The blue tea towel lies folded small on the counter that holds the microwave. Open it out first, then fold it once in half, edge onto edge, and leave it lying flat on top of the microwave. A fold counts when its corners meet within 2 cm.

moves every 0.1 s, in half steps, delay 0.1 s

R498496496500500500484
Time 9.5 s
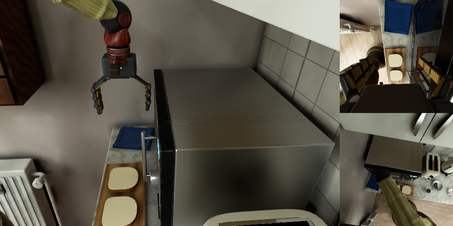C530 R466594415500600500600500509132e400479347

R491500518500502500500
R481506550500506500467
R473512575500508500500
R471514583500508500460
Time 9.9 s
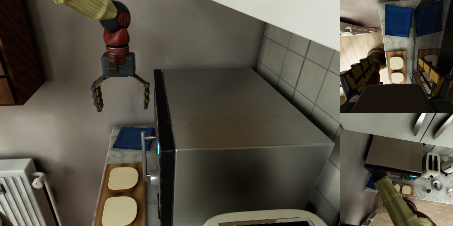C530 R463595424500600500600500505126e401481352

R472514580500508500460
R472512577502508499460
R472510577502508499460
R471510578503508501460
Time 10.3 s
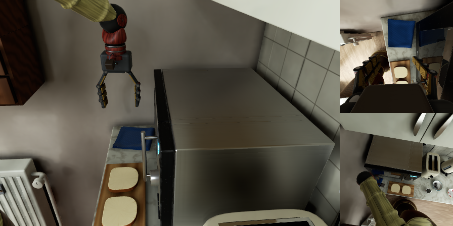C530 R458599441500600499600500499091e403486363

R472512580503508501460
R473512579502508499468
R478508558
R489502526503502501500
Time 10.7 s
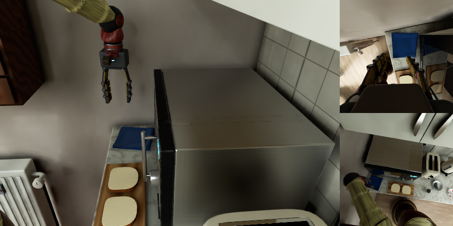C530 R453602457500600499600499494054e403492373

hold
hold
hold
hold
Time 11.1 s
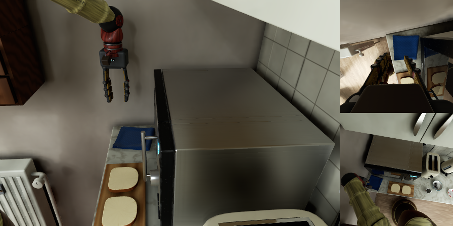C530 R453602457500600500600500494050e404492373

R496496502
R496494500
hold
hold
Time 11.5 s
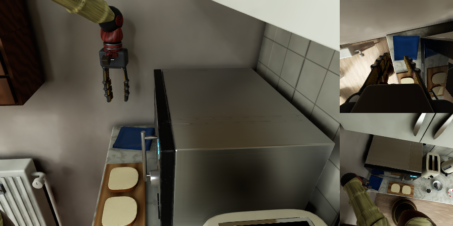C530 R452602458500600500600500494050e403492373

hold
hold
hold
R498504496e502514508
R498518496e502528508
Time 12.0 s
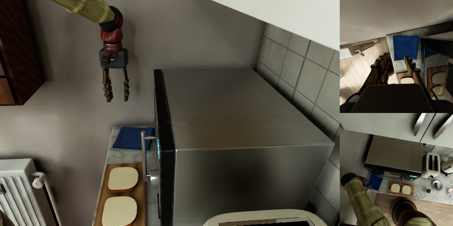C530 R452602458500600500600500494050e403492373

R498536496e503544510
R499546498e503552510
R499552498e504554512
R498546496e503550510
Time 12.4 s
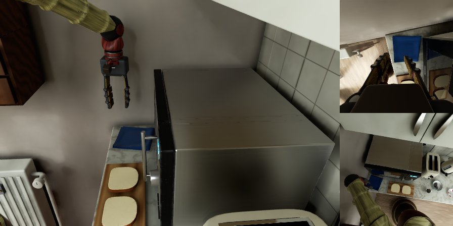C530 R452612458500600500600500494050e404501374

R496540497e502546508
R496532497e501544506
R496532497e502546508
R498536496e502548508
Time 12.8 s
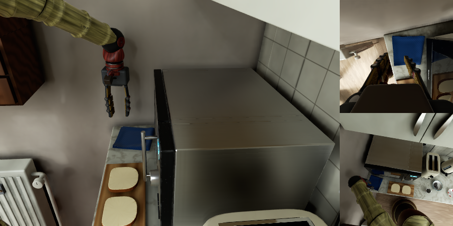C530 R452620458500600500600500494050e404509374

R498538496e502548508
R499538498e502548508
R499536498e502546508
R498530496e501544506
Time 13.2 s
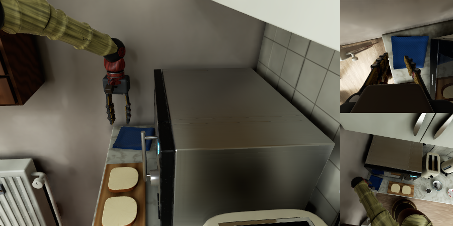C530 R452629458500600500600500494050e404518374

R498516496e500534504
hold
hold
hold
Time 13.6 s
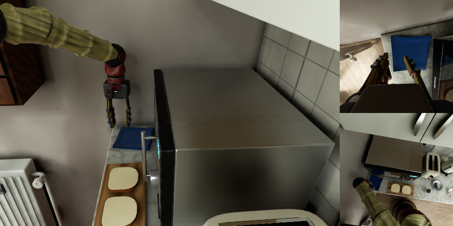C530 R452631458500600500600500494050e403522373

hold
hold
R500518491
R502538486
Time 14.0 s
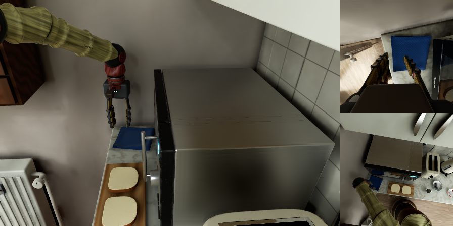C530 R452633457500600500600500494050e404522373

R501544484
R501534488501500502500
R498524492
R498518496500500500500
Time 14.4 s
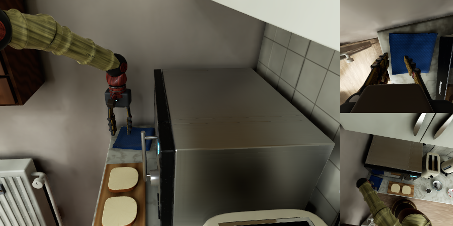C530 R453641455499600500600501494050e405524374

R499516498
R499514498
R498506496
hold
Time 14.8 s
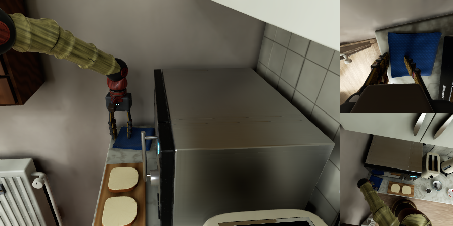C530 R453644455499600500600501494050e406525375

hold
R497498499
hold
R499502498
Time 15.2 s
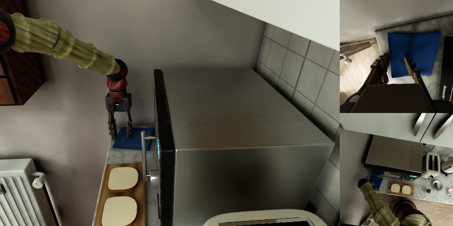C530 R453644455499600500600501494050e406525375

R499506498
hold
hold
R496504497501500502485
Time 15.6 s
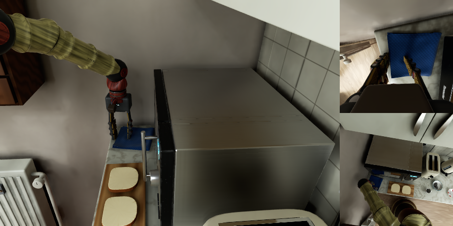C530 R453645455500600500600500494050e406525375

R496504497
hold
hold
hold
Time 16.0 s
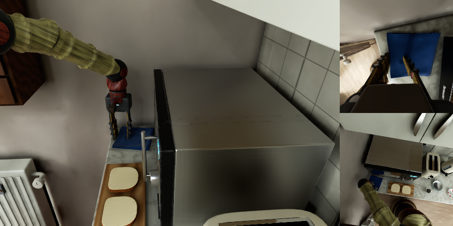C530 R453645455500600501600500494037e406525375

hold
R495504496499500503497
hold
hold
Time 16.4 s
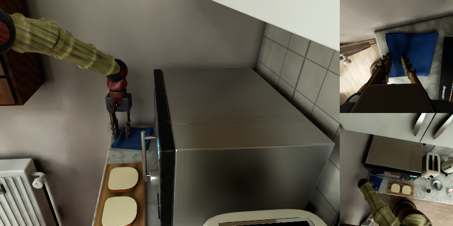C530 R453645455500600501600500494033e406525375

R498504496499500512500
R498502496500500522500
R503500496502500530500
R503502496502500530492
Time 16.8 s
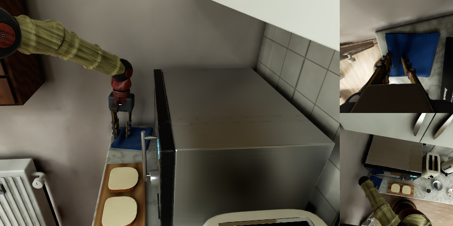C530 R454644455488599501599512494033e410528376

R503504496501500524500
R503504496501500515490
R500504496500500509500
R502504495499500503500
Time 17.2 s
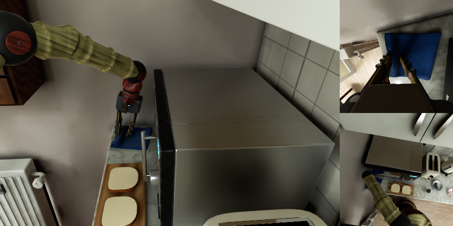C530 R455644455477597502597523494031e415531377

R500500496499500489500
R495496496498500474490
R491492496499500467500
R494492497499500467500
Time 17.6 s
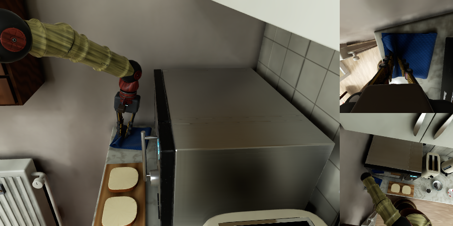C530 R455644455491600501599509494016e410527376

R498494496498500479497
hold
hold
R499496498500500500486
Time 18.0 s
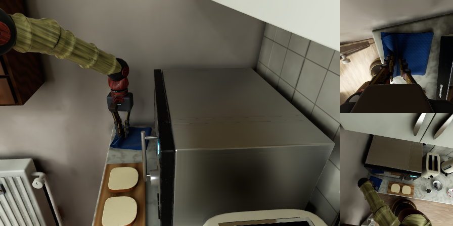C530 R455644455500600500600500494014e407525375

hold
hold
R497496499
hold
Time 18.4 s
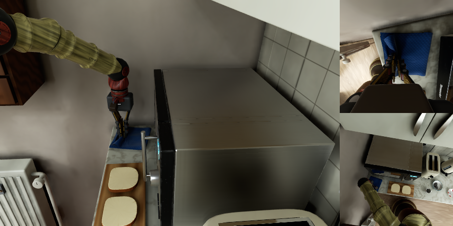C530 R455644455500600500600500494003e406525375

hold
R498494496
R503482496
R507468496
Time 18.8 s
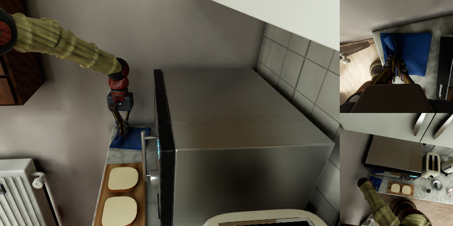C530 R455643455500600500600500494003e406525375

R510460497
R510462497
R506474499
hold
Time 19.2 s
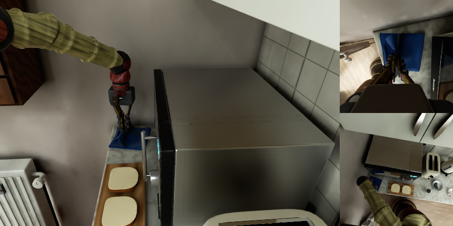C530 R457636455500600500600500494003e406523373

R499498498
hold
R498496496
hold
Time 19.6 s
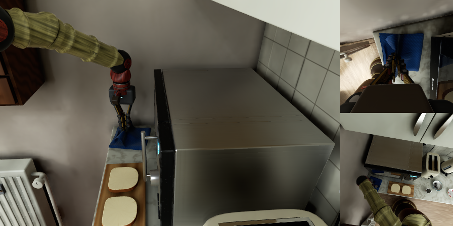C530 R457636455500600499600500494003e406524374

R498494496
R500494496
hold
R498496496
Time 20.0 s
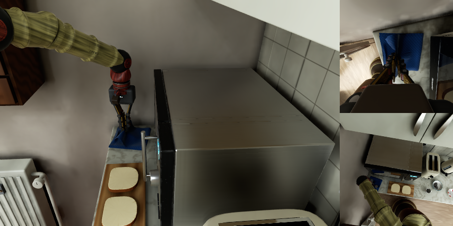C530 R458636455500600500600500494003e406523373

hold
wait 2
R506452499501500497500
R515406499
R520376499502500495500
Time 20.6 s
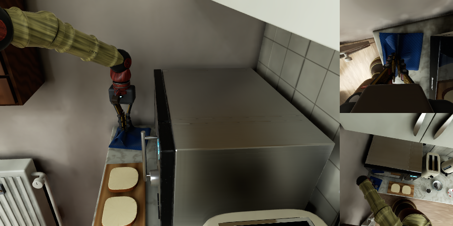C530 R459631455501600500600499494003e405521371

R519384497499500494500
R514390502501496493500
R508398503501492493500
R503410501506482490500
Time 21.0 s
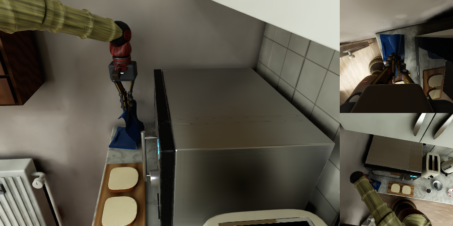C530 R462607455505600501600495496003e403516367

R497422499510472488500
R492430497513468486500
R491430500513466486500
R489432501513466486500
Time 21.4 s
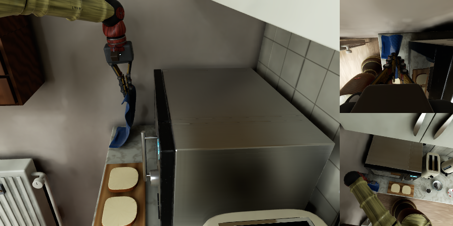C530 R462592455513599510598486514003e397510359

R490432503514466488500
R489432501514466488500
R491428500513466486500
R491430500515466485500
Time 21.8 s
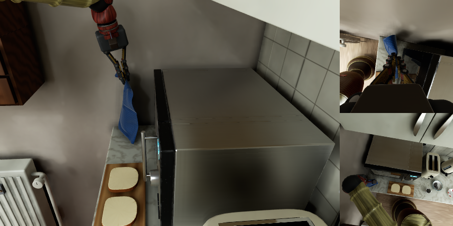C530 R460578456518596523590475536003e391505350

R489434501515466485500
R494444505513466486500
R498456510513466486500
R501474511513466486500
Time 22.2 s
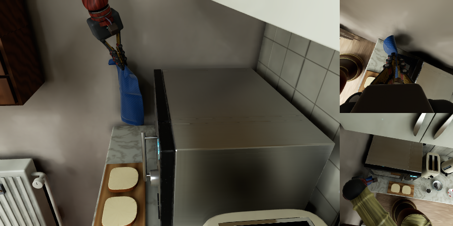C530 R459566457520591537576462553003e388503343

R502482508515466485500
R500486504516466483500
R500486504516468483500
R501488506515468485500
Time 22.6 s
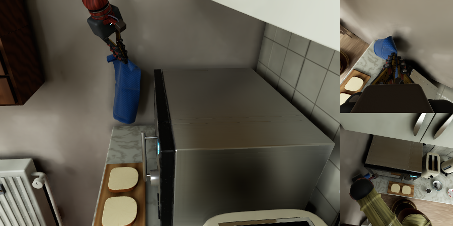C530 R460563460519584550556449565003e386502338

R503488510515466485500
R504492512514466484500
R503490510514468484500
R504488507514468484500
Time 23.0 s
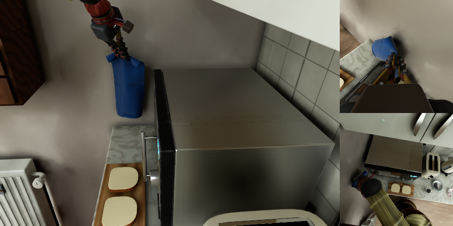C530 R461562462514577562534437570003e386502336

R503490505514466484500
R504492507514466484500
R506492508515466485500
R512490510515470485500
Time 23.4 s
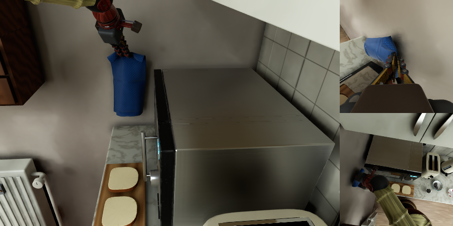C530 R462560464507569572510428568003e388503336

R520490508513476486500
R535496507510486488500
R548498506506496490500
R537498501
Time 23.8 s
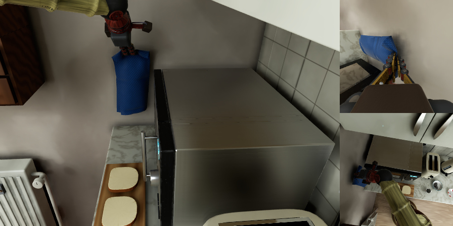C530 R468560466501563578494423563003e394506339

hold
hold
R494494497
hold
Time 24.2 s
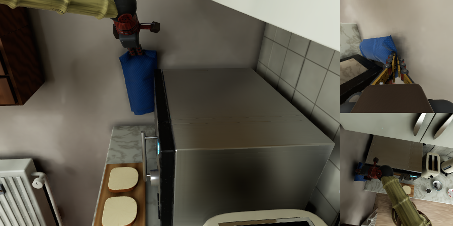C530 R471560467503562578493422562003e394506340

hold
R500500500
hold
hold
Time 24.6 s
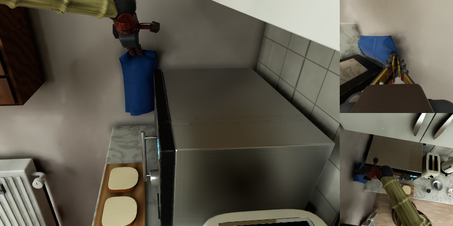C530 R472560467503563578493422563003e395506340

hold
hold
R499496498
hold
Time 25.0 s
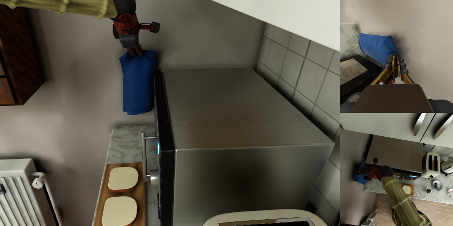C530 R472560467503563578493422563003e395506340

hold
R524498499503500496500
R550500501503502494500
R571504502503504494500
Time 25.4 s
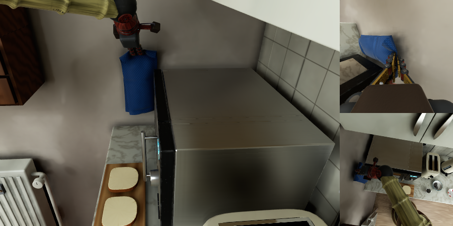C530 R475560467504562578492422562003e397507342

R575504502503506494500
R575502502503508494500
R574500500503512494500
R573500498503512494500
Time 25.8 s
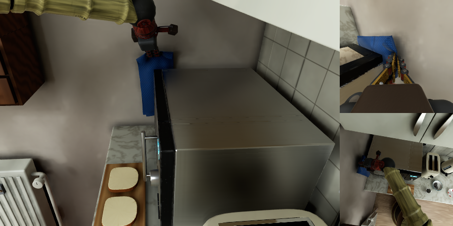C530 R491562468509560579492421561003e405510346

R574502491502512495500
R567504468495508496500
R550508440488506495500
R531506416482502496500
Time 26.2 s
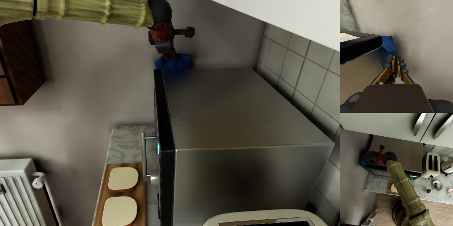C530 R506564465517561577494422563003e411513347

R516504404478500498500
R513500394474498498500
R513500390473498496500
R513498385473498496500
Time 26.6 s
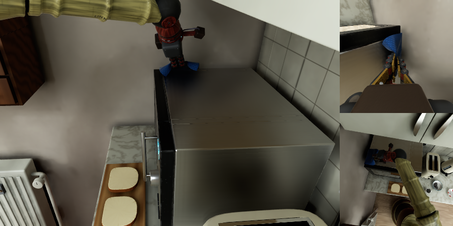C530 R510565445518572567492433574003e409510341

R510496384473498496500
R509494383470496495500
R510494384470496495500
R509498387473498496500
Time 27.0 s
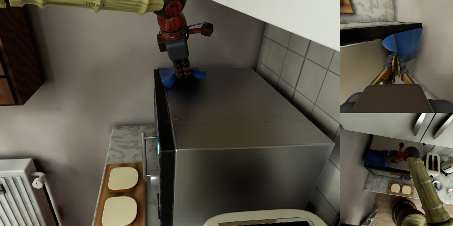C530 R513565421520582553488448585003e406507335

R508498390474500498500
R507496395476500497500
R507496400478502496500
R505500401478502498500
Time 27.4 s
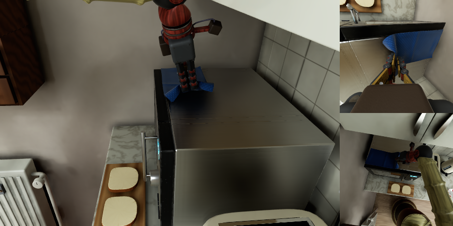C530 R515565400522589539487463592003e403505330

R503500402478502498500
R503500402478502498500
R504500403478502496500
R506498402478502496500
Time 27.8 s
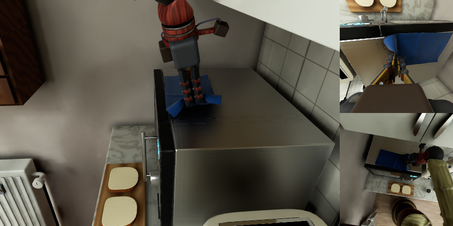C530 R517565380524593526488476596003e400504327

R505500405478502498500
R502508422481504498500
R502518443485504501500
R502524461488502502500
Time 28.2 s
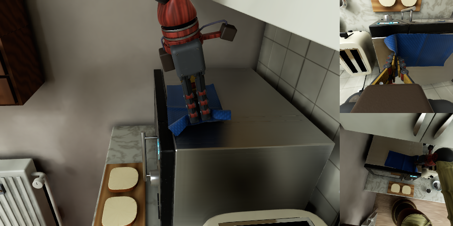C530 R518567362526596513490489599003e399503325

R501524472489502501500
R498514483
hold
R495496496500500500500
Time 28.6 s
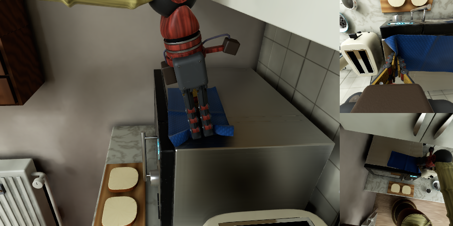C530 R519571358526596507491495599003e400504325

hold
hold
R499496498
hold
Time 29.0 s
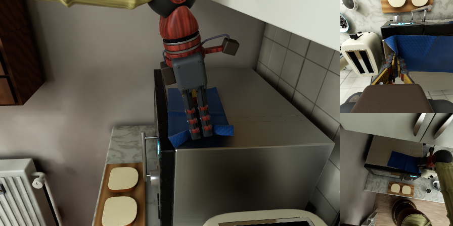C530 R519571358525596507491495599003e400504325

R496494497
hold
R498496496
hold
hold
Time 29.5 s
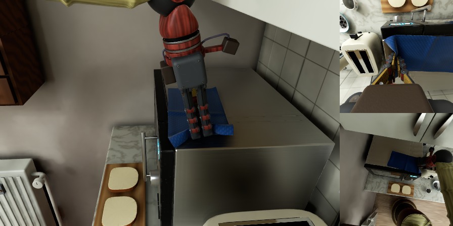C530 R519571358525596507491495599003e400504325

hold
R496494497500500500511
R496492497500500500526
R497490495
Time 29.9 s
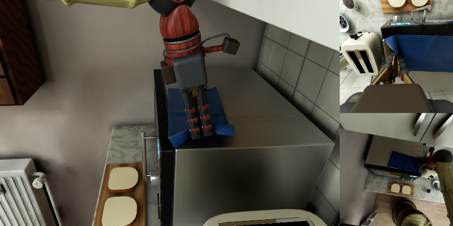C530 R518570358525596507491495599003e400504325

R498488492500500500536
R499486489
R499484489500502500500
R497486495504516500500
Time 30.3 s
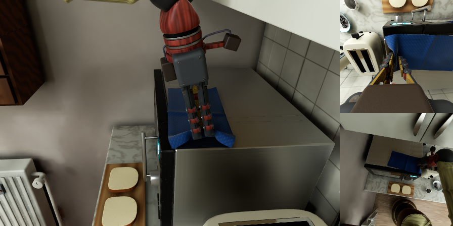C530 R519568356525596507491495599023e400503324

R497490499509530500500
R496492500510536502500
R494492501510538502500
R496492500510538502500
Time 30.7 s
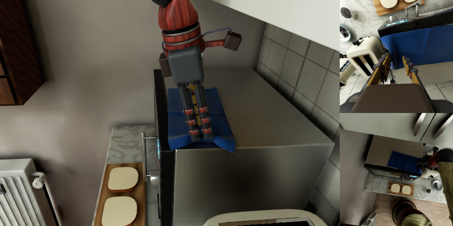C530 R518567357526596507515488598039e399503324

R496494500512538501500
R496494500513538503500
R494492501511538503500
R494492501510538502500
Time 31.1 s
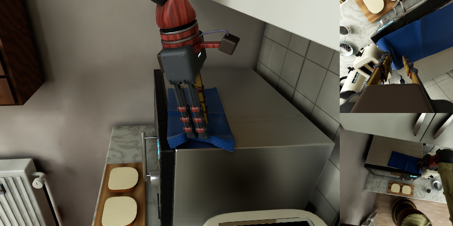C530 R518566357527596508541481589039e398503324

R495492503510538502500
R494492501510538502500
R496494500510538502500
R496494500512538501500
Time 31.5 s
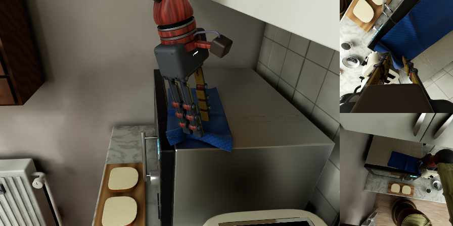C530 R517565358528596507564476573039e397503324

R496494500512538501500
R496492500510538502500
R496492500510538502500
R496492500510538502500
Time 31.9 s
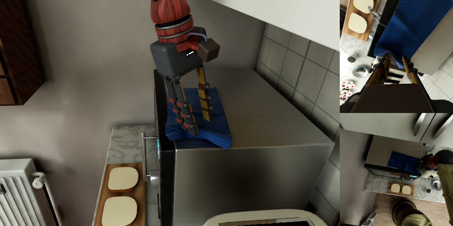C530 R517564359529596507582472550039e396502324

R496494500510538502500
R496492500512538501500
R496492500512538501500
R494492501511538503500
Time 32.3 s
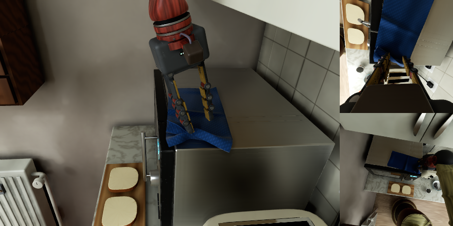C530 R516564359530595506592470524039e395502324

R494492501511536503500
R496492502510536502500
R496494500512538501500
R494492501512538501500
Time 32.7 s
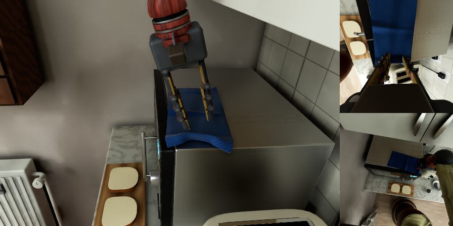C530 R516563360530595506595471496039e395502325

R494492501510538502500
R494492501510538502500
R496494500510538502500
R496494500512538501500
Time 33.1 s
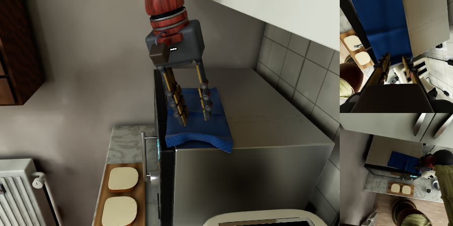C530 R515562361530595505591473468039e395502325

R496492500512538501500
R496492500510538502500
R496492500510538502500
R496494502510538502500
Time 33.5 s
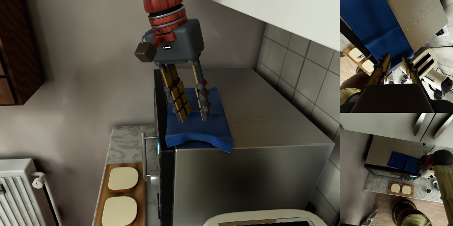C530 R514561361530595504578477442039e395502325

R496494502512538501500
R496494502513538503500
R494494501511538503500
R494494501510536502500
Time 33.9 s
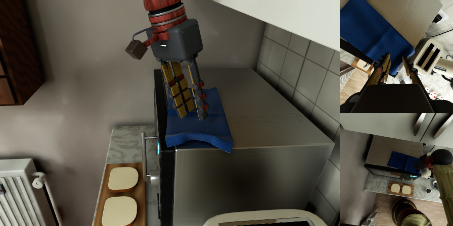C530 R514561362529596503559484421039e395502325

R495494503509534500497
R495492507507522501500
R491490514501504502492
R491490522496484500500
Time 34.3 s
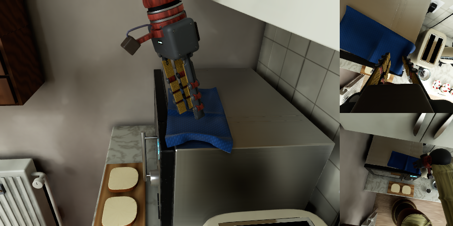C530 R513560364529596503547488412034e395502326

R491490530490470498492
R489492535487462497500
R489492535487462497493
R491494534490462498500
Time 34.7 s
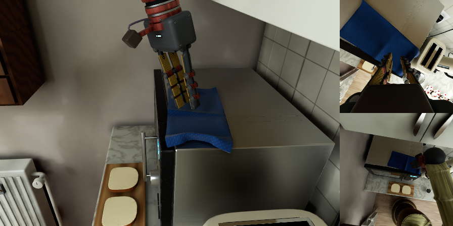C530 R511559372530595502566481427023e395502328

R491492534490462498492
R491492534488462499500
R491492534488462499492
R491494534490462498500
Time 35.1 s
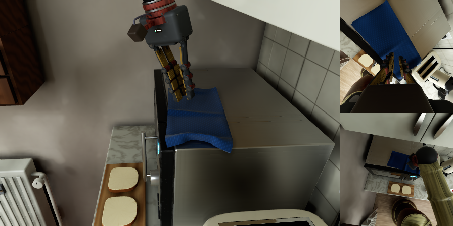C530 R510558379530595502583475450012e396502330

R491494534490462498495
R489492535490462498500
R489492535488462499493
R491492534487462497500
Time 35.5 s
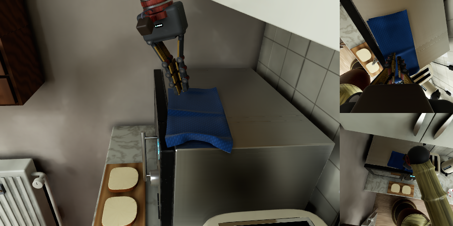C530 R508557387530595502593471476001e397503333

R492494533490464498500
R494494519495478498500
R496496505
hold
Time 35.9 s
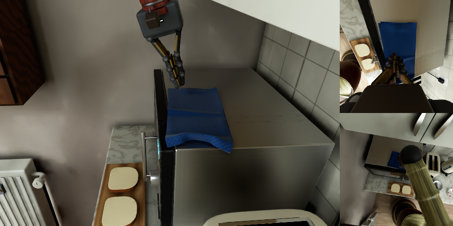C530 R507557392531595502595469494000e398503334

hold
R498496496500500500500
hold
R507512510499498498500
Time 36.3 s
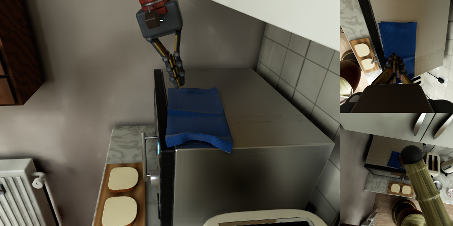C530 R507557392531595502595469493000e398503334

R525540530495498496500
R533562542493498495500
R528564537494500497500
R516550521498500496500
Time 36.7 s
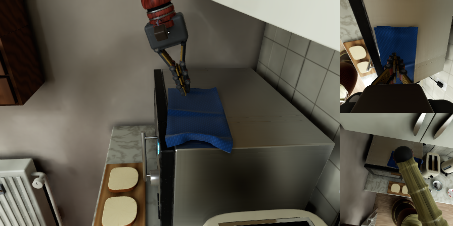C530 R513568400533594499594467496000e404506340

R504536503
R492524497
R487510500500498500500
R480508508500494500500
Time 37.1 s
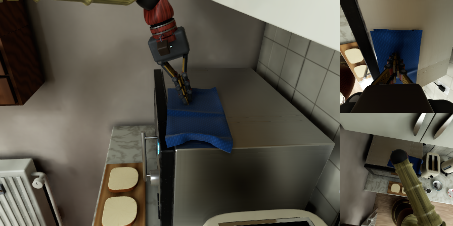C530 R513573400535594499594465496000e404507340

R473508516500492500500
R465508520498490501500
R464508518499488503500
R465504516501488502500
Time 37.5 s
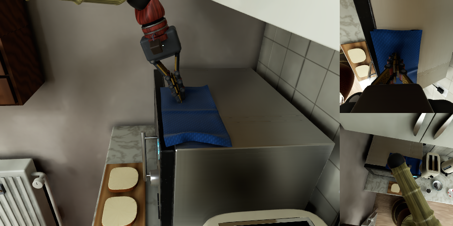C530 R507573404535594501594465503000e400506340

R468498512501490502500
R464486514499494498510
R459472517502496490508
R449468524502498478519
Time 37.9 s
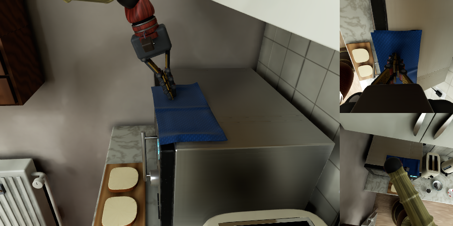C530 R501571408538593503592462507000e395504338

R437476530502500470500
R431488540503500462531
R430494543503500462500
R437500539503500462532
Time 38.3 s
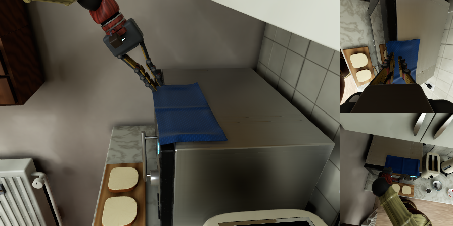C530 R487568416559580504580441507018e382502331

R450508535503500462500
R470522525503500467524
R497534513504500473500
R522532502502500483500
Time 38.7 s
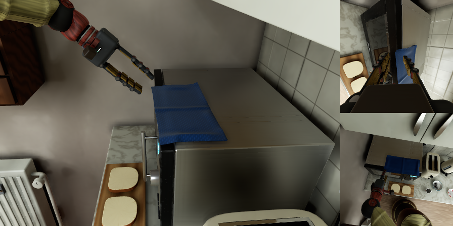C530 R481572422577564506564423505049e377504329

R534518500
R529502499
hold
R501496497
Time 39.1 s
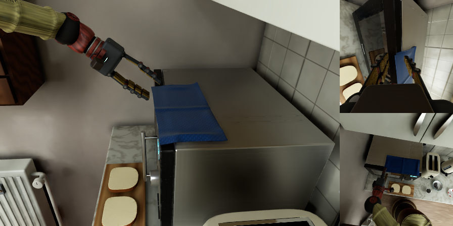C530 R486575423579562506561421505050e379505332

R496494497
hold
hold
R508488498
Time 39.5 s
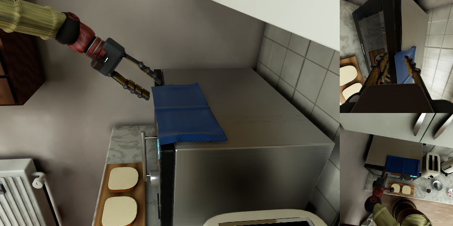C530 R486575423579562506561421505050e379505332

R515482499
R513478500
R505480497
R500480496
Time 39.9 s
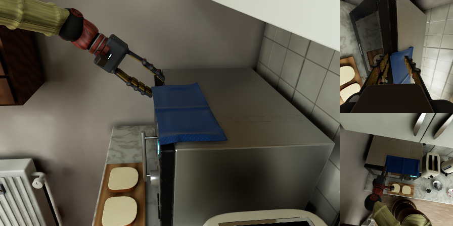C530 R489572423579562506561421505050e380505332

R498480496
R499482498
R502484499
R508486498
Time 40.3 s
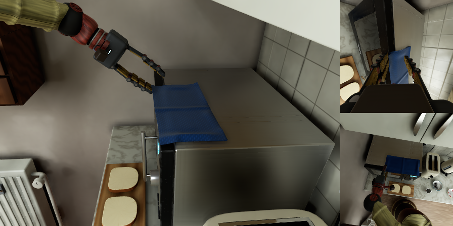C530 R489569423579562506561421505050e380504332

R510488497
R507492496
R501496497
hold
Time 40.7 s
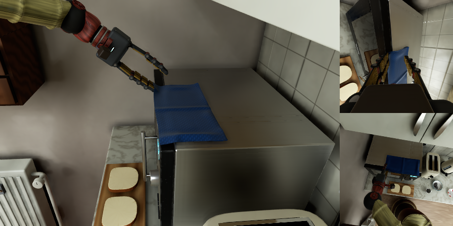C530 R491568423579562506561421505050e380504332

hold
hold
hold
R496496497
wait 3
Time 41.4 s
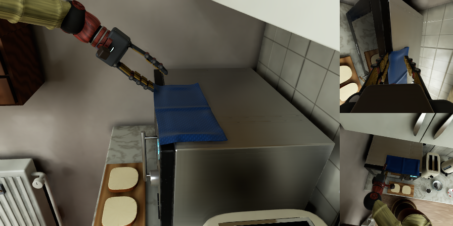C530 R491568423579561506561421505050e380504332

R505496493
R511494487
R513494473
R507496458
R505496448
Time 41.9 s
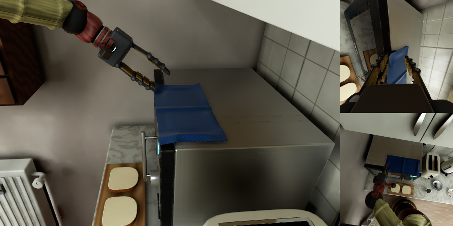C530 R493568420579562506561421505050e379504330

R503496445
R503496445
R501498450500500500490
R499500467
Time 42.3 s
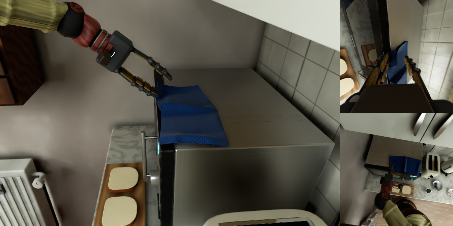C530 R494568409579561506561421505050e375503323

R493504486500500500480
R491508496
R490508498500500500470
R492508497
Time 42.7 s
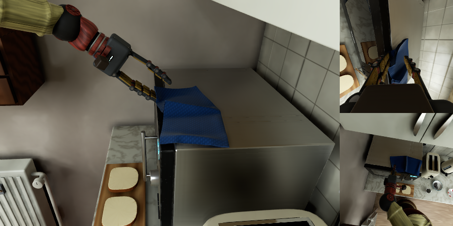C530 R493569406579561507561421505045e374503322

R494508497500500500467
R494508497
R494508497500500500473
R494508497
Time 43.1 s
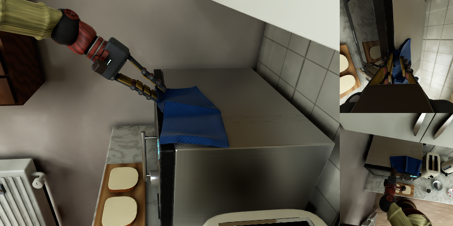C530 R492572406579561507561421505009e374503322

R495506498
R495502498
hold
hold
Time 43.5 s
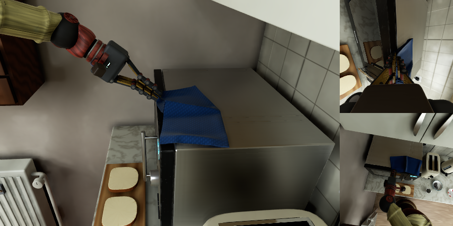C530 R491573406579561507561421505001e374504322

hold
R495498525
R491496552
R490496568
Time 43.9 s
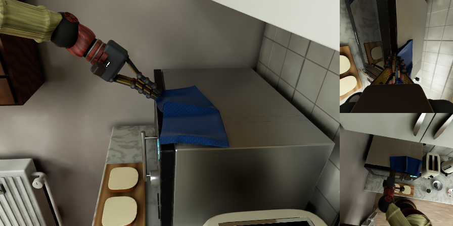C530 R490573411579561506561421505001e376504325

R490496568
R490494564
R492494558
R494494537
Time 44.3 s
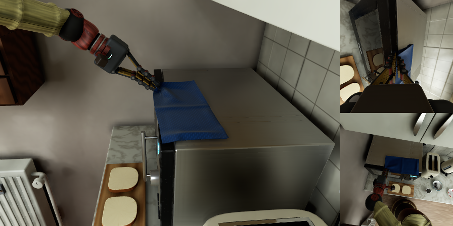C530 R489573425579562506561421505001e381505334

hold
hold
hold
hold
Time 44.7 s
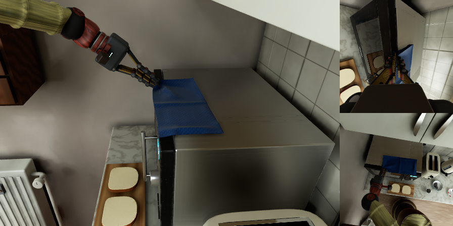C530 R489572427579561507561421505001e381505335

hold
R498498501
hold
hold
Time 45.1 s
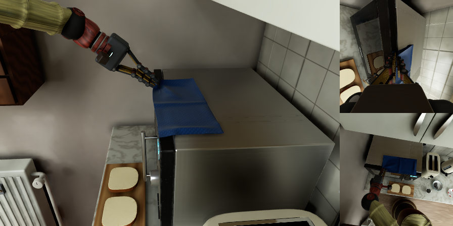C530 R489573427579561507561421505001e381505335

hold
R501490497499502516500
R505484497498502530500
R509480500498500539500
R508482498497500542500
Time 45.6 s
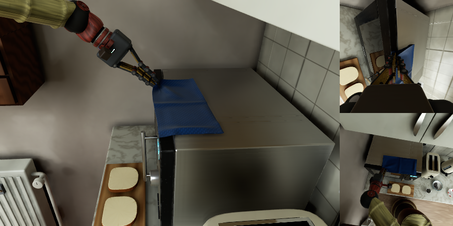C530 R489571427569572505572430505001e385504338

R507480496497500542500
R508480498498500539500
R512480498498500539500
R517478498498500539500
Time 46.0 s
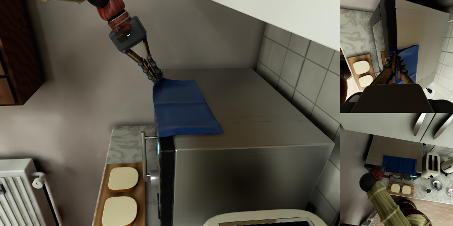C530 R492568427546589504589454507001e394505345

R523480497498500539500
R526482498497500538500
R532482497498500530500
R538482496498500522500
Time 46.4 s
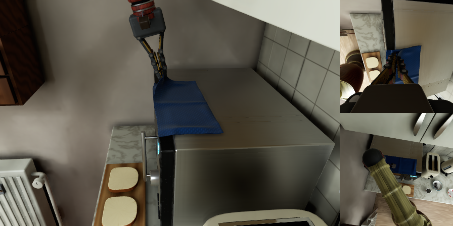C530 R498564428517598502598483508001e410512354

R553484493498500501500
R566486493502500481500
R571490493503502467500
R569492494503502462500
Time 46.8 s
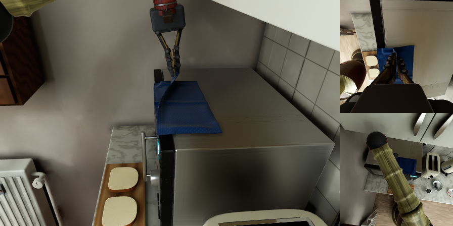C530 R509562427521598502597479508001e416515357

R568498496503500458500
R571500497502500456500
R579504495503500458500
R588506495504500460500
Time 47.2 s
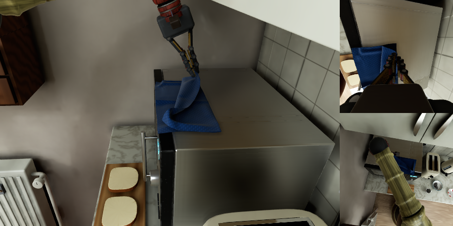C530 R526563427549587504587450507001e413514354

R592512495504500464500
R589516497503500467500
R577518496502500474500
R565518496502500481500
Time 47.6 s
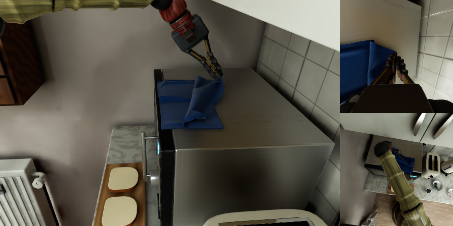C530 R542566427565576505576435506001e417517355

R561518496502500486500
R556518496501500488510
R537510497500500491500
R517494498501500493521
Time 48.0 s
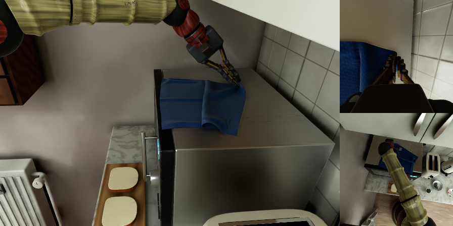C530 R555571426571570505570429506001e423521357

R504482498
R503480496503500496519
R511482499502500495500
R515480499500500491500
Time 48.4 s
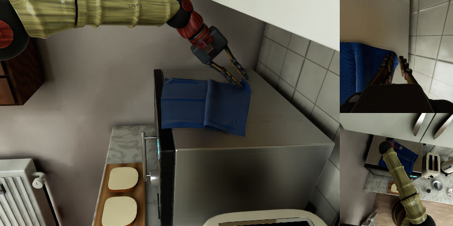C530 R557568426573568506568427505025e423521357

R500470500501500493496
R475458495500500496491
R444456488501500502500
R424468483499500507485
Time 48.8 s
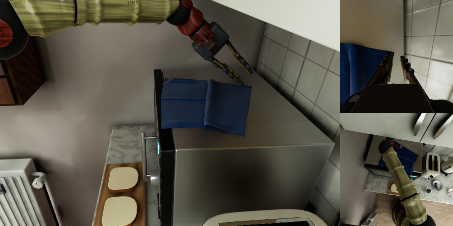C530 R556563426576565506565424505026e419518355

R411482481499500512500
R406496479499500516483
R403500478498500517500
R402498476498500517489
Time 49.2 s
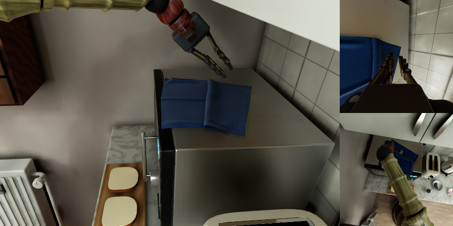C530 R537560422570571506571430505007e408510349

R400496477499500516500
R405496477499500516500
R439498482
R477500494
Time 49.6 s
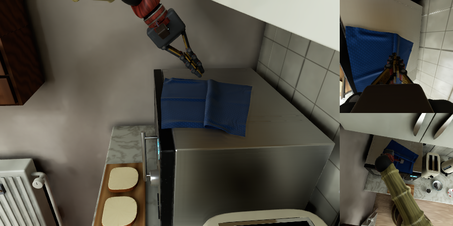C530 R518559418563578506577437506000e397505342

hold
hold
R516502458500510500500
R533506420500516496500
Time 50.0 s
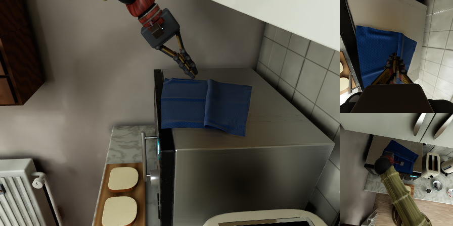C530 R518560418562578505578438506000e398506342

R545512400499520494500
R546514402499520494500
R546514406499520494500
R544514407499520494500
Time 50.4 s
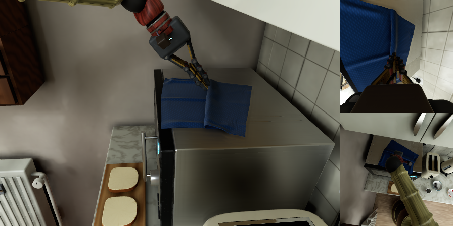C530 R528563398565576496576435495000e399506338

R543514405499522494500
R543514405499522494500
R542518411499520494500
R536522423499516494500
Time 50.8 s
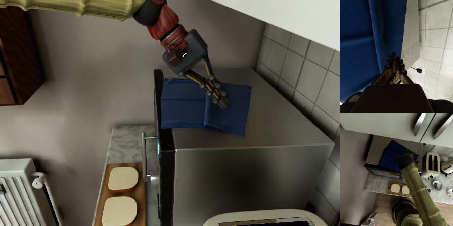C530 R537567380566574486572432485000e402506335

R521528453498510496500
R508528480
R506520499499500498500
R519512502500496496500
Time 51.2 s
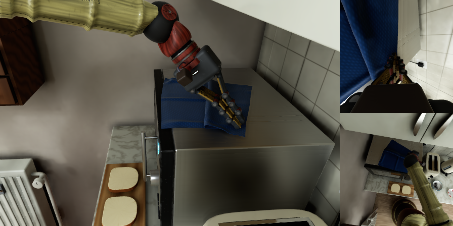C530 R542573371567572482569431481000e404508335

R546512506499488494500
R573512510499482494500
R589512510498478492500
R590512512499476489500
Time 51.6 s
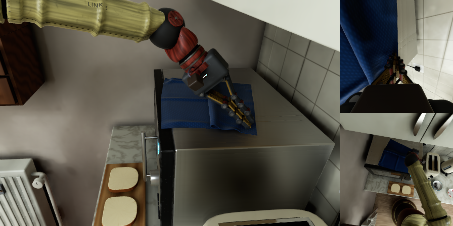C530 R552573373572569487567427487000e412510336

R587512511499476489500
R580510511500478491500
R561502509501482493500
R531490507499486494500
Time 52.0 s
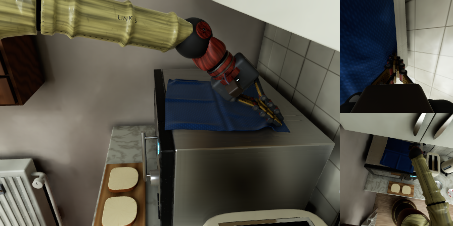C530 R570573376578563498563422498000e421514337

R480478510500490500500
R433464514501494506500
R401458522501494511500
R389468528498494514500
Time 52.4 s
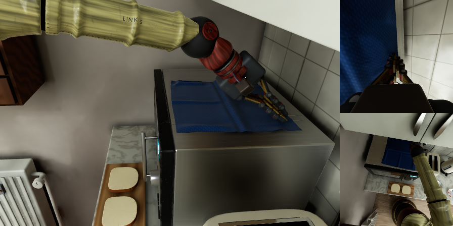C530 R564569379577564503564423502000e413510335

R391478534498496517500
R394482535498496519500
R393480537499496521500
R391476538499496521500
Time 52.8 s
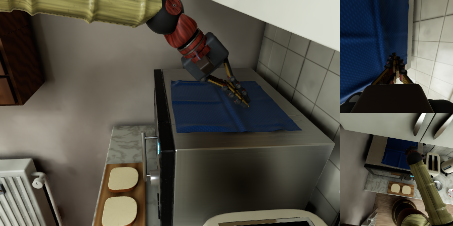C530 R542565386569572505572431505000e400505333

R391474543500498522500
R392478544499500523500
R396478547498500526500
R401478544499500523500
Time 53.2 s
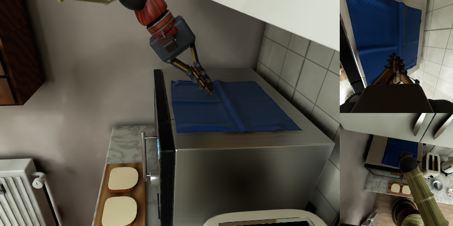C530 R520560395558581504581442506000e393502332

R436484529499500516500
R473492509
hold
hold
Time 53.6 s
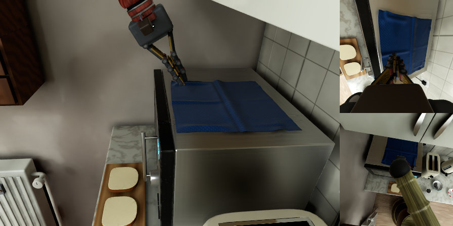C530 R509558400551586504586449507000e391501333

R523526501500502504500
R542552503501504506500
R545564504498504505500
R530552500499502503500
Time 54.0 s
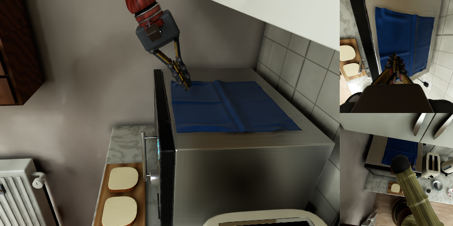C530 R515566401547588503588452505000e399504337

R507536496
R493526495
R484512495
R476508497
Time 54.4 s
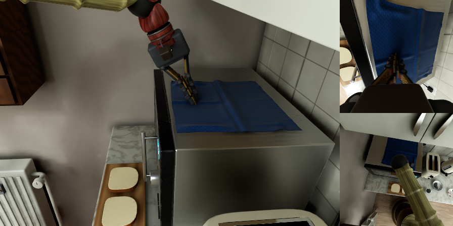C530 R517573401548588503588452505000e399504337

R467510497
R459510494499498503500
R453510493499496503500
R453508493
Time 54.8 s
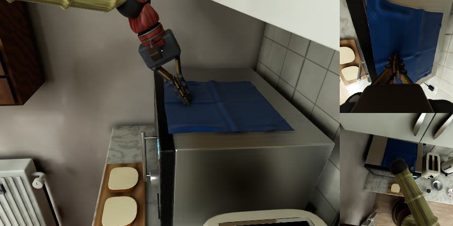C530 R511573400548588503588452505000e393503334

R457496495
R462484497500498500511
R454474494500498491500
R439470491502500481528
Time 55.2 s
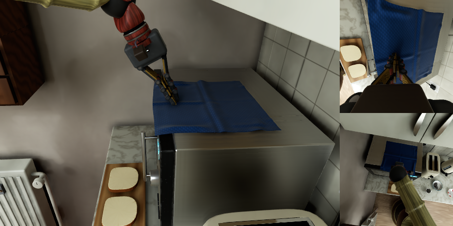C530 R503571400548587504587451507000e386501330

R420476489503500471500
R416486490503500467540
R426502491503500467534
R445516495503500467532
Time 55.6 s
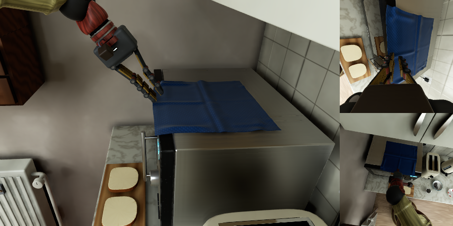C530 R487568398566575505575434506022e370500317

R478532498501500472500
R507538501502500478500
R528528501
R531510500501500497500
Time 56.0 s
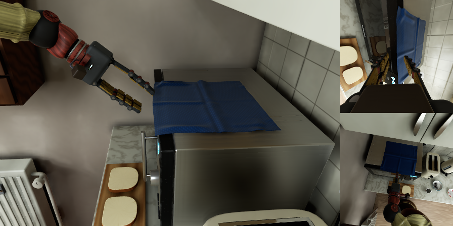C530 R484575398579562506561421505049e369503315

R521496498
hold
hold
hold
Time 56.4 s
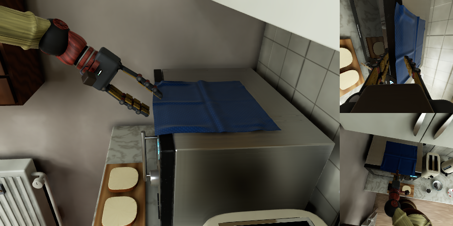C530 R487575398579562506561421505049e369503316

hold
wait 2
R500496496
hold
hold
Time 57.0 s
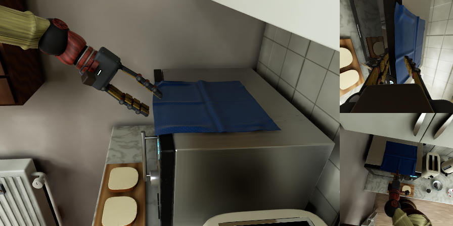C530 R488575398579562506561421505049e369503316

hold
R513490503
R525482505
R522474504
R509472500500500500492
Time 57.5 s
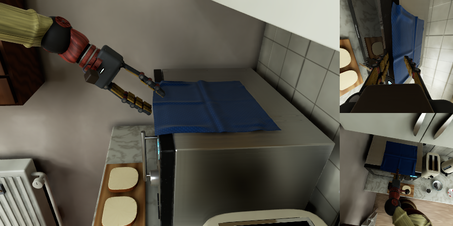C530 R491573399579562506561421505049e371502318

R496476497
R493486495499500498482
hold
R501500497500500500477
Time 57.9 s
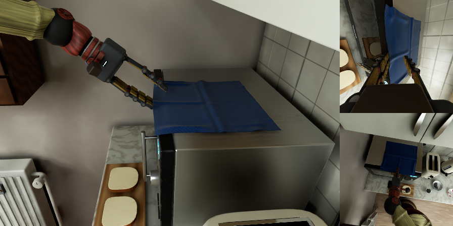C530 R491570399579561506561421505041e371502317

R504504500
R504508498500500500481
R501508497
R495508496502500499481
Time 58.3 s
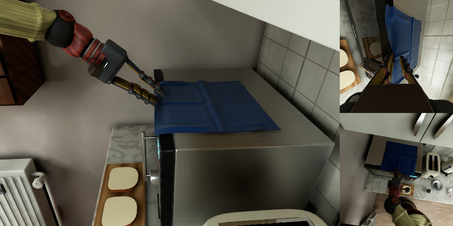C530 R492571399579562506561421505015e371502318

R494508497
R492508497
R495504498
hold
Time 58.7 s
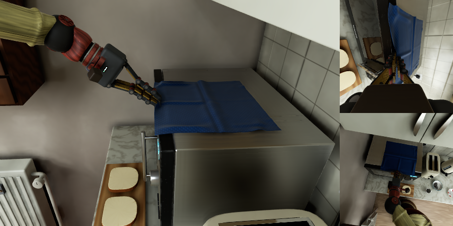C530 R491573399579561507561421504001e371503318

hold
R504494498498500517500
R508488498496500531500
R511480499498500539500
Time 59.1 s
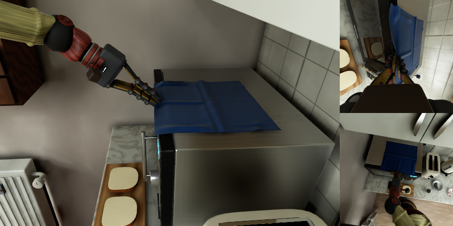C530 R491573399574566506566425505001e373501320

R508480498498500539500
R506478499498500539500
R506480499498500539500
R512480501498500539500
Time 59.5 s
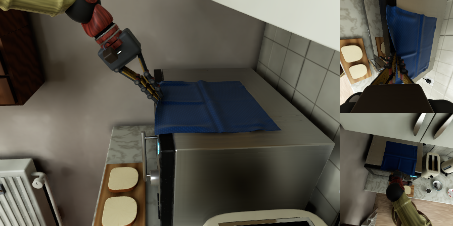C530 R493569399553585504585447506001e381500327

R518480500498500539500
R522480500495500539500
R524482499497500538500
R527484500498500535500
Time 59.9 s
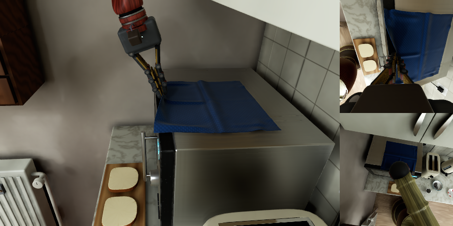C530 R497566400527596502596473508001e397502336

R532484497498500526500
R549484499498500505500
R564486501501500484500
R569488503502500470500
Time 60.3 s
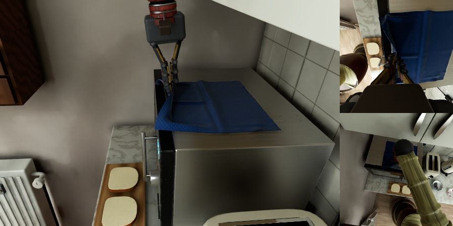C530 R507564400515599501599485508001e409507342

R568492501503502462500
R566496502504502460500
R566500502504500460500
R572504503503500458500
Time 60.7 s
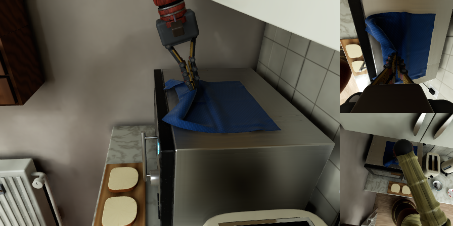C530 R521563401538592503592462507001e407506341

R581506503503500458500
R583512504504500460500
R585514503503500462500
R574518504501500472500
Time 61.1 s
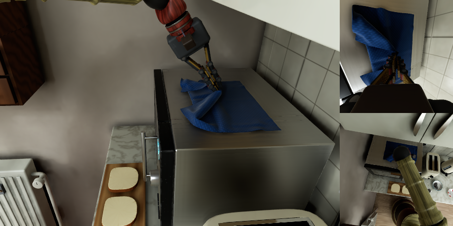C530 R538565403561579505579439506001e408508341

R564518503502500481500
R560518503502500486500
R555518501501500488500
R532510501501500493500
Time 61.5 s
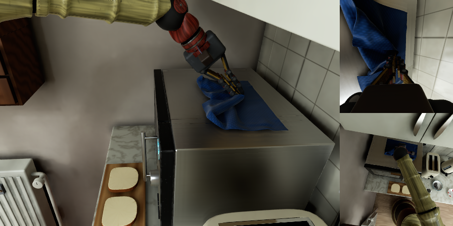C530 R552570404570571505571430506001e415512344

R509502500
R496494497
hold
hold
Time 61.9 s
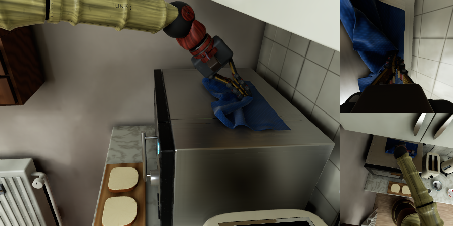C530 R555571404572570506569428505001e416513345

hold
hold
hold
R496496497
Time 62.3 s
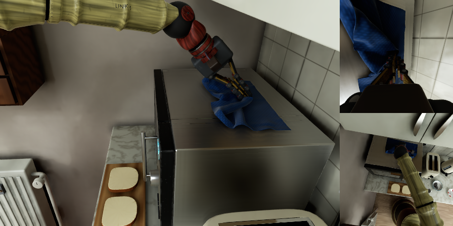C530 R555571404572570506569428505001e416513345

hold
hold
hold
R478484496501500502500
R454470494500500504500
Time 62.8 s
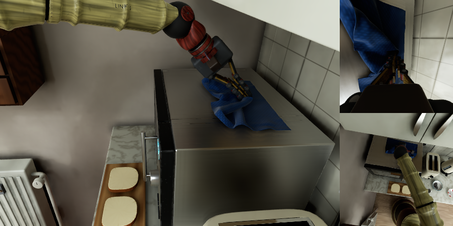C530 R554571404571570506570429505001e415512344

R439460491499500507500
R436466490500500509500
R433476492498500514500
R427482493498500519500
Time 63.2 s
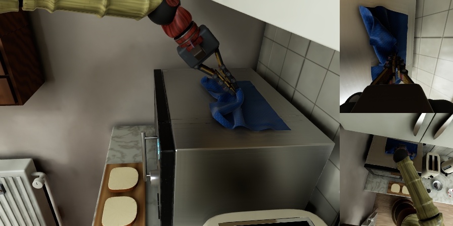C530 R541565403567574505574433506001e407507341

R419486492499500523500
R414488490499500523500
R414492490499500523500
R417494491498500522500
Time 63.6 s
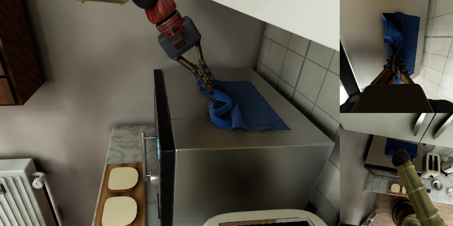C530 R524563402555583505583444507001e400504338

R417502491498500522500
R417506491498500519500
R421510491500500504500
R427512490501500488500
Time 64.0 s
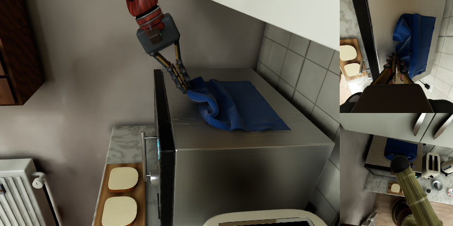C530 R508564400547588504588453507001e392501333

R427516490502500478500
R433518492501500477500
R446522492502502474500
R459522494502502470500
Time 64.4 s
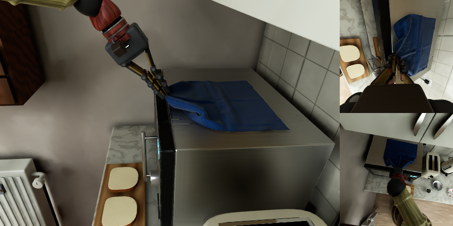C530 R495568399562578505578438506001e377500324

R465522493503500467500
R466518495502498470500
R476512497502500481500
R490502498501500493500
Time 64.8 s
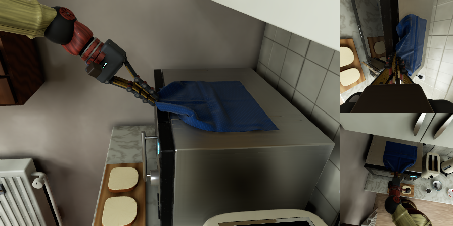C530 R488573399576564506564423505001e370502317

hold
hold
hold
hold
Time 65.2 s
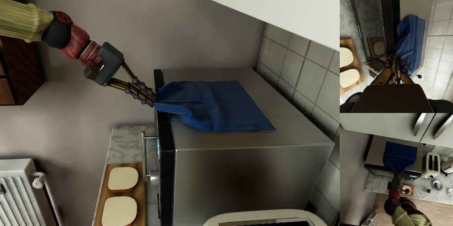C530 R488573399576564506564423505001e370502317

R496494497
R495494496
hold
hold
hold
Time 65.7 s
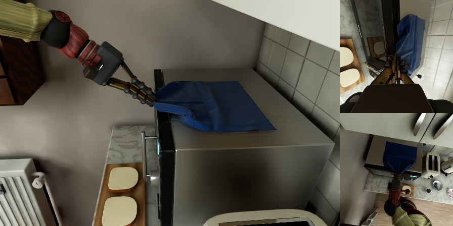C530 R488573398576564506564423505001e370502317

R499496498500500500522
hold
hold
hold
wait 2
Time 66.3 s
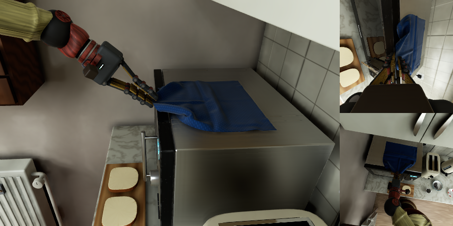C530 R488573398576564506564423505016e370502317

hold
hold
hold
R501492497
R504486498
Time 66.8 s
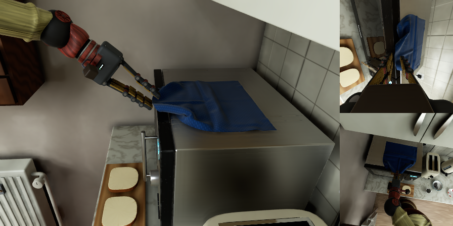C530 R488573399576564506564423505023e370501317

R505482497
R503484496
R487490496
R470492495
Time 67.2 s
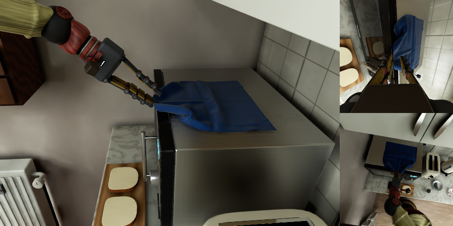C530 R489570398576564506564424505023e370501316

R469478496500500504500
R483460498500500509495
R509448500499500516500
R532450501498500519489
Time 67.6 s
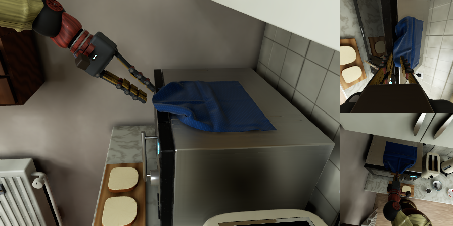C530 R484565398574567506567426505024e369500315

R562464506498500519500
R581486508499500516488
R590500509498500514500
R590502508500500513492
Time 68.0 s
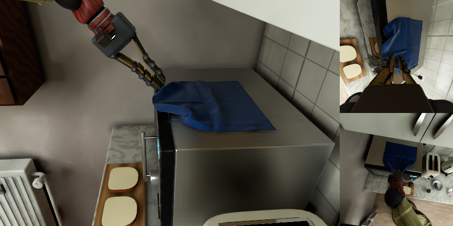C530 R498560400564577505577436506007e380499326

R587500507500500513500
R587502507499500512500
R585520508
R581540508
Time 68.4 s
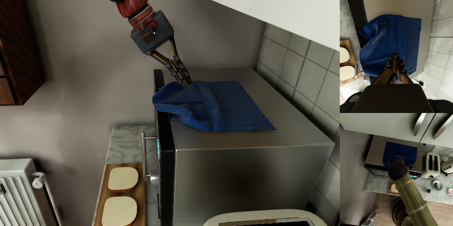C530 R517561402556583505583444507000e397503336

R557548506
R532542501501500497500
R509532500
R496524502
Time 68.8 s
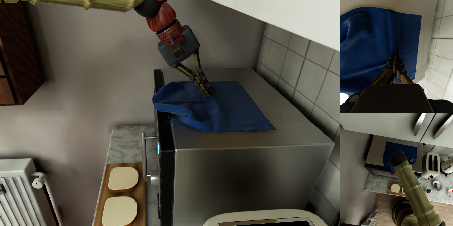C530 R528571404556583504583444507000e403506340

R493512517
R492508536
R491508552
R490508559
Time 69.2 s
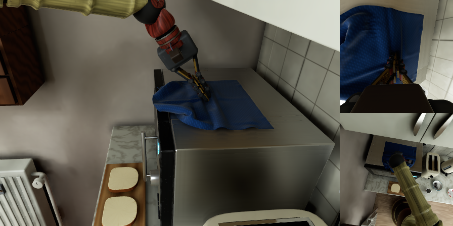C530 R527573409557582505582443507000e405507343

R487508561
R481508559
R471508553
R459508544
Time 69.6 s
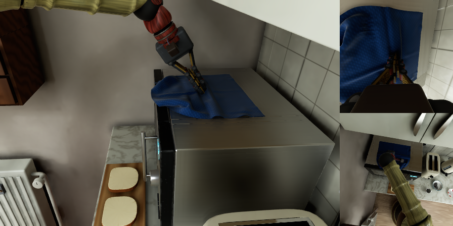C530 R524573421557582505582443507000e406509349

R448508529
R439508516
R434508503
R433508496
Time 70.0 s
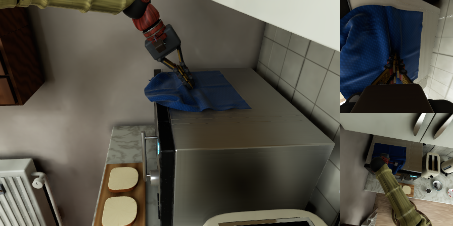C530 R513573427557582505582443507000e400507348

R432508495
R438508494
R460508496
R482508496
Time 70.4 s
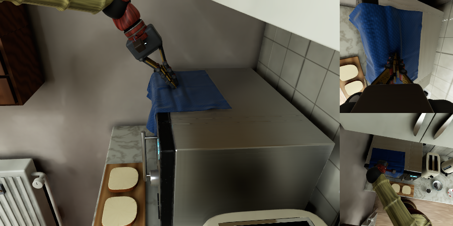C530 R502573427557582505582443507000e394505344

hold
hold
hold
R496508497
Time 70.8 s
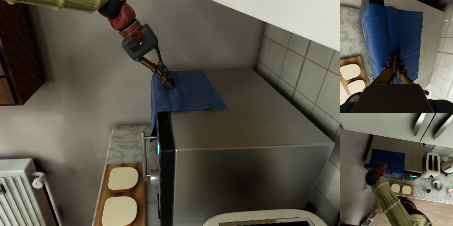C530 R501573427557582505582443507000e394505344

hold
hold
hold
hold
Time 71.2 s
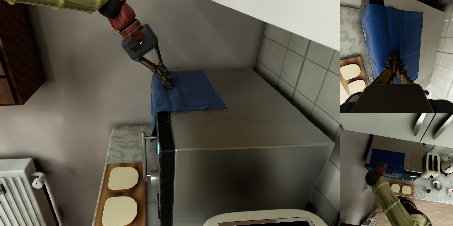C530 R501573427557582505582443507000e394505344

hold
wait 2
R521508498
R546508498499502503500
R564506498
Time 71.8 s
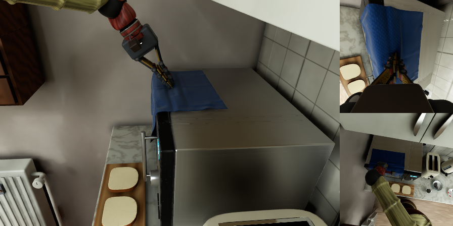C530 R504573427557582505582443507000e397506346

R563506496
R561506487
R556506478
R546506463
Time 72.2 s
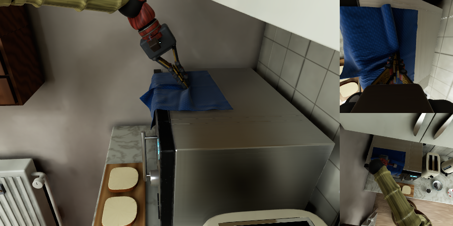C530 R517573426556583504583444506000e404509349

R535506455500502500500
R525506444
R518504443
R511494452
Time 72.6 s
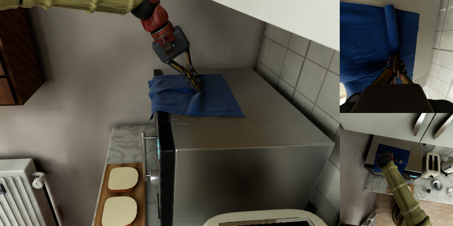C530 R524573417556583504583444505000e405508346

R499482462500502500510
R470468486501502497507
R440458506499500494513
R412464525500498491500
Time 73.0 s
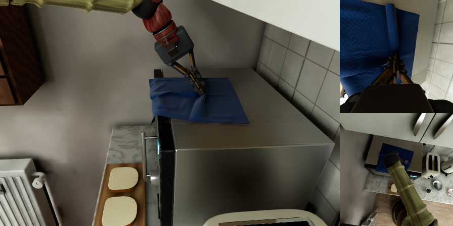C530 R522569412557582504582443505000e400505342

R399476535500498491521
R394486539500500491500
R397486540502500490529
R397488540502498490500
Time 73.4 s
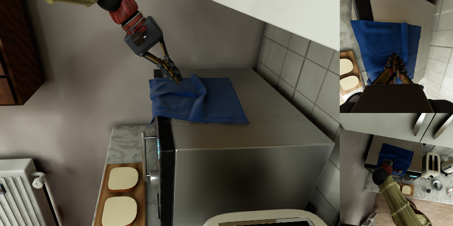C530 R501565420563578504578437505000e388502337

R396492538501498488540
R408510539501500484539
R427532538501500477537
R465550527501500477500
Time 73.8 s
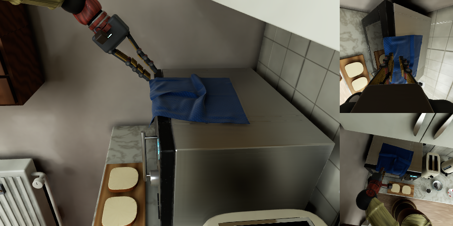C530 R481566428571570505570429505026e380502335

R496552513503498480500
R522536502502500490500
R530512498501500497500
R523498497
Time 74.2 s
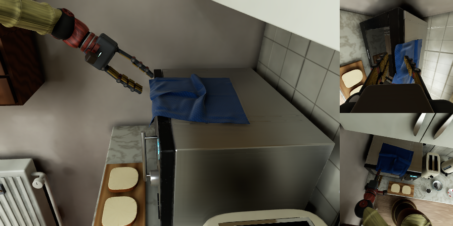C530 R481575432579561506561421505050e381504338

hold
hold
hold
hold
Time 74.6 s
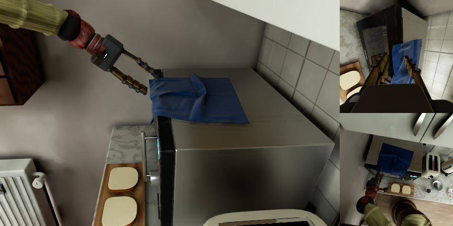C530 R483575432578562506562421505050e381504338

R499498498
hold
R499498498
hold
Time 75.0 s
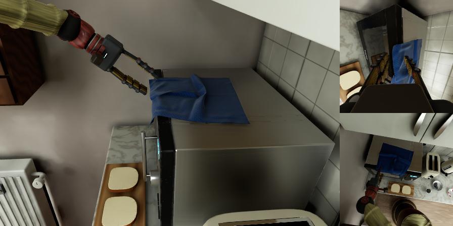C530 R483575432578562506562421505050e382504338

hold
hold
R484470481501500506490
R479444464498500514472
R503426445499502523500
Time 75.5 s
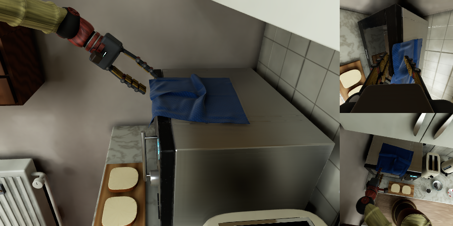C530 R481570429576565506565424505050e380502334

R539436437498506530462
R572452438499506528500
R589470441498506519468
R596486441499506507500
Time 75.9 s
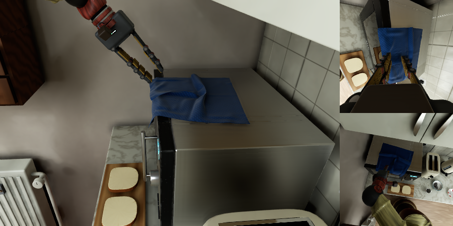C530 R494560416563578503578437503024e384501333

R596494441500506500483
R596498441500506496500
R596498441500506496494
R597504443500506496500
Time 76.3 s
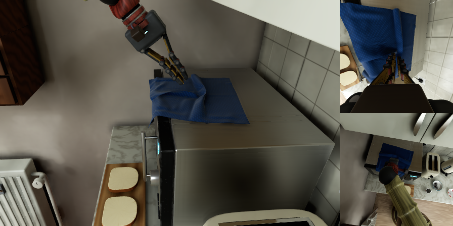C530 R514560405562578500578438500001e392502336

R598506445499506494500
R595514449500504491500
R590520451501504488500
R585530456501504488500
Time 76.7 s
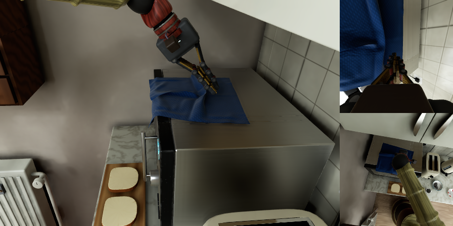C530 R535564395565576498576435498000e402505337

R577536462501504488500
R551538476500502491500
R521534489
R503524496
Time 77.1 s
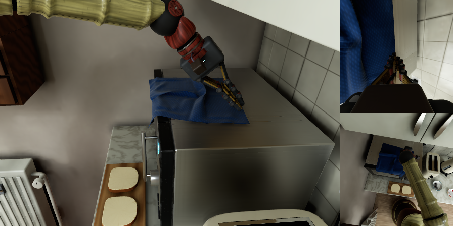C530 R547572389569572497572431497000e408508339

R503514496
R528510492498496496500
R555510489499492494500
R572512487501488493500
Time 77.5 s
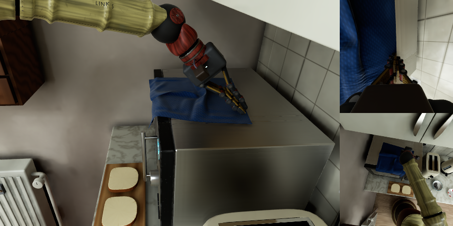C530 R552573389571570499570429499000e412509339

R574512486501488493500
R571512488501488493500
R566510488500490491500
R546500490499492494500
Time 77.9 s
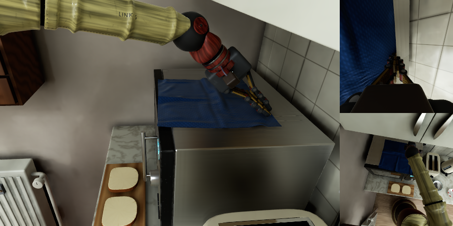C530 R567573386575566505566425504000e420513339

R518488491500494496500
R470474495500496500500
R427462497500498504500
R395458502501500511500
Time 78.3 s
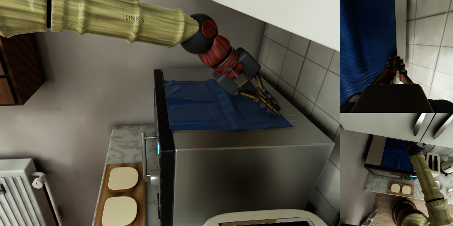C530 R564570386575566507565425506000e415510337

R387470504498502514500
R388476506498502517500
R390478510498502517500
R390476514499502521500
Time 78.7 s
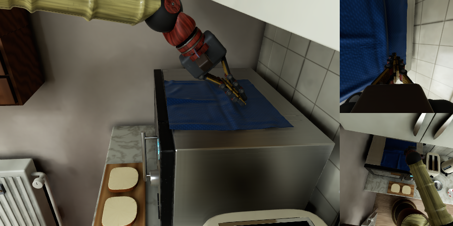C530 R540564387568573506572431506000e401504333

R388474519499500523500
R389472524498500526500
R396472525498500526500
R432480517498500519500
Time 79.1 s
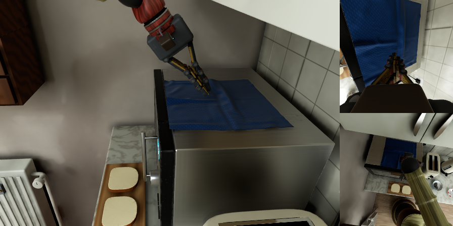C530 R518559392556582505582443506000e392501331

hold
R497500499
hold
R496498505
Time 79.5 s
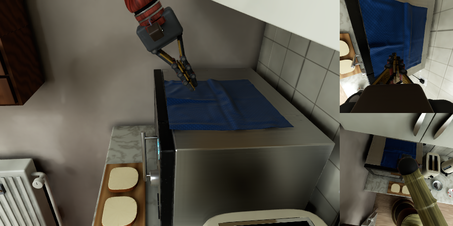C530 R515559393553585504585447507000e391500331

R492510538501500502500
R493526573501500506500
R494538593500500509500
R496538592499500507500
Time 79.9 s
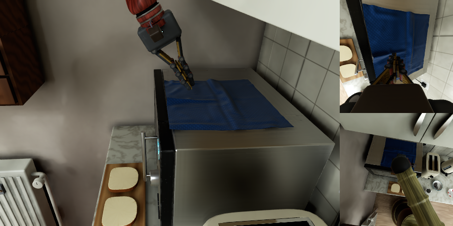C530 R514563406550587504587450507000e397503338

R493536569500500504500
R492534540500500504500
R493532513
R494528501
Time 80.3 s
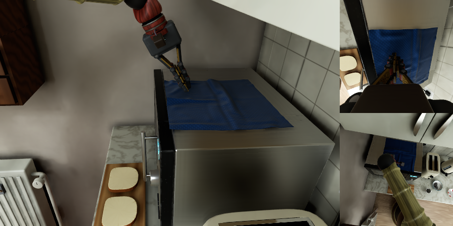C530 R513572416547588503588453507000e402506344

R485516497
R473510496
R461510495
R454508494
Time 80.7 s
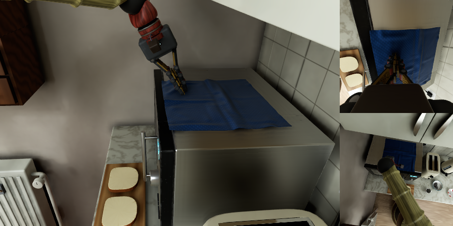C530 R509573416548588504588452507000e399505343

R454500494
R455490496500500500510
R453478504501500493500
R442468514501500484525
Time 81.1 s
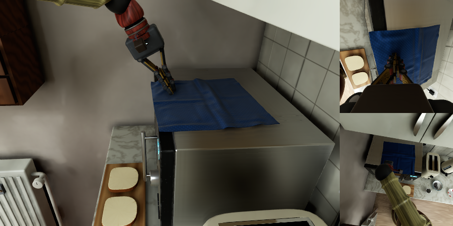C530 R500571417549587504587451507000e392503339

R427472524502500474500
R419484531502500470540
R420496532503500467538
R432508530502500465539
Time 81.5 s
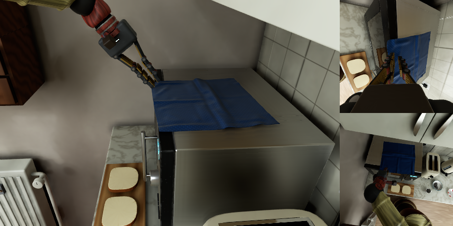C530 R484568423566575505575434506019e381501333

R465528520502500470500
R498540510503500476500
R523532501502500486500
R531512500
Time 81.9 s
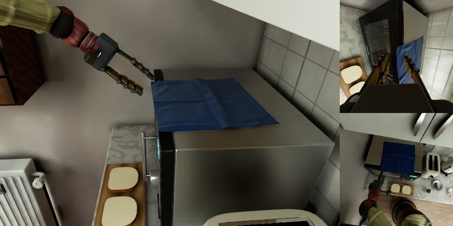C530 R482575426579561506561421505050e379503334

R521498498
R507496496
hold
hold
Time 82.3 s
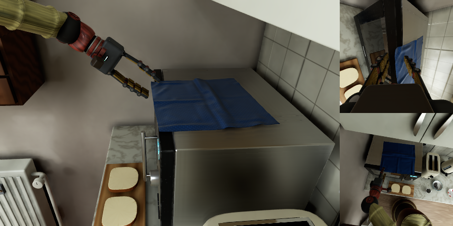C530 R485575426579561506561421505050e380503335

hold
hold
R515488499
R527480500
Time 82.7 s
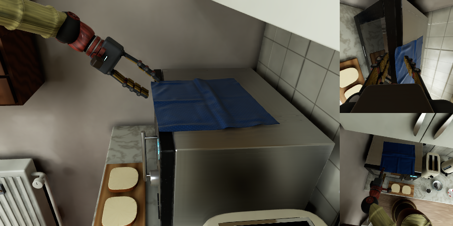C530 R486575426579561506561421505050e381503335

R524472499
R508472498500498500492
R496476497
R494484497502500499482
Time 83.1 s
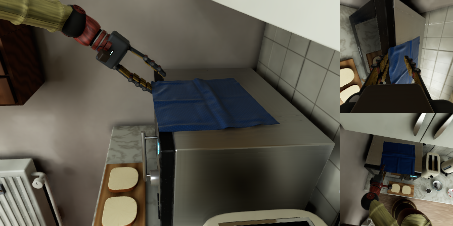C530 R489570427579562506561421505050e381502335

R499494498
R504500498500500500474
R506504499
R504506498500500500477
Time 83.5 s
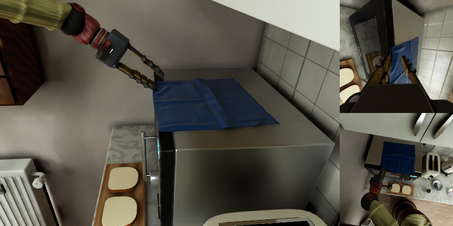C530 R490570427579562506561421505025e382502335

R501506497
R495508496500500500483
R494508497
R492508497
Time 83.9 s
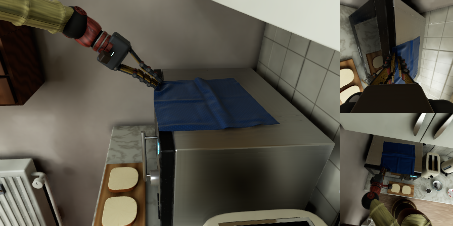C530 R490573427578562506561421505002e382503336

R495504498
hold
hold
hold
R501492497499500516500
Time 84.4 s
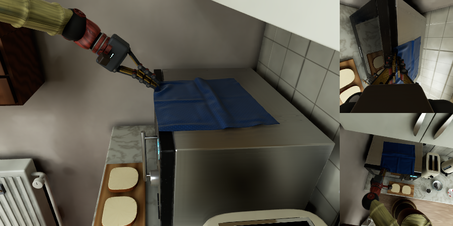C530 R489573427578562506562422505001e382503336

R504486498498500530500
R506480499498500539500
R505480497498500539500
R505478497498500539500
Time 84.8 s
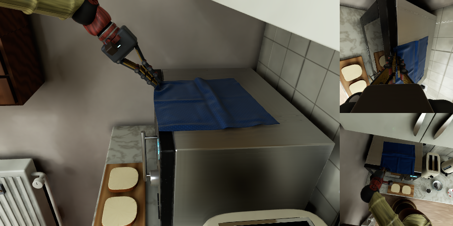C530 R491571427561579505579438506001e387502339

R506478499498500539500
R512478501498500539500
R518480500497500538500
R522480500497500538500
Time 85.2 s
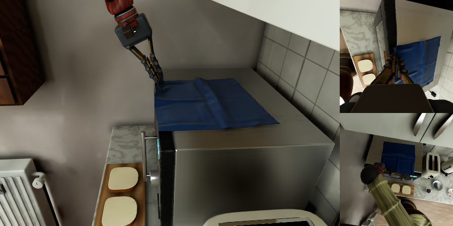C530 R493567427537593503593463507001e397505347

R522480500497500538500
R527482500498500535500
R534484500498500526500
R548484502498500505500
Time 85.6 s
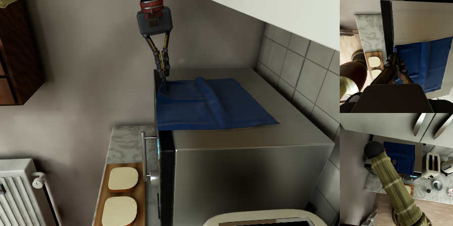C530 R499564428514599502599486508001e414513356

R563486504501502484500
R567488504502502470500
R567492504504500464500
R568496505502500461500
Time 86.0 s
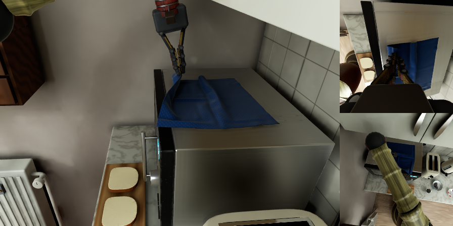C530 R513563430528596503596471508001e416515358

R568500505503500458500
R569504507503500458500
R571504506503500458500
R573508507504502460500
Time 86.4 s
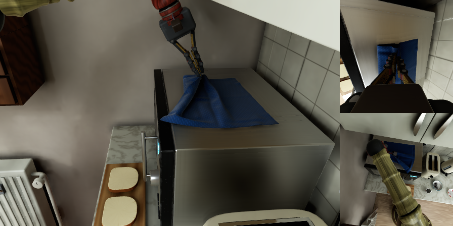C530 R528564431553585504584447507001e414514357

R574514509503500462500
R569518507503500471500
R562518506502500481500
R559518505503500487500
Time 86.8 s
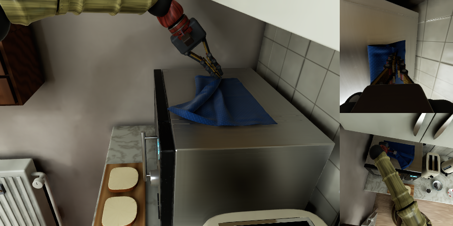C530 R543568433568573505573432506001e417517359

R555520505502500490500
R534512500501500493500
hold
hold
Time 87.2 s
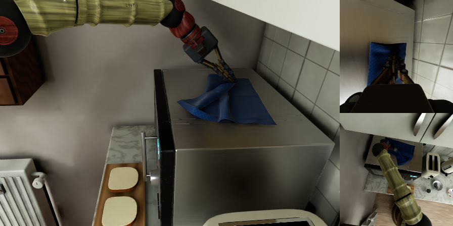C530 R551571434571570505570428505001e421520361

hold
hold
hold
R502500499
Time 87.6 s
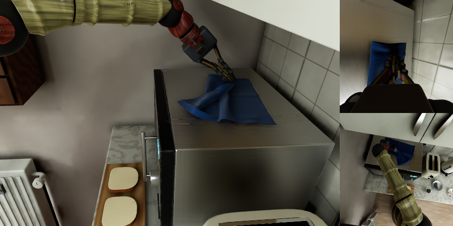C530 R550571434572570505569428505001e421520361

hold
hold
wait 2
R502478499501502497500
R504460500502504495500
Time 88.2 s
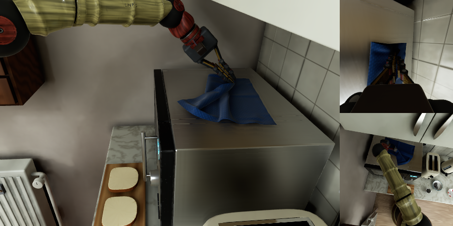C530 R551571434572570505569428505001e422521361

R507448501501506493500
R511452499500506491500
R521464501500508491500
R532482501502510490500
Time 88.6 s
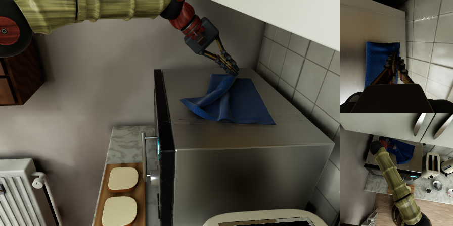C530 R553562435575566503566425502001e423522363

R536500504500510491500
R530516502499508494500
R521524501500506496500
R512526498502504499500
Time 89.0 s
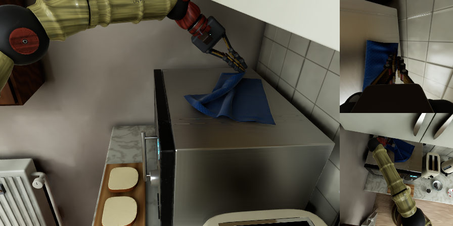C530 R560564436578563498563422498001e428528368

R507528496501504502500
R507526496500504504500
R504518498
hold
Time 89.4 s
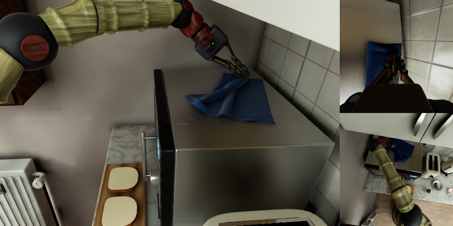C530 R563570436577564496564423496001e431531370

hold
hold
hold
hold
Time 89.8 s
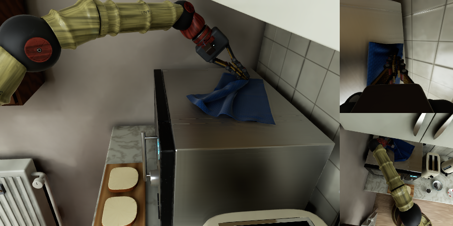C530 R562570436577564496564423496001e430531369

R498496496
R495494496
hold
hold
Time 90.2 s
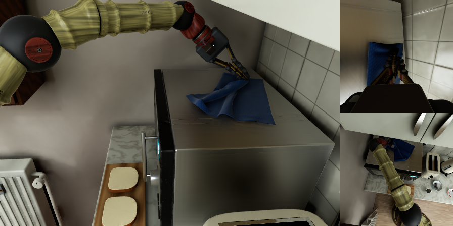C530 R562570436577564495564423496001e430530369

hold
hold
R487478496
R473458496501498497500
R465446498501496497500
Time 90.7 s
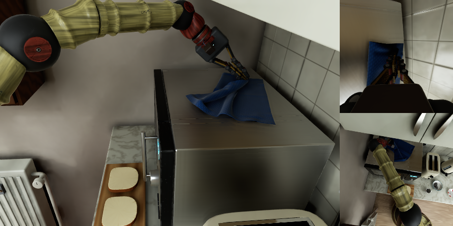C530 R561568436577564496564423496001e428528368

R462450497501496497500
R463454499500496500500
R460454501501496502500
R450454503500496504500
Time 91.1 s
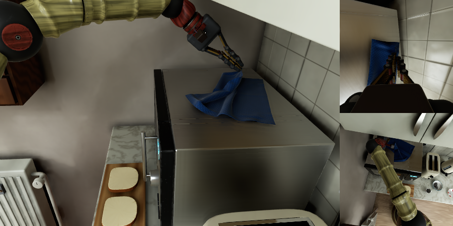C530 R554559436578563498563422498001e422523365

R442454501498496505500
R437454501499496507500
R437456501502494508500
R438460503501494511500
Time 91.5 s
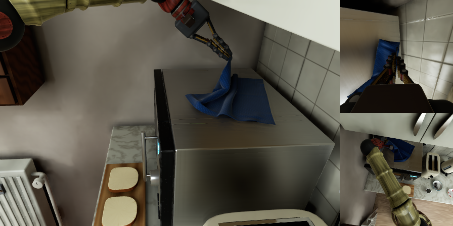C530 R542550437575566501566425500001e415517362

R439464500498496514500
R438466503499496523500
R438472503500496530500
R438474503499496532500
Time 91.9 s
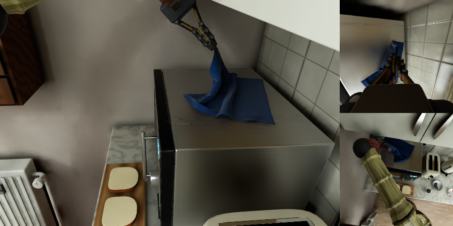C530 R530544438567574503574433503001e413515362

R436472499498496535500
R436472499498496535500
R441478499499496532500
R462486500499498521500
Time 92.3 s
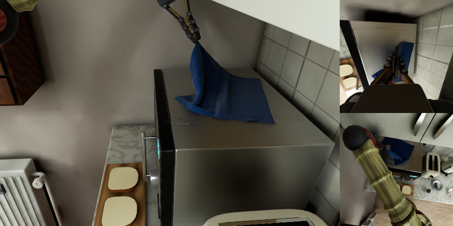C530 R517539439548587504587452507001e418519366

R483494498
hold
hold
hold
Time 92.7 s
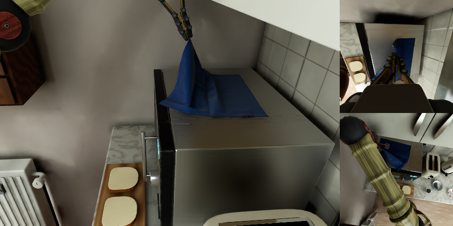C530 R514538439543590504590457507001e419520367

hold
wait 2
R510508502
R523520506500500496500
R536526508500502487500
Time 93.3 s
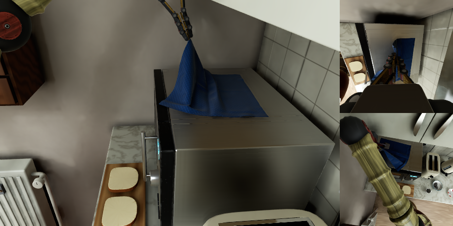C530 R516539440543590504590457507001e421522369

R542518507501502477500
R544508507503502471500
R557520511501504475500
R559524514500502473500
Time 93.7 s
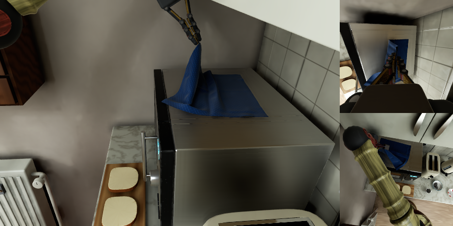C530 R524542442560579508579439505001e415517364

R561532513497506486500
R556530509501504484500
R539524493499504494500
R538522496501502493500
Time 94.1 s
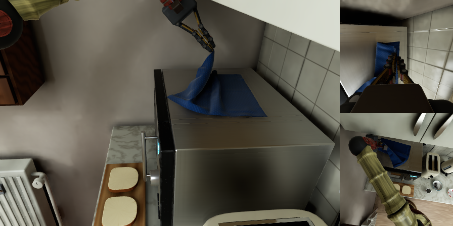C530 R536549446571570505570428504001e417519366

R539524498499504503500
R535538498497506506500
R540536504500504500500
R532534501
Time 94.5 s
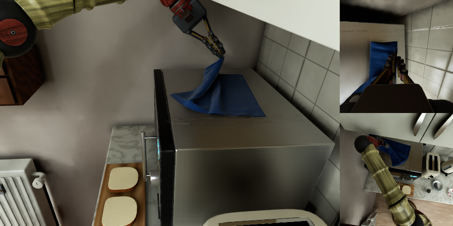C530 R544555445570571502571430502001e424526370

R524524499502502495500
R523524497
R525530501501502497500
R525530501
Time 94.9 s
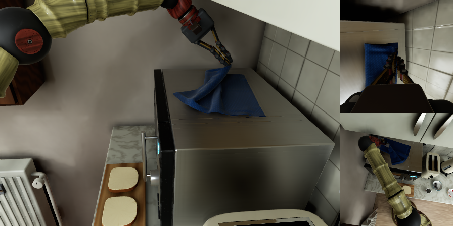C530 R551562446571570501570428501001e427529372

R521530501499502498500
R517526498499502498500
R514522497
R509512495502502499500
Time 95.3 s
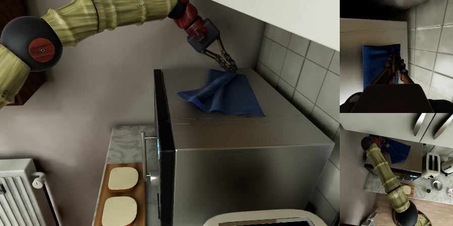C530 R555569446572570500570428500001e430533374

hold
hold
hold
hold
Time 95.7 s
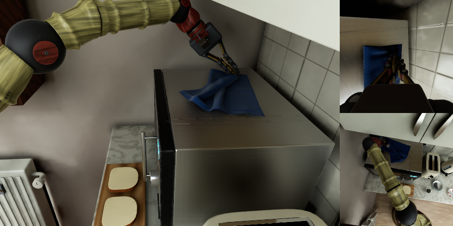C530 R556570446572569500569428499001e431533374

hold
R482470496499498498500
R466444491500498496500
R452426489502498495500
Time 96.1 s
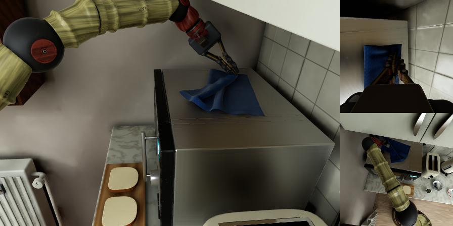C530 R554565446573568500568427500001e428530372

R446432487501498497500
R440436488498496501500
R435438488498496505500
R427438486500496509500
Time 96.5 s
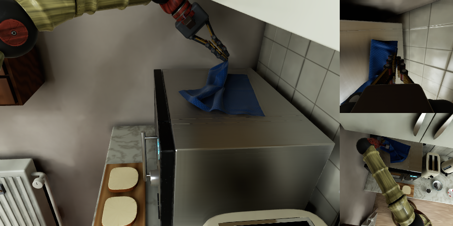C530 R542552444573568502568427502001e419521367

R422440484501496511500
R419448483500496518500
R419458483498498526500
R417470484497496533500
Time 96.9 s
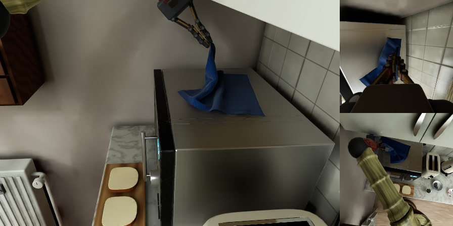C530 R526542441565576504576435504001e412515363

R420478485497496538500
R432480486499496532500
R454480490499498521500
R501484497499500498500
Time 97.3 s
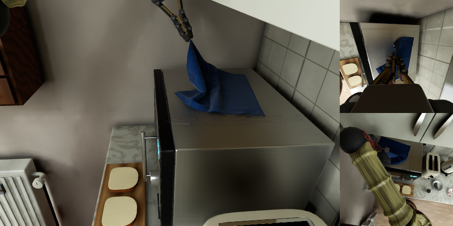C530 R513538439548588504587452507001e413515363

R542490503500500478500
R563498508502500465500
R563500508503502462500
R560502507504504460500
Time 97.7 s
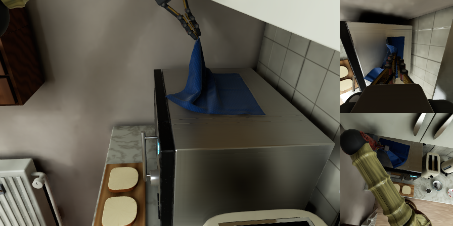C530 R524538440564577504577436506001e412514362

R558510508504504460500
R554522508503504471500
R551528507501504484500
R556534507500504491500
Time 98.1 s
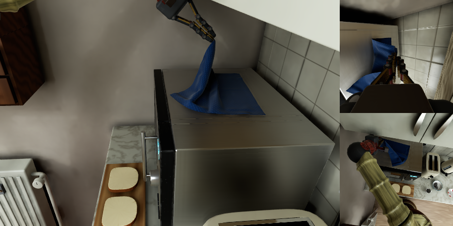C530 R535541442578563503563422502001e412516363

R550532506501502493500
R541526501501502497500
R533524499
R533528499501502502500
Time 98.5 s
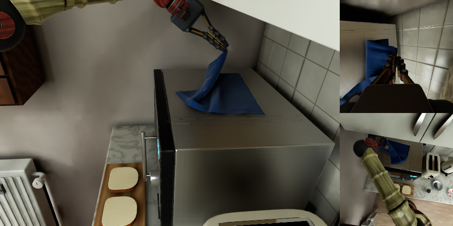C530 R545549444579561501561421501001e418521367

R531530500500502504500
R521518501
R508504498500500500500
hold
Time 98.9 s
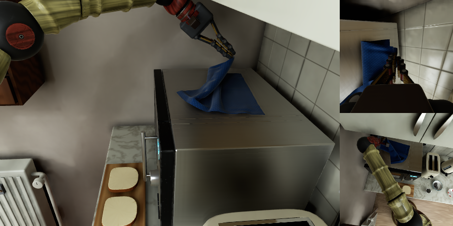C530 R550554445578563501563422501001e423525369

hold
R495496496
hold
hold
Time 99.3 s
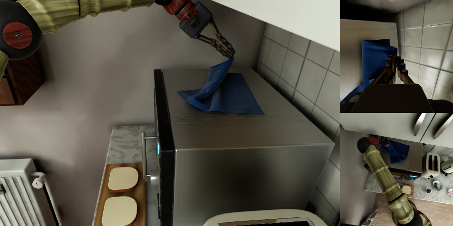C530 R550553444578563501563422501001e423524369

hold
R498496496
R505506502500502500500
R513520507501506502500
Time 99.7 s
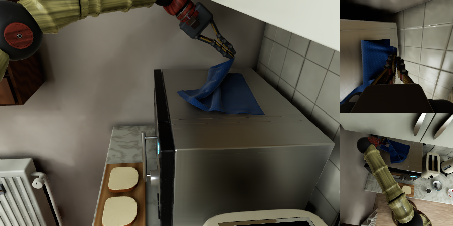C530 R550554444578563501563422500001e423525370

R516530510501506502500
R518528509500506500500
R513522504500504500500
R511522503501504502500
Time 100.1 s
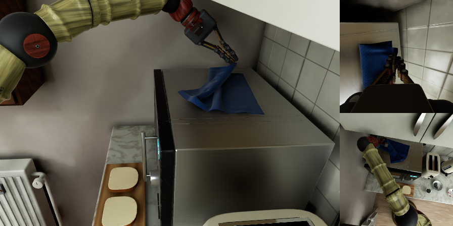C530 R554561447577564497564423498001e428531374

R510522502501504502500
R511524503501504502500
R509522504501502502500
R508522503501502502500
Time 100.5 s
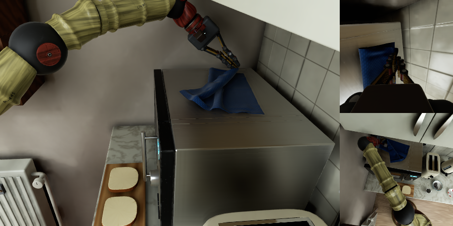C530 R557566448575566496565425496001e431536377

R507522501501502502500
R507520501501502502500
R504512498
R499502498
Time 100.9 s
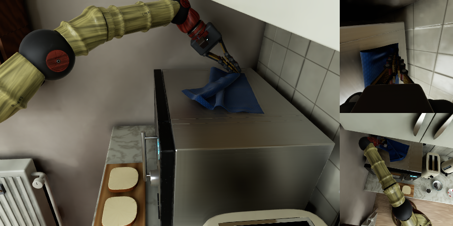C530 R559571449574567495566425495001e433539379

hold
hold
hold
hold
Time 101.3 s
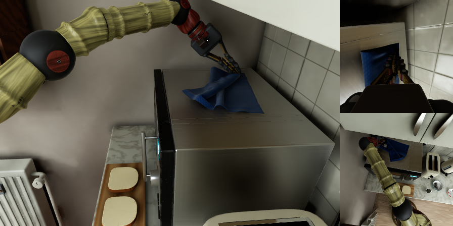C530 R559571449574567495566425495001e433539379

R501494502500502500510
R504490507499502498517
R505488506500500496500
R504486500499500494524
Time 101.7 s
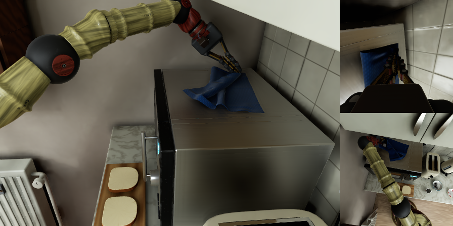C530 R560570451575566494566425495003e435543381

R508480494500500491500
R510480493500500491515
R514478493499500489500
R509472495500500491495
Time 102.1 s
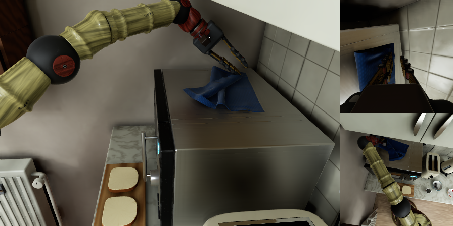C530 R563567450579561494561421495025e435543381

R483466498
R451462496501500502488
R424466492501500511500
R412478487502502521483
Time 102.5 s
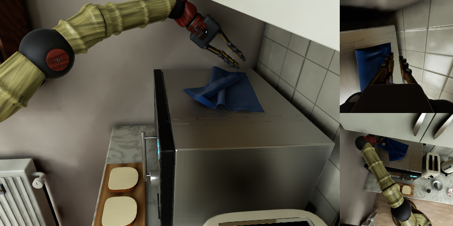C530 R555560450578562494562421495010e429536378

R412492487503502528500
R421498487502502526500
R449500488500502518500
R477498494
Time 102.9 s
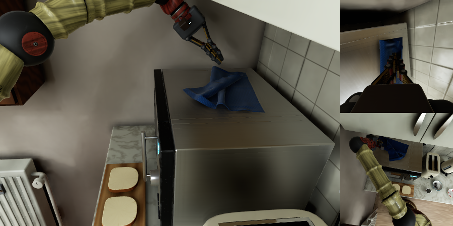C530 R540559448568573494573432493000e424529375

hold
hold
R524506508501496493500
R550514519500492487500
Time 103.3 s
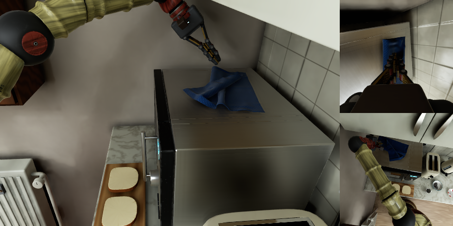C530 R542560449568573494573432494000e425530376

R561528522499492485500
R553530520500494487500
R540528511
R530526505
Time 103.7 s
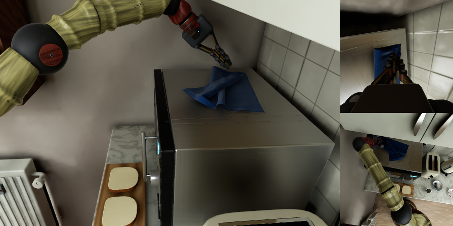C530 R553567454574567497567426497000e430538380

R521528501
R513532500
R505524497
R499516489
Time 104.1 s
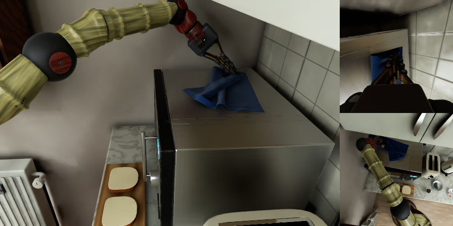C530 R557573454574567497567426497000e433541381

R491510469
R484510447
R478510432
R477510426
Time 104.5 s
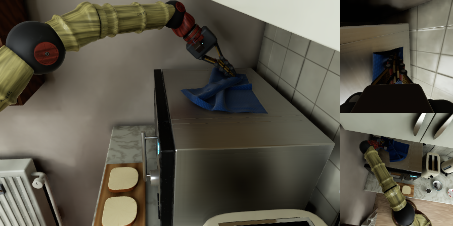C530 R554573446575566498566425496000e428531373

R477510424
R477510426
R477510424
R477510424
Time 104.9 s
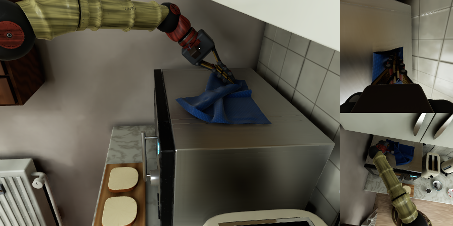C530 R550573432575566498566425496000e420521362

R477510424
R477510426
R481512424
R483512423
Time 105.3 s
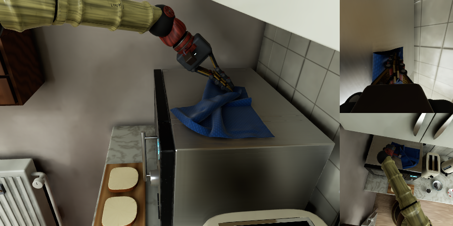C530 R546573418575566498566425497000e414514352

R485512420
R486512417
R491512417
R493512416
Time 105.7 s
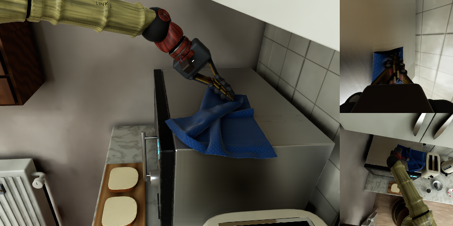C530 R544573402575566498566425497000e408509343

R495512417
R495512417
R495512417
R494512415
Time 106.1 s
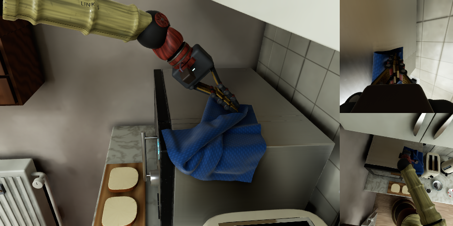C530 R543573386575566498566425497000e403506336

R494512415
R494512415
R495512417
R495514417
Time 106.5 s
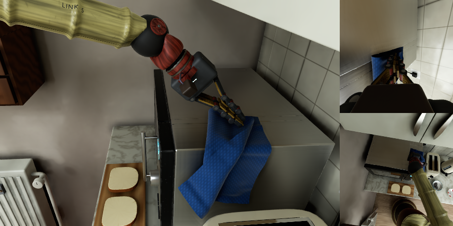C530 R542573370575566498566425497000e398504329

R495514417
R493514420
R495514446
hold
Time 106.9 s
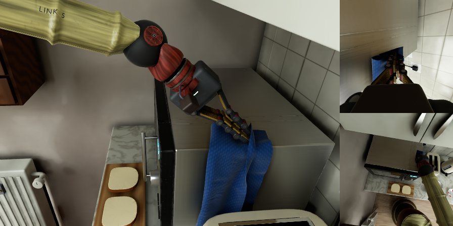C530 R542573356575566498566425497000e394502325

R499514494
hold
hold
hold
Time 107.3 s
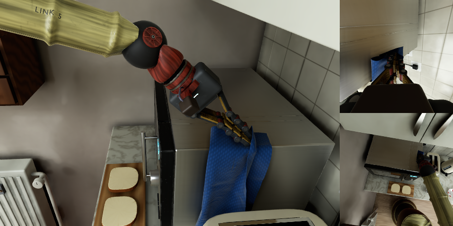C530 R542573356575566498566425497000e394502325

hold
hold
hold
hold
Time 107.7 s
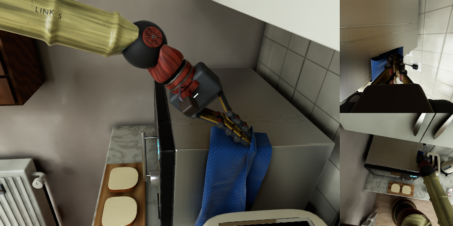C530 R542573356575566498566425497000e394502325

hold
hold
hold
hold
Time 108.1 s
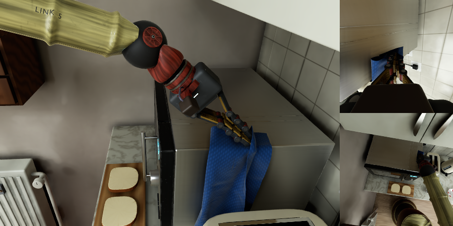C530 R542573356575566498566425497000e394502325

hold
hold
hold
hold
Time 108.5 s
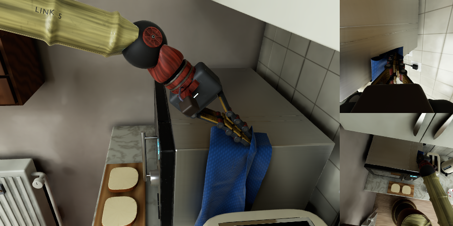C530 R542573356575566498566425497000e394502325

hold
hold
hold
R497512524
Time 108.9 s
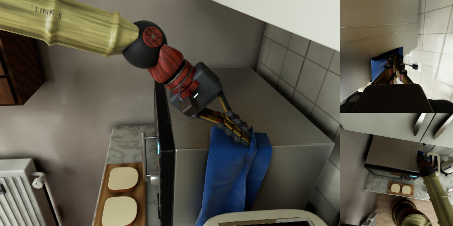C530 R542573356575566498566425497000e394502325

R495512555
R494512575
R493512578
R492512576
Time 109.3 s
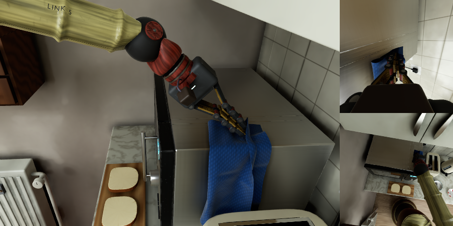C530 R541573369575566497566425497000e396504329

R491510574
R491510574
R491510574
R493510573
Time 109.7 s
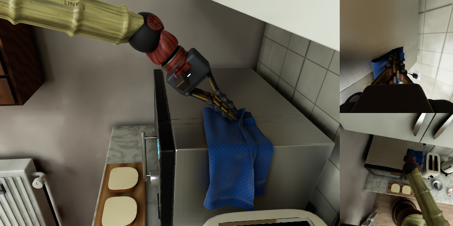C530 R540573384575566497566425497000e400505334

R493510573
R491508574
R491508574
R493508573
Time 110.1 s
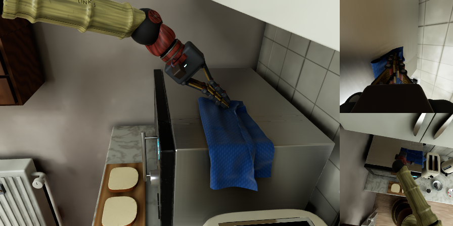C530 R538573400575566497566425497000e404508341

R493508573
R491508574
R491506574
R493506573
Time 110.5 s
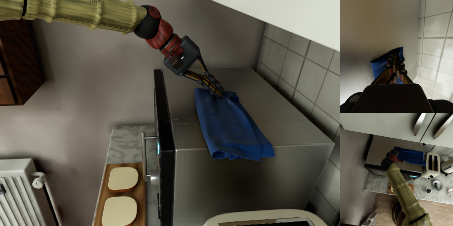C530 R537573415575566497566425497000e407511349

R493506573
R492506572
R490504573
R490504573
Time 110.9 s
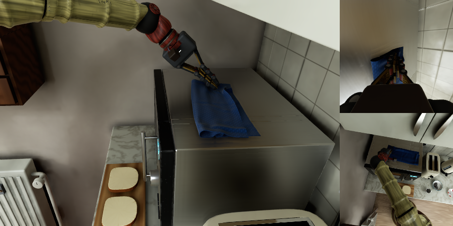C530 R536573430575567497566425497000e411515358

R491498565
R484476535499498503500
R473454500500498504500
R448438461501494515500
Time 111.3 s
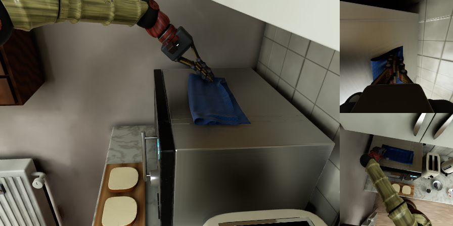C530 R533570439573568497568427498000e412517362

R427442437501490524500
R419448427500488531500
R420458429499490532500
R420460433499490532500
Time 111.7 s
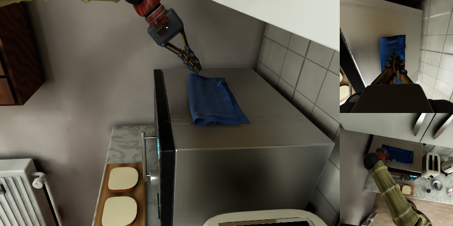C530 R518559426560580502580440503000e403508350

R425462438499490532500
R449472459
R479486482498498510500
hold
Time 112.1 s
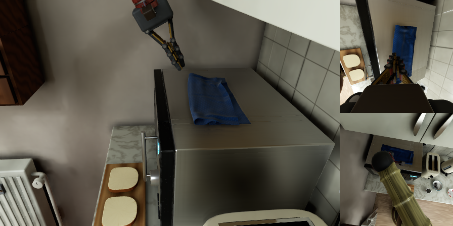C530 R508554417548588504587452507000e399504343

hold
hold
hold
R495494494
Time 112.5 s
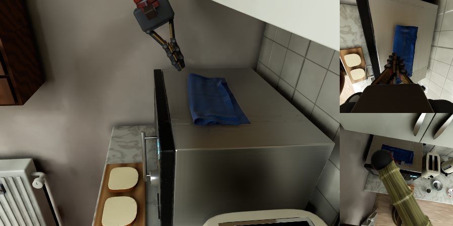C530 R508554417547588504588453507000e399504343

R496494493
hold
hold
hold
R519514528502504495500
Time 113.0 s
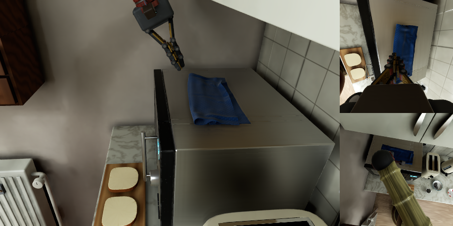C530 R508554417547588504588453507000e399504343

R541530558502508490500
R553544576499512489500
R555542575499512489500
R550540571501510488500
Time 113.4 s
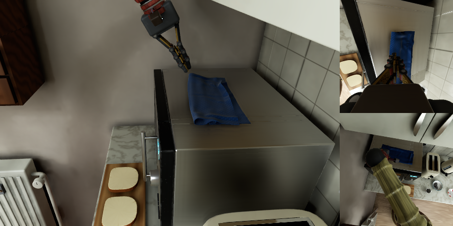C530 R516561429552586500586448502000e408511356

R547536561503510487500
R535530541
R524526519502502495500
R516522501
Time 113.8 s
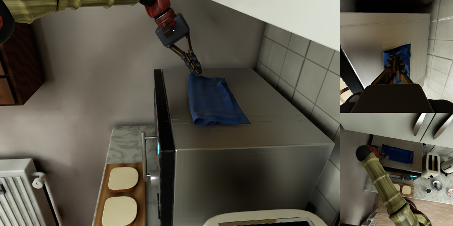C530 R526569441556583497583444497000e415519365

R511518494
R504510495
R501498497
R502476499
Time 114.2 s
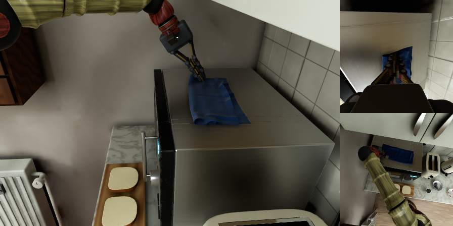C530 R528572441557582498582443497000e416519365

R508456498499500498500
R539466498499500489500
R568496496500502482500
R567522499501500484500
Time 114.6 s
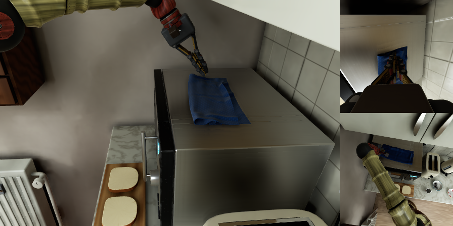C530 R533567441561579497579439497000e420522367

R545528499502500490500
R519522497
R504514495501500497500
R498498496
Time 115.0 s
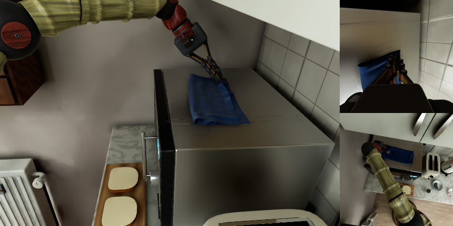C530 R542573441565576498576435496000e422524368

R496486497
R494464497
R480446492499498503500
R449442484500496509500
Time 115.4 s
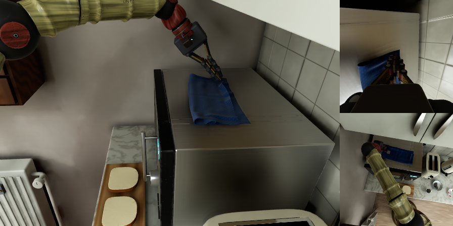C530 R541569441565576497576435497000e421523367

R418450477501494515500
R406458474500494518500
R411462476500494518500
R443478485
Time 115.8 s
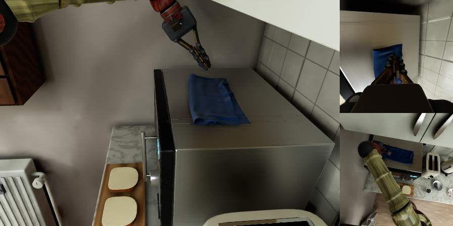C530 R526559437558582500582442500000e412514360

hold
R497504499499500503500
R502500499
R500496491
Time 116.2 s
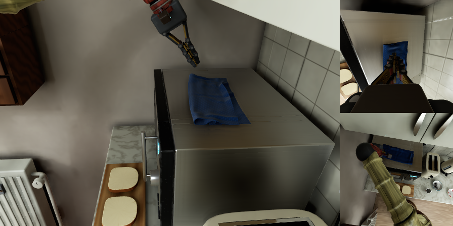C530 R521558436555584501584445501000e411514359

R513502460501502497500
R531512425501504493500
R542520406501506493500
R541524405499504494500
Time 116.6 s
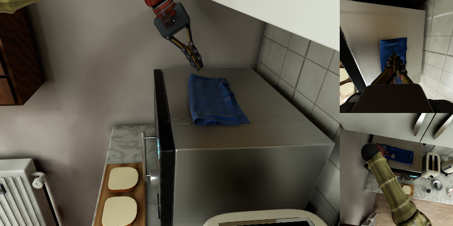C530 R526560426557582500582443499000e410511353

R536530409
R529534417499502498500
R517536442
R505534470
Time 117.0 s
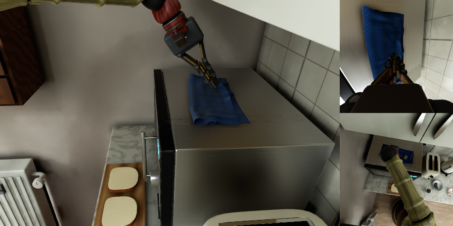C530 R534567409559581499581441498000e409509345

R498532492
R496524500
R491512505500504500500
R484508508500510500500
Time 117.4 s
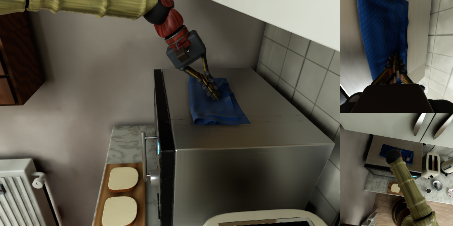C530 R534573407559580498580441498000e409509345

R481508515500514500500
R479508520499514503500
R479508520499516503500
R478508518501516502500
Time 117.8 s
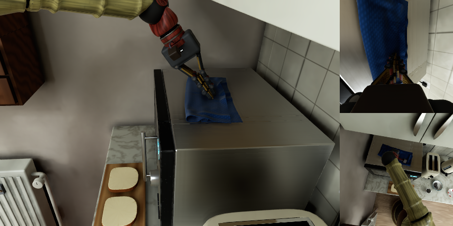C530 R530573410559580493580440490000e409510349

R478508518501516502500
R477508516499516503500
R478508518499516503500
R478508518501516502500
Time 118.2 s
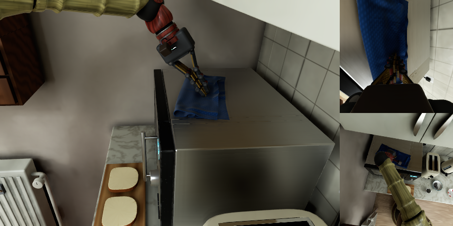C530 R526573414558580486578440481000e409512353

R476508519501516502500
R476508519501516502500
R476508519501516502500
R478504518499516503500
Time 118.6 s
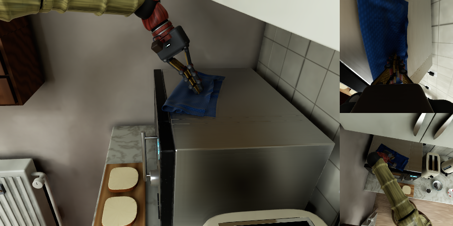C530 R522573419556580480575441472000e410514358

R482482509
R488458502501504502512
R491446496511500503500
R492452497520496508530
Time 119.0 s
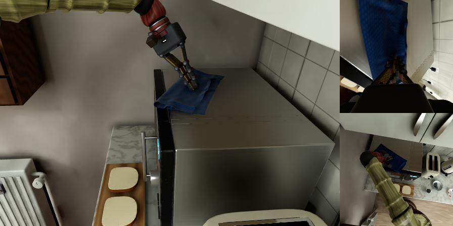C530 R520568421554581477574442468000e410513358

R495468498528494510500
R498478501533492512540
R499482503534492514540
R499484503534492514540
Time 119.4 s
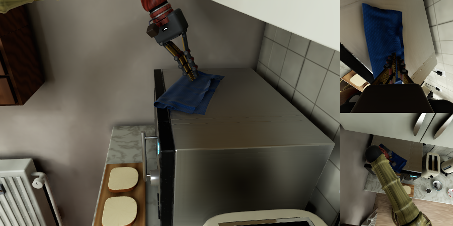C530 R519563421548588497580455461008e409510351

R497490504534492514540
R496492502536492513540
R496496502536492513540
R498500501536490513540
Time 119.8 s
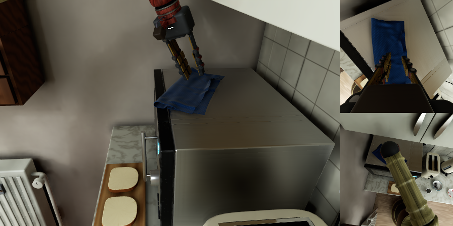C530 R519561422539590521586473456043e408508344

R498506501535490516540
R498510501535492516540
R499514503534492514540
R498516501533492512540
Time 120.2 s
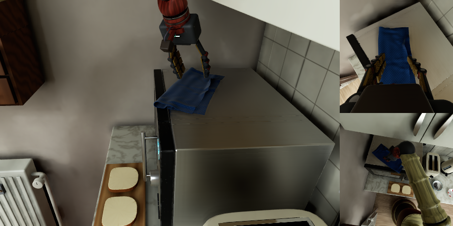C530 R519563423528585545590493458079e409507339

R497510499522494507535
hold
hold
hold
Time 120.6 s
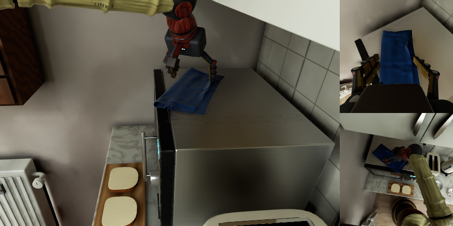C530 R520565423522580556592502460114e410508337

hold
hold
hold
hold
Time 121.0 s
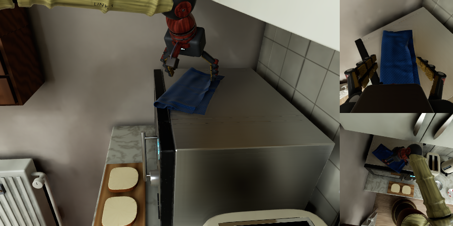C530 R520565423522580556592502460119e410508337

R497498499
R498498501
hold
hold
hold
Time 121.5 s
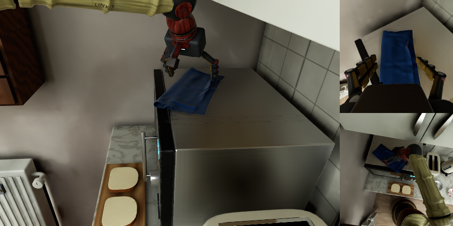C530 R520565424522580556592502460119e410508337

R503502494503500505500
R510508493505500509500
R510516493504500507500
R504520495502500504500
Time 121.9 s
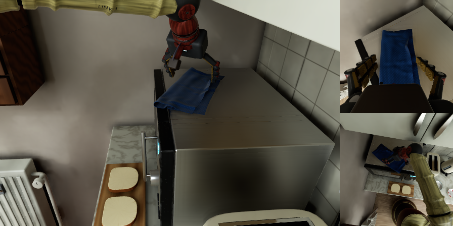C530 R521567423519580557592506460119e414509337

R496520497
R496518497
R496516497
R498516496
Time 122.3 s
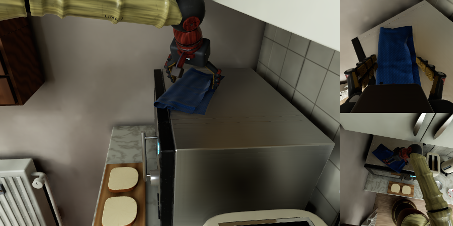C530 R521572423519580558592507461119e414510338

R498514496
R498512496
hold
hold
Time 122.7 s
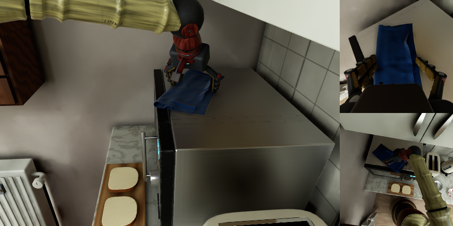C530 R521574423519579558592506461120e414510337

hold
R497506499499500503493
R497504499500500500490
R496502497
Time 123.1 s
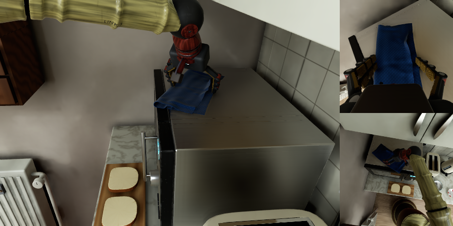C530 R522574423519579558592506461120e414510338

R498502496
R502502495499500503490
R503504494499500503490
R503504494501500502490
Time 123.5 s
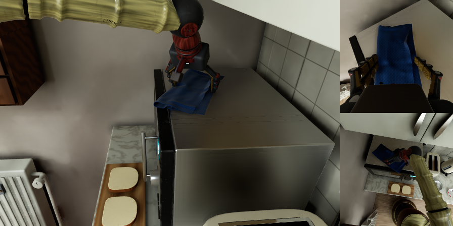C530 R522573423519579558592507461109e414510338

R501504493
R502506495
R502506495
R502504495
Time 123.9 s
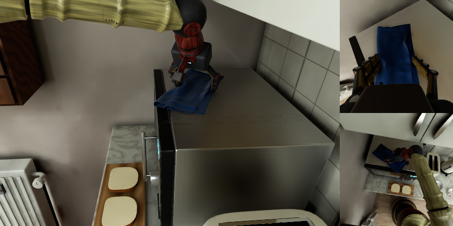C530 R523573422519579558592507461102e415510337

hold
R500504496
R498504496498500501500
hold
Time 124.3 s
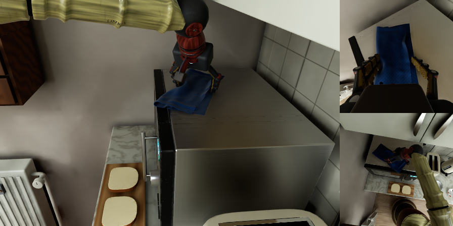C530 R523573421518579558592508461101e415510337

hold
R496504497500500500505
hold
hold
hold
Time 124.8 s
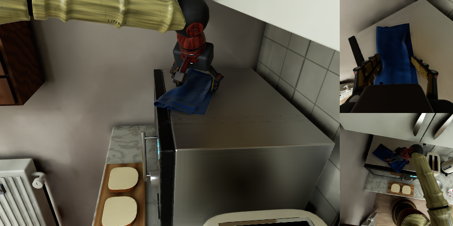C530 R523573421518579558592508461101e415510337

hold
hold
R496500497500500500505
R496500500
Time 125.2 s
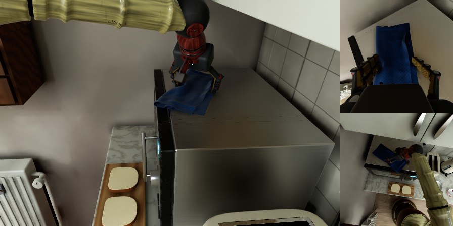C530 R523573421518579558592508461111e415510337

R494500501500500500507
R492500502
R490500503
R491502505499500498500
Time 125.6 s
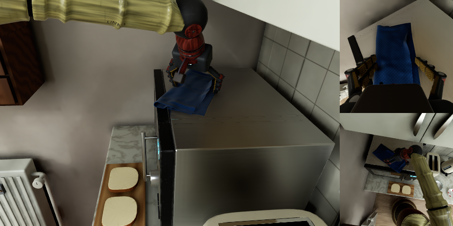C530 R522574422519579558592507461119e415510337

R493504504
R495504503
R494502501
R496490500
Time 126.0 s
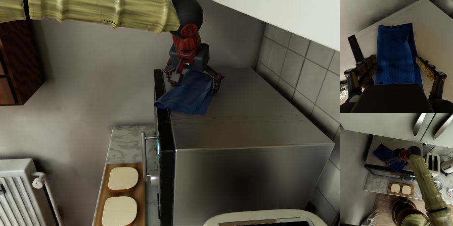C530 R521574423520579557592506460119e414510337

R495476498500500500500
R493458495497500495500
R486448487494500492483
R486452469483502493500
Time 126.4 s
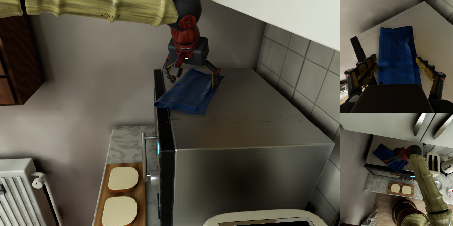C530 R520568422522580555592502460118e411508337

R488468450470504498466
R491482439462504501500
R493488438461504502460
R492490437460506501460
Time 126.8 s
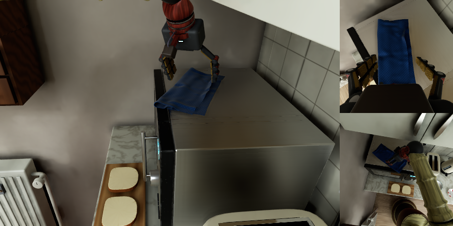C530 R518563412524591535591492459112e409507338

R490492438460506501460
R487496437460504501460
R487496437460504501460
R487494437460506501460
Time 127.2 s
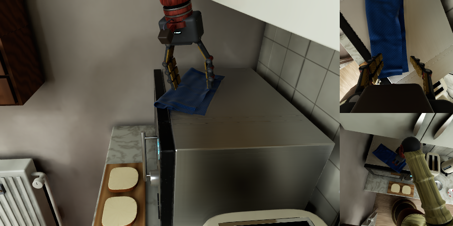C530 R516563399525597508589481460077e410507340

R490492442462506501460
R494494463476504501464
R496496484
hold
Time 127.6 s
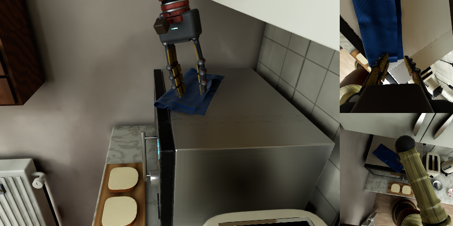C530 R516562392524597491588474461036e411508342

R497496495498500501500
hold
hold
hold
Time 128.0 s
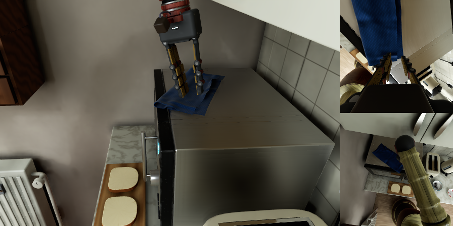C530 R515562392524597490589474461032e411508342

hold
R509516491
R518534486499500498500
R516540487500500500500
R506530495
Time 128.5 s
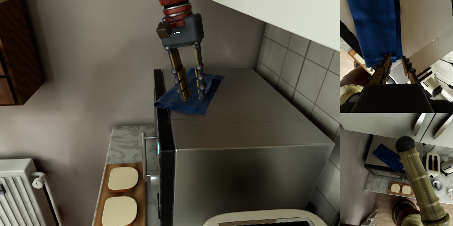C530 R518567390524596489588474461032e412509342

R498522496501500502500
R495518498502500504500
R491510500503502505500
R486508503503506505500
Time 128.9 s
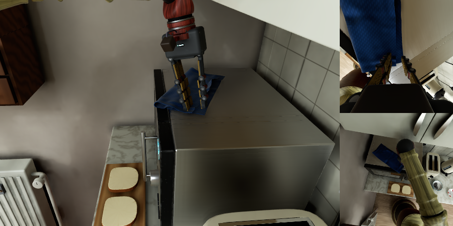C530 R518571390522597491589476461031e413509342

R480506506504508507500
R477506507505510509500
R475504508505510509500
R475502508506510508500
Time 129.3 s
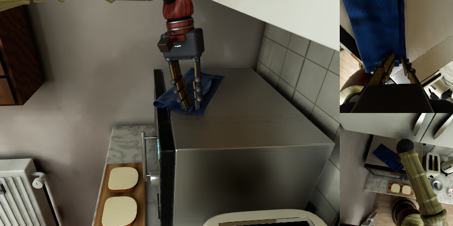C530 R515572392517598492588481455030e413509343

R474500507507510510500
R474500507506510511500
R474500507506510511500
R475502508506510511500
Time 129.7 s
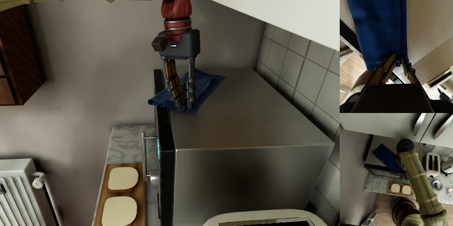C530 R510573394510599495585489449030e413509343

R475502508506512511500
R477502507506510511497
R484502504504506507496
R491502500502502504509
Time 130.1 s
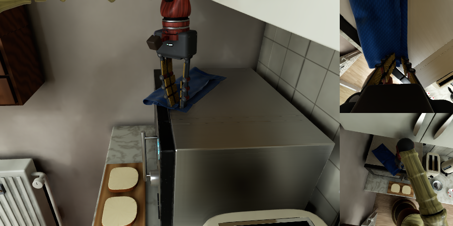C530 R506573396503600498582497442030e414509343

hold
hold
hold
hold
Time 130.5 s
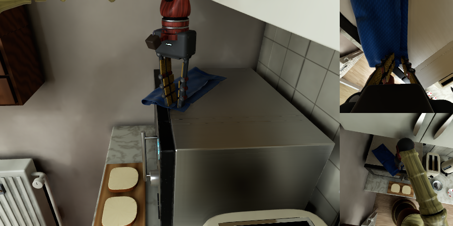C530 R505573396503600498582497442030e414509343

hold
R496502497496500493500
R495500498491500487493
R493500499491500487500
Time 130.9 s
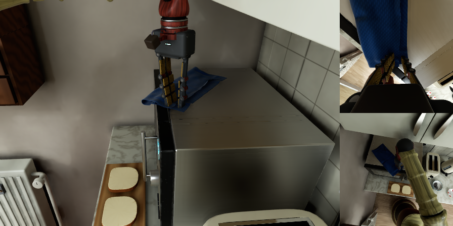C530 R505572396507600496581492443030e412508343

R496500500493500490488
R497498499
R497500499498500496482
R494502501
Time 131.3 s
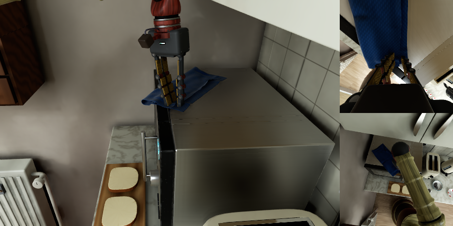C530 R505572397512599492581486443030e410508343

R491502500500500500468
R489502501
R492502502
R492502502
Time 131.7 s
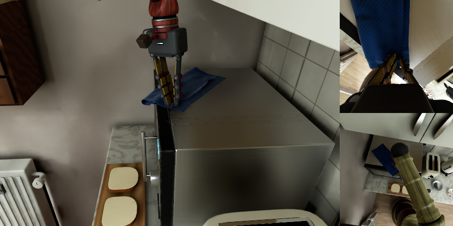C530 R504573397512599492581486443012e409508343

R492502502
R490504503
R490502503
R492502502
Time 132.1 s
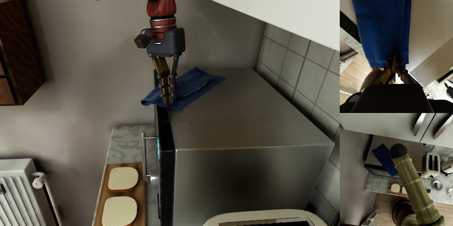C530 R502573398512599492581486443001e408507343

R494500501
R495494498
R496488497
R498482496
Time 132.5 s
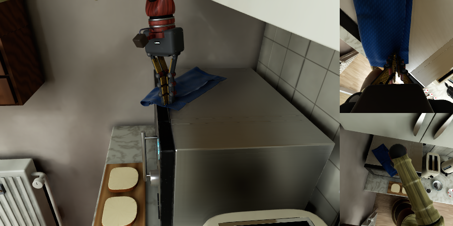C530 R502572399512599492581486443001e408507343

R498478496
R496484497
hold
hold
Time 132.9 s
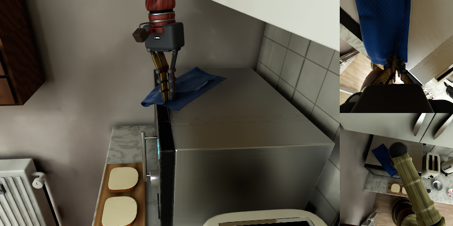C530 R502570399512599492581486443001e408507343

hold
R498496496
hold
R496492497
R494476505501500497500
R489460514502500495500
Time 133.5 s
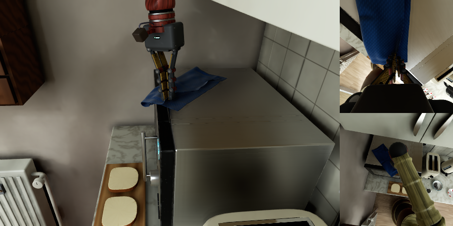C530 R502568399512599493581486443001e408507343

R487450518503500492500
R486448521503500492500
R490446523503500492500
R491446530503500494500
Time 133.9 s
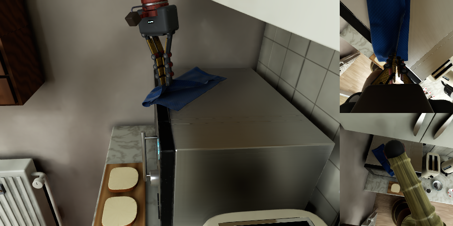C530 R499558404518598494580482443001e405506344

R492448533505500493500
R493450535504500491500
R495450534503500489500
R495452534503500492500
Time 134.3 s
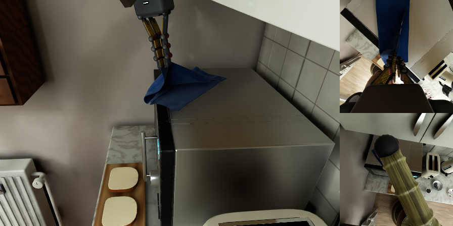C530 R498548412523597497579479442001e405506347

R498456535503500492500
R501458533503500492500
R500464530503500492500
R499466525503500494500
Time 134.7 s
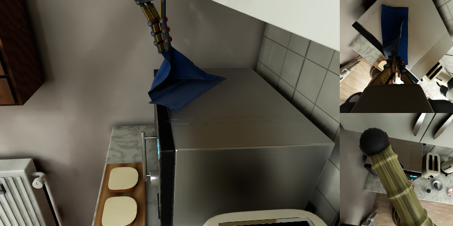C530 R498540419528596498578476442001e407508352

R498478514
hold
hold
hold
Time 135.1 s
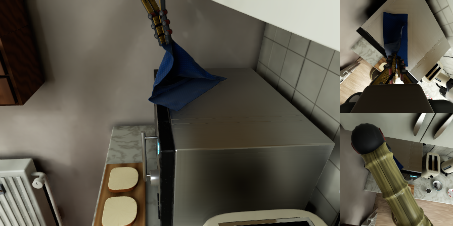C530 R499538422529596499577476441001e408509353

hold
hold
R510502481
R522506464501498502500
R527508452502498504500
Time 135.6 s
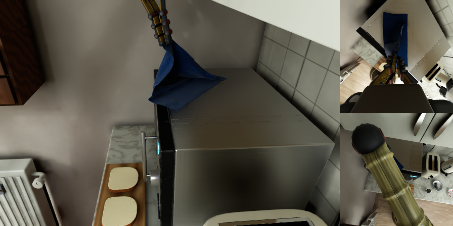C530 R500538420529596499577476442001e409509352

R524510451502500504500
R519516454500500504500
R515520456500500504500
R512524458501500506500
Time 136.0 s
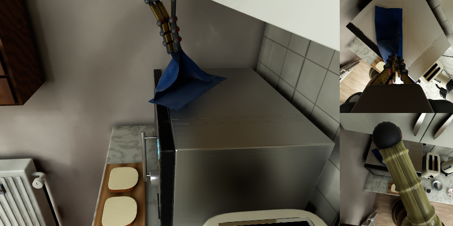C530 R505542410526597500579479442001e409508347

R512526458501500506500
R509528461500500504500
R507530465500500504500
R504530469500500504500
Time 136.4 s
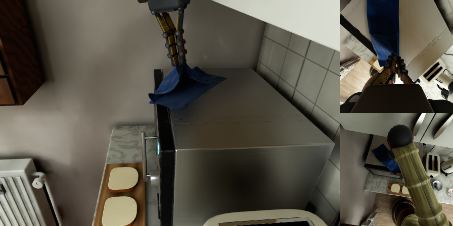C530 R508548403522598501580483442001e409507343

R502530470500500504500
R501532472501500506500
R499532476
R498530479500500504500
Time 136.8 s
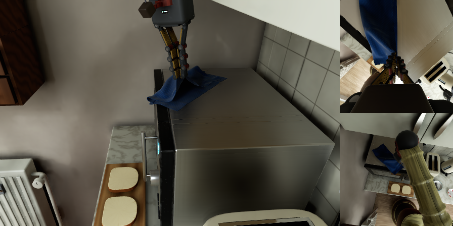C530 R509556397518598501580486442001e409506341

R497528481500500504500
R497530486500500504500
R497528486500500504500
R497516490
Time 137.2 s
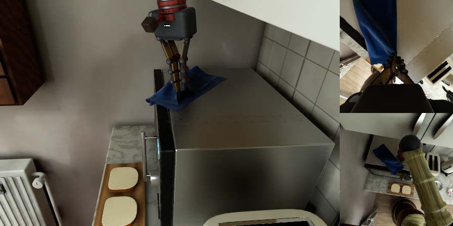C530 R509563394515599501581489442001e409507340

R497502495
hold
hold
R490484507
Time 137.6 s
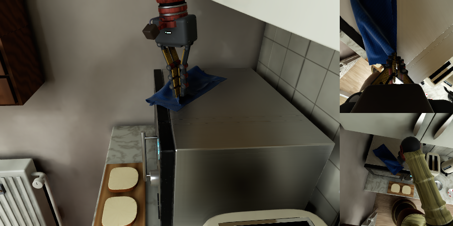C530 R509564393514599501581489442001e409507339

R485472515
R482464521
R480464522
R479468524
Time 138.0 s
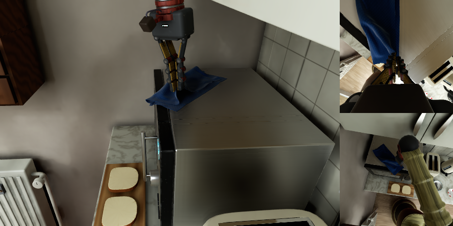C530 R507559397514599501581489442001e409506341

R480472526
R481472528
R479474529
R478482527
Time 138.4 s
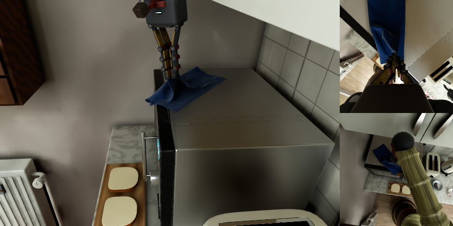C530 R503554403514599501581489442001e409507344

R477490525
R476496524
R477500521
R484502513
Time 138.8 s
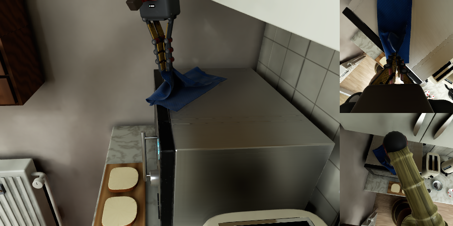C530 R498553409514599501581489442001e407507345

hold
hold
hold
hold
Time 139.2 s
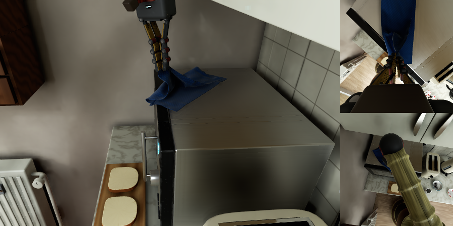C530 R497553410514599501581489442001e407507346

hold
hold
R515504472496496500500
R533512447488494499500
R545518434487492500500
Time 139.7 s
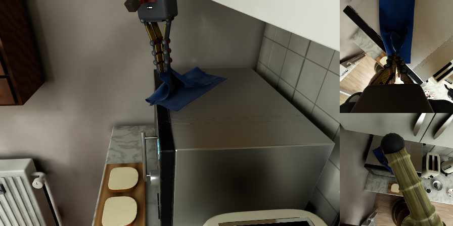C530 R502555404514599497582487445001e409507345

R545516439486492498500
R543518448487490493500
R543522457489486488500
R547526464490484485500
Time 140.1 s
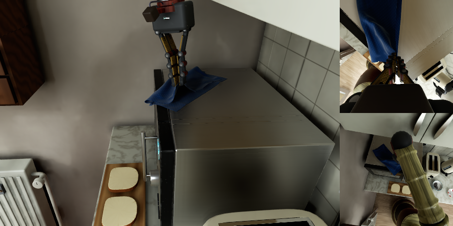C530 R511560395518598491585480452001e412508344

R550524470491482482500
R554522479493480481500
R556514487493478479500
R557506493493478479500
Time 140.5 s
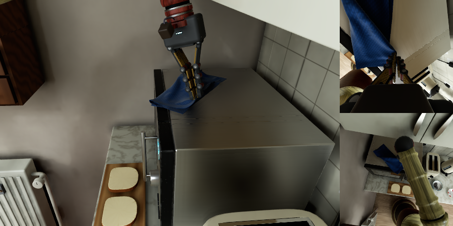C530 R522565390531594489588467465001e412508343

R555502498493476479500
R555500503495476478500
R556500505495476478500
R556498505497478477500
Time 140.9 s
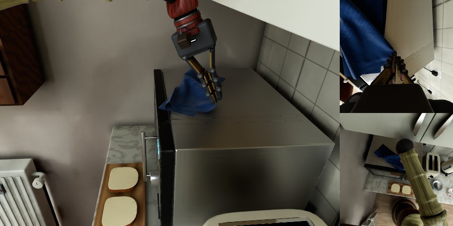C530 R534566391546588491587453481001e413509342

R555500503497478477500
R555498503499480476500
R555496503499480476500
R555496503500482473500
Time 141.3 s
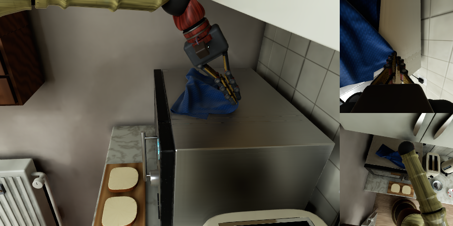C530 R547567392560580496580440495001e414510342

R555498503500482473500
R555496503501482475500
R551496503501482477500
R532496501501488484500
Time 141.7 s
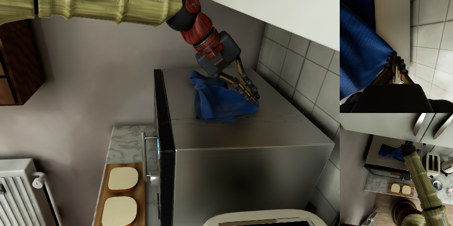C530 R558567392572569504569428504001e416511340

hold
hold
hold
hold
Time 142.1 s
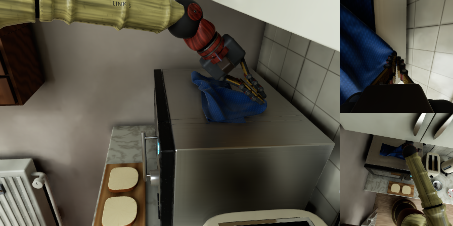C530 R560567393574567506567426505001e415511340

hold
R484472495501500497500
R468446490502500495500
R456428489501500493500
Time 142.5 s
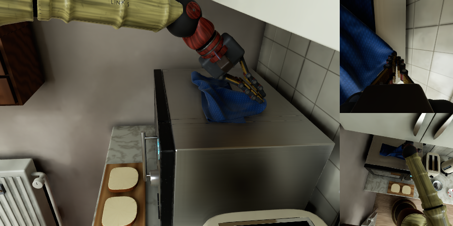C530 R557562392575565506565424505001e412509338

R456430489500500496500
R457438491
R455444492
R448448491499500503500
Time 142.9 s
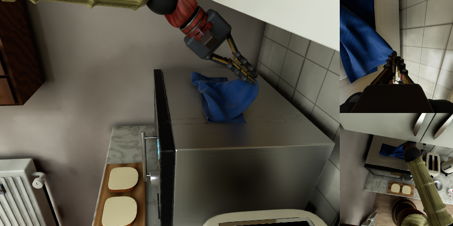C530 R548550390577564506564423505001e403505335

R441448490499500507500
R439450491500500509500
R439452491500500509500
R437454492499500512500
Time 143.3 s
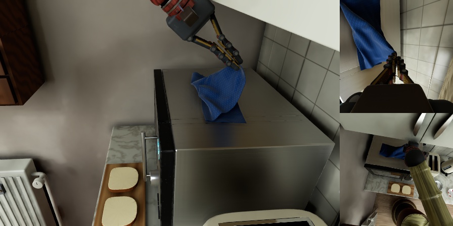C530 R536540389574567506567426506001e395502331

R435460493499500516500
R444474495499500525500
R453484497497500533500
R456492498498500539500
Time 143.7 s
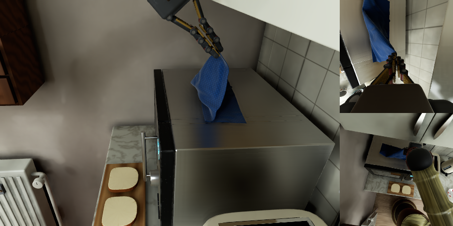C530 R524534388563578505578437506001e394500331

R456496498496500540500
R452496498496500540500
R449494497498500539500
R451498496498500539500
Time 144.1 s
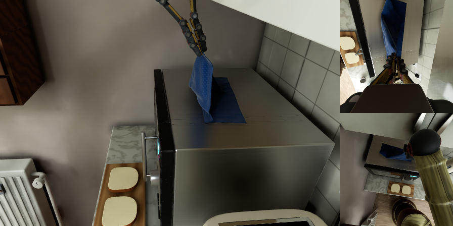C530 R515534389539592503592461507001e402502335

R451502496497500538500
R452510498497500533500
R447514498497500524500
R445518497498500519500
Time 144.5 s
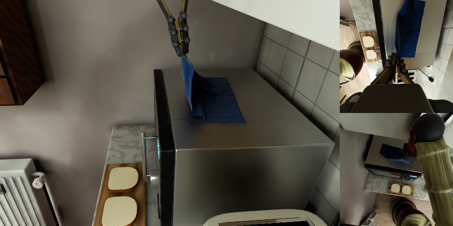C530 R506536389518598501598482508001e407504338

R444520495499500516500
R448524495499500516500
R451526496499500516500
R452526498499500516500
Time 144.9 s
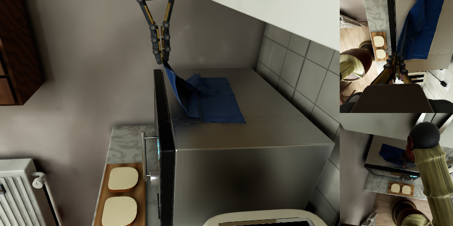C530 R495541388507600501599493508001e403503336

R453522497498500514500
R468512494498500510500
R485502497
hold
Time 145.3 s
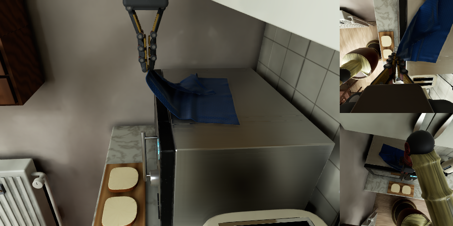C530 R488545388500600500600500508001e401502335

hold
R498496496
hold
hold
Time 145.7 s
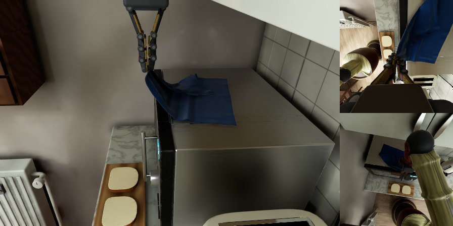C530 R488545388500600500600500508001e401502335

hold
hold
R520488487500516496500
R541480474500528491500
R554478470501530488500
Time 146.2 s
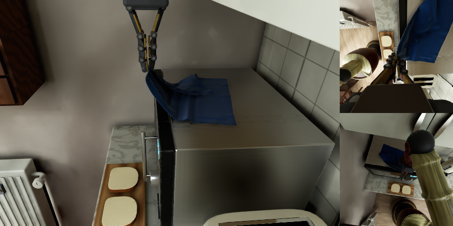C530 R491544387502600500600498501001e403503336

R558484472501522484500
R559488479498512479500
R559490483496504475500
R556498487497500472500
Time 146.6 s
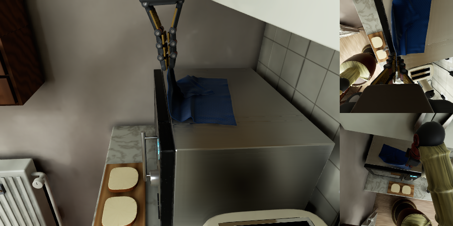C530 R504541382514599499598486488001e406504336

R554506488497500472500
R552512487497500472500
R549516490497498472500
R544520493497498477500
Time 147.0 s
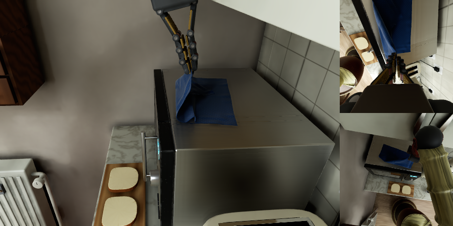C530 R516543380531595496594468488001e404503334

R537522494497500481500
R535524493499500485500
R530526493498500488500
R518514495500500491500
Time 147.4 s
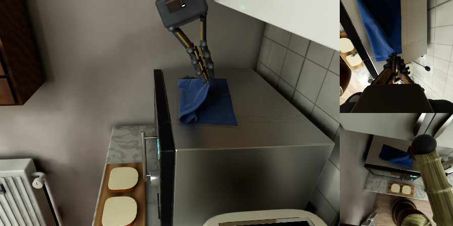C530 R524549379543590495590457489001e403503334

hold
R496494497
hold
hold
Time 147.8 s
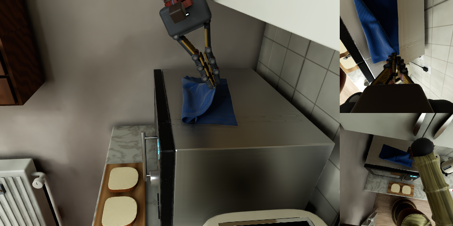C530 R526550379545589495588455489001e403503334

hold
R469480500501498511500
R438462503502496521500
R420452507503496528500
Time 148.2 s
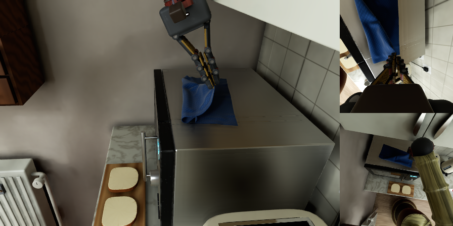C530 R523548379541591495590459489001e402503334

R418464511502496530500
R419482517503494532500
R419498522503492532500
R418508524503490532500
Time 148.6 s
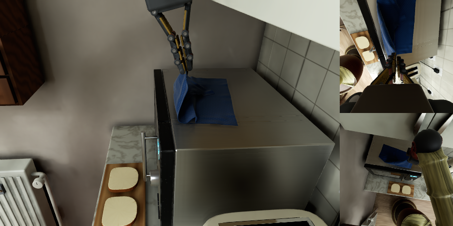C530 R506543382522598498597478492001e402502334

R420514528502490530500
R432524530500492522500
R445532533499494516500
R457536534
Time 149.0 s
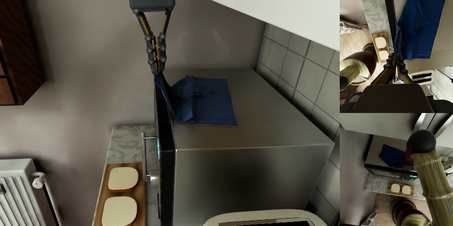C530 R492547389505600500600495498001e401502336

R464540534501496506500
R472542533
R480542531502498504500
R490540523
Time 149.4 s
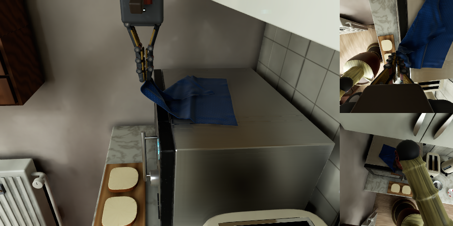C530 R485556397501600500600499500001e400503337

R498540519
R504538516
R506536512500500500514
R503522505
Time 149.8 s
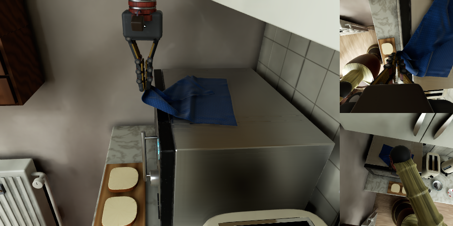C530 R486565401500600500600500501001e401504339

R500506500
hold
hold
hold
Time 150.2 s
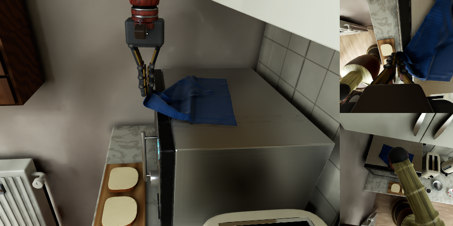C530 R486567402500600500600500501001e401504340

hold
hold
hold
hold
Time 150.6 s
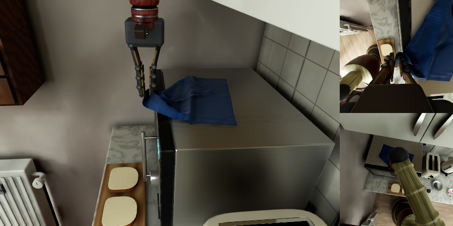C530 R486568402500600500600500501015e402504340

R496496497502500499514
R496494497
R498490496
R499482498
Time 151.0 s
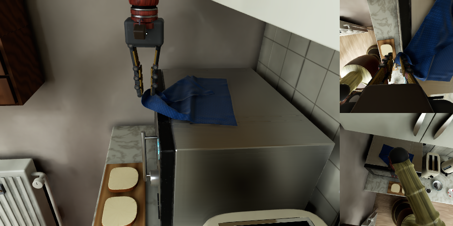C530 R486567402500600501600500501029e401504339

R501474497
R511458499500500496500
R524444499499500489495
R541446501500502482500
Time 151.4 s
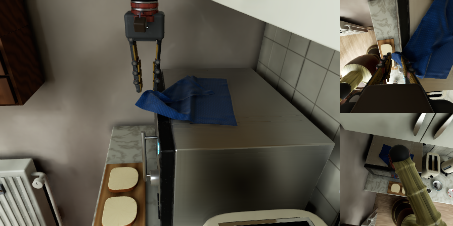C530 R488561402502600501600498501030e402504340

R557464502499504476487
R573486503499506471500
R584500502499508467484
R589506501499510467500
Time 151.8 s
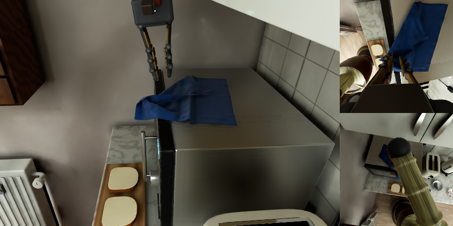C530 R501555403519598499598481498015e405505342

R586508501499510467488
R586508501498510465500
R580508502499508467500
R550502501500504478500
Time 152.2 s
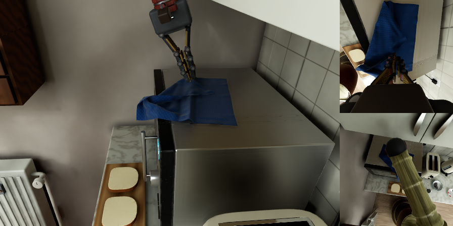C530 R519557404541591496591459491000e408507345

hold
R498496496
hold
hold
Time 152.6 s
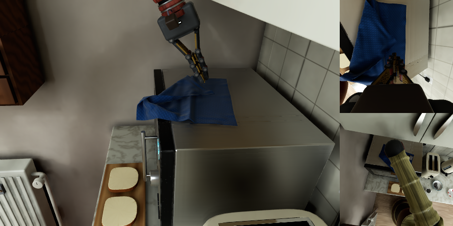C530 R524558404546588495588453490000e408507345

hold
R501498497
R501498497
hold
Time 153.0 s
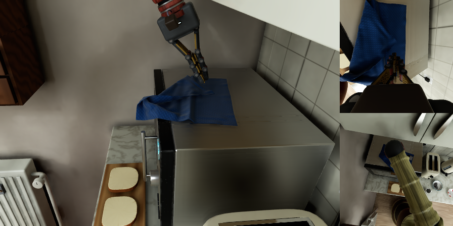C530 R524558404547588495588453490000e408508345

hold
hold
R522518495498502492500
R548540493499502485500
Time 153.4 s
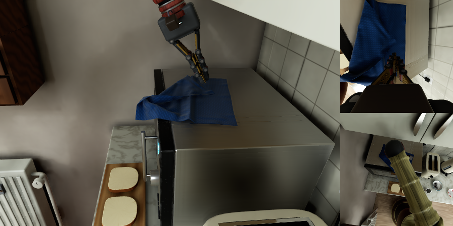C530 R526559404548587495587451490000e408508345

R560554494498500483500
R555550494499500485500
R533542494499500489500
R512534496
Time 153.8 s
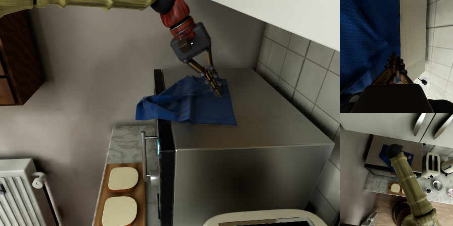C530 R537571403556583493582444490000e412511347

R499522498
R494514505
R490512519500494500500
R484512535500490500500
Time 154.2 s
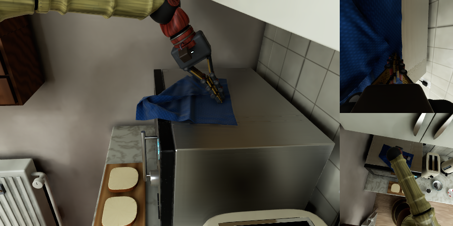C530 R536573405558581494581442491000e412511347

R482512543501490502500
R479512547499490503500
R476512544499488503500
R469512541501488502500
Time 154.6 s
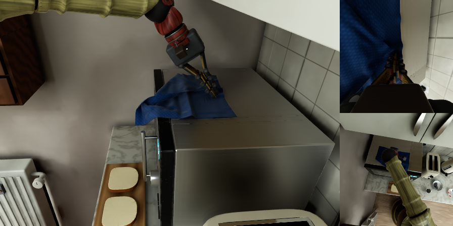C530 R533573414558581498581442498000e411511349

R460512532501488502500
R451512523499490503500
R444512513499492503500
R441512508500492504500
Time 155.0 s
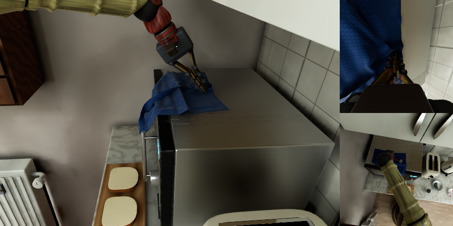C530 R524573420559581502581441503000e405509348

R443512503500494504500
R444512500499494503500
R443512498
R444512495
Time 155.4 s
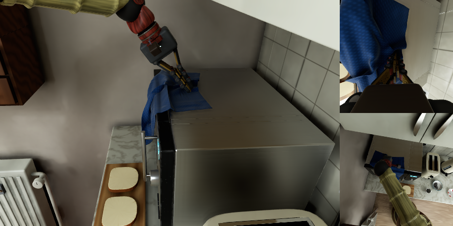C530 R513573421559581505580441506000e398506344

R445512495
R447512494
R446512492
R451512492
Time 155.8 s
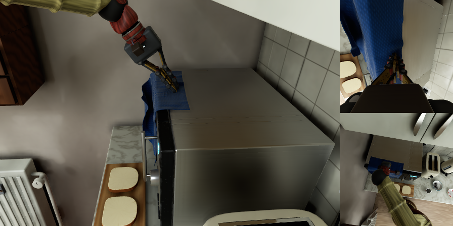C530 R502573420559581505580441506000e391504340

R467512492
R485512497
hold
hold
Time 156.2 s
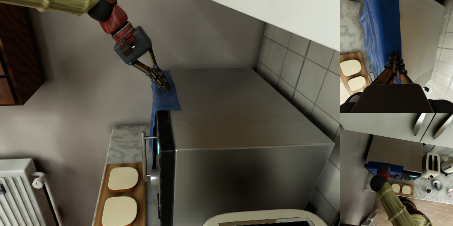C530 R498573420559581505581441506000e389503338

hold
hold
hold
hold
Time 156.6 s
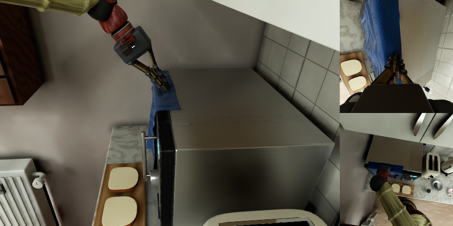C530 R497573420558581505581442506000e389503338

hold
hold
hold
hold
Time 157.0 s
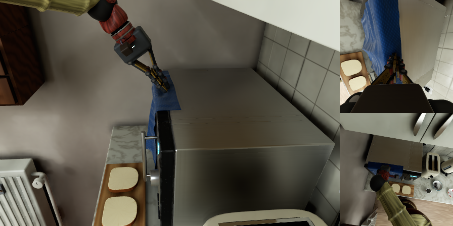C530 R497573420558581505581442506000e389503338

hold
R524510499
R547508500500500500500
R562510502
R564510501499500498500
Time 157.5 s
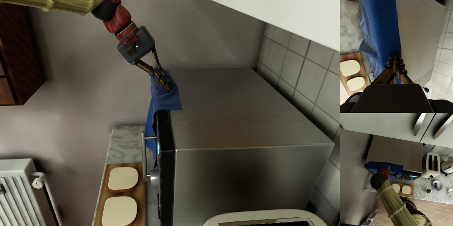C530 R503573420558581505581441506000e393504341

R567508499500500496500
R573508503501500493500
R580508502500500491500
R581508503500500491500
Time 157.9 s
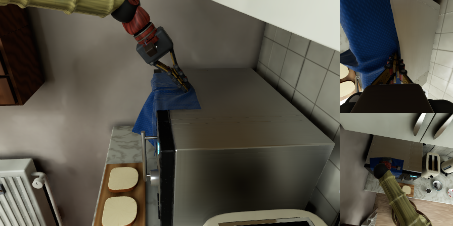C530 R517573421561579505579439506000e401507346

R581508503502500490500
R580508502502500490500
R578508498500500491500
R576508494500500491500
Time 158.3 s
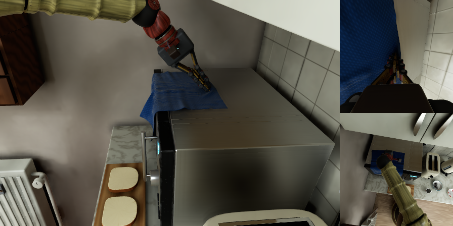C530 R534573423566575506575434506000e410512351

R570508487502500490500
R561508478502500490500
R546508467501500493500
R538508460500502496500
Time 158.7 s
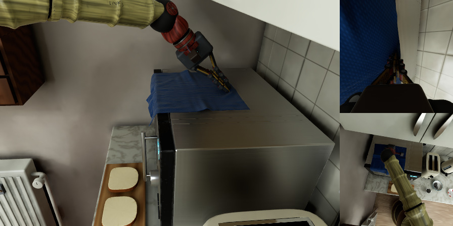C530 R547573420571570506570429505000e416514351

R529508456
R523508452
R518508452
R515508456
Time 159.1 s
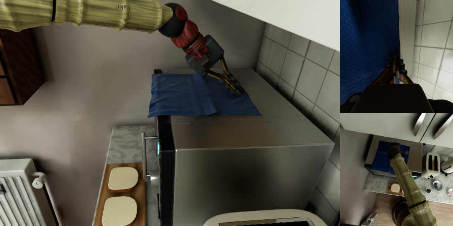C530 R553573412572569506569428505000e417514348

R509508469498500501500
R503508485
hold
hold
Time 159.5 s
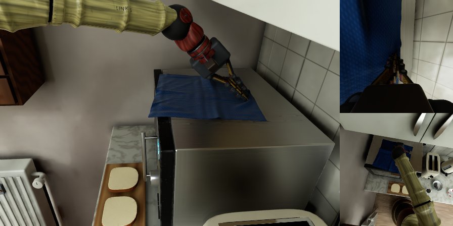C530 R555573408572569506569428505000e417514347

R489486497
R475464504
R448456527500504509500
R422464549501506515500
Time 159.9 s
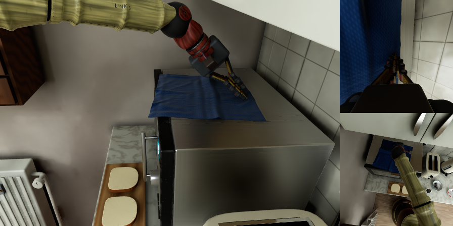C530 R552569409571570505570428505000e414512347

R410478565500508518500
R411486567498508519500
R412486566498508519500
R414488565499508521500
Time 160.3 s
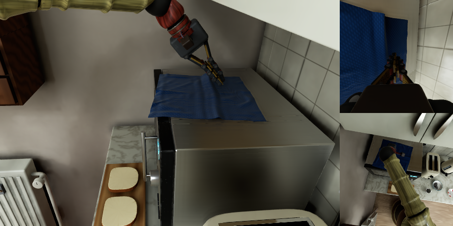C530 R534565422563578502578437501000e411512353

R413490563500508518500
R415498562500506518500
R419506560500506513500
R426512557501504511500
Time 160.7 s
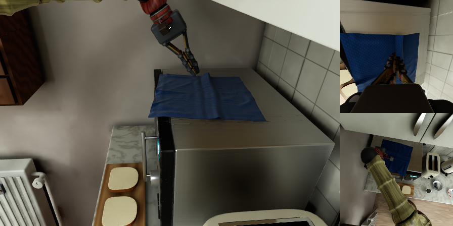C530 R517564435553585499585447497000e409513360

R428520553500504509500
R435524545500504509500
R458528528501502506500
R482528509
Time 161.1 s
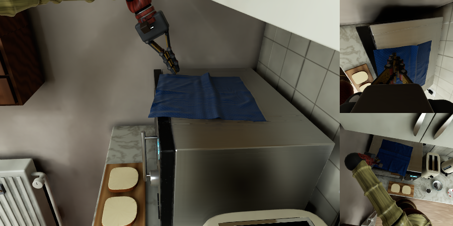C530 R503569446548588497588452495000e407515364

R494522497
R492514493501498502500
R483510489500492500500
R476510483500486500500
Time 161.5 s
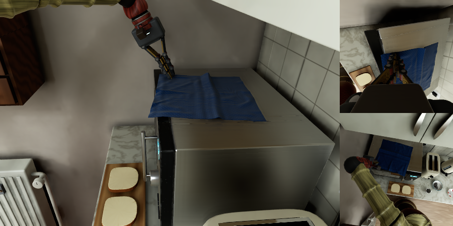C530 R502573446547588498588453495000e405513363

R469510480498484501500
R469508480499484503500
R471500483499486503500
R470490486498490501510
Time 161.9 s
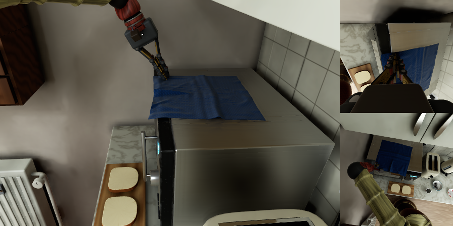C530 R496573443548588504588452505000e400509356

R462476492499494494500
R453466497501498484527
R442470501504502473500
R438482503505502466540
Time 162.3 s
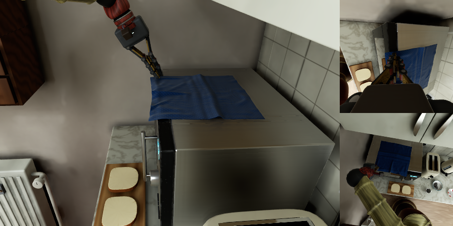C530 R488569442554584505584446508000e391505350

R445500502501502463540
R461512502501502463540
R486530503502502470500
R510536502502500478500
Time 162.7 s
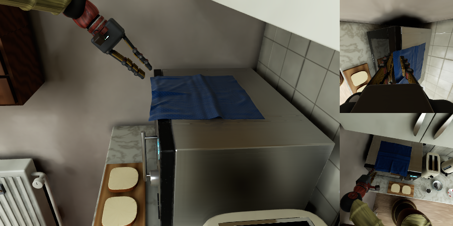C530 R478570443574567506567426505032e384505346

R527526500501500488500
R531508500
R519498497
R505496497
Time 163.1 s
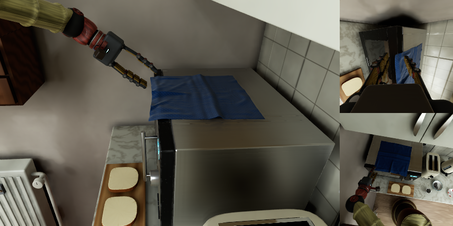C530 R484575444579561506561421505050e385506348

hold
hold
hold
hold
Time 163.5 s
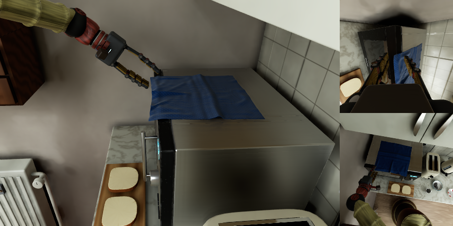C530 R484575444579562506561421505050e385506348

R498494496
hold
hold
hold
R512496498
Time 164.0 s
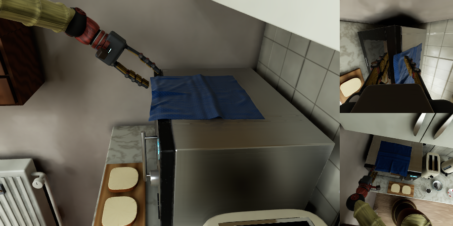C530 R484575444579562506561421505050e385506348

R522494500500500500490
R517490498
R501486497502500499480
R491482496
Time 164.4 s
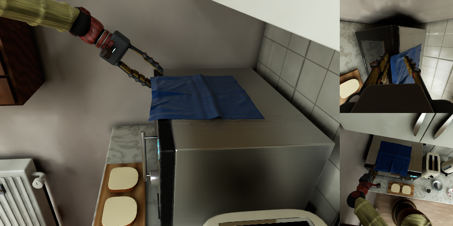C530 R487574444578562506562421505047e386506348

R488484495500500500476
R494490497
R497494499500500500482
R499498498
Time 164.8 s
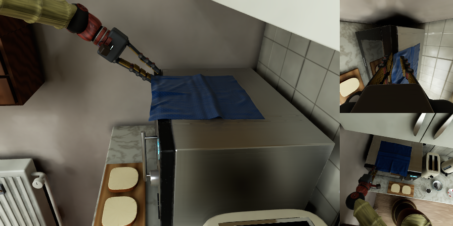C530 R486572444578562506562421505019e386506348

R501500497500500500483
R501504497
R499506498
hold
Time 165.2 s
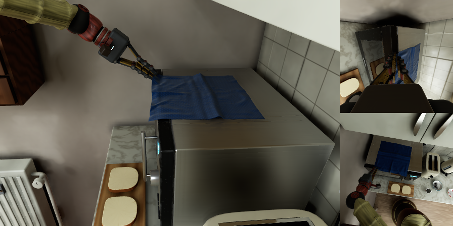C530 R486573444578562506562421505002e386506348

hold
hold
R501482493513510500500
R502466490525518501500
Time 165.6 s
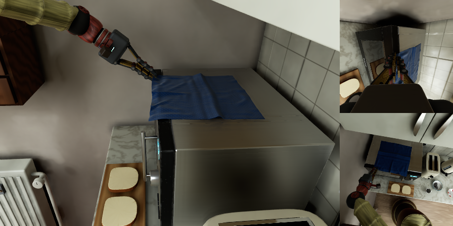C530 R486574444578562506562421504001e386506348

R503456487530522502500
R504458487530524502500
R506460486530524502500
R505462484530524502500
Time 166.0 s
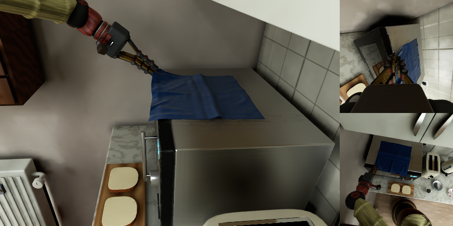C530 R488566442579561507561424477001e385505345

R503464480530524502500
R504464478530524500500
R506466477528524501500
R506466477529524503500
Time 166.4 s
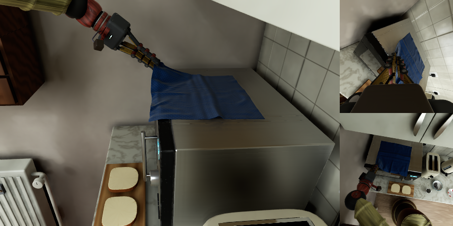C530 R489559439579561506556433452001e384504342

R505468475530524502500
R504470473530522500500
R503472471530522500500
R505472470530524502500
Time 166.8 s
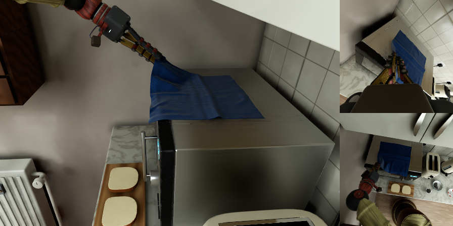C530 R490554434579561506547446430001e383503338

R504476469530524502500
R505478466530524502500
R504480464530524502500
R504482464529524503500
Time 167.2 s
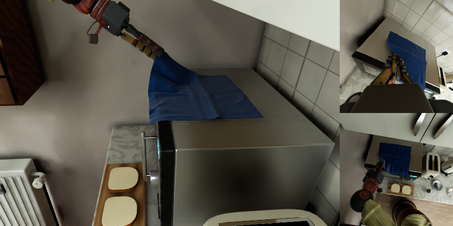C530 R492549428579561506535465413001e381502334

R504482464529524503500
R504484464530524502500
R504484464530524500500
R501486463530524500500
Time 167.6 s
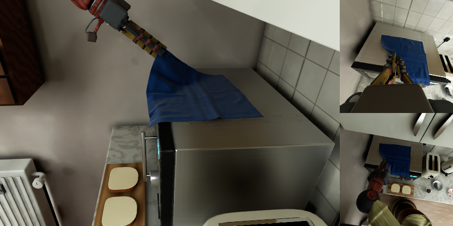C530 R493546421579561506519485403001e379502329

R500488462529522503500
R499494460529522503500
R500500457530524502500
R499506458530524502500
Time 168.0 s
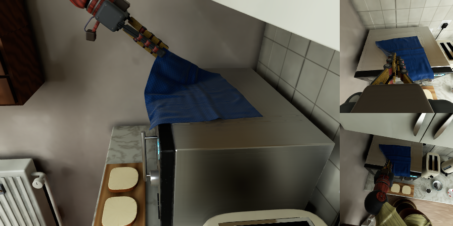C530 R494545413579562506503506400001e376502324

R498506456530524502500
R496510457530524502500
R496510457530524502500
R498508456529524503500
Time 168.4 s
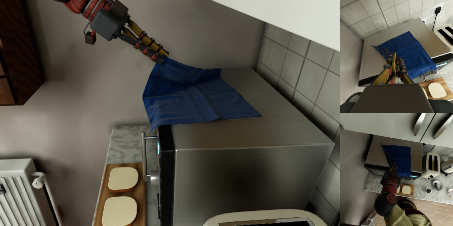C530 R494548405579561507486528405001e372502319

R498510456529524503500
R497508459528522501500
R497504472518514500500
R496498488
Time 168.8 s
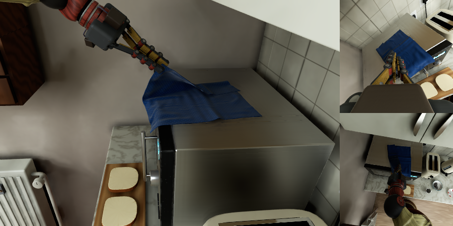C530 R494550396579561507471546416001e368503315

hold
hold
hold
hold
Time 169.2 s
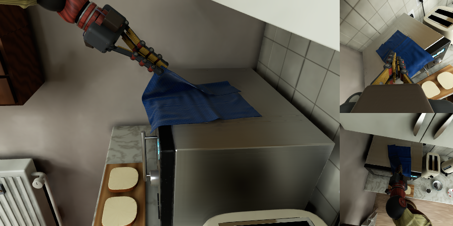C530 R494550396579561506471547417001e368503315

hold
hold
hold
R496502484510508502500
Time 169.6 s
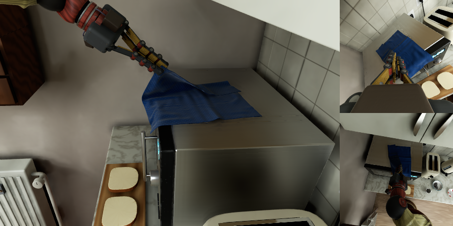C530 R494550396579561506471547417001e368503315

R496506471517514502500
R496506462522516502500
R494506463523518501500
R498496496500500500500
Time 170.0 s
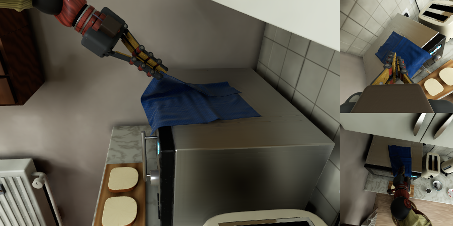C530 R493552390579561507461557428001e365504312

hold
R502494512
hold
hold
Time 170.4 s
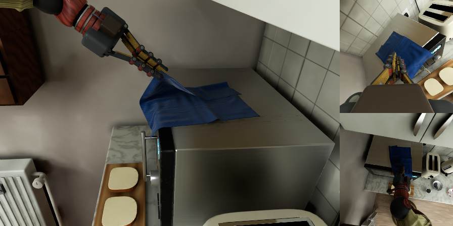C530 R494552392579562506464554424001e366504313

hold
hold
hold
R504508487505506513500
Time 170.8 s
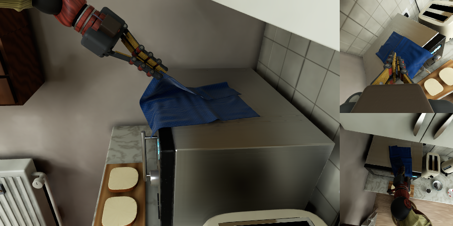C530 R493552392579562506464554424001e366504313

R511520474509512527500
R515524468512514532500
R515526468512514532500
R512528467513514525500
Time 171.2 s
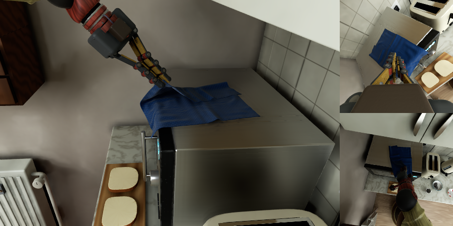C530 R496557386565576505447550432001e370502317

R509532466513514520500
R506536463511512517500
R505534466509512513500
R501532472507510510500
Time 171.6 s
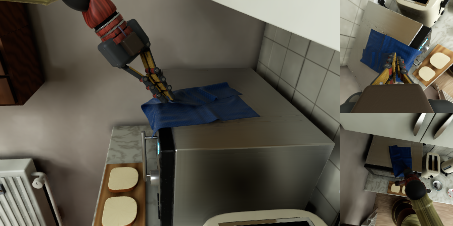C530 R498564380555583507435548441001e372502318

R501528479505508506500
R500526482505506502500
R499524485505506502524
hold
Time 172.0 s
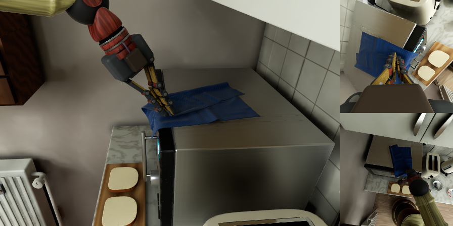C530 R499571376553585507431548446001e373503318

hold
hold
hold
R496498497
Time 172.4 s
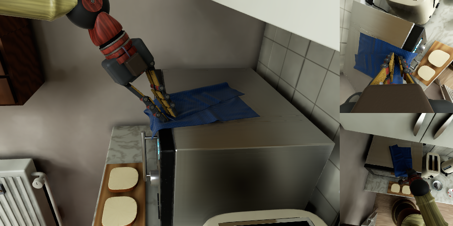C530 R499571376553585507430548447022e373503318

hold
hold
hold
R499496498
R496494497
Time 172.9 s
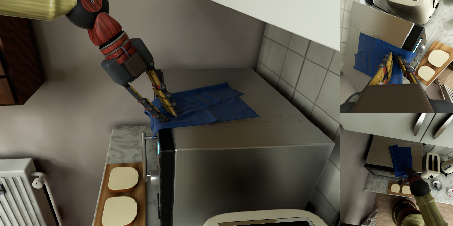C530 R499571376553585507430548447025e373503318

R495492496
R492490493
R483486489
R474482484500498500497
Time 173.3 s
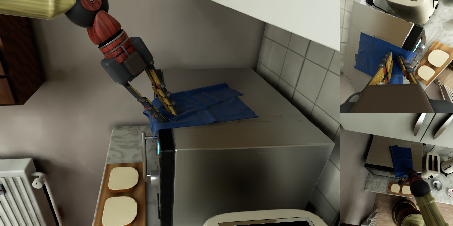C530 R498570375553585507430548447025e371503317

R477470485495490503500
R483462489487480505494
R494460497483472506500
R502462504481470507500
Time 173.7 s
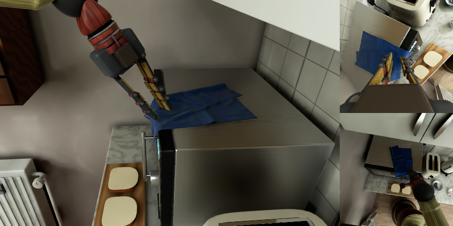C530 R494565373550586507435543437025e369502316

R505470504481468507496
R505480506481468503500
R504488507481468503500
R505490509480466501500
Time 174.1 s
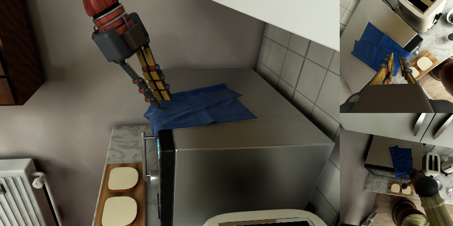C530 R495560375546589506450531419018e374501319

R506492512480466501500
R509494513482468500496
R509496513483468502500
R509494513483466502500
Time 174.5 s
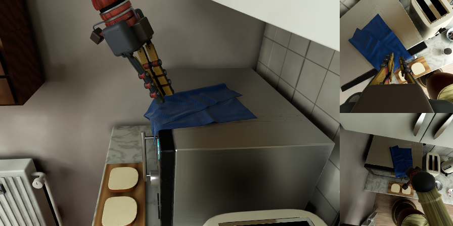C530 R497559378543590504471518406014e378501322

R506494512481466503500
R506492512480468501500
R507494514482468500497
R509494513482468500496
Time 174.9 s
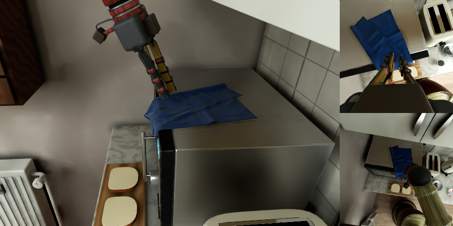C530 R499558381541591501494504400013e383501325

R509494513483468502500
R509494513481466503500
R509494513480466501500
R508494512482468500500
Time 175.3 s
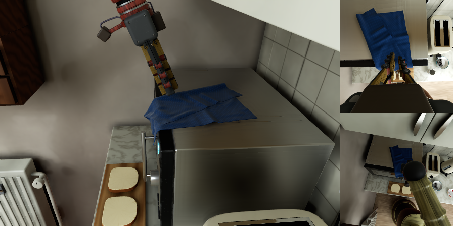C530 R501558385539592499518491402010e387501328

R506494512483468502500
R506494512483466502503
R509496513480466501500
R509494513482468500497
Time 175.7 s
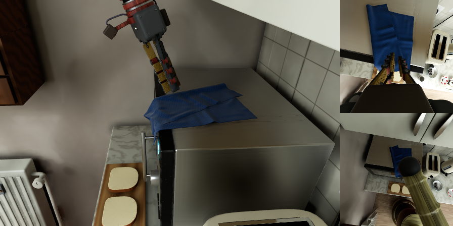C530 R503557388539592496541479411010e391502331

R509494513482468500500
R507492514483468502500
R507494514481468503500
R509494513480466501494
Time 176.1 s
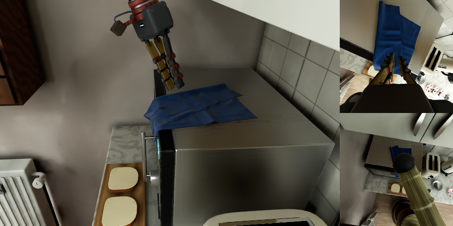C530 R505557391539592493560469427009e395503335

R509494513482466500500
R508494512482468500495
R508494512483468502500
R509494513481468503500
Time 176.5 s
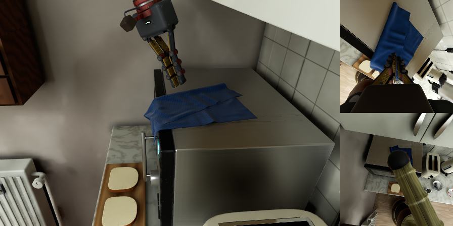C530 R508556395540591489576460448000e398504338

R509494513480466501500
R506494512482468500500
R503492505491480500500
hold
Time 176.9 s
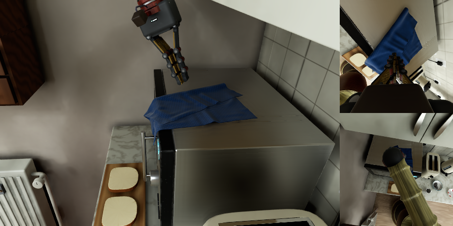C530 R510556398542590487585456472000e400505341

R498498496500500500500
hold
R502500504499502498500
R525508518495514491500
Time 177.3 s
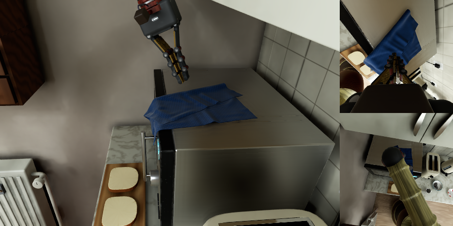C530 R510556398542590487586456473000e400505341

R552520536494526483500
R570530547492532480500
R572530548489532479500
R570528545489532479500
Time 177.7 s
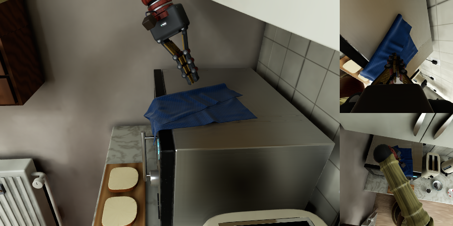C530 R521561406547584475575446461000e413514355

R569526543489530479500
R565530538488528481500
R557534531490524485500
R534536518494516489500
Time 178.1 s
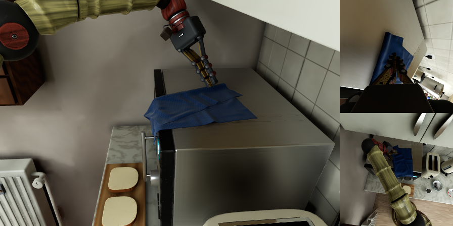C530 R535568415550576458558434452000e428531373

R511532503
R498518496
R501512502502496499500
R520512521500488500500
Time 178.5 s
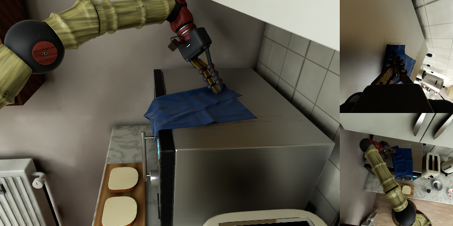C530 R538573417551573454553432450000e429534375

R536512540501480502500
R542512550501474502500
R538512552501470502500
R530512554500468500500
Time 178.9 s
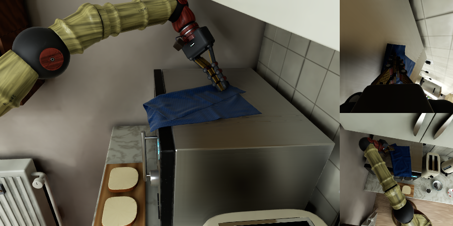C530 R545573425557573462560432458000e433539379

R525512557500464500500
R514512558501460502500
R503512555502458504500
R490512550502458504500
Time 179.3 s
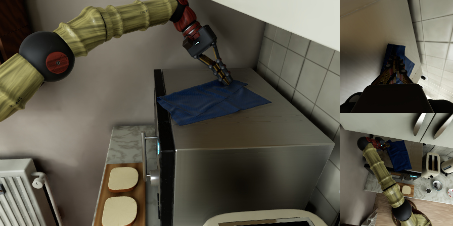C530 R549573437564573477569432475000e431538378

R479512547502458504500
R469512541502458504500
R461512534500460504500
R454512528500460504500
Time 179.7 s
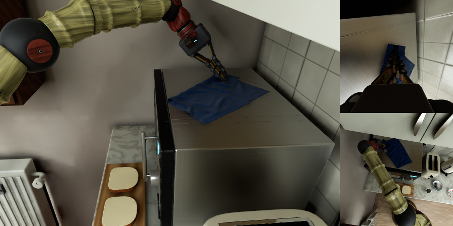C530 R545573446568573496573432495000e424529372

R448512525501458506500
R444512518498458510500
R442512510497460513500
R442512505497460515500
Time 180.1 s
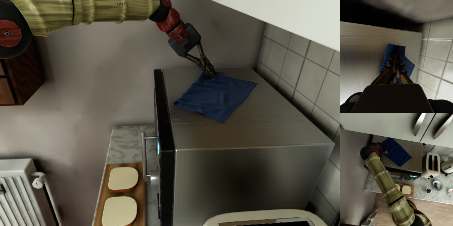C530 R535573451564575514574434517000e417521364

R440512502495462516500
R442512496493462517500
R444512491491462518500
R445512486490460516500
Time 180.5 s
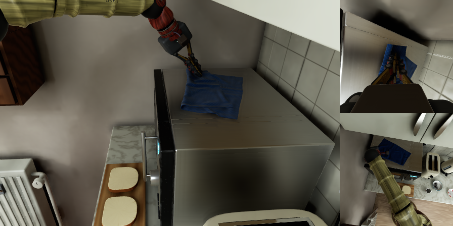C530 R523573451552581527572442538000e413515358

R448512482490460516500
R450512477489462514500
R454512472489462514500
R458512470487462514500
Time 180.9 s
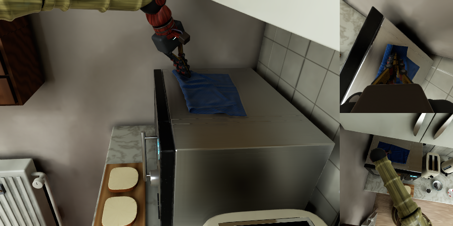C530 R513573448536587534563450560000e411512353

R460512467487462514500
R465512462486462512500
R467512458485460510500
R470512455485460510500
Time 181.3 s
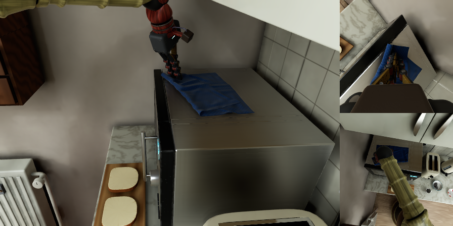C530 R506573441521592534547460578000e411511350

R473512453486462507500
R477512451486462507500
R481512449485462506500
R487512448485462506500
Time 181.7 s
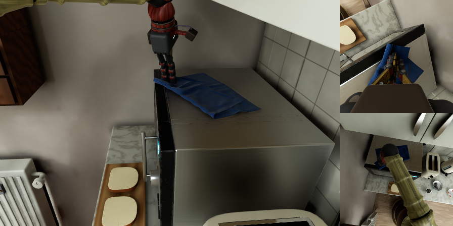C530 R501573432509595530526469592000e412511348

R489512449484462504500
R493512447484460504500
R497512445483460502500
R501512445485462501500
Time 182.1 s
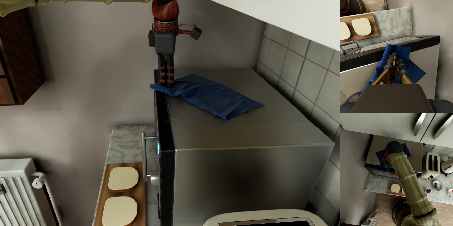C530 R500573423501598521500479598000e414511347

R504512446484462499500
R508512446487462500500
R512512449487464500500
R508512464491476500500
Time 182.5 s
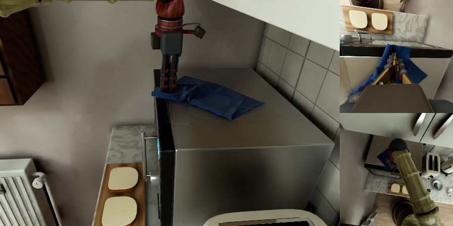C530 R501573412498599512474488596000e416511346

hold
hold
hold
R487512500498506501500
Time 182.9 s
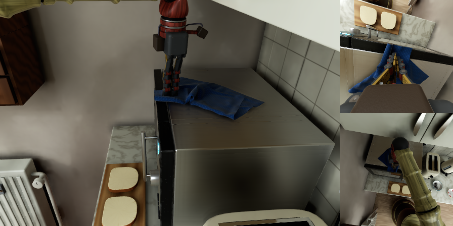C530 R502573410498600509467491594000e416511346

R475510504498512501500
R466506509501516502500
R468498508502518504500
R483476502506522503500
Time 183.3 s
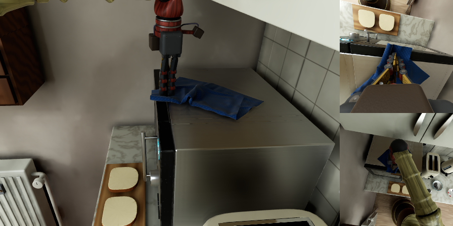C530 R498573411499600509475491596000e412510345

R498452496510526502500
R508450489513532500500
R509466486512536498500
R511482487512536496500
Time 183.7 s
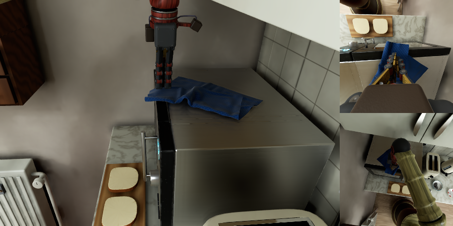C530 R498566410500599516495484599000e409507342

R515486490512536496500
R517488489512538496500
R518488486512538496500
R518486486511536494500
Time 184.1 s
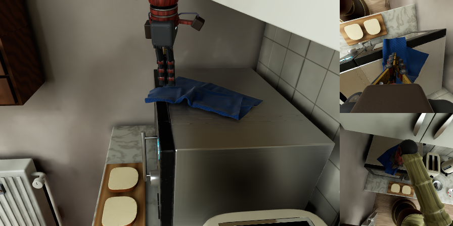C530 R501564409508597523521476595000e406505338

R517486485511536494500
R516488487511538494500
R516490487512538496500
R519492488512536496500
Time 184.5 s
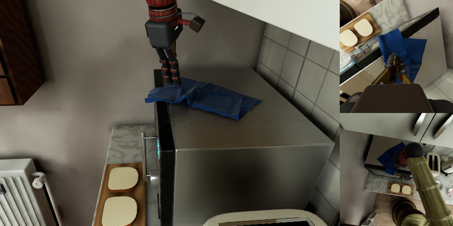C530 R505562406518595527544468584000e402504335

R519492488511536494500
R519494488511536494500
R521492489510538493500
R525496487507538492500
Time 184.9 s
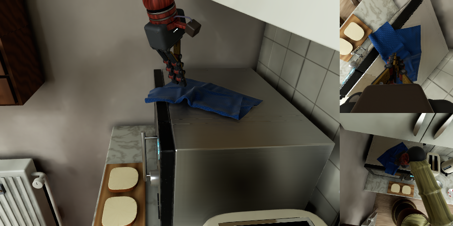C530 R510561404528592529563460567000e399503333

R530500489505536488500
R533504490506536486500
R531506491506536486500
R531508491504536487500
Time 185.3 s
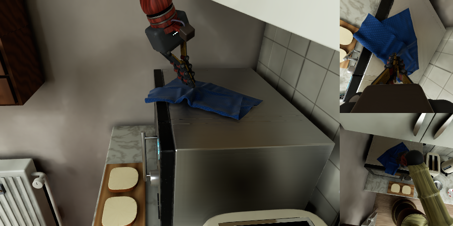C530 R517562403542587524574451546000e397503333

R534506491503536485500
R534510491503536485500
R531510491506536486500
R531508491506536486500
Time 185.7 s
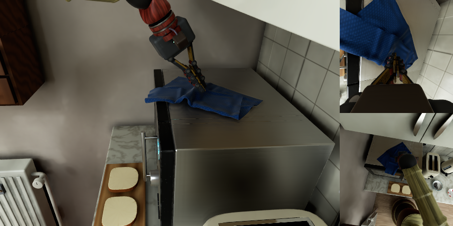C530 R525565401557581512578442522000e398504335

R531508491506536486500
R529512492504534487500
R525516492503530487500
R517522494503520492500
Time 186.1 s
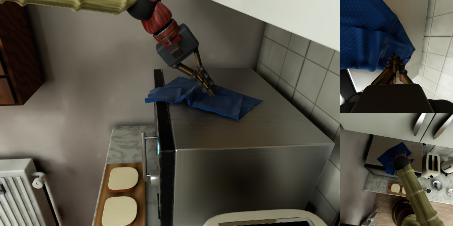C530 R531567400565576502576435503000e401506339

R507528496
R504530495
R505524497500498500500
R512514498499490498500
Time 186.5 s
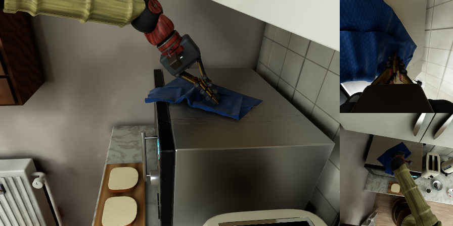C530 R533573400567574499574433498000e402507340

R524516499499482498500
R537516501501472497500
R542516503501466497500
R543516505499464498500
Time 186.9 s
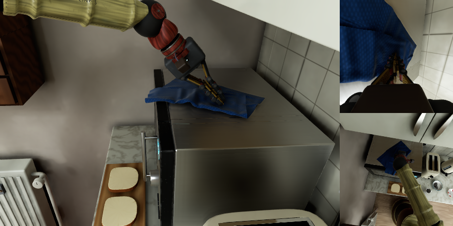C530 R538573401568572509572431508000e404508338

R542516507499466498500
R542516512502466499500
R538516512502468499500
R526516507500478500500
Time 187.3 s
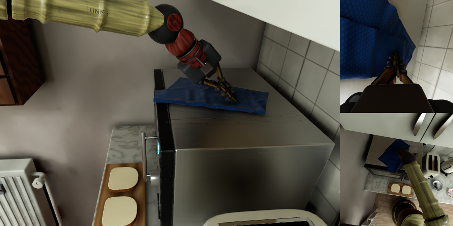C530 R547573403566571525566429525000e410509337

hold
hold
hold
R492514497
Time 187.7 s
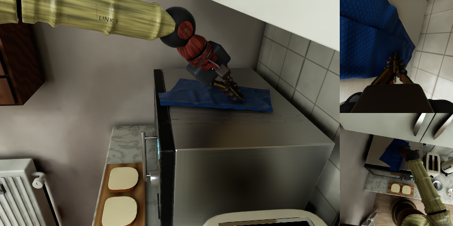C530 R549573404565570530564429529000e411509337

R483512498
R476512497
R469510496
R469502496
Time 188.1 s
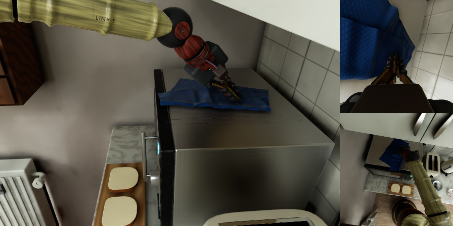C530 R547573403565570530564428529000e408508336

R470490498
R466472500499502503500
R454454499499504503510
R429452503499510503509
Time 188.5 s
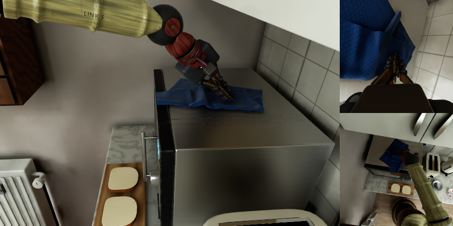C530 R541570404565571529565429529000e402505334

R406466506499516503514
R396478511497520504500
R394480512498522505520
R396484511498522505500
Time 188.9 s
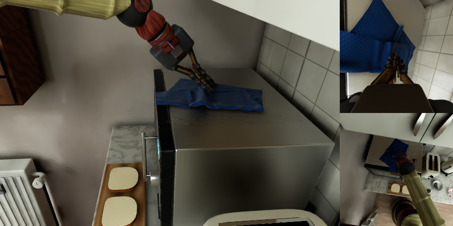C530 R519563406566572519570431520009e389502331

R397488510500520504519
R396496509500518500500
R394502508501514497511
R393510506500512496500
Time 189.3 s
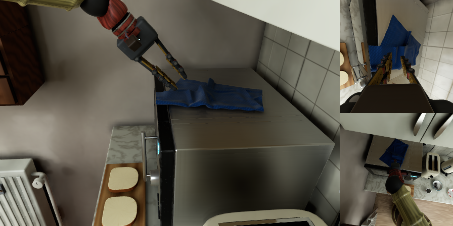C530 R500562408568572511572431512029e378501325

R397514506501512493513
R422530506502510490500
R453546504502506486510
R488554502500504487500
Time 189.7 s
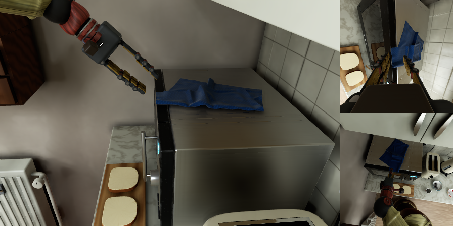C530 R482567410574567507567426505045e372502320

R512548501501500488500
R525528501501500493500
R529512499
R520500499
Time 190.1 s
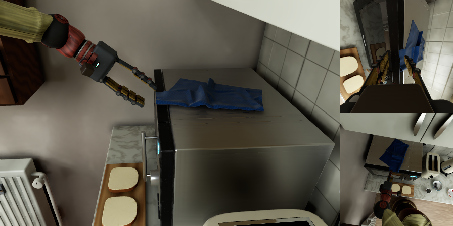C530 R485575410579561506561421505050e374503323

hold
hold
hold
hold
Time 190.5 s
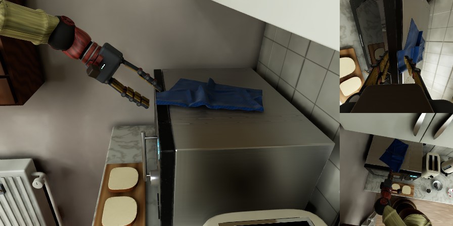C530 R486576410579562506561421505050e375503324

R490470503500500509483
R489448510498502519469
R515446524500506527500
R549468538500510530460
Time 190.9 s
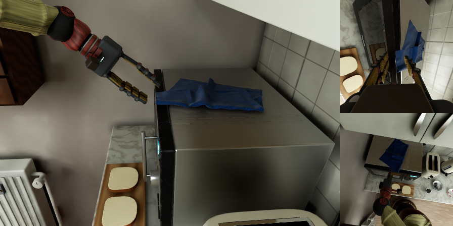C530 R485569412573568505568427504050e377501326

R571484546500512530460
R578494545499512528460
R575500536501510524460
R568506528502508517464
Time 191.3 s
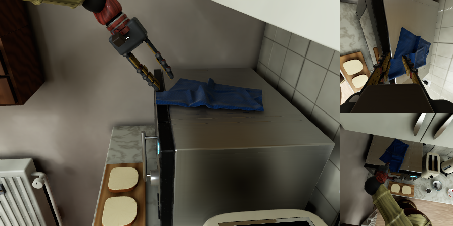C530 R500567422557582499582443499032e394505344

R549514517501506511500
R529522512501504506500
R512526505
R500524500
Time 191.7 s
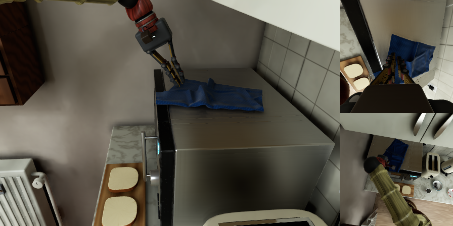C530 R510571426549587497587451495000e403509351

R490514498
R484510499
R478510500
R471510501
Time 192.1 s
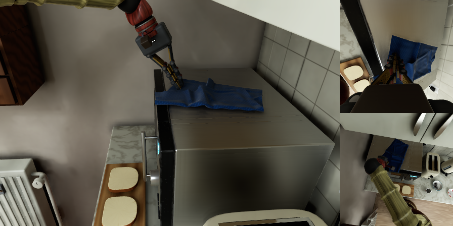C530 R508573426551586498586449495000e401509350

R470504502
R468494499498500501510
R460478489498498496508
R448464477500496491521
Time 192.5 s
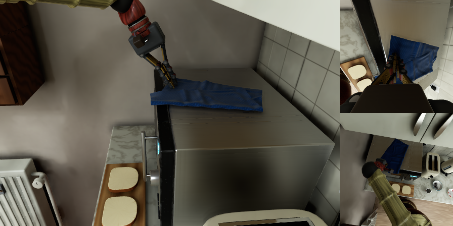C530 R502573427551586497586449495000e397507348

R431462462502490483500
R418474450501486475535
R412486444500486470500
R420496449500488470540
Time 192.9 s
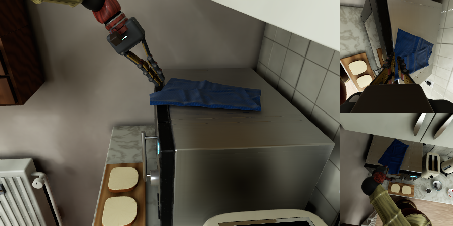C530 R488567419563578502578437501006e380501331

R446518465501490475500
R475540482500494478536
R503548494500498482500
R520542499501500488500
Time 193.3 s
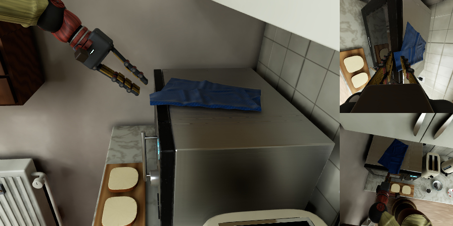C530 R478572413576565506564424505035e373502322

R529524499
R530506498
R521494496
R507496496499500498500
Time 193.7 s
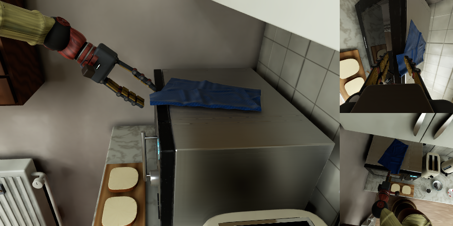C530 R484577413578562506562422505050e375503325

hold
hold
hold
hold
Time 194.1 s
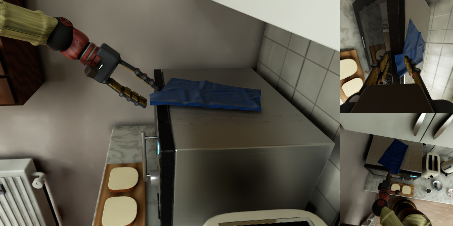C530 R484577413579561506561421505050e375503325

R508494494
R519492493
R520488492
R517484494500500500490
R504480495
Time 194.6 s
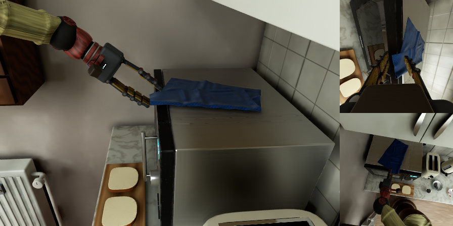C530 R488575412579561506561421505050e376503325

R495482496502500499480
R491486496
R492488497500500500471
R493490499
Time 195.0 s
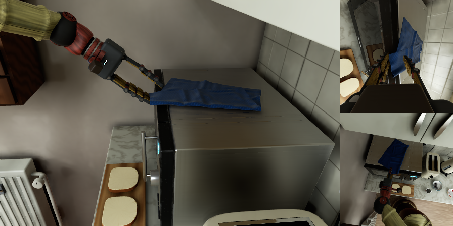C530 R488573412579561507561421505039e375503324

R495492498500500500474
R498498496
R500500496500500500482
R498504496
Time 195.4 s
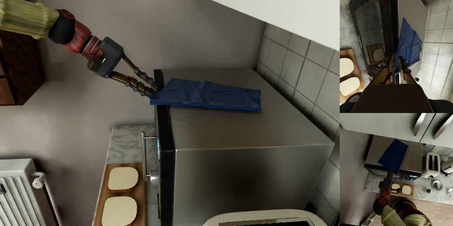C530 R487572412579561506561421505008e375502324

R496506497
R496504497
hold
hold
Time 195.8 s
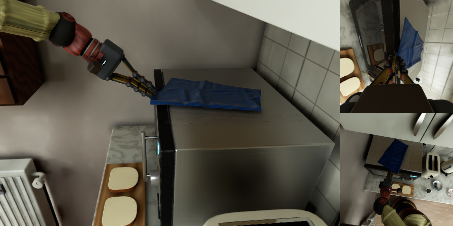C530 R487574412579561506561421505001e375503324

R505482497509510500500
R514468497519520502500
R520458499523526501500
R519460502522528500500
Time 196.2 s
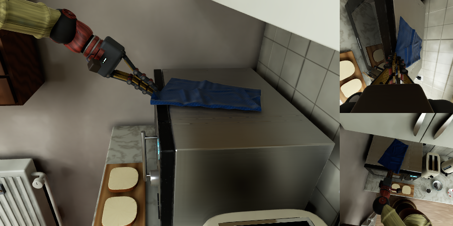C530 R489570412579562504562422493001e377503326

R517460507522528500500
R515460512522526500500
R515462515521526498500
R514464518521526498500
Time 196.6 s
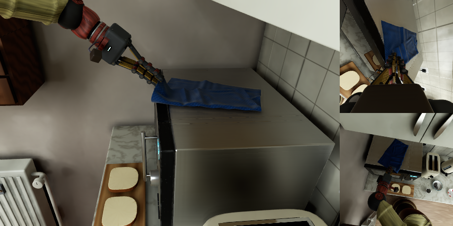C530 R493562414579562499558425469001e380503331

R513464520521526498500
R515466524519524497500
R513470525517524498500
R512472528517524498500
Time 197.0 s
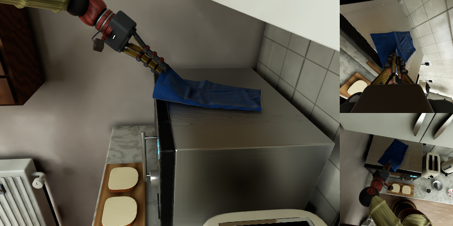C530 R496556419578562493550430449001e385504338

R512472528516522496500
R511474526514520497500
R506482515508512498500
R500490504504504498500
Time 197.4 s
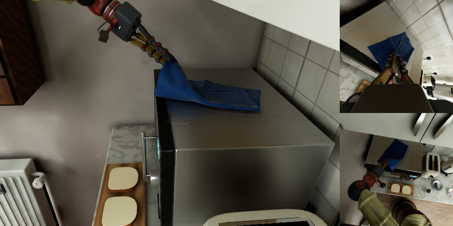C530 R499551425577562487540436434001e389506346

hold
hold
hold
hold
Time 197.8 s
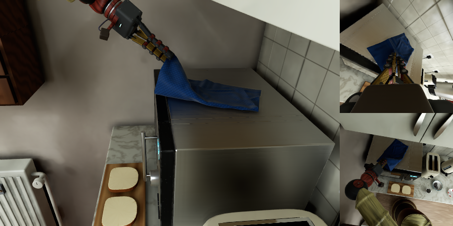C530 R499551425578561487540436434001e389506345

R501504515492500502500
R501512529486498503500
R502522539479494504500
R503524537479492504500
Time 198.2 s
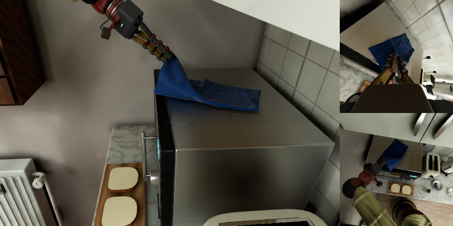C530 R500553430577562484542433439001e392508352

R505526531479492504500
R505528527479492504500
R504530525480492506500
R503532523480492506500
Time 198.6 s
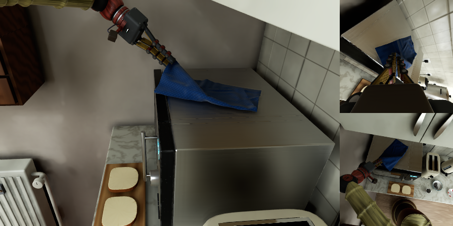C530 R501560437576562479547426453001e396513361

R502532521480492506500
R503532519480492506500
R500528513482492505500
R500526509482492505500
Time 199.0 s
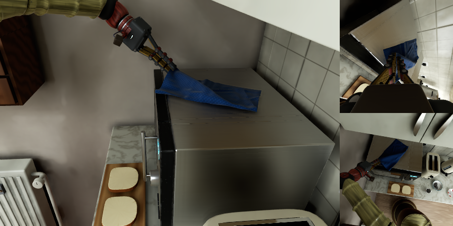C530 R502567442574562474553422466001e399517368

R498522505485492506500
R498518505488494506500
R498508501493496504500
hold
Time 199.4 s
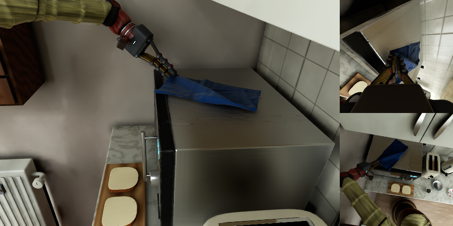C530 R502572444573562471557421477001e401519372

hold
hold
hold
hold
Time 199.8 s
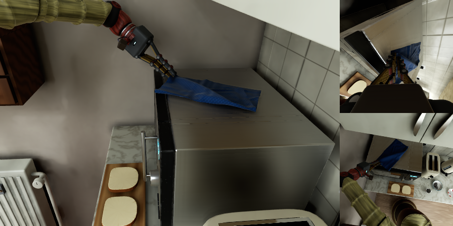C530 R502572444573562471557421477001e401519371

R499500503500502500500
R500502504500504500520
hold
R500498500
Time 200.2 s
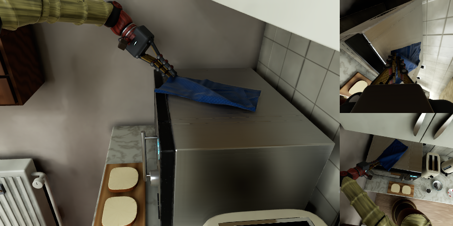C530 R503573445573562470557421476001e402520373

R499496498
R500492496
R500490496
R496488497
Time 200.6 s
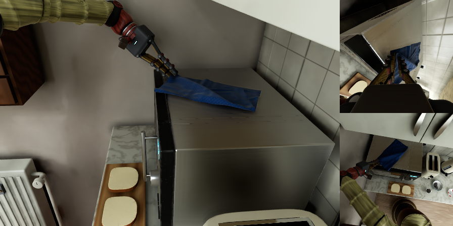C530 R503571445573562470557421476015e402520373

R487492500
R476492506
R472486508
R474480507500500500496
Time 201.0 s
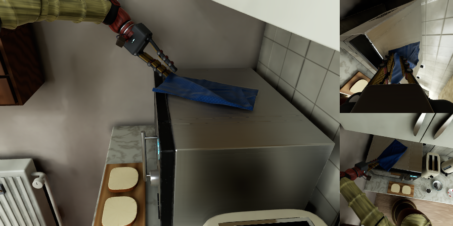C530 R500570446573562470557421477021e400520373

R483468498501498502500
R494458488503498505488
R509456466506494512500
R521464449508492520480
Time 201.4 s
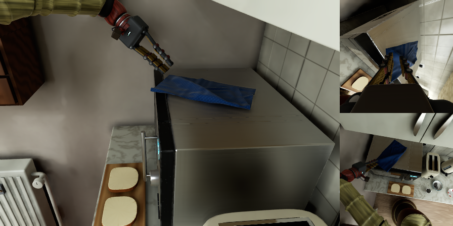C530 R498564444571565473561424477014e399517370

R527468439510490524500
R525472444509490522500
R516482465506492515500
hold
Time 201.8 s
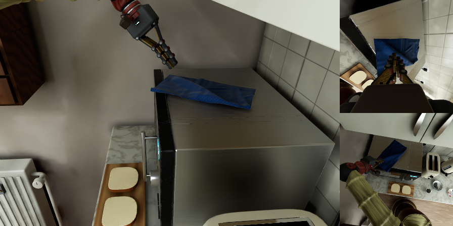C530 R504559433562576481573435477000e401512360

hold
hold
R528500481499486498500
R563502465500470496500
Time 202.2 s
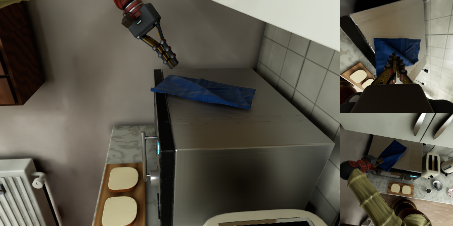C530 R506559434562576483574436480000e401511359

R581504456500462496500
R578504460501462497500
R576506465501462497500
R577510467501460497500
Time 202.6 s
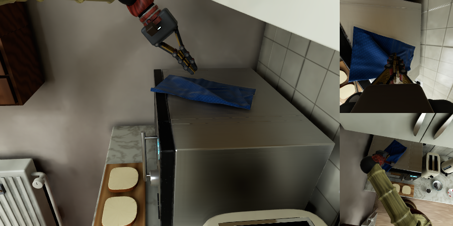C530 R522561426566575500575434500000e403509350

R578516464501460502500
R577518462498462505500
R577522462499462507500
R571526468499464507500
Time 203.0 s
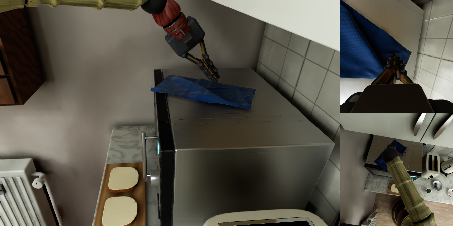C530 R539566419561578517575437521000e411510346

R549528477500478504500
R521530489
R503526496
R499520494
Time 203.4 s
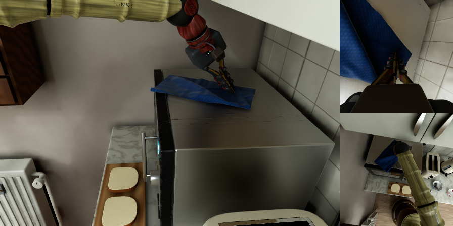C530 R546573416557579523574439529000e417513345

R505512479501510497500
R510512463500520500500
R514512448499528503500
R513512439499532503500
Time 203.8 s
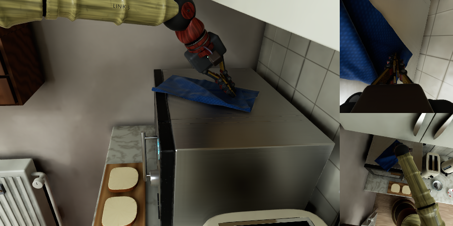C530 R548573410560578517576438520000e416513344

R508512433498536501500
R503512431498536501500
R499512433499536503500
R496512432499536503500
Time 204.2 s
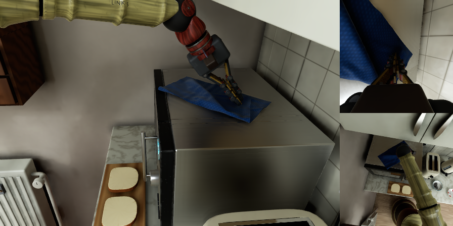C530 R549573398563578502578437501000e415512343

R492512432499538503500
R487512432497538504500
R484512434497536504500
R480512436499536503500
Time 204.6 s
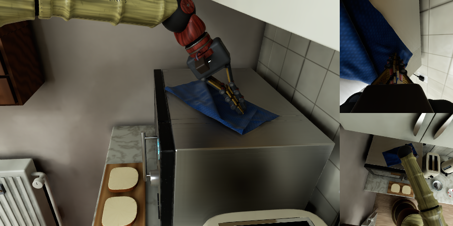C530 R547573385561578487576438482000e414511342

R476512436499536503500
R471512436499536503500
R468512438499536503500
R465512441499538503500
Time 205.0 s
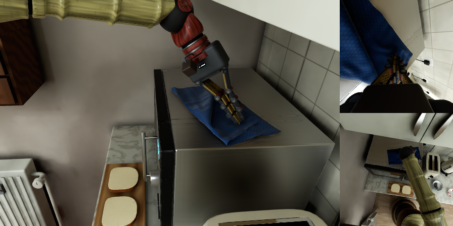C530 R542573374556578473570438464000e412510340

R463512442499538503500
R463512445499536503500
R471512448499526503500
R480510452499514503500
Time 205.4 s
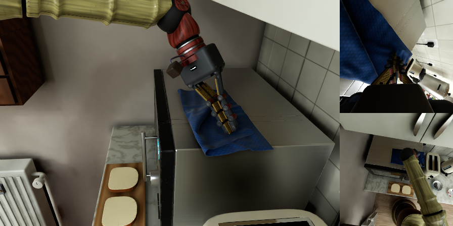C530 R536573364549578461560438449000e411510339

R489504456
R491494466499504503500
R488474486499502503500
R483452511500496500500
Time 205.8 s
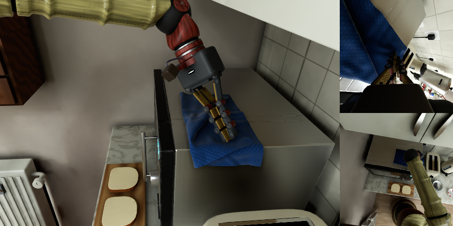C530 R534572358546579460560439448000e409508337

R473450548500488500500
R465466577501482502500
R466480592501478502500
R470484594501478502500
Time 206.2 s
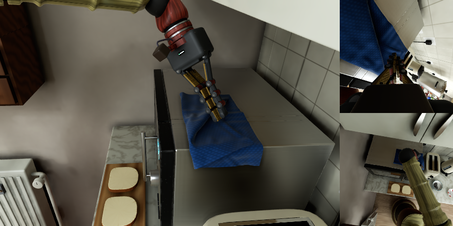C530 R528564372550579465565439455000e405507339

R469482593502478504500
R466482592504476503500
R466482592504476503500
R468482586503478501500
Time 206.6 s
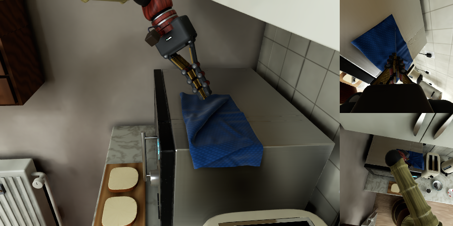C530 R522561392554581475573441466000e403507343

R481488555503486501500
R491494518
hold
hold
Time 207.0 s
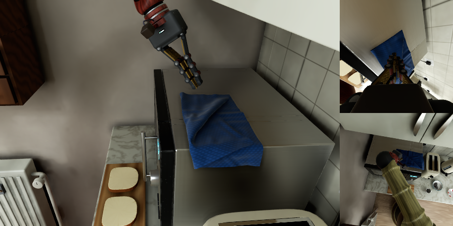C530 R519560399555581479575441470000e402507344

R498496496500500500500
hold
R509508509
R528528524
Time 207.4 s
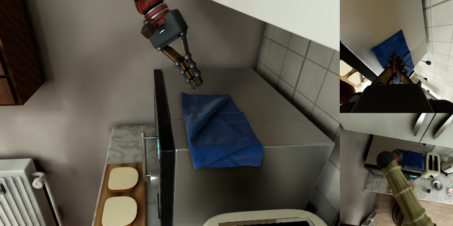C530 R520560400555581479575441470000e403507345

R539546532
R535550529
R523540518
R509530504
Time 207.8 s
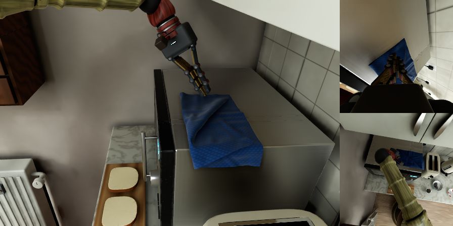C530 R527571406554581478576442470000e410512352

R500520496
R499512489
R502512481
R503512471
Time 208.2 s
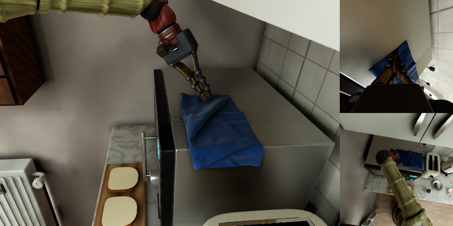C530 R528573405555581479575441470000e410512351

R502512461
R502512456
R501512454
R500512453
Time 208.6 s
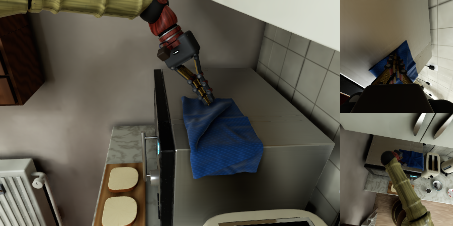C530 R529573398556580479575441470000e408510347

R502512447
R503512440
R502512438
R501512436
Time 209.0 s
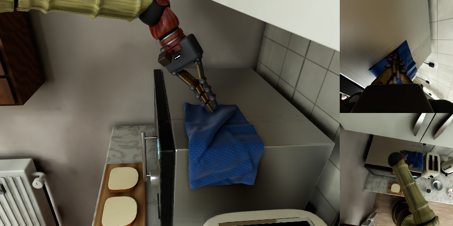C530 R530573387556580479575441470000e406508341

R502512438
R503512436
R504512437
R503512436
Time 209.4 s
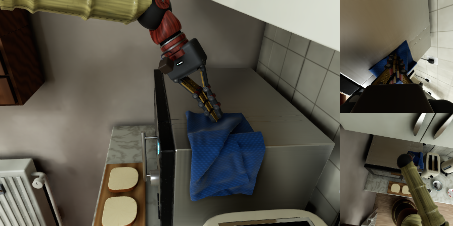C530 R531573376556580479575441470000e403506336

R502514438
R501514441
R501514445
R501514450
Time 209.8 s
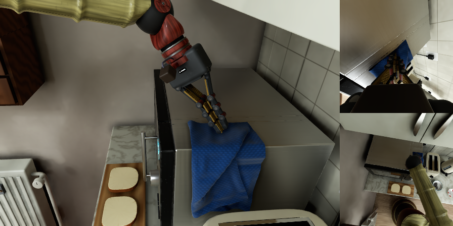C530 R531573365556580480575441470000e400505332

R501514454
R502514456
R499514464
R498514479
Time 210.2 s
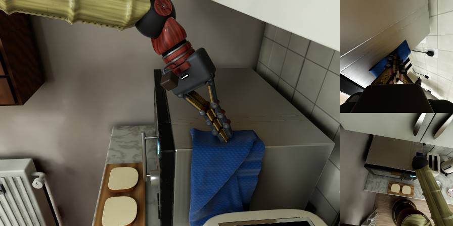C530 R532573357556580479575440470000e399504329

hold
hold
Re503510501
hold
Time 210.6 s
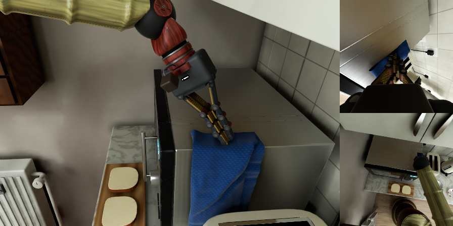C530 R532573357556580479575440470000e398504329

hold
hold
hold
hold
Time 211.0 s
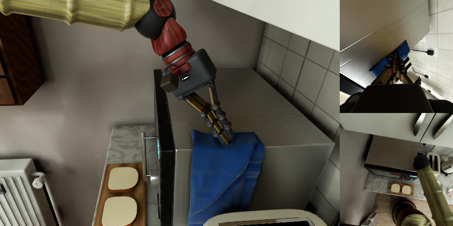C530 R532573357556580479575440470000e398505329

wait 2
R496514502
R496512513
R496512527
R495512539
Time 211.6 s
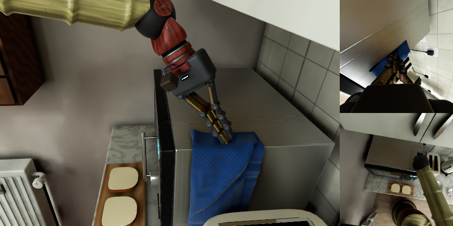C530 R532573358556580479575440470000e399505330

R494512541
R493512542
R494512548
R493512556
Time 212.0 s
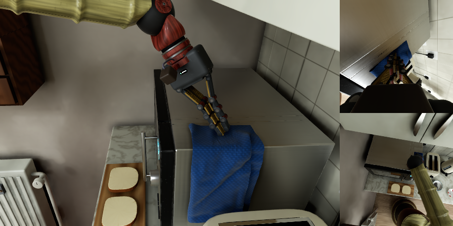C530 R531573367556580479575440470000e401506334

R493512560
R493512560
R492512558
R492510558
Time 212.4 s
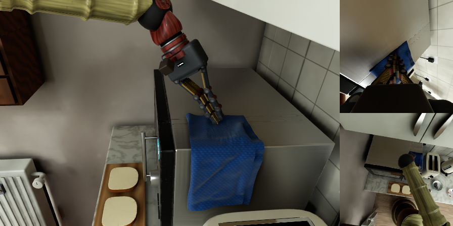C530 R530573379556580479575440470000e404508339

R494510557
R495510559
R493510560
R491510561
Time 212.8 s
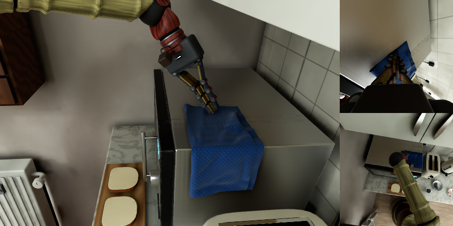C530 R529573392555580479575441470000e408510345

R493510560
R492510558
R492510558
R492510558
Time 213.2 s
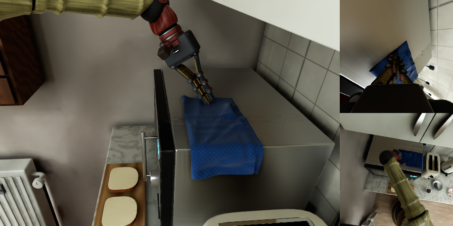C530 R528573404555580479575441470000e411513352

R493510560
R495510559
R493510560
R492510558
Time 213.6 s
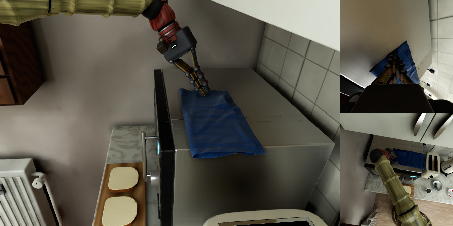C530 R527573417555581479575441470000e414517359

R493508560
R494508557
R494508550
R493508542
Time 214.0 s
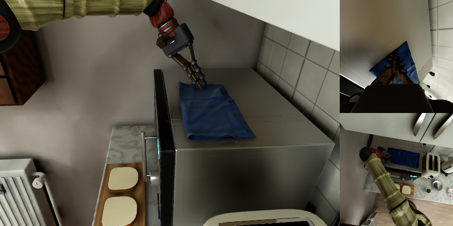C530 R526573429555581479575441470000e417522367

R494508537
R493508535
R494500532
R492490524
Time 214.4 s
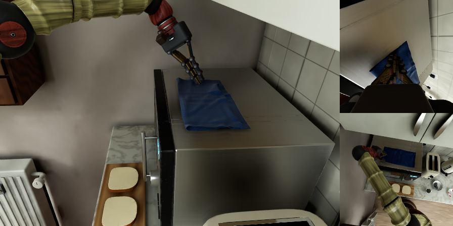C530 R525573437555581479575441470000e419526373

R488468506501496502500
R476444483502492504500
R456434455503486510500
R440442436504478516500
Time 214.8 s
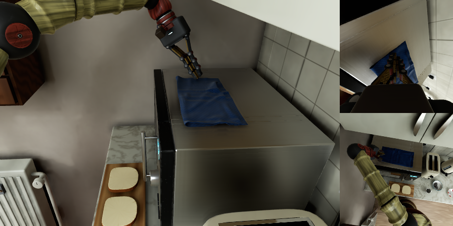C530 R523566438554582481577443473000e416521369

R435452430505474518500
R435454430505474518500
R436456434503474519500
R441458438503476519500
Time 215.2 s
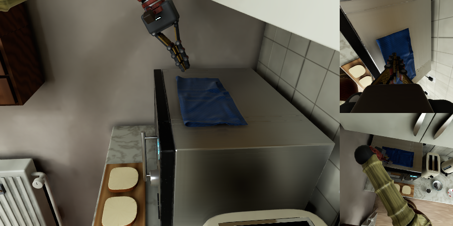C530 R509556424547588493587453486000e404508351

R461472459502484512500
hold
hold
hold
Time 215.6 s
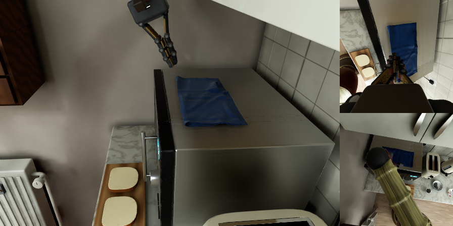C530 R503552417541591498591459494000e401506346

hold
hold
R494492492
R495492494
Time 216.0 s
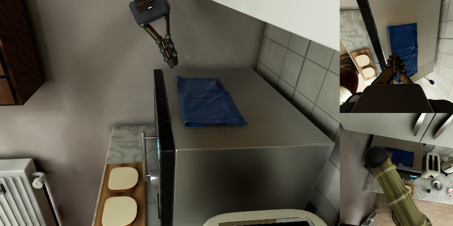C530 R503552417541591498591459494000e401506346

R497494495
hold
R498496496
hold
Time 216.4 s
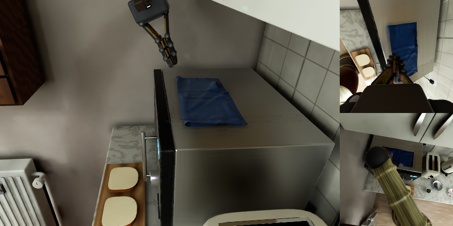C530 R503552417541591498591459494000e400506346

R496496497500500500522
R474490493501496502500
R444480488499494503540
R424472483500492504540
R419472483500490504540
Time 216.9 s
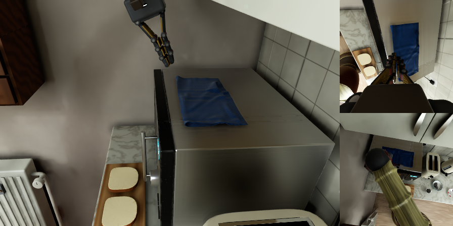C530 R496549416540592499592460497007e394503341

R422474484500490504540
R423476486499490507540
R423474486499490507540
R425474485501490506540
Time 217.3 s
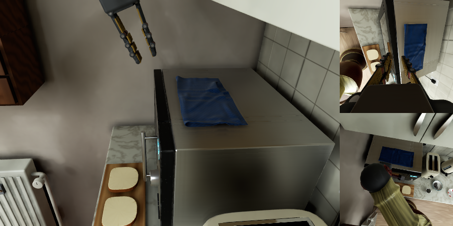C530 R480545413537593502593463504042e385500334

R444480488500494504540
R474488493499498503535
R495498498
hold
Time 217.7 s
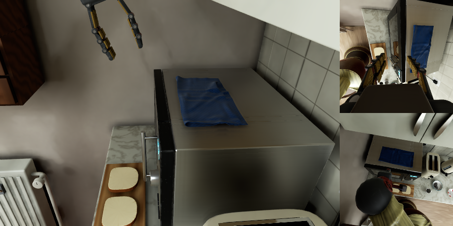C530 R471541411535594503593465507078e382499331

hold
hold
hold
hold
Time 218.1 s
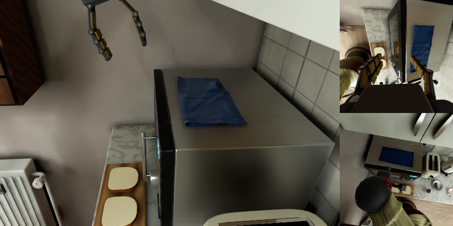C530 R471542411534594503594466507090e382499331

hold
hold
hold
hold
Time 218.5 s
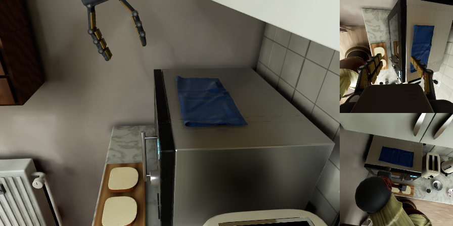C530 R471542411534594502594466507090e382499331

hold
hold
hold
hold
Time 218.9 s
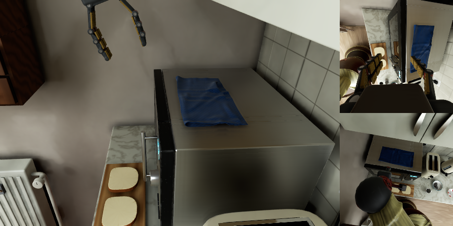C530 R471542411534594502594466507090e382499331

done
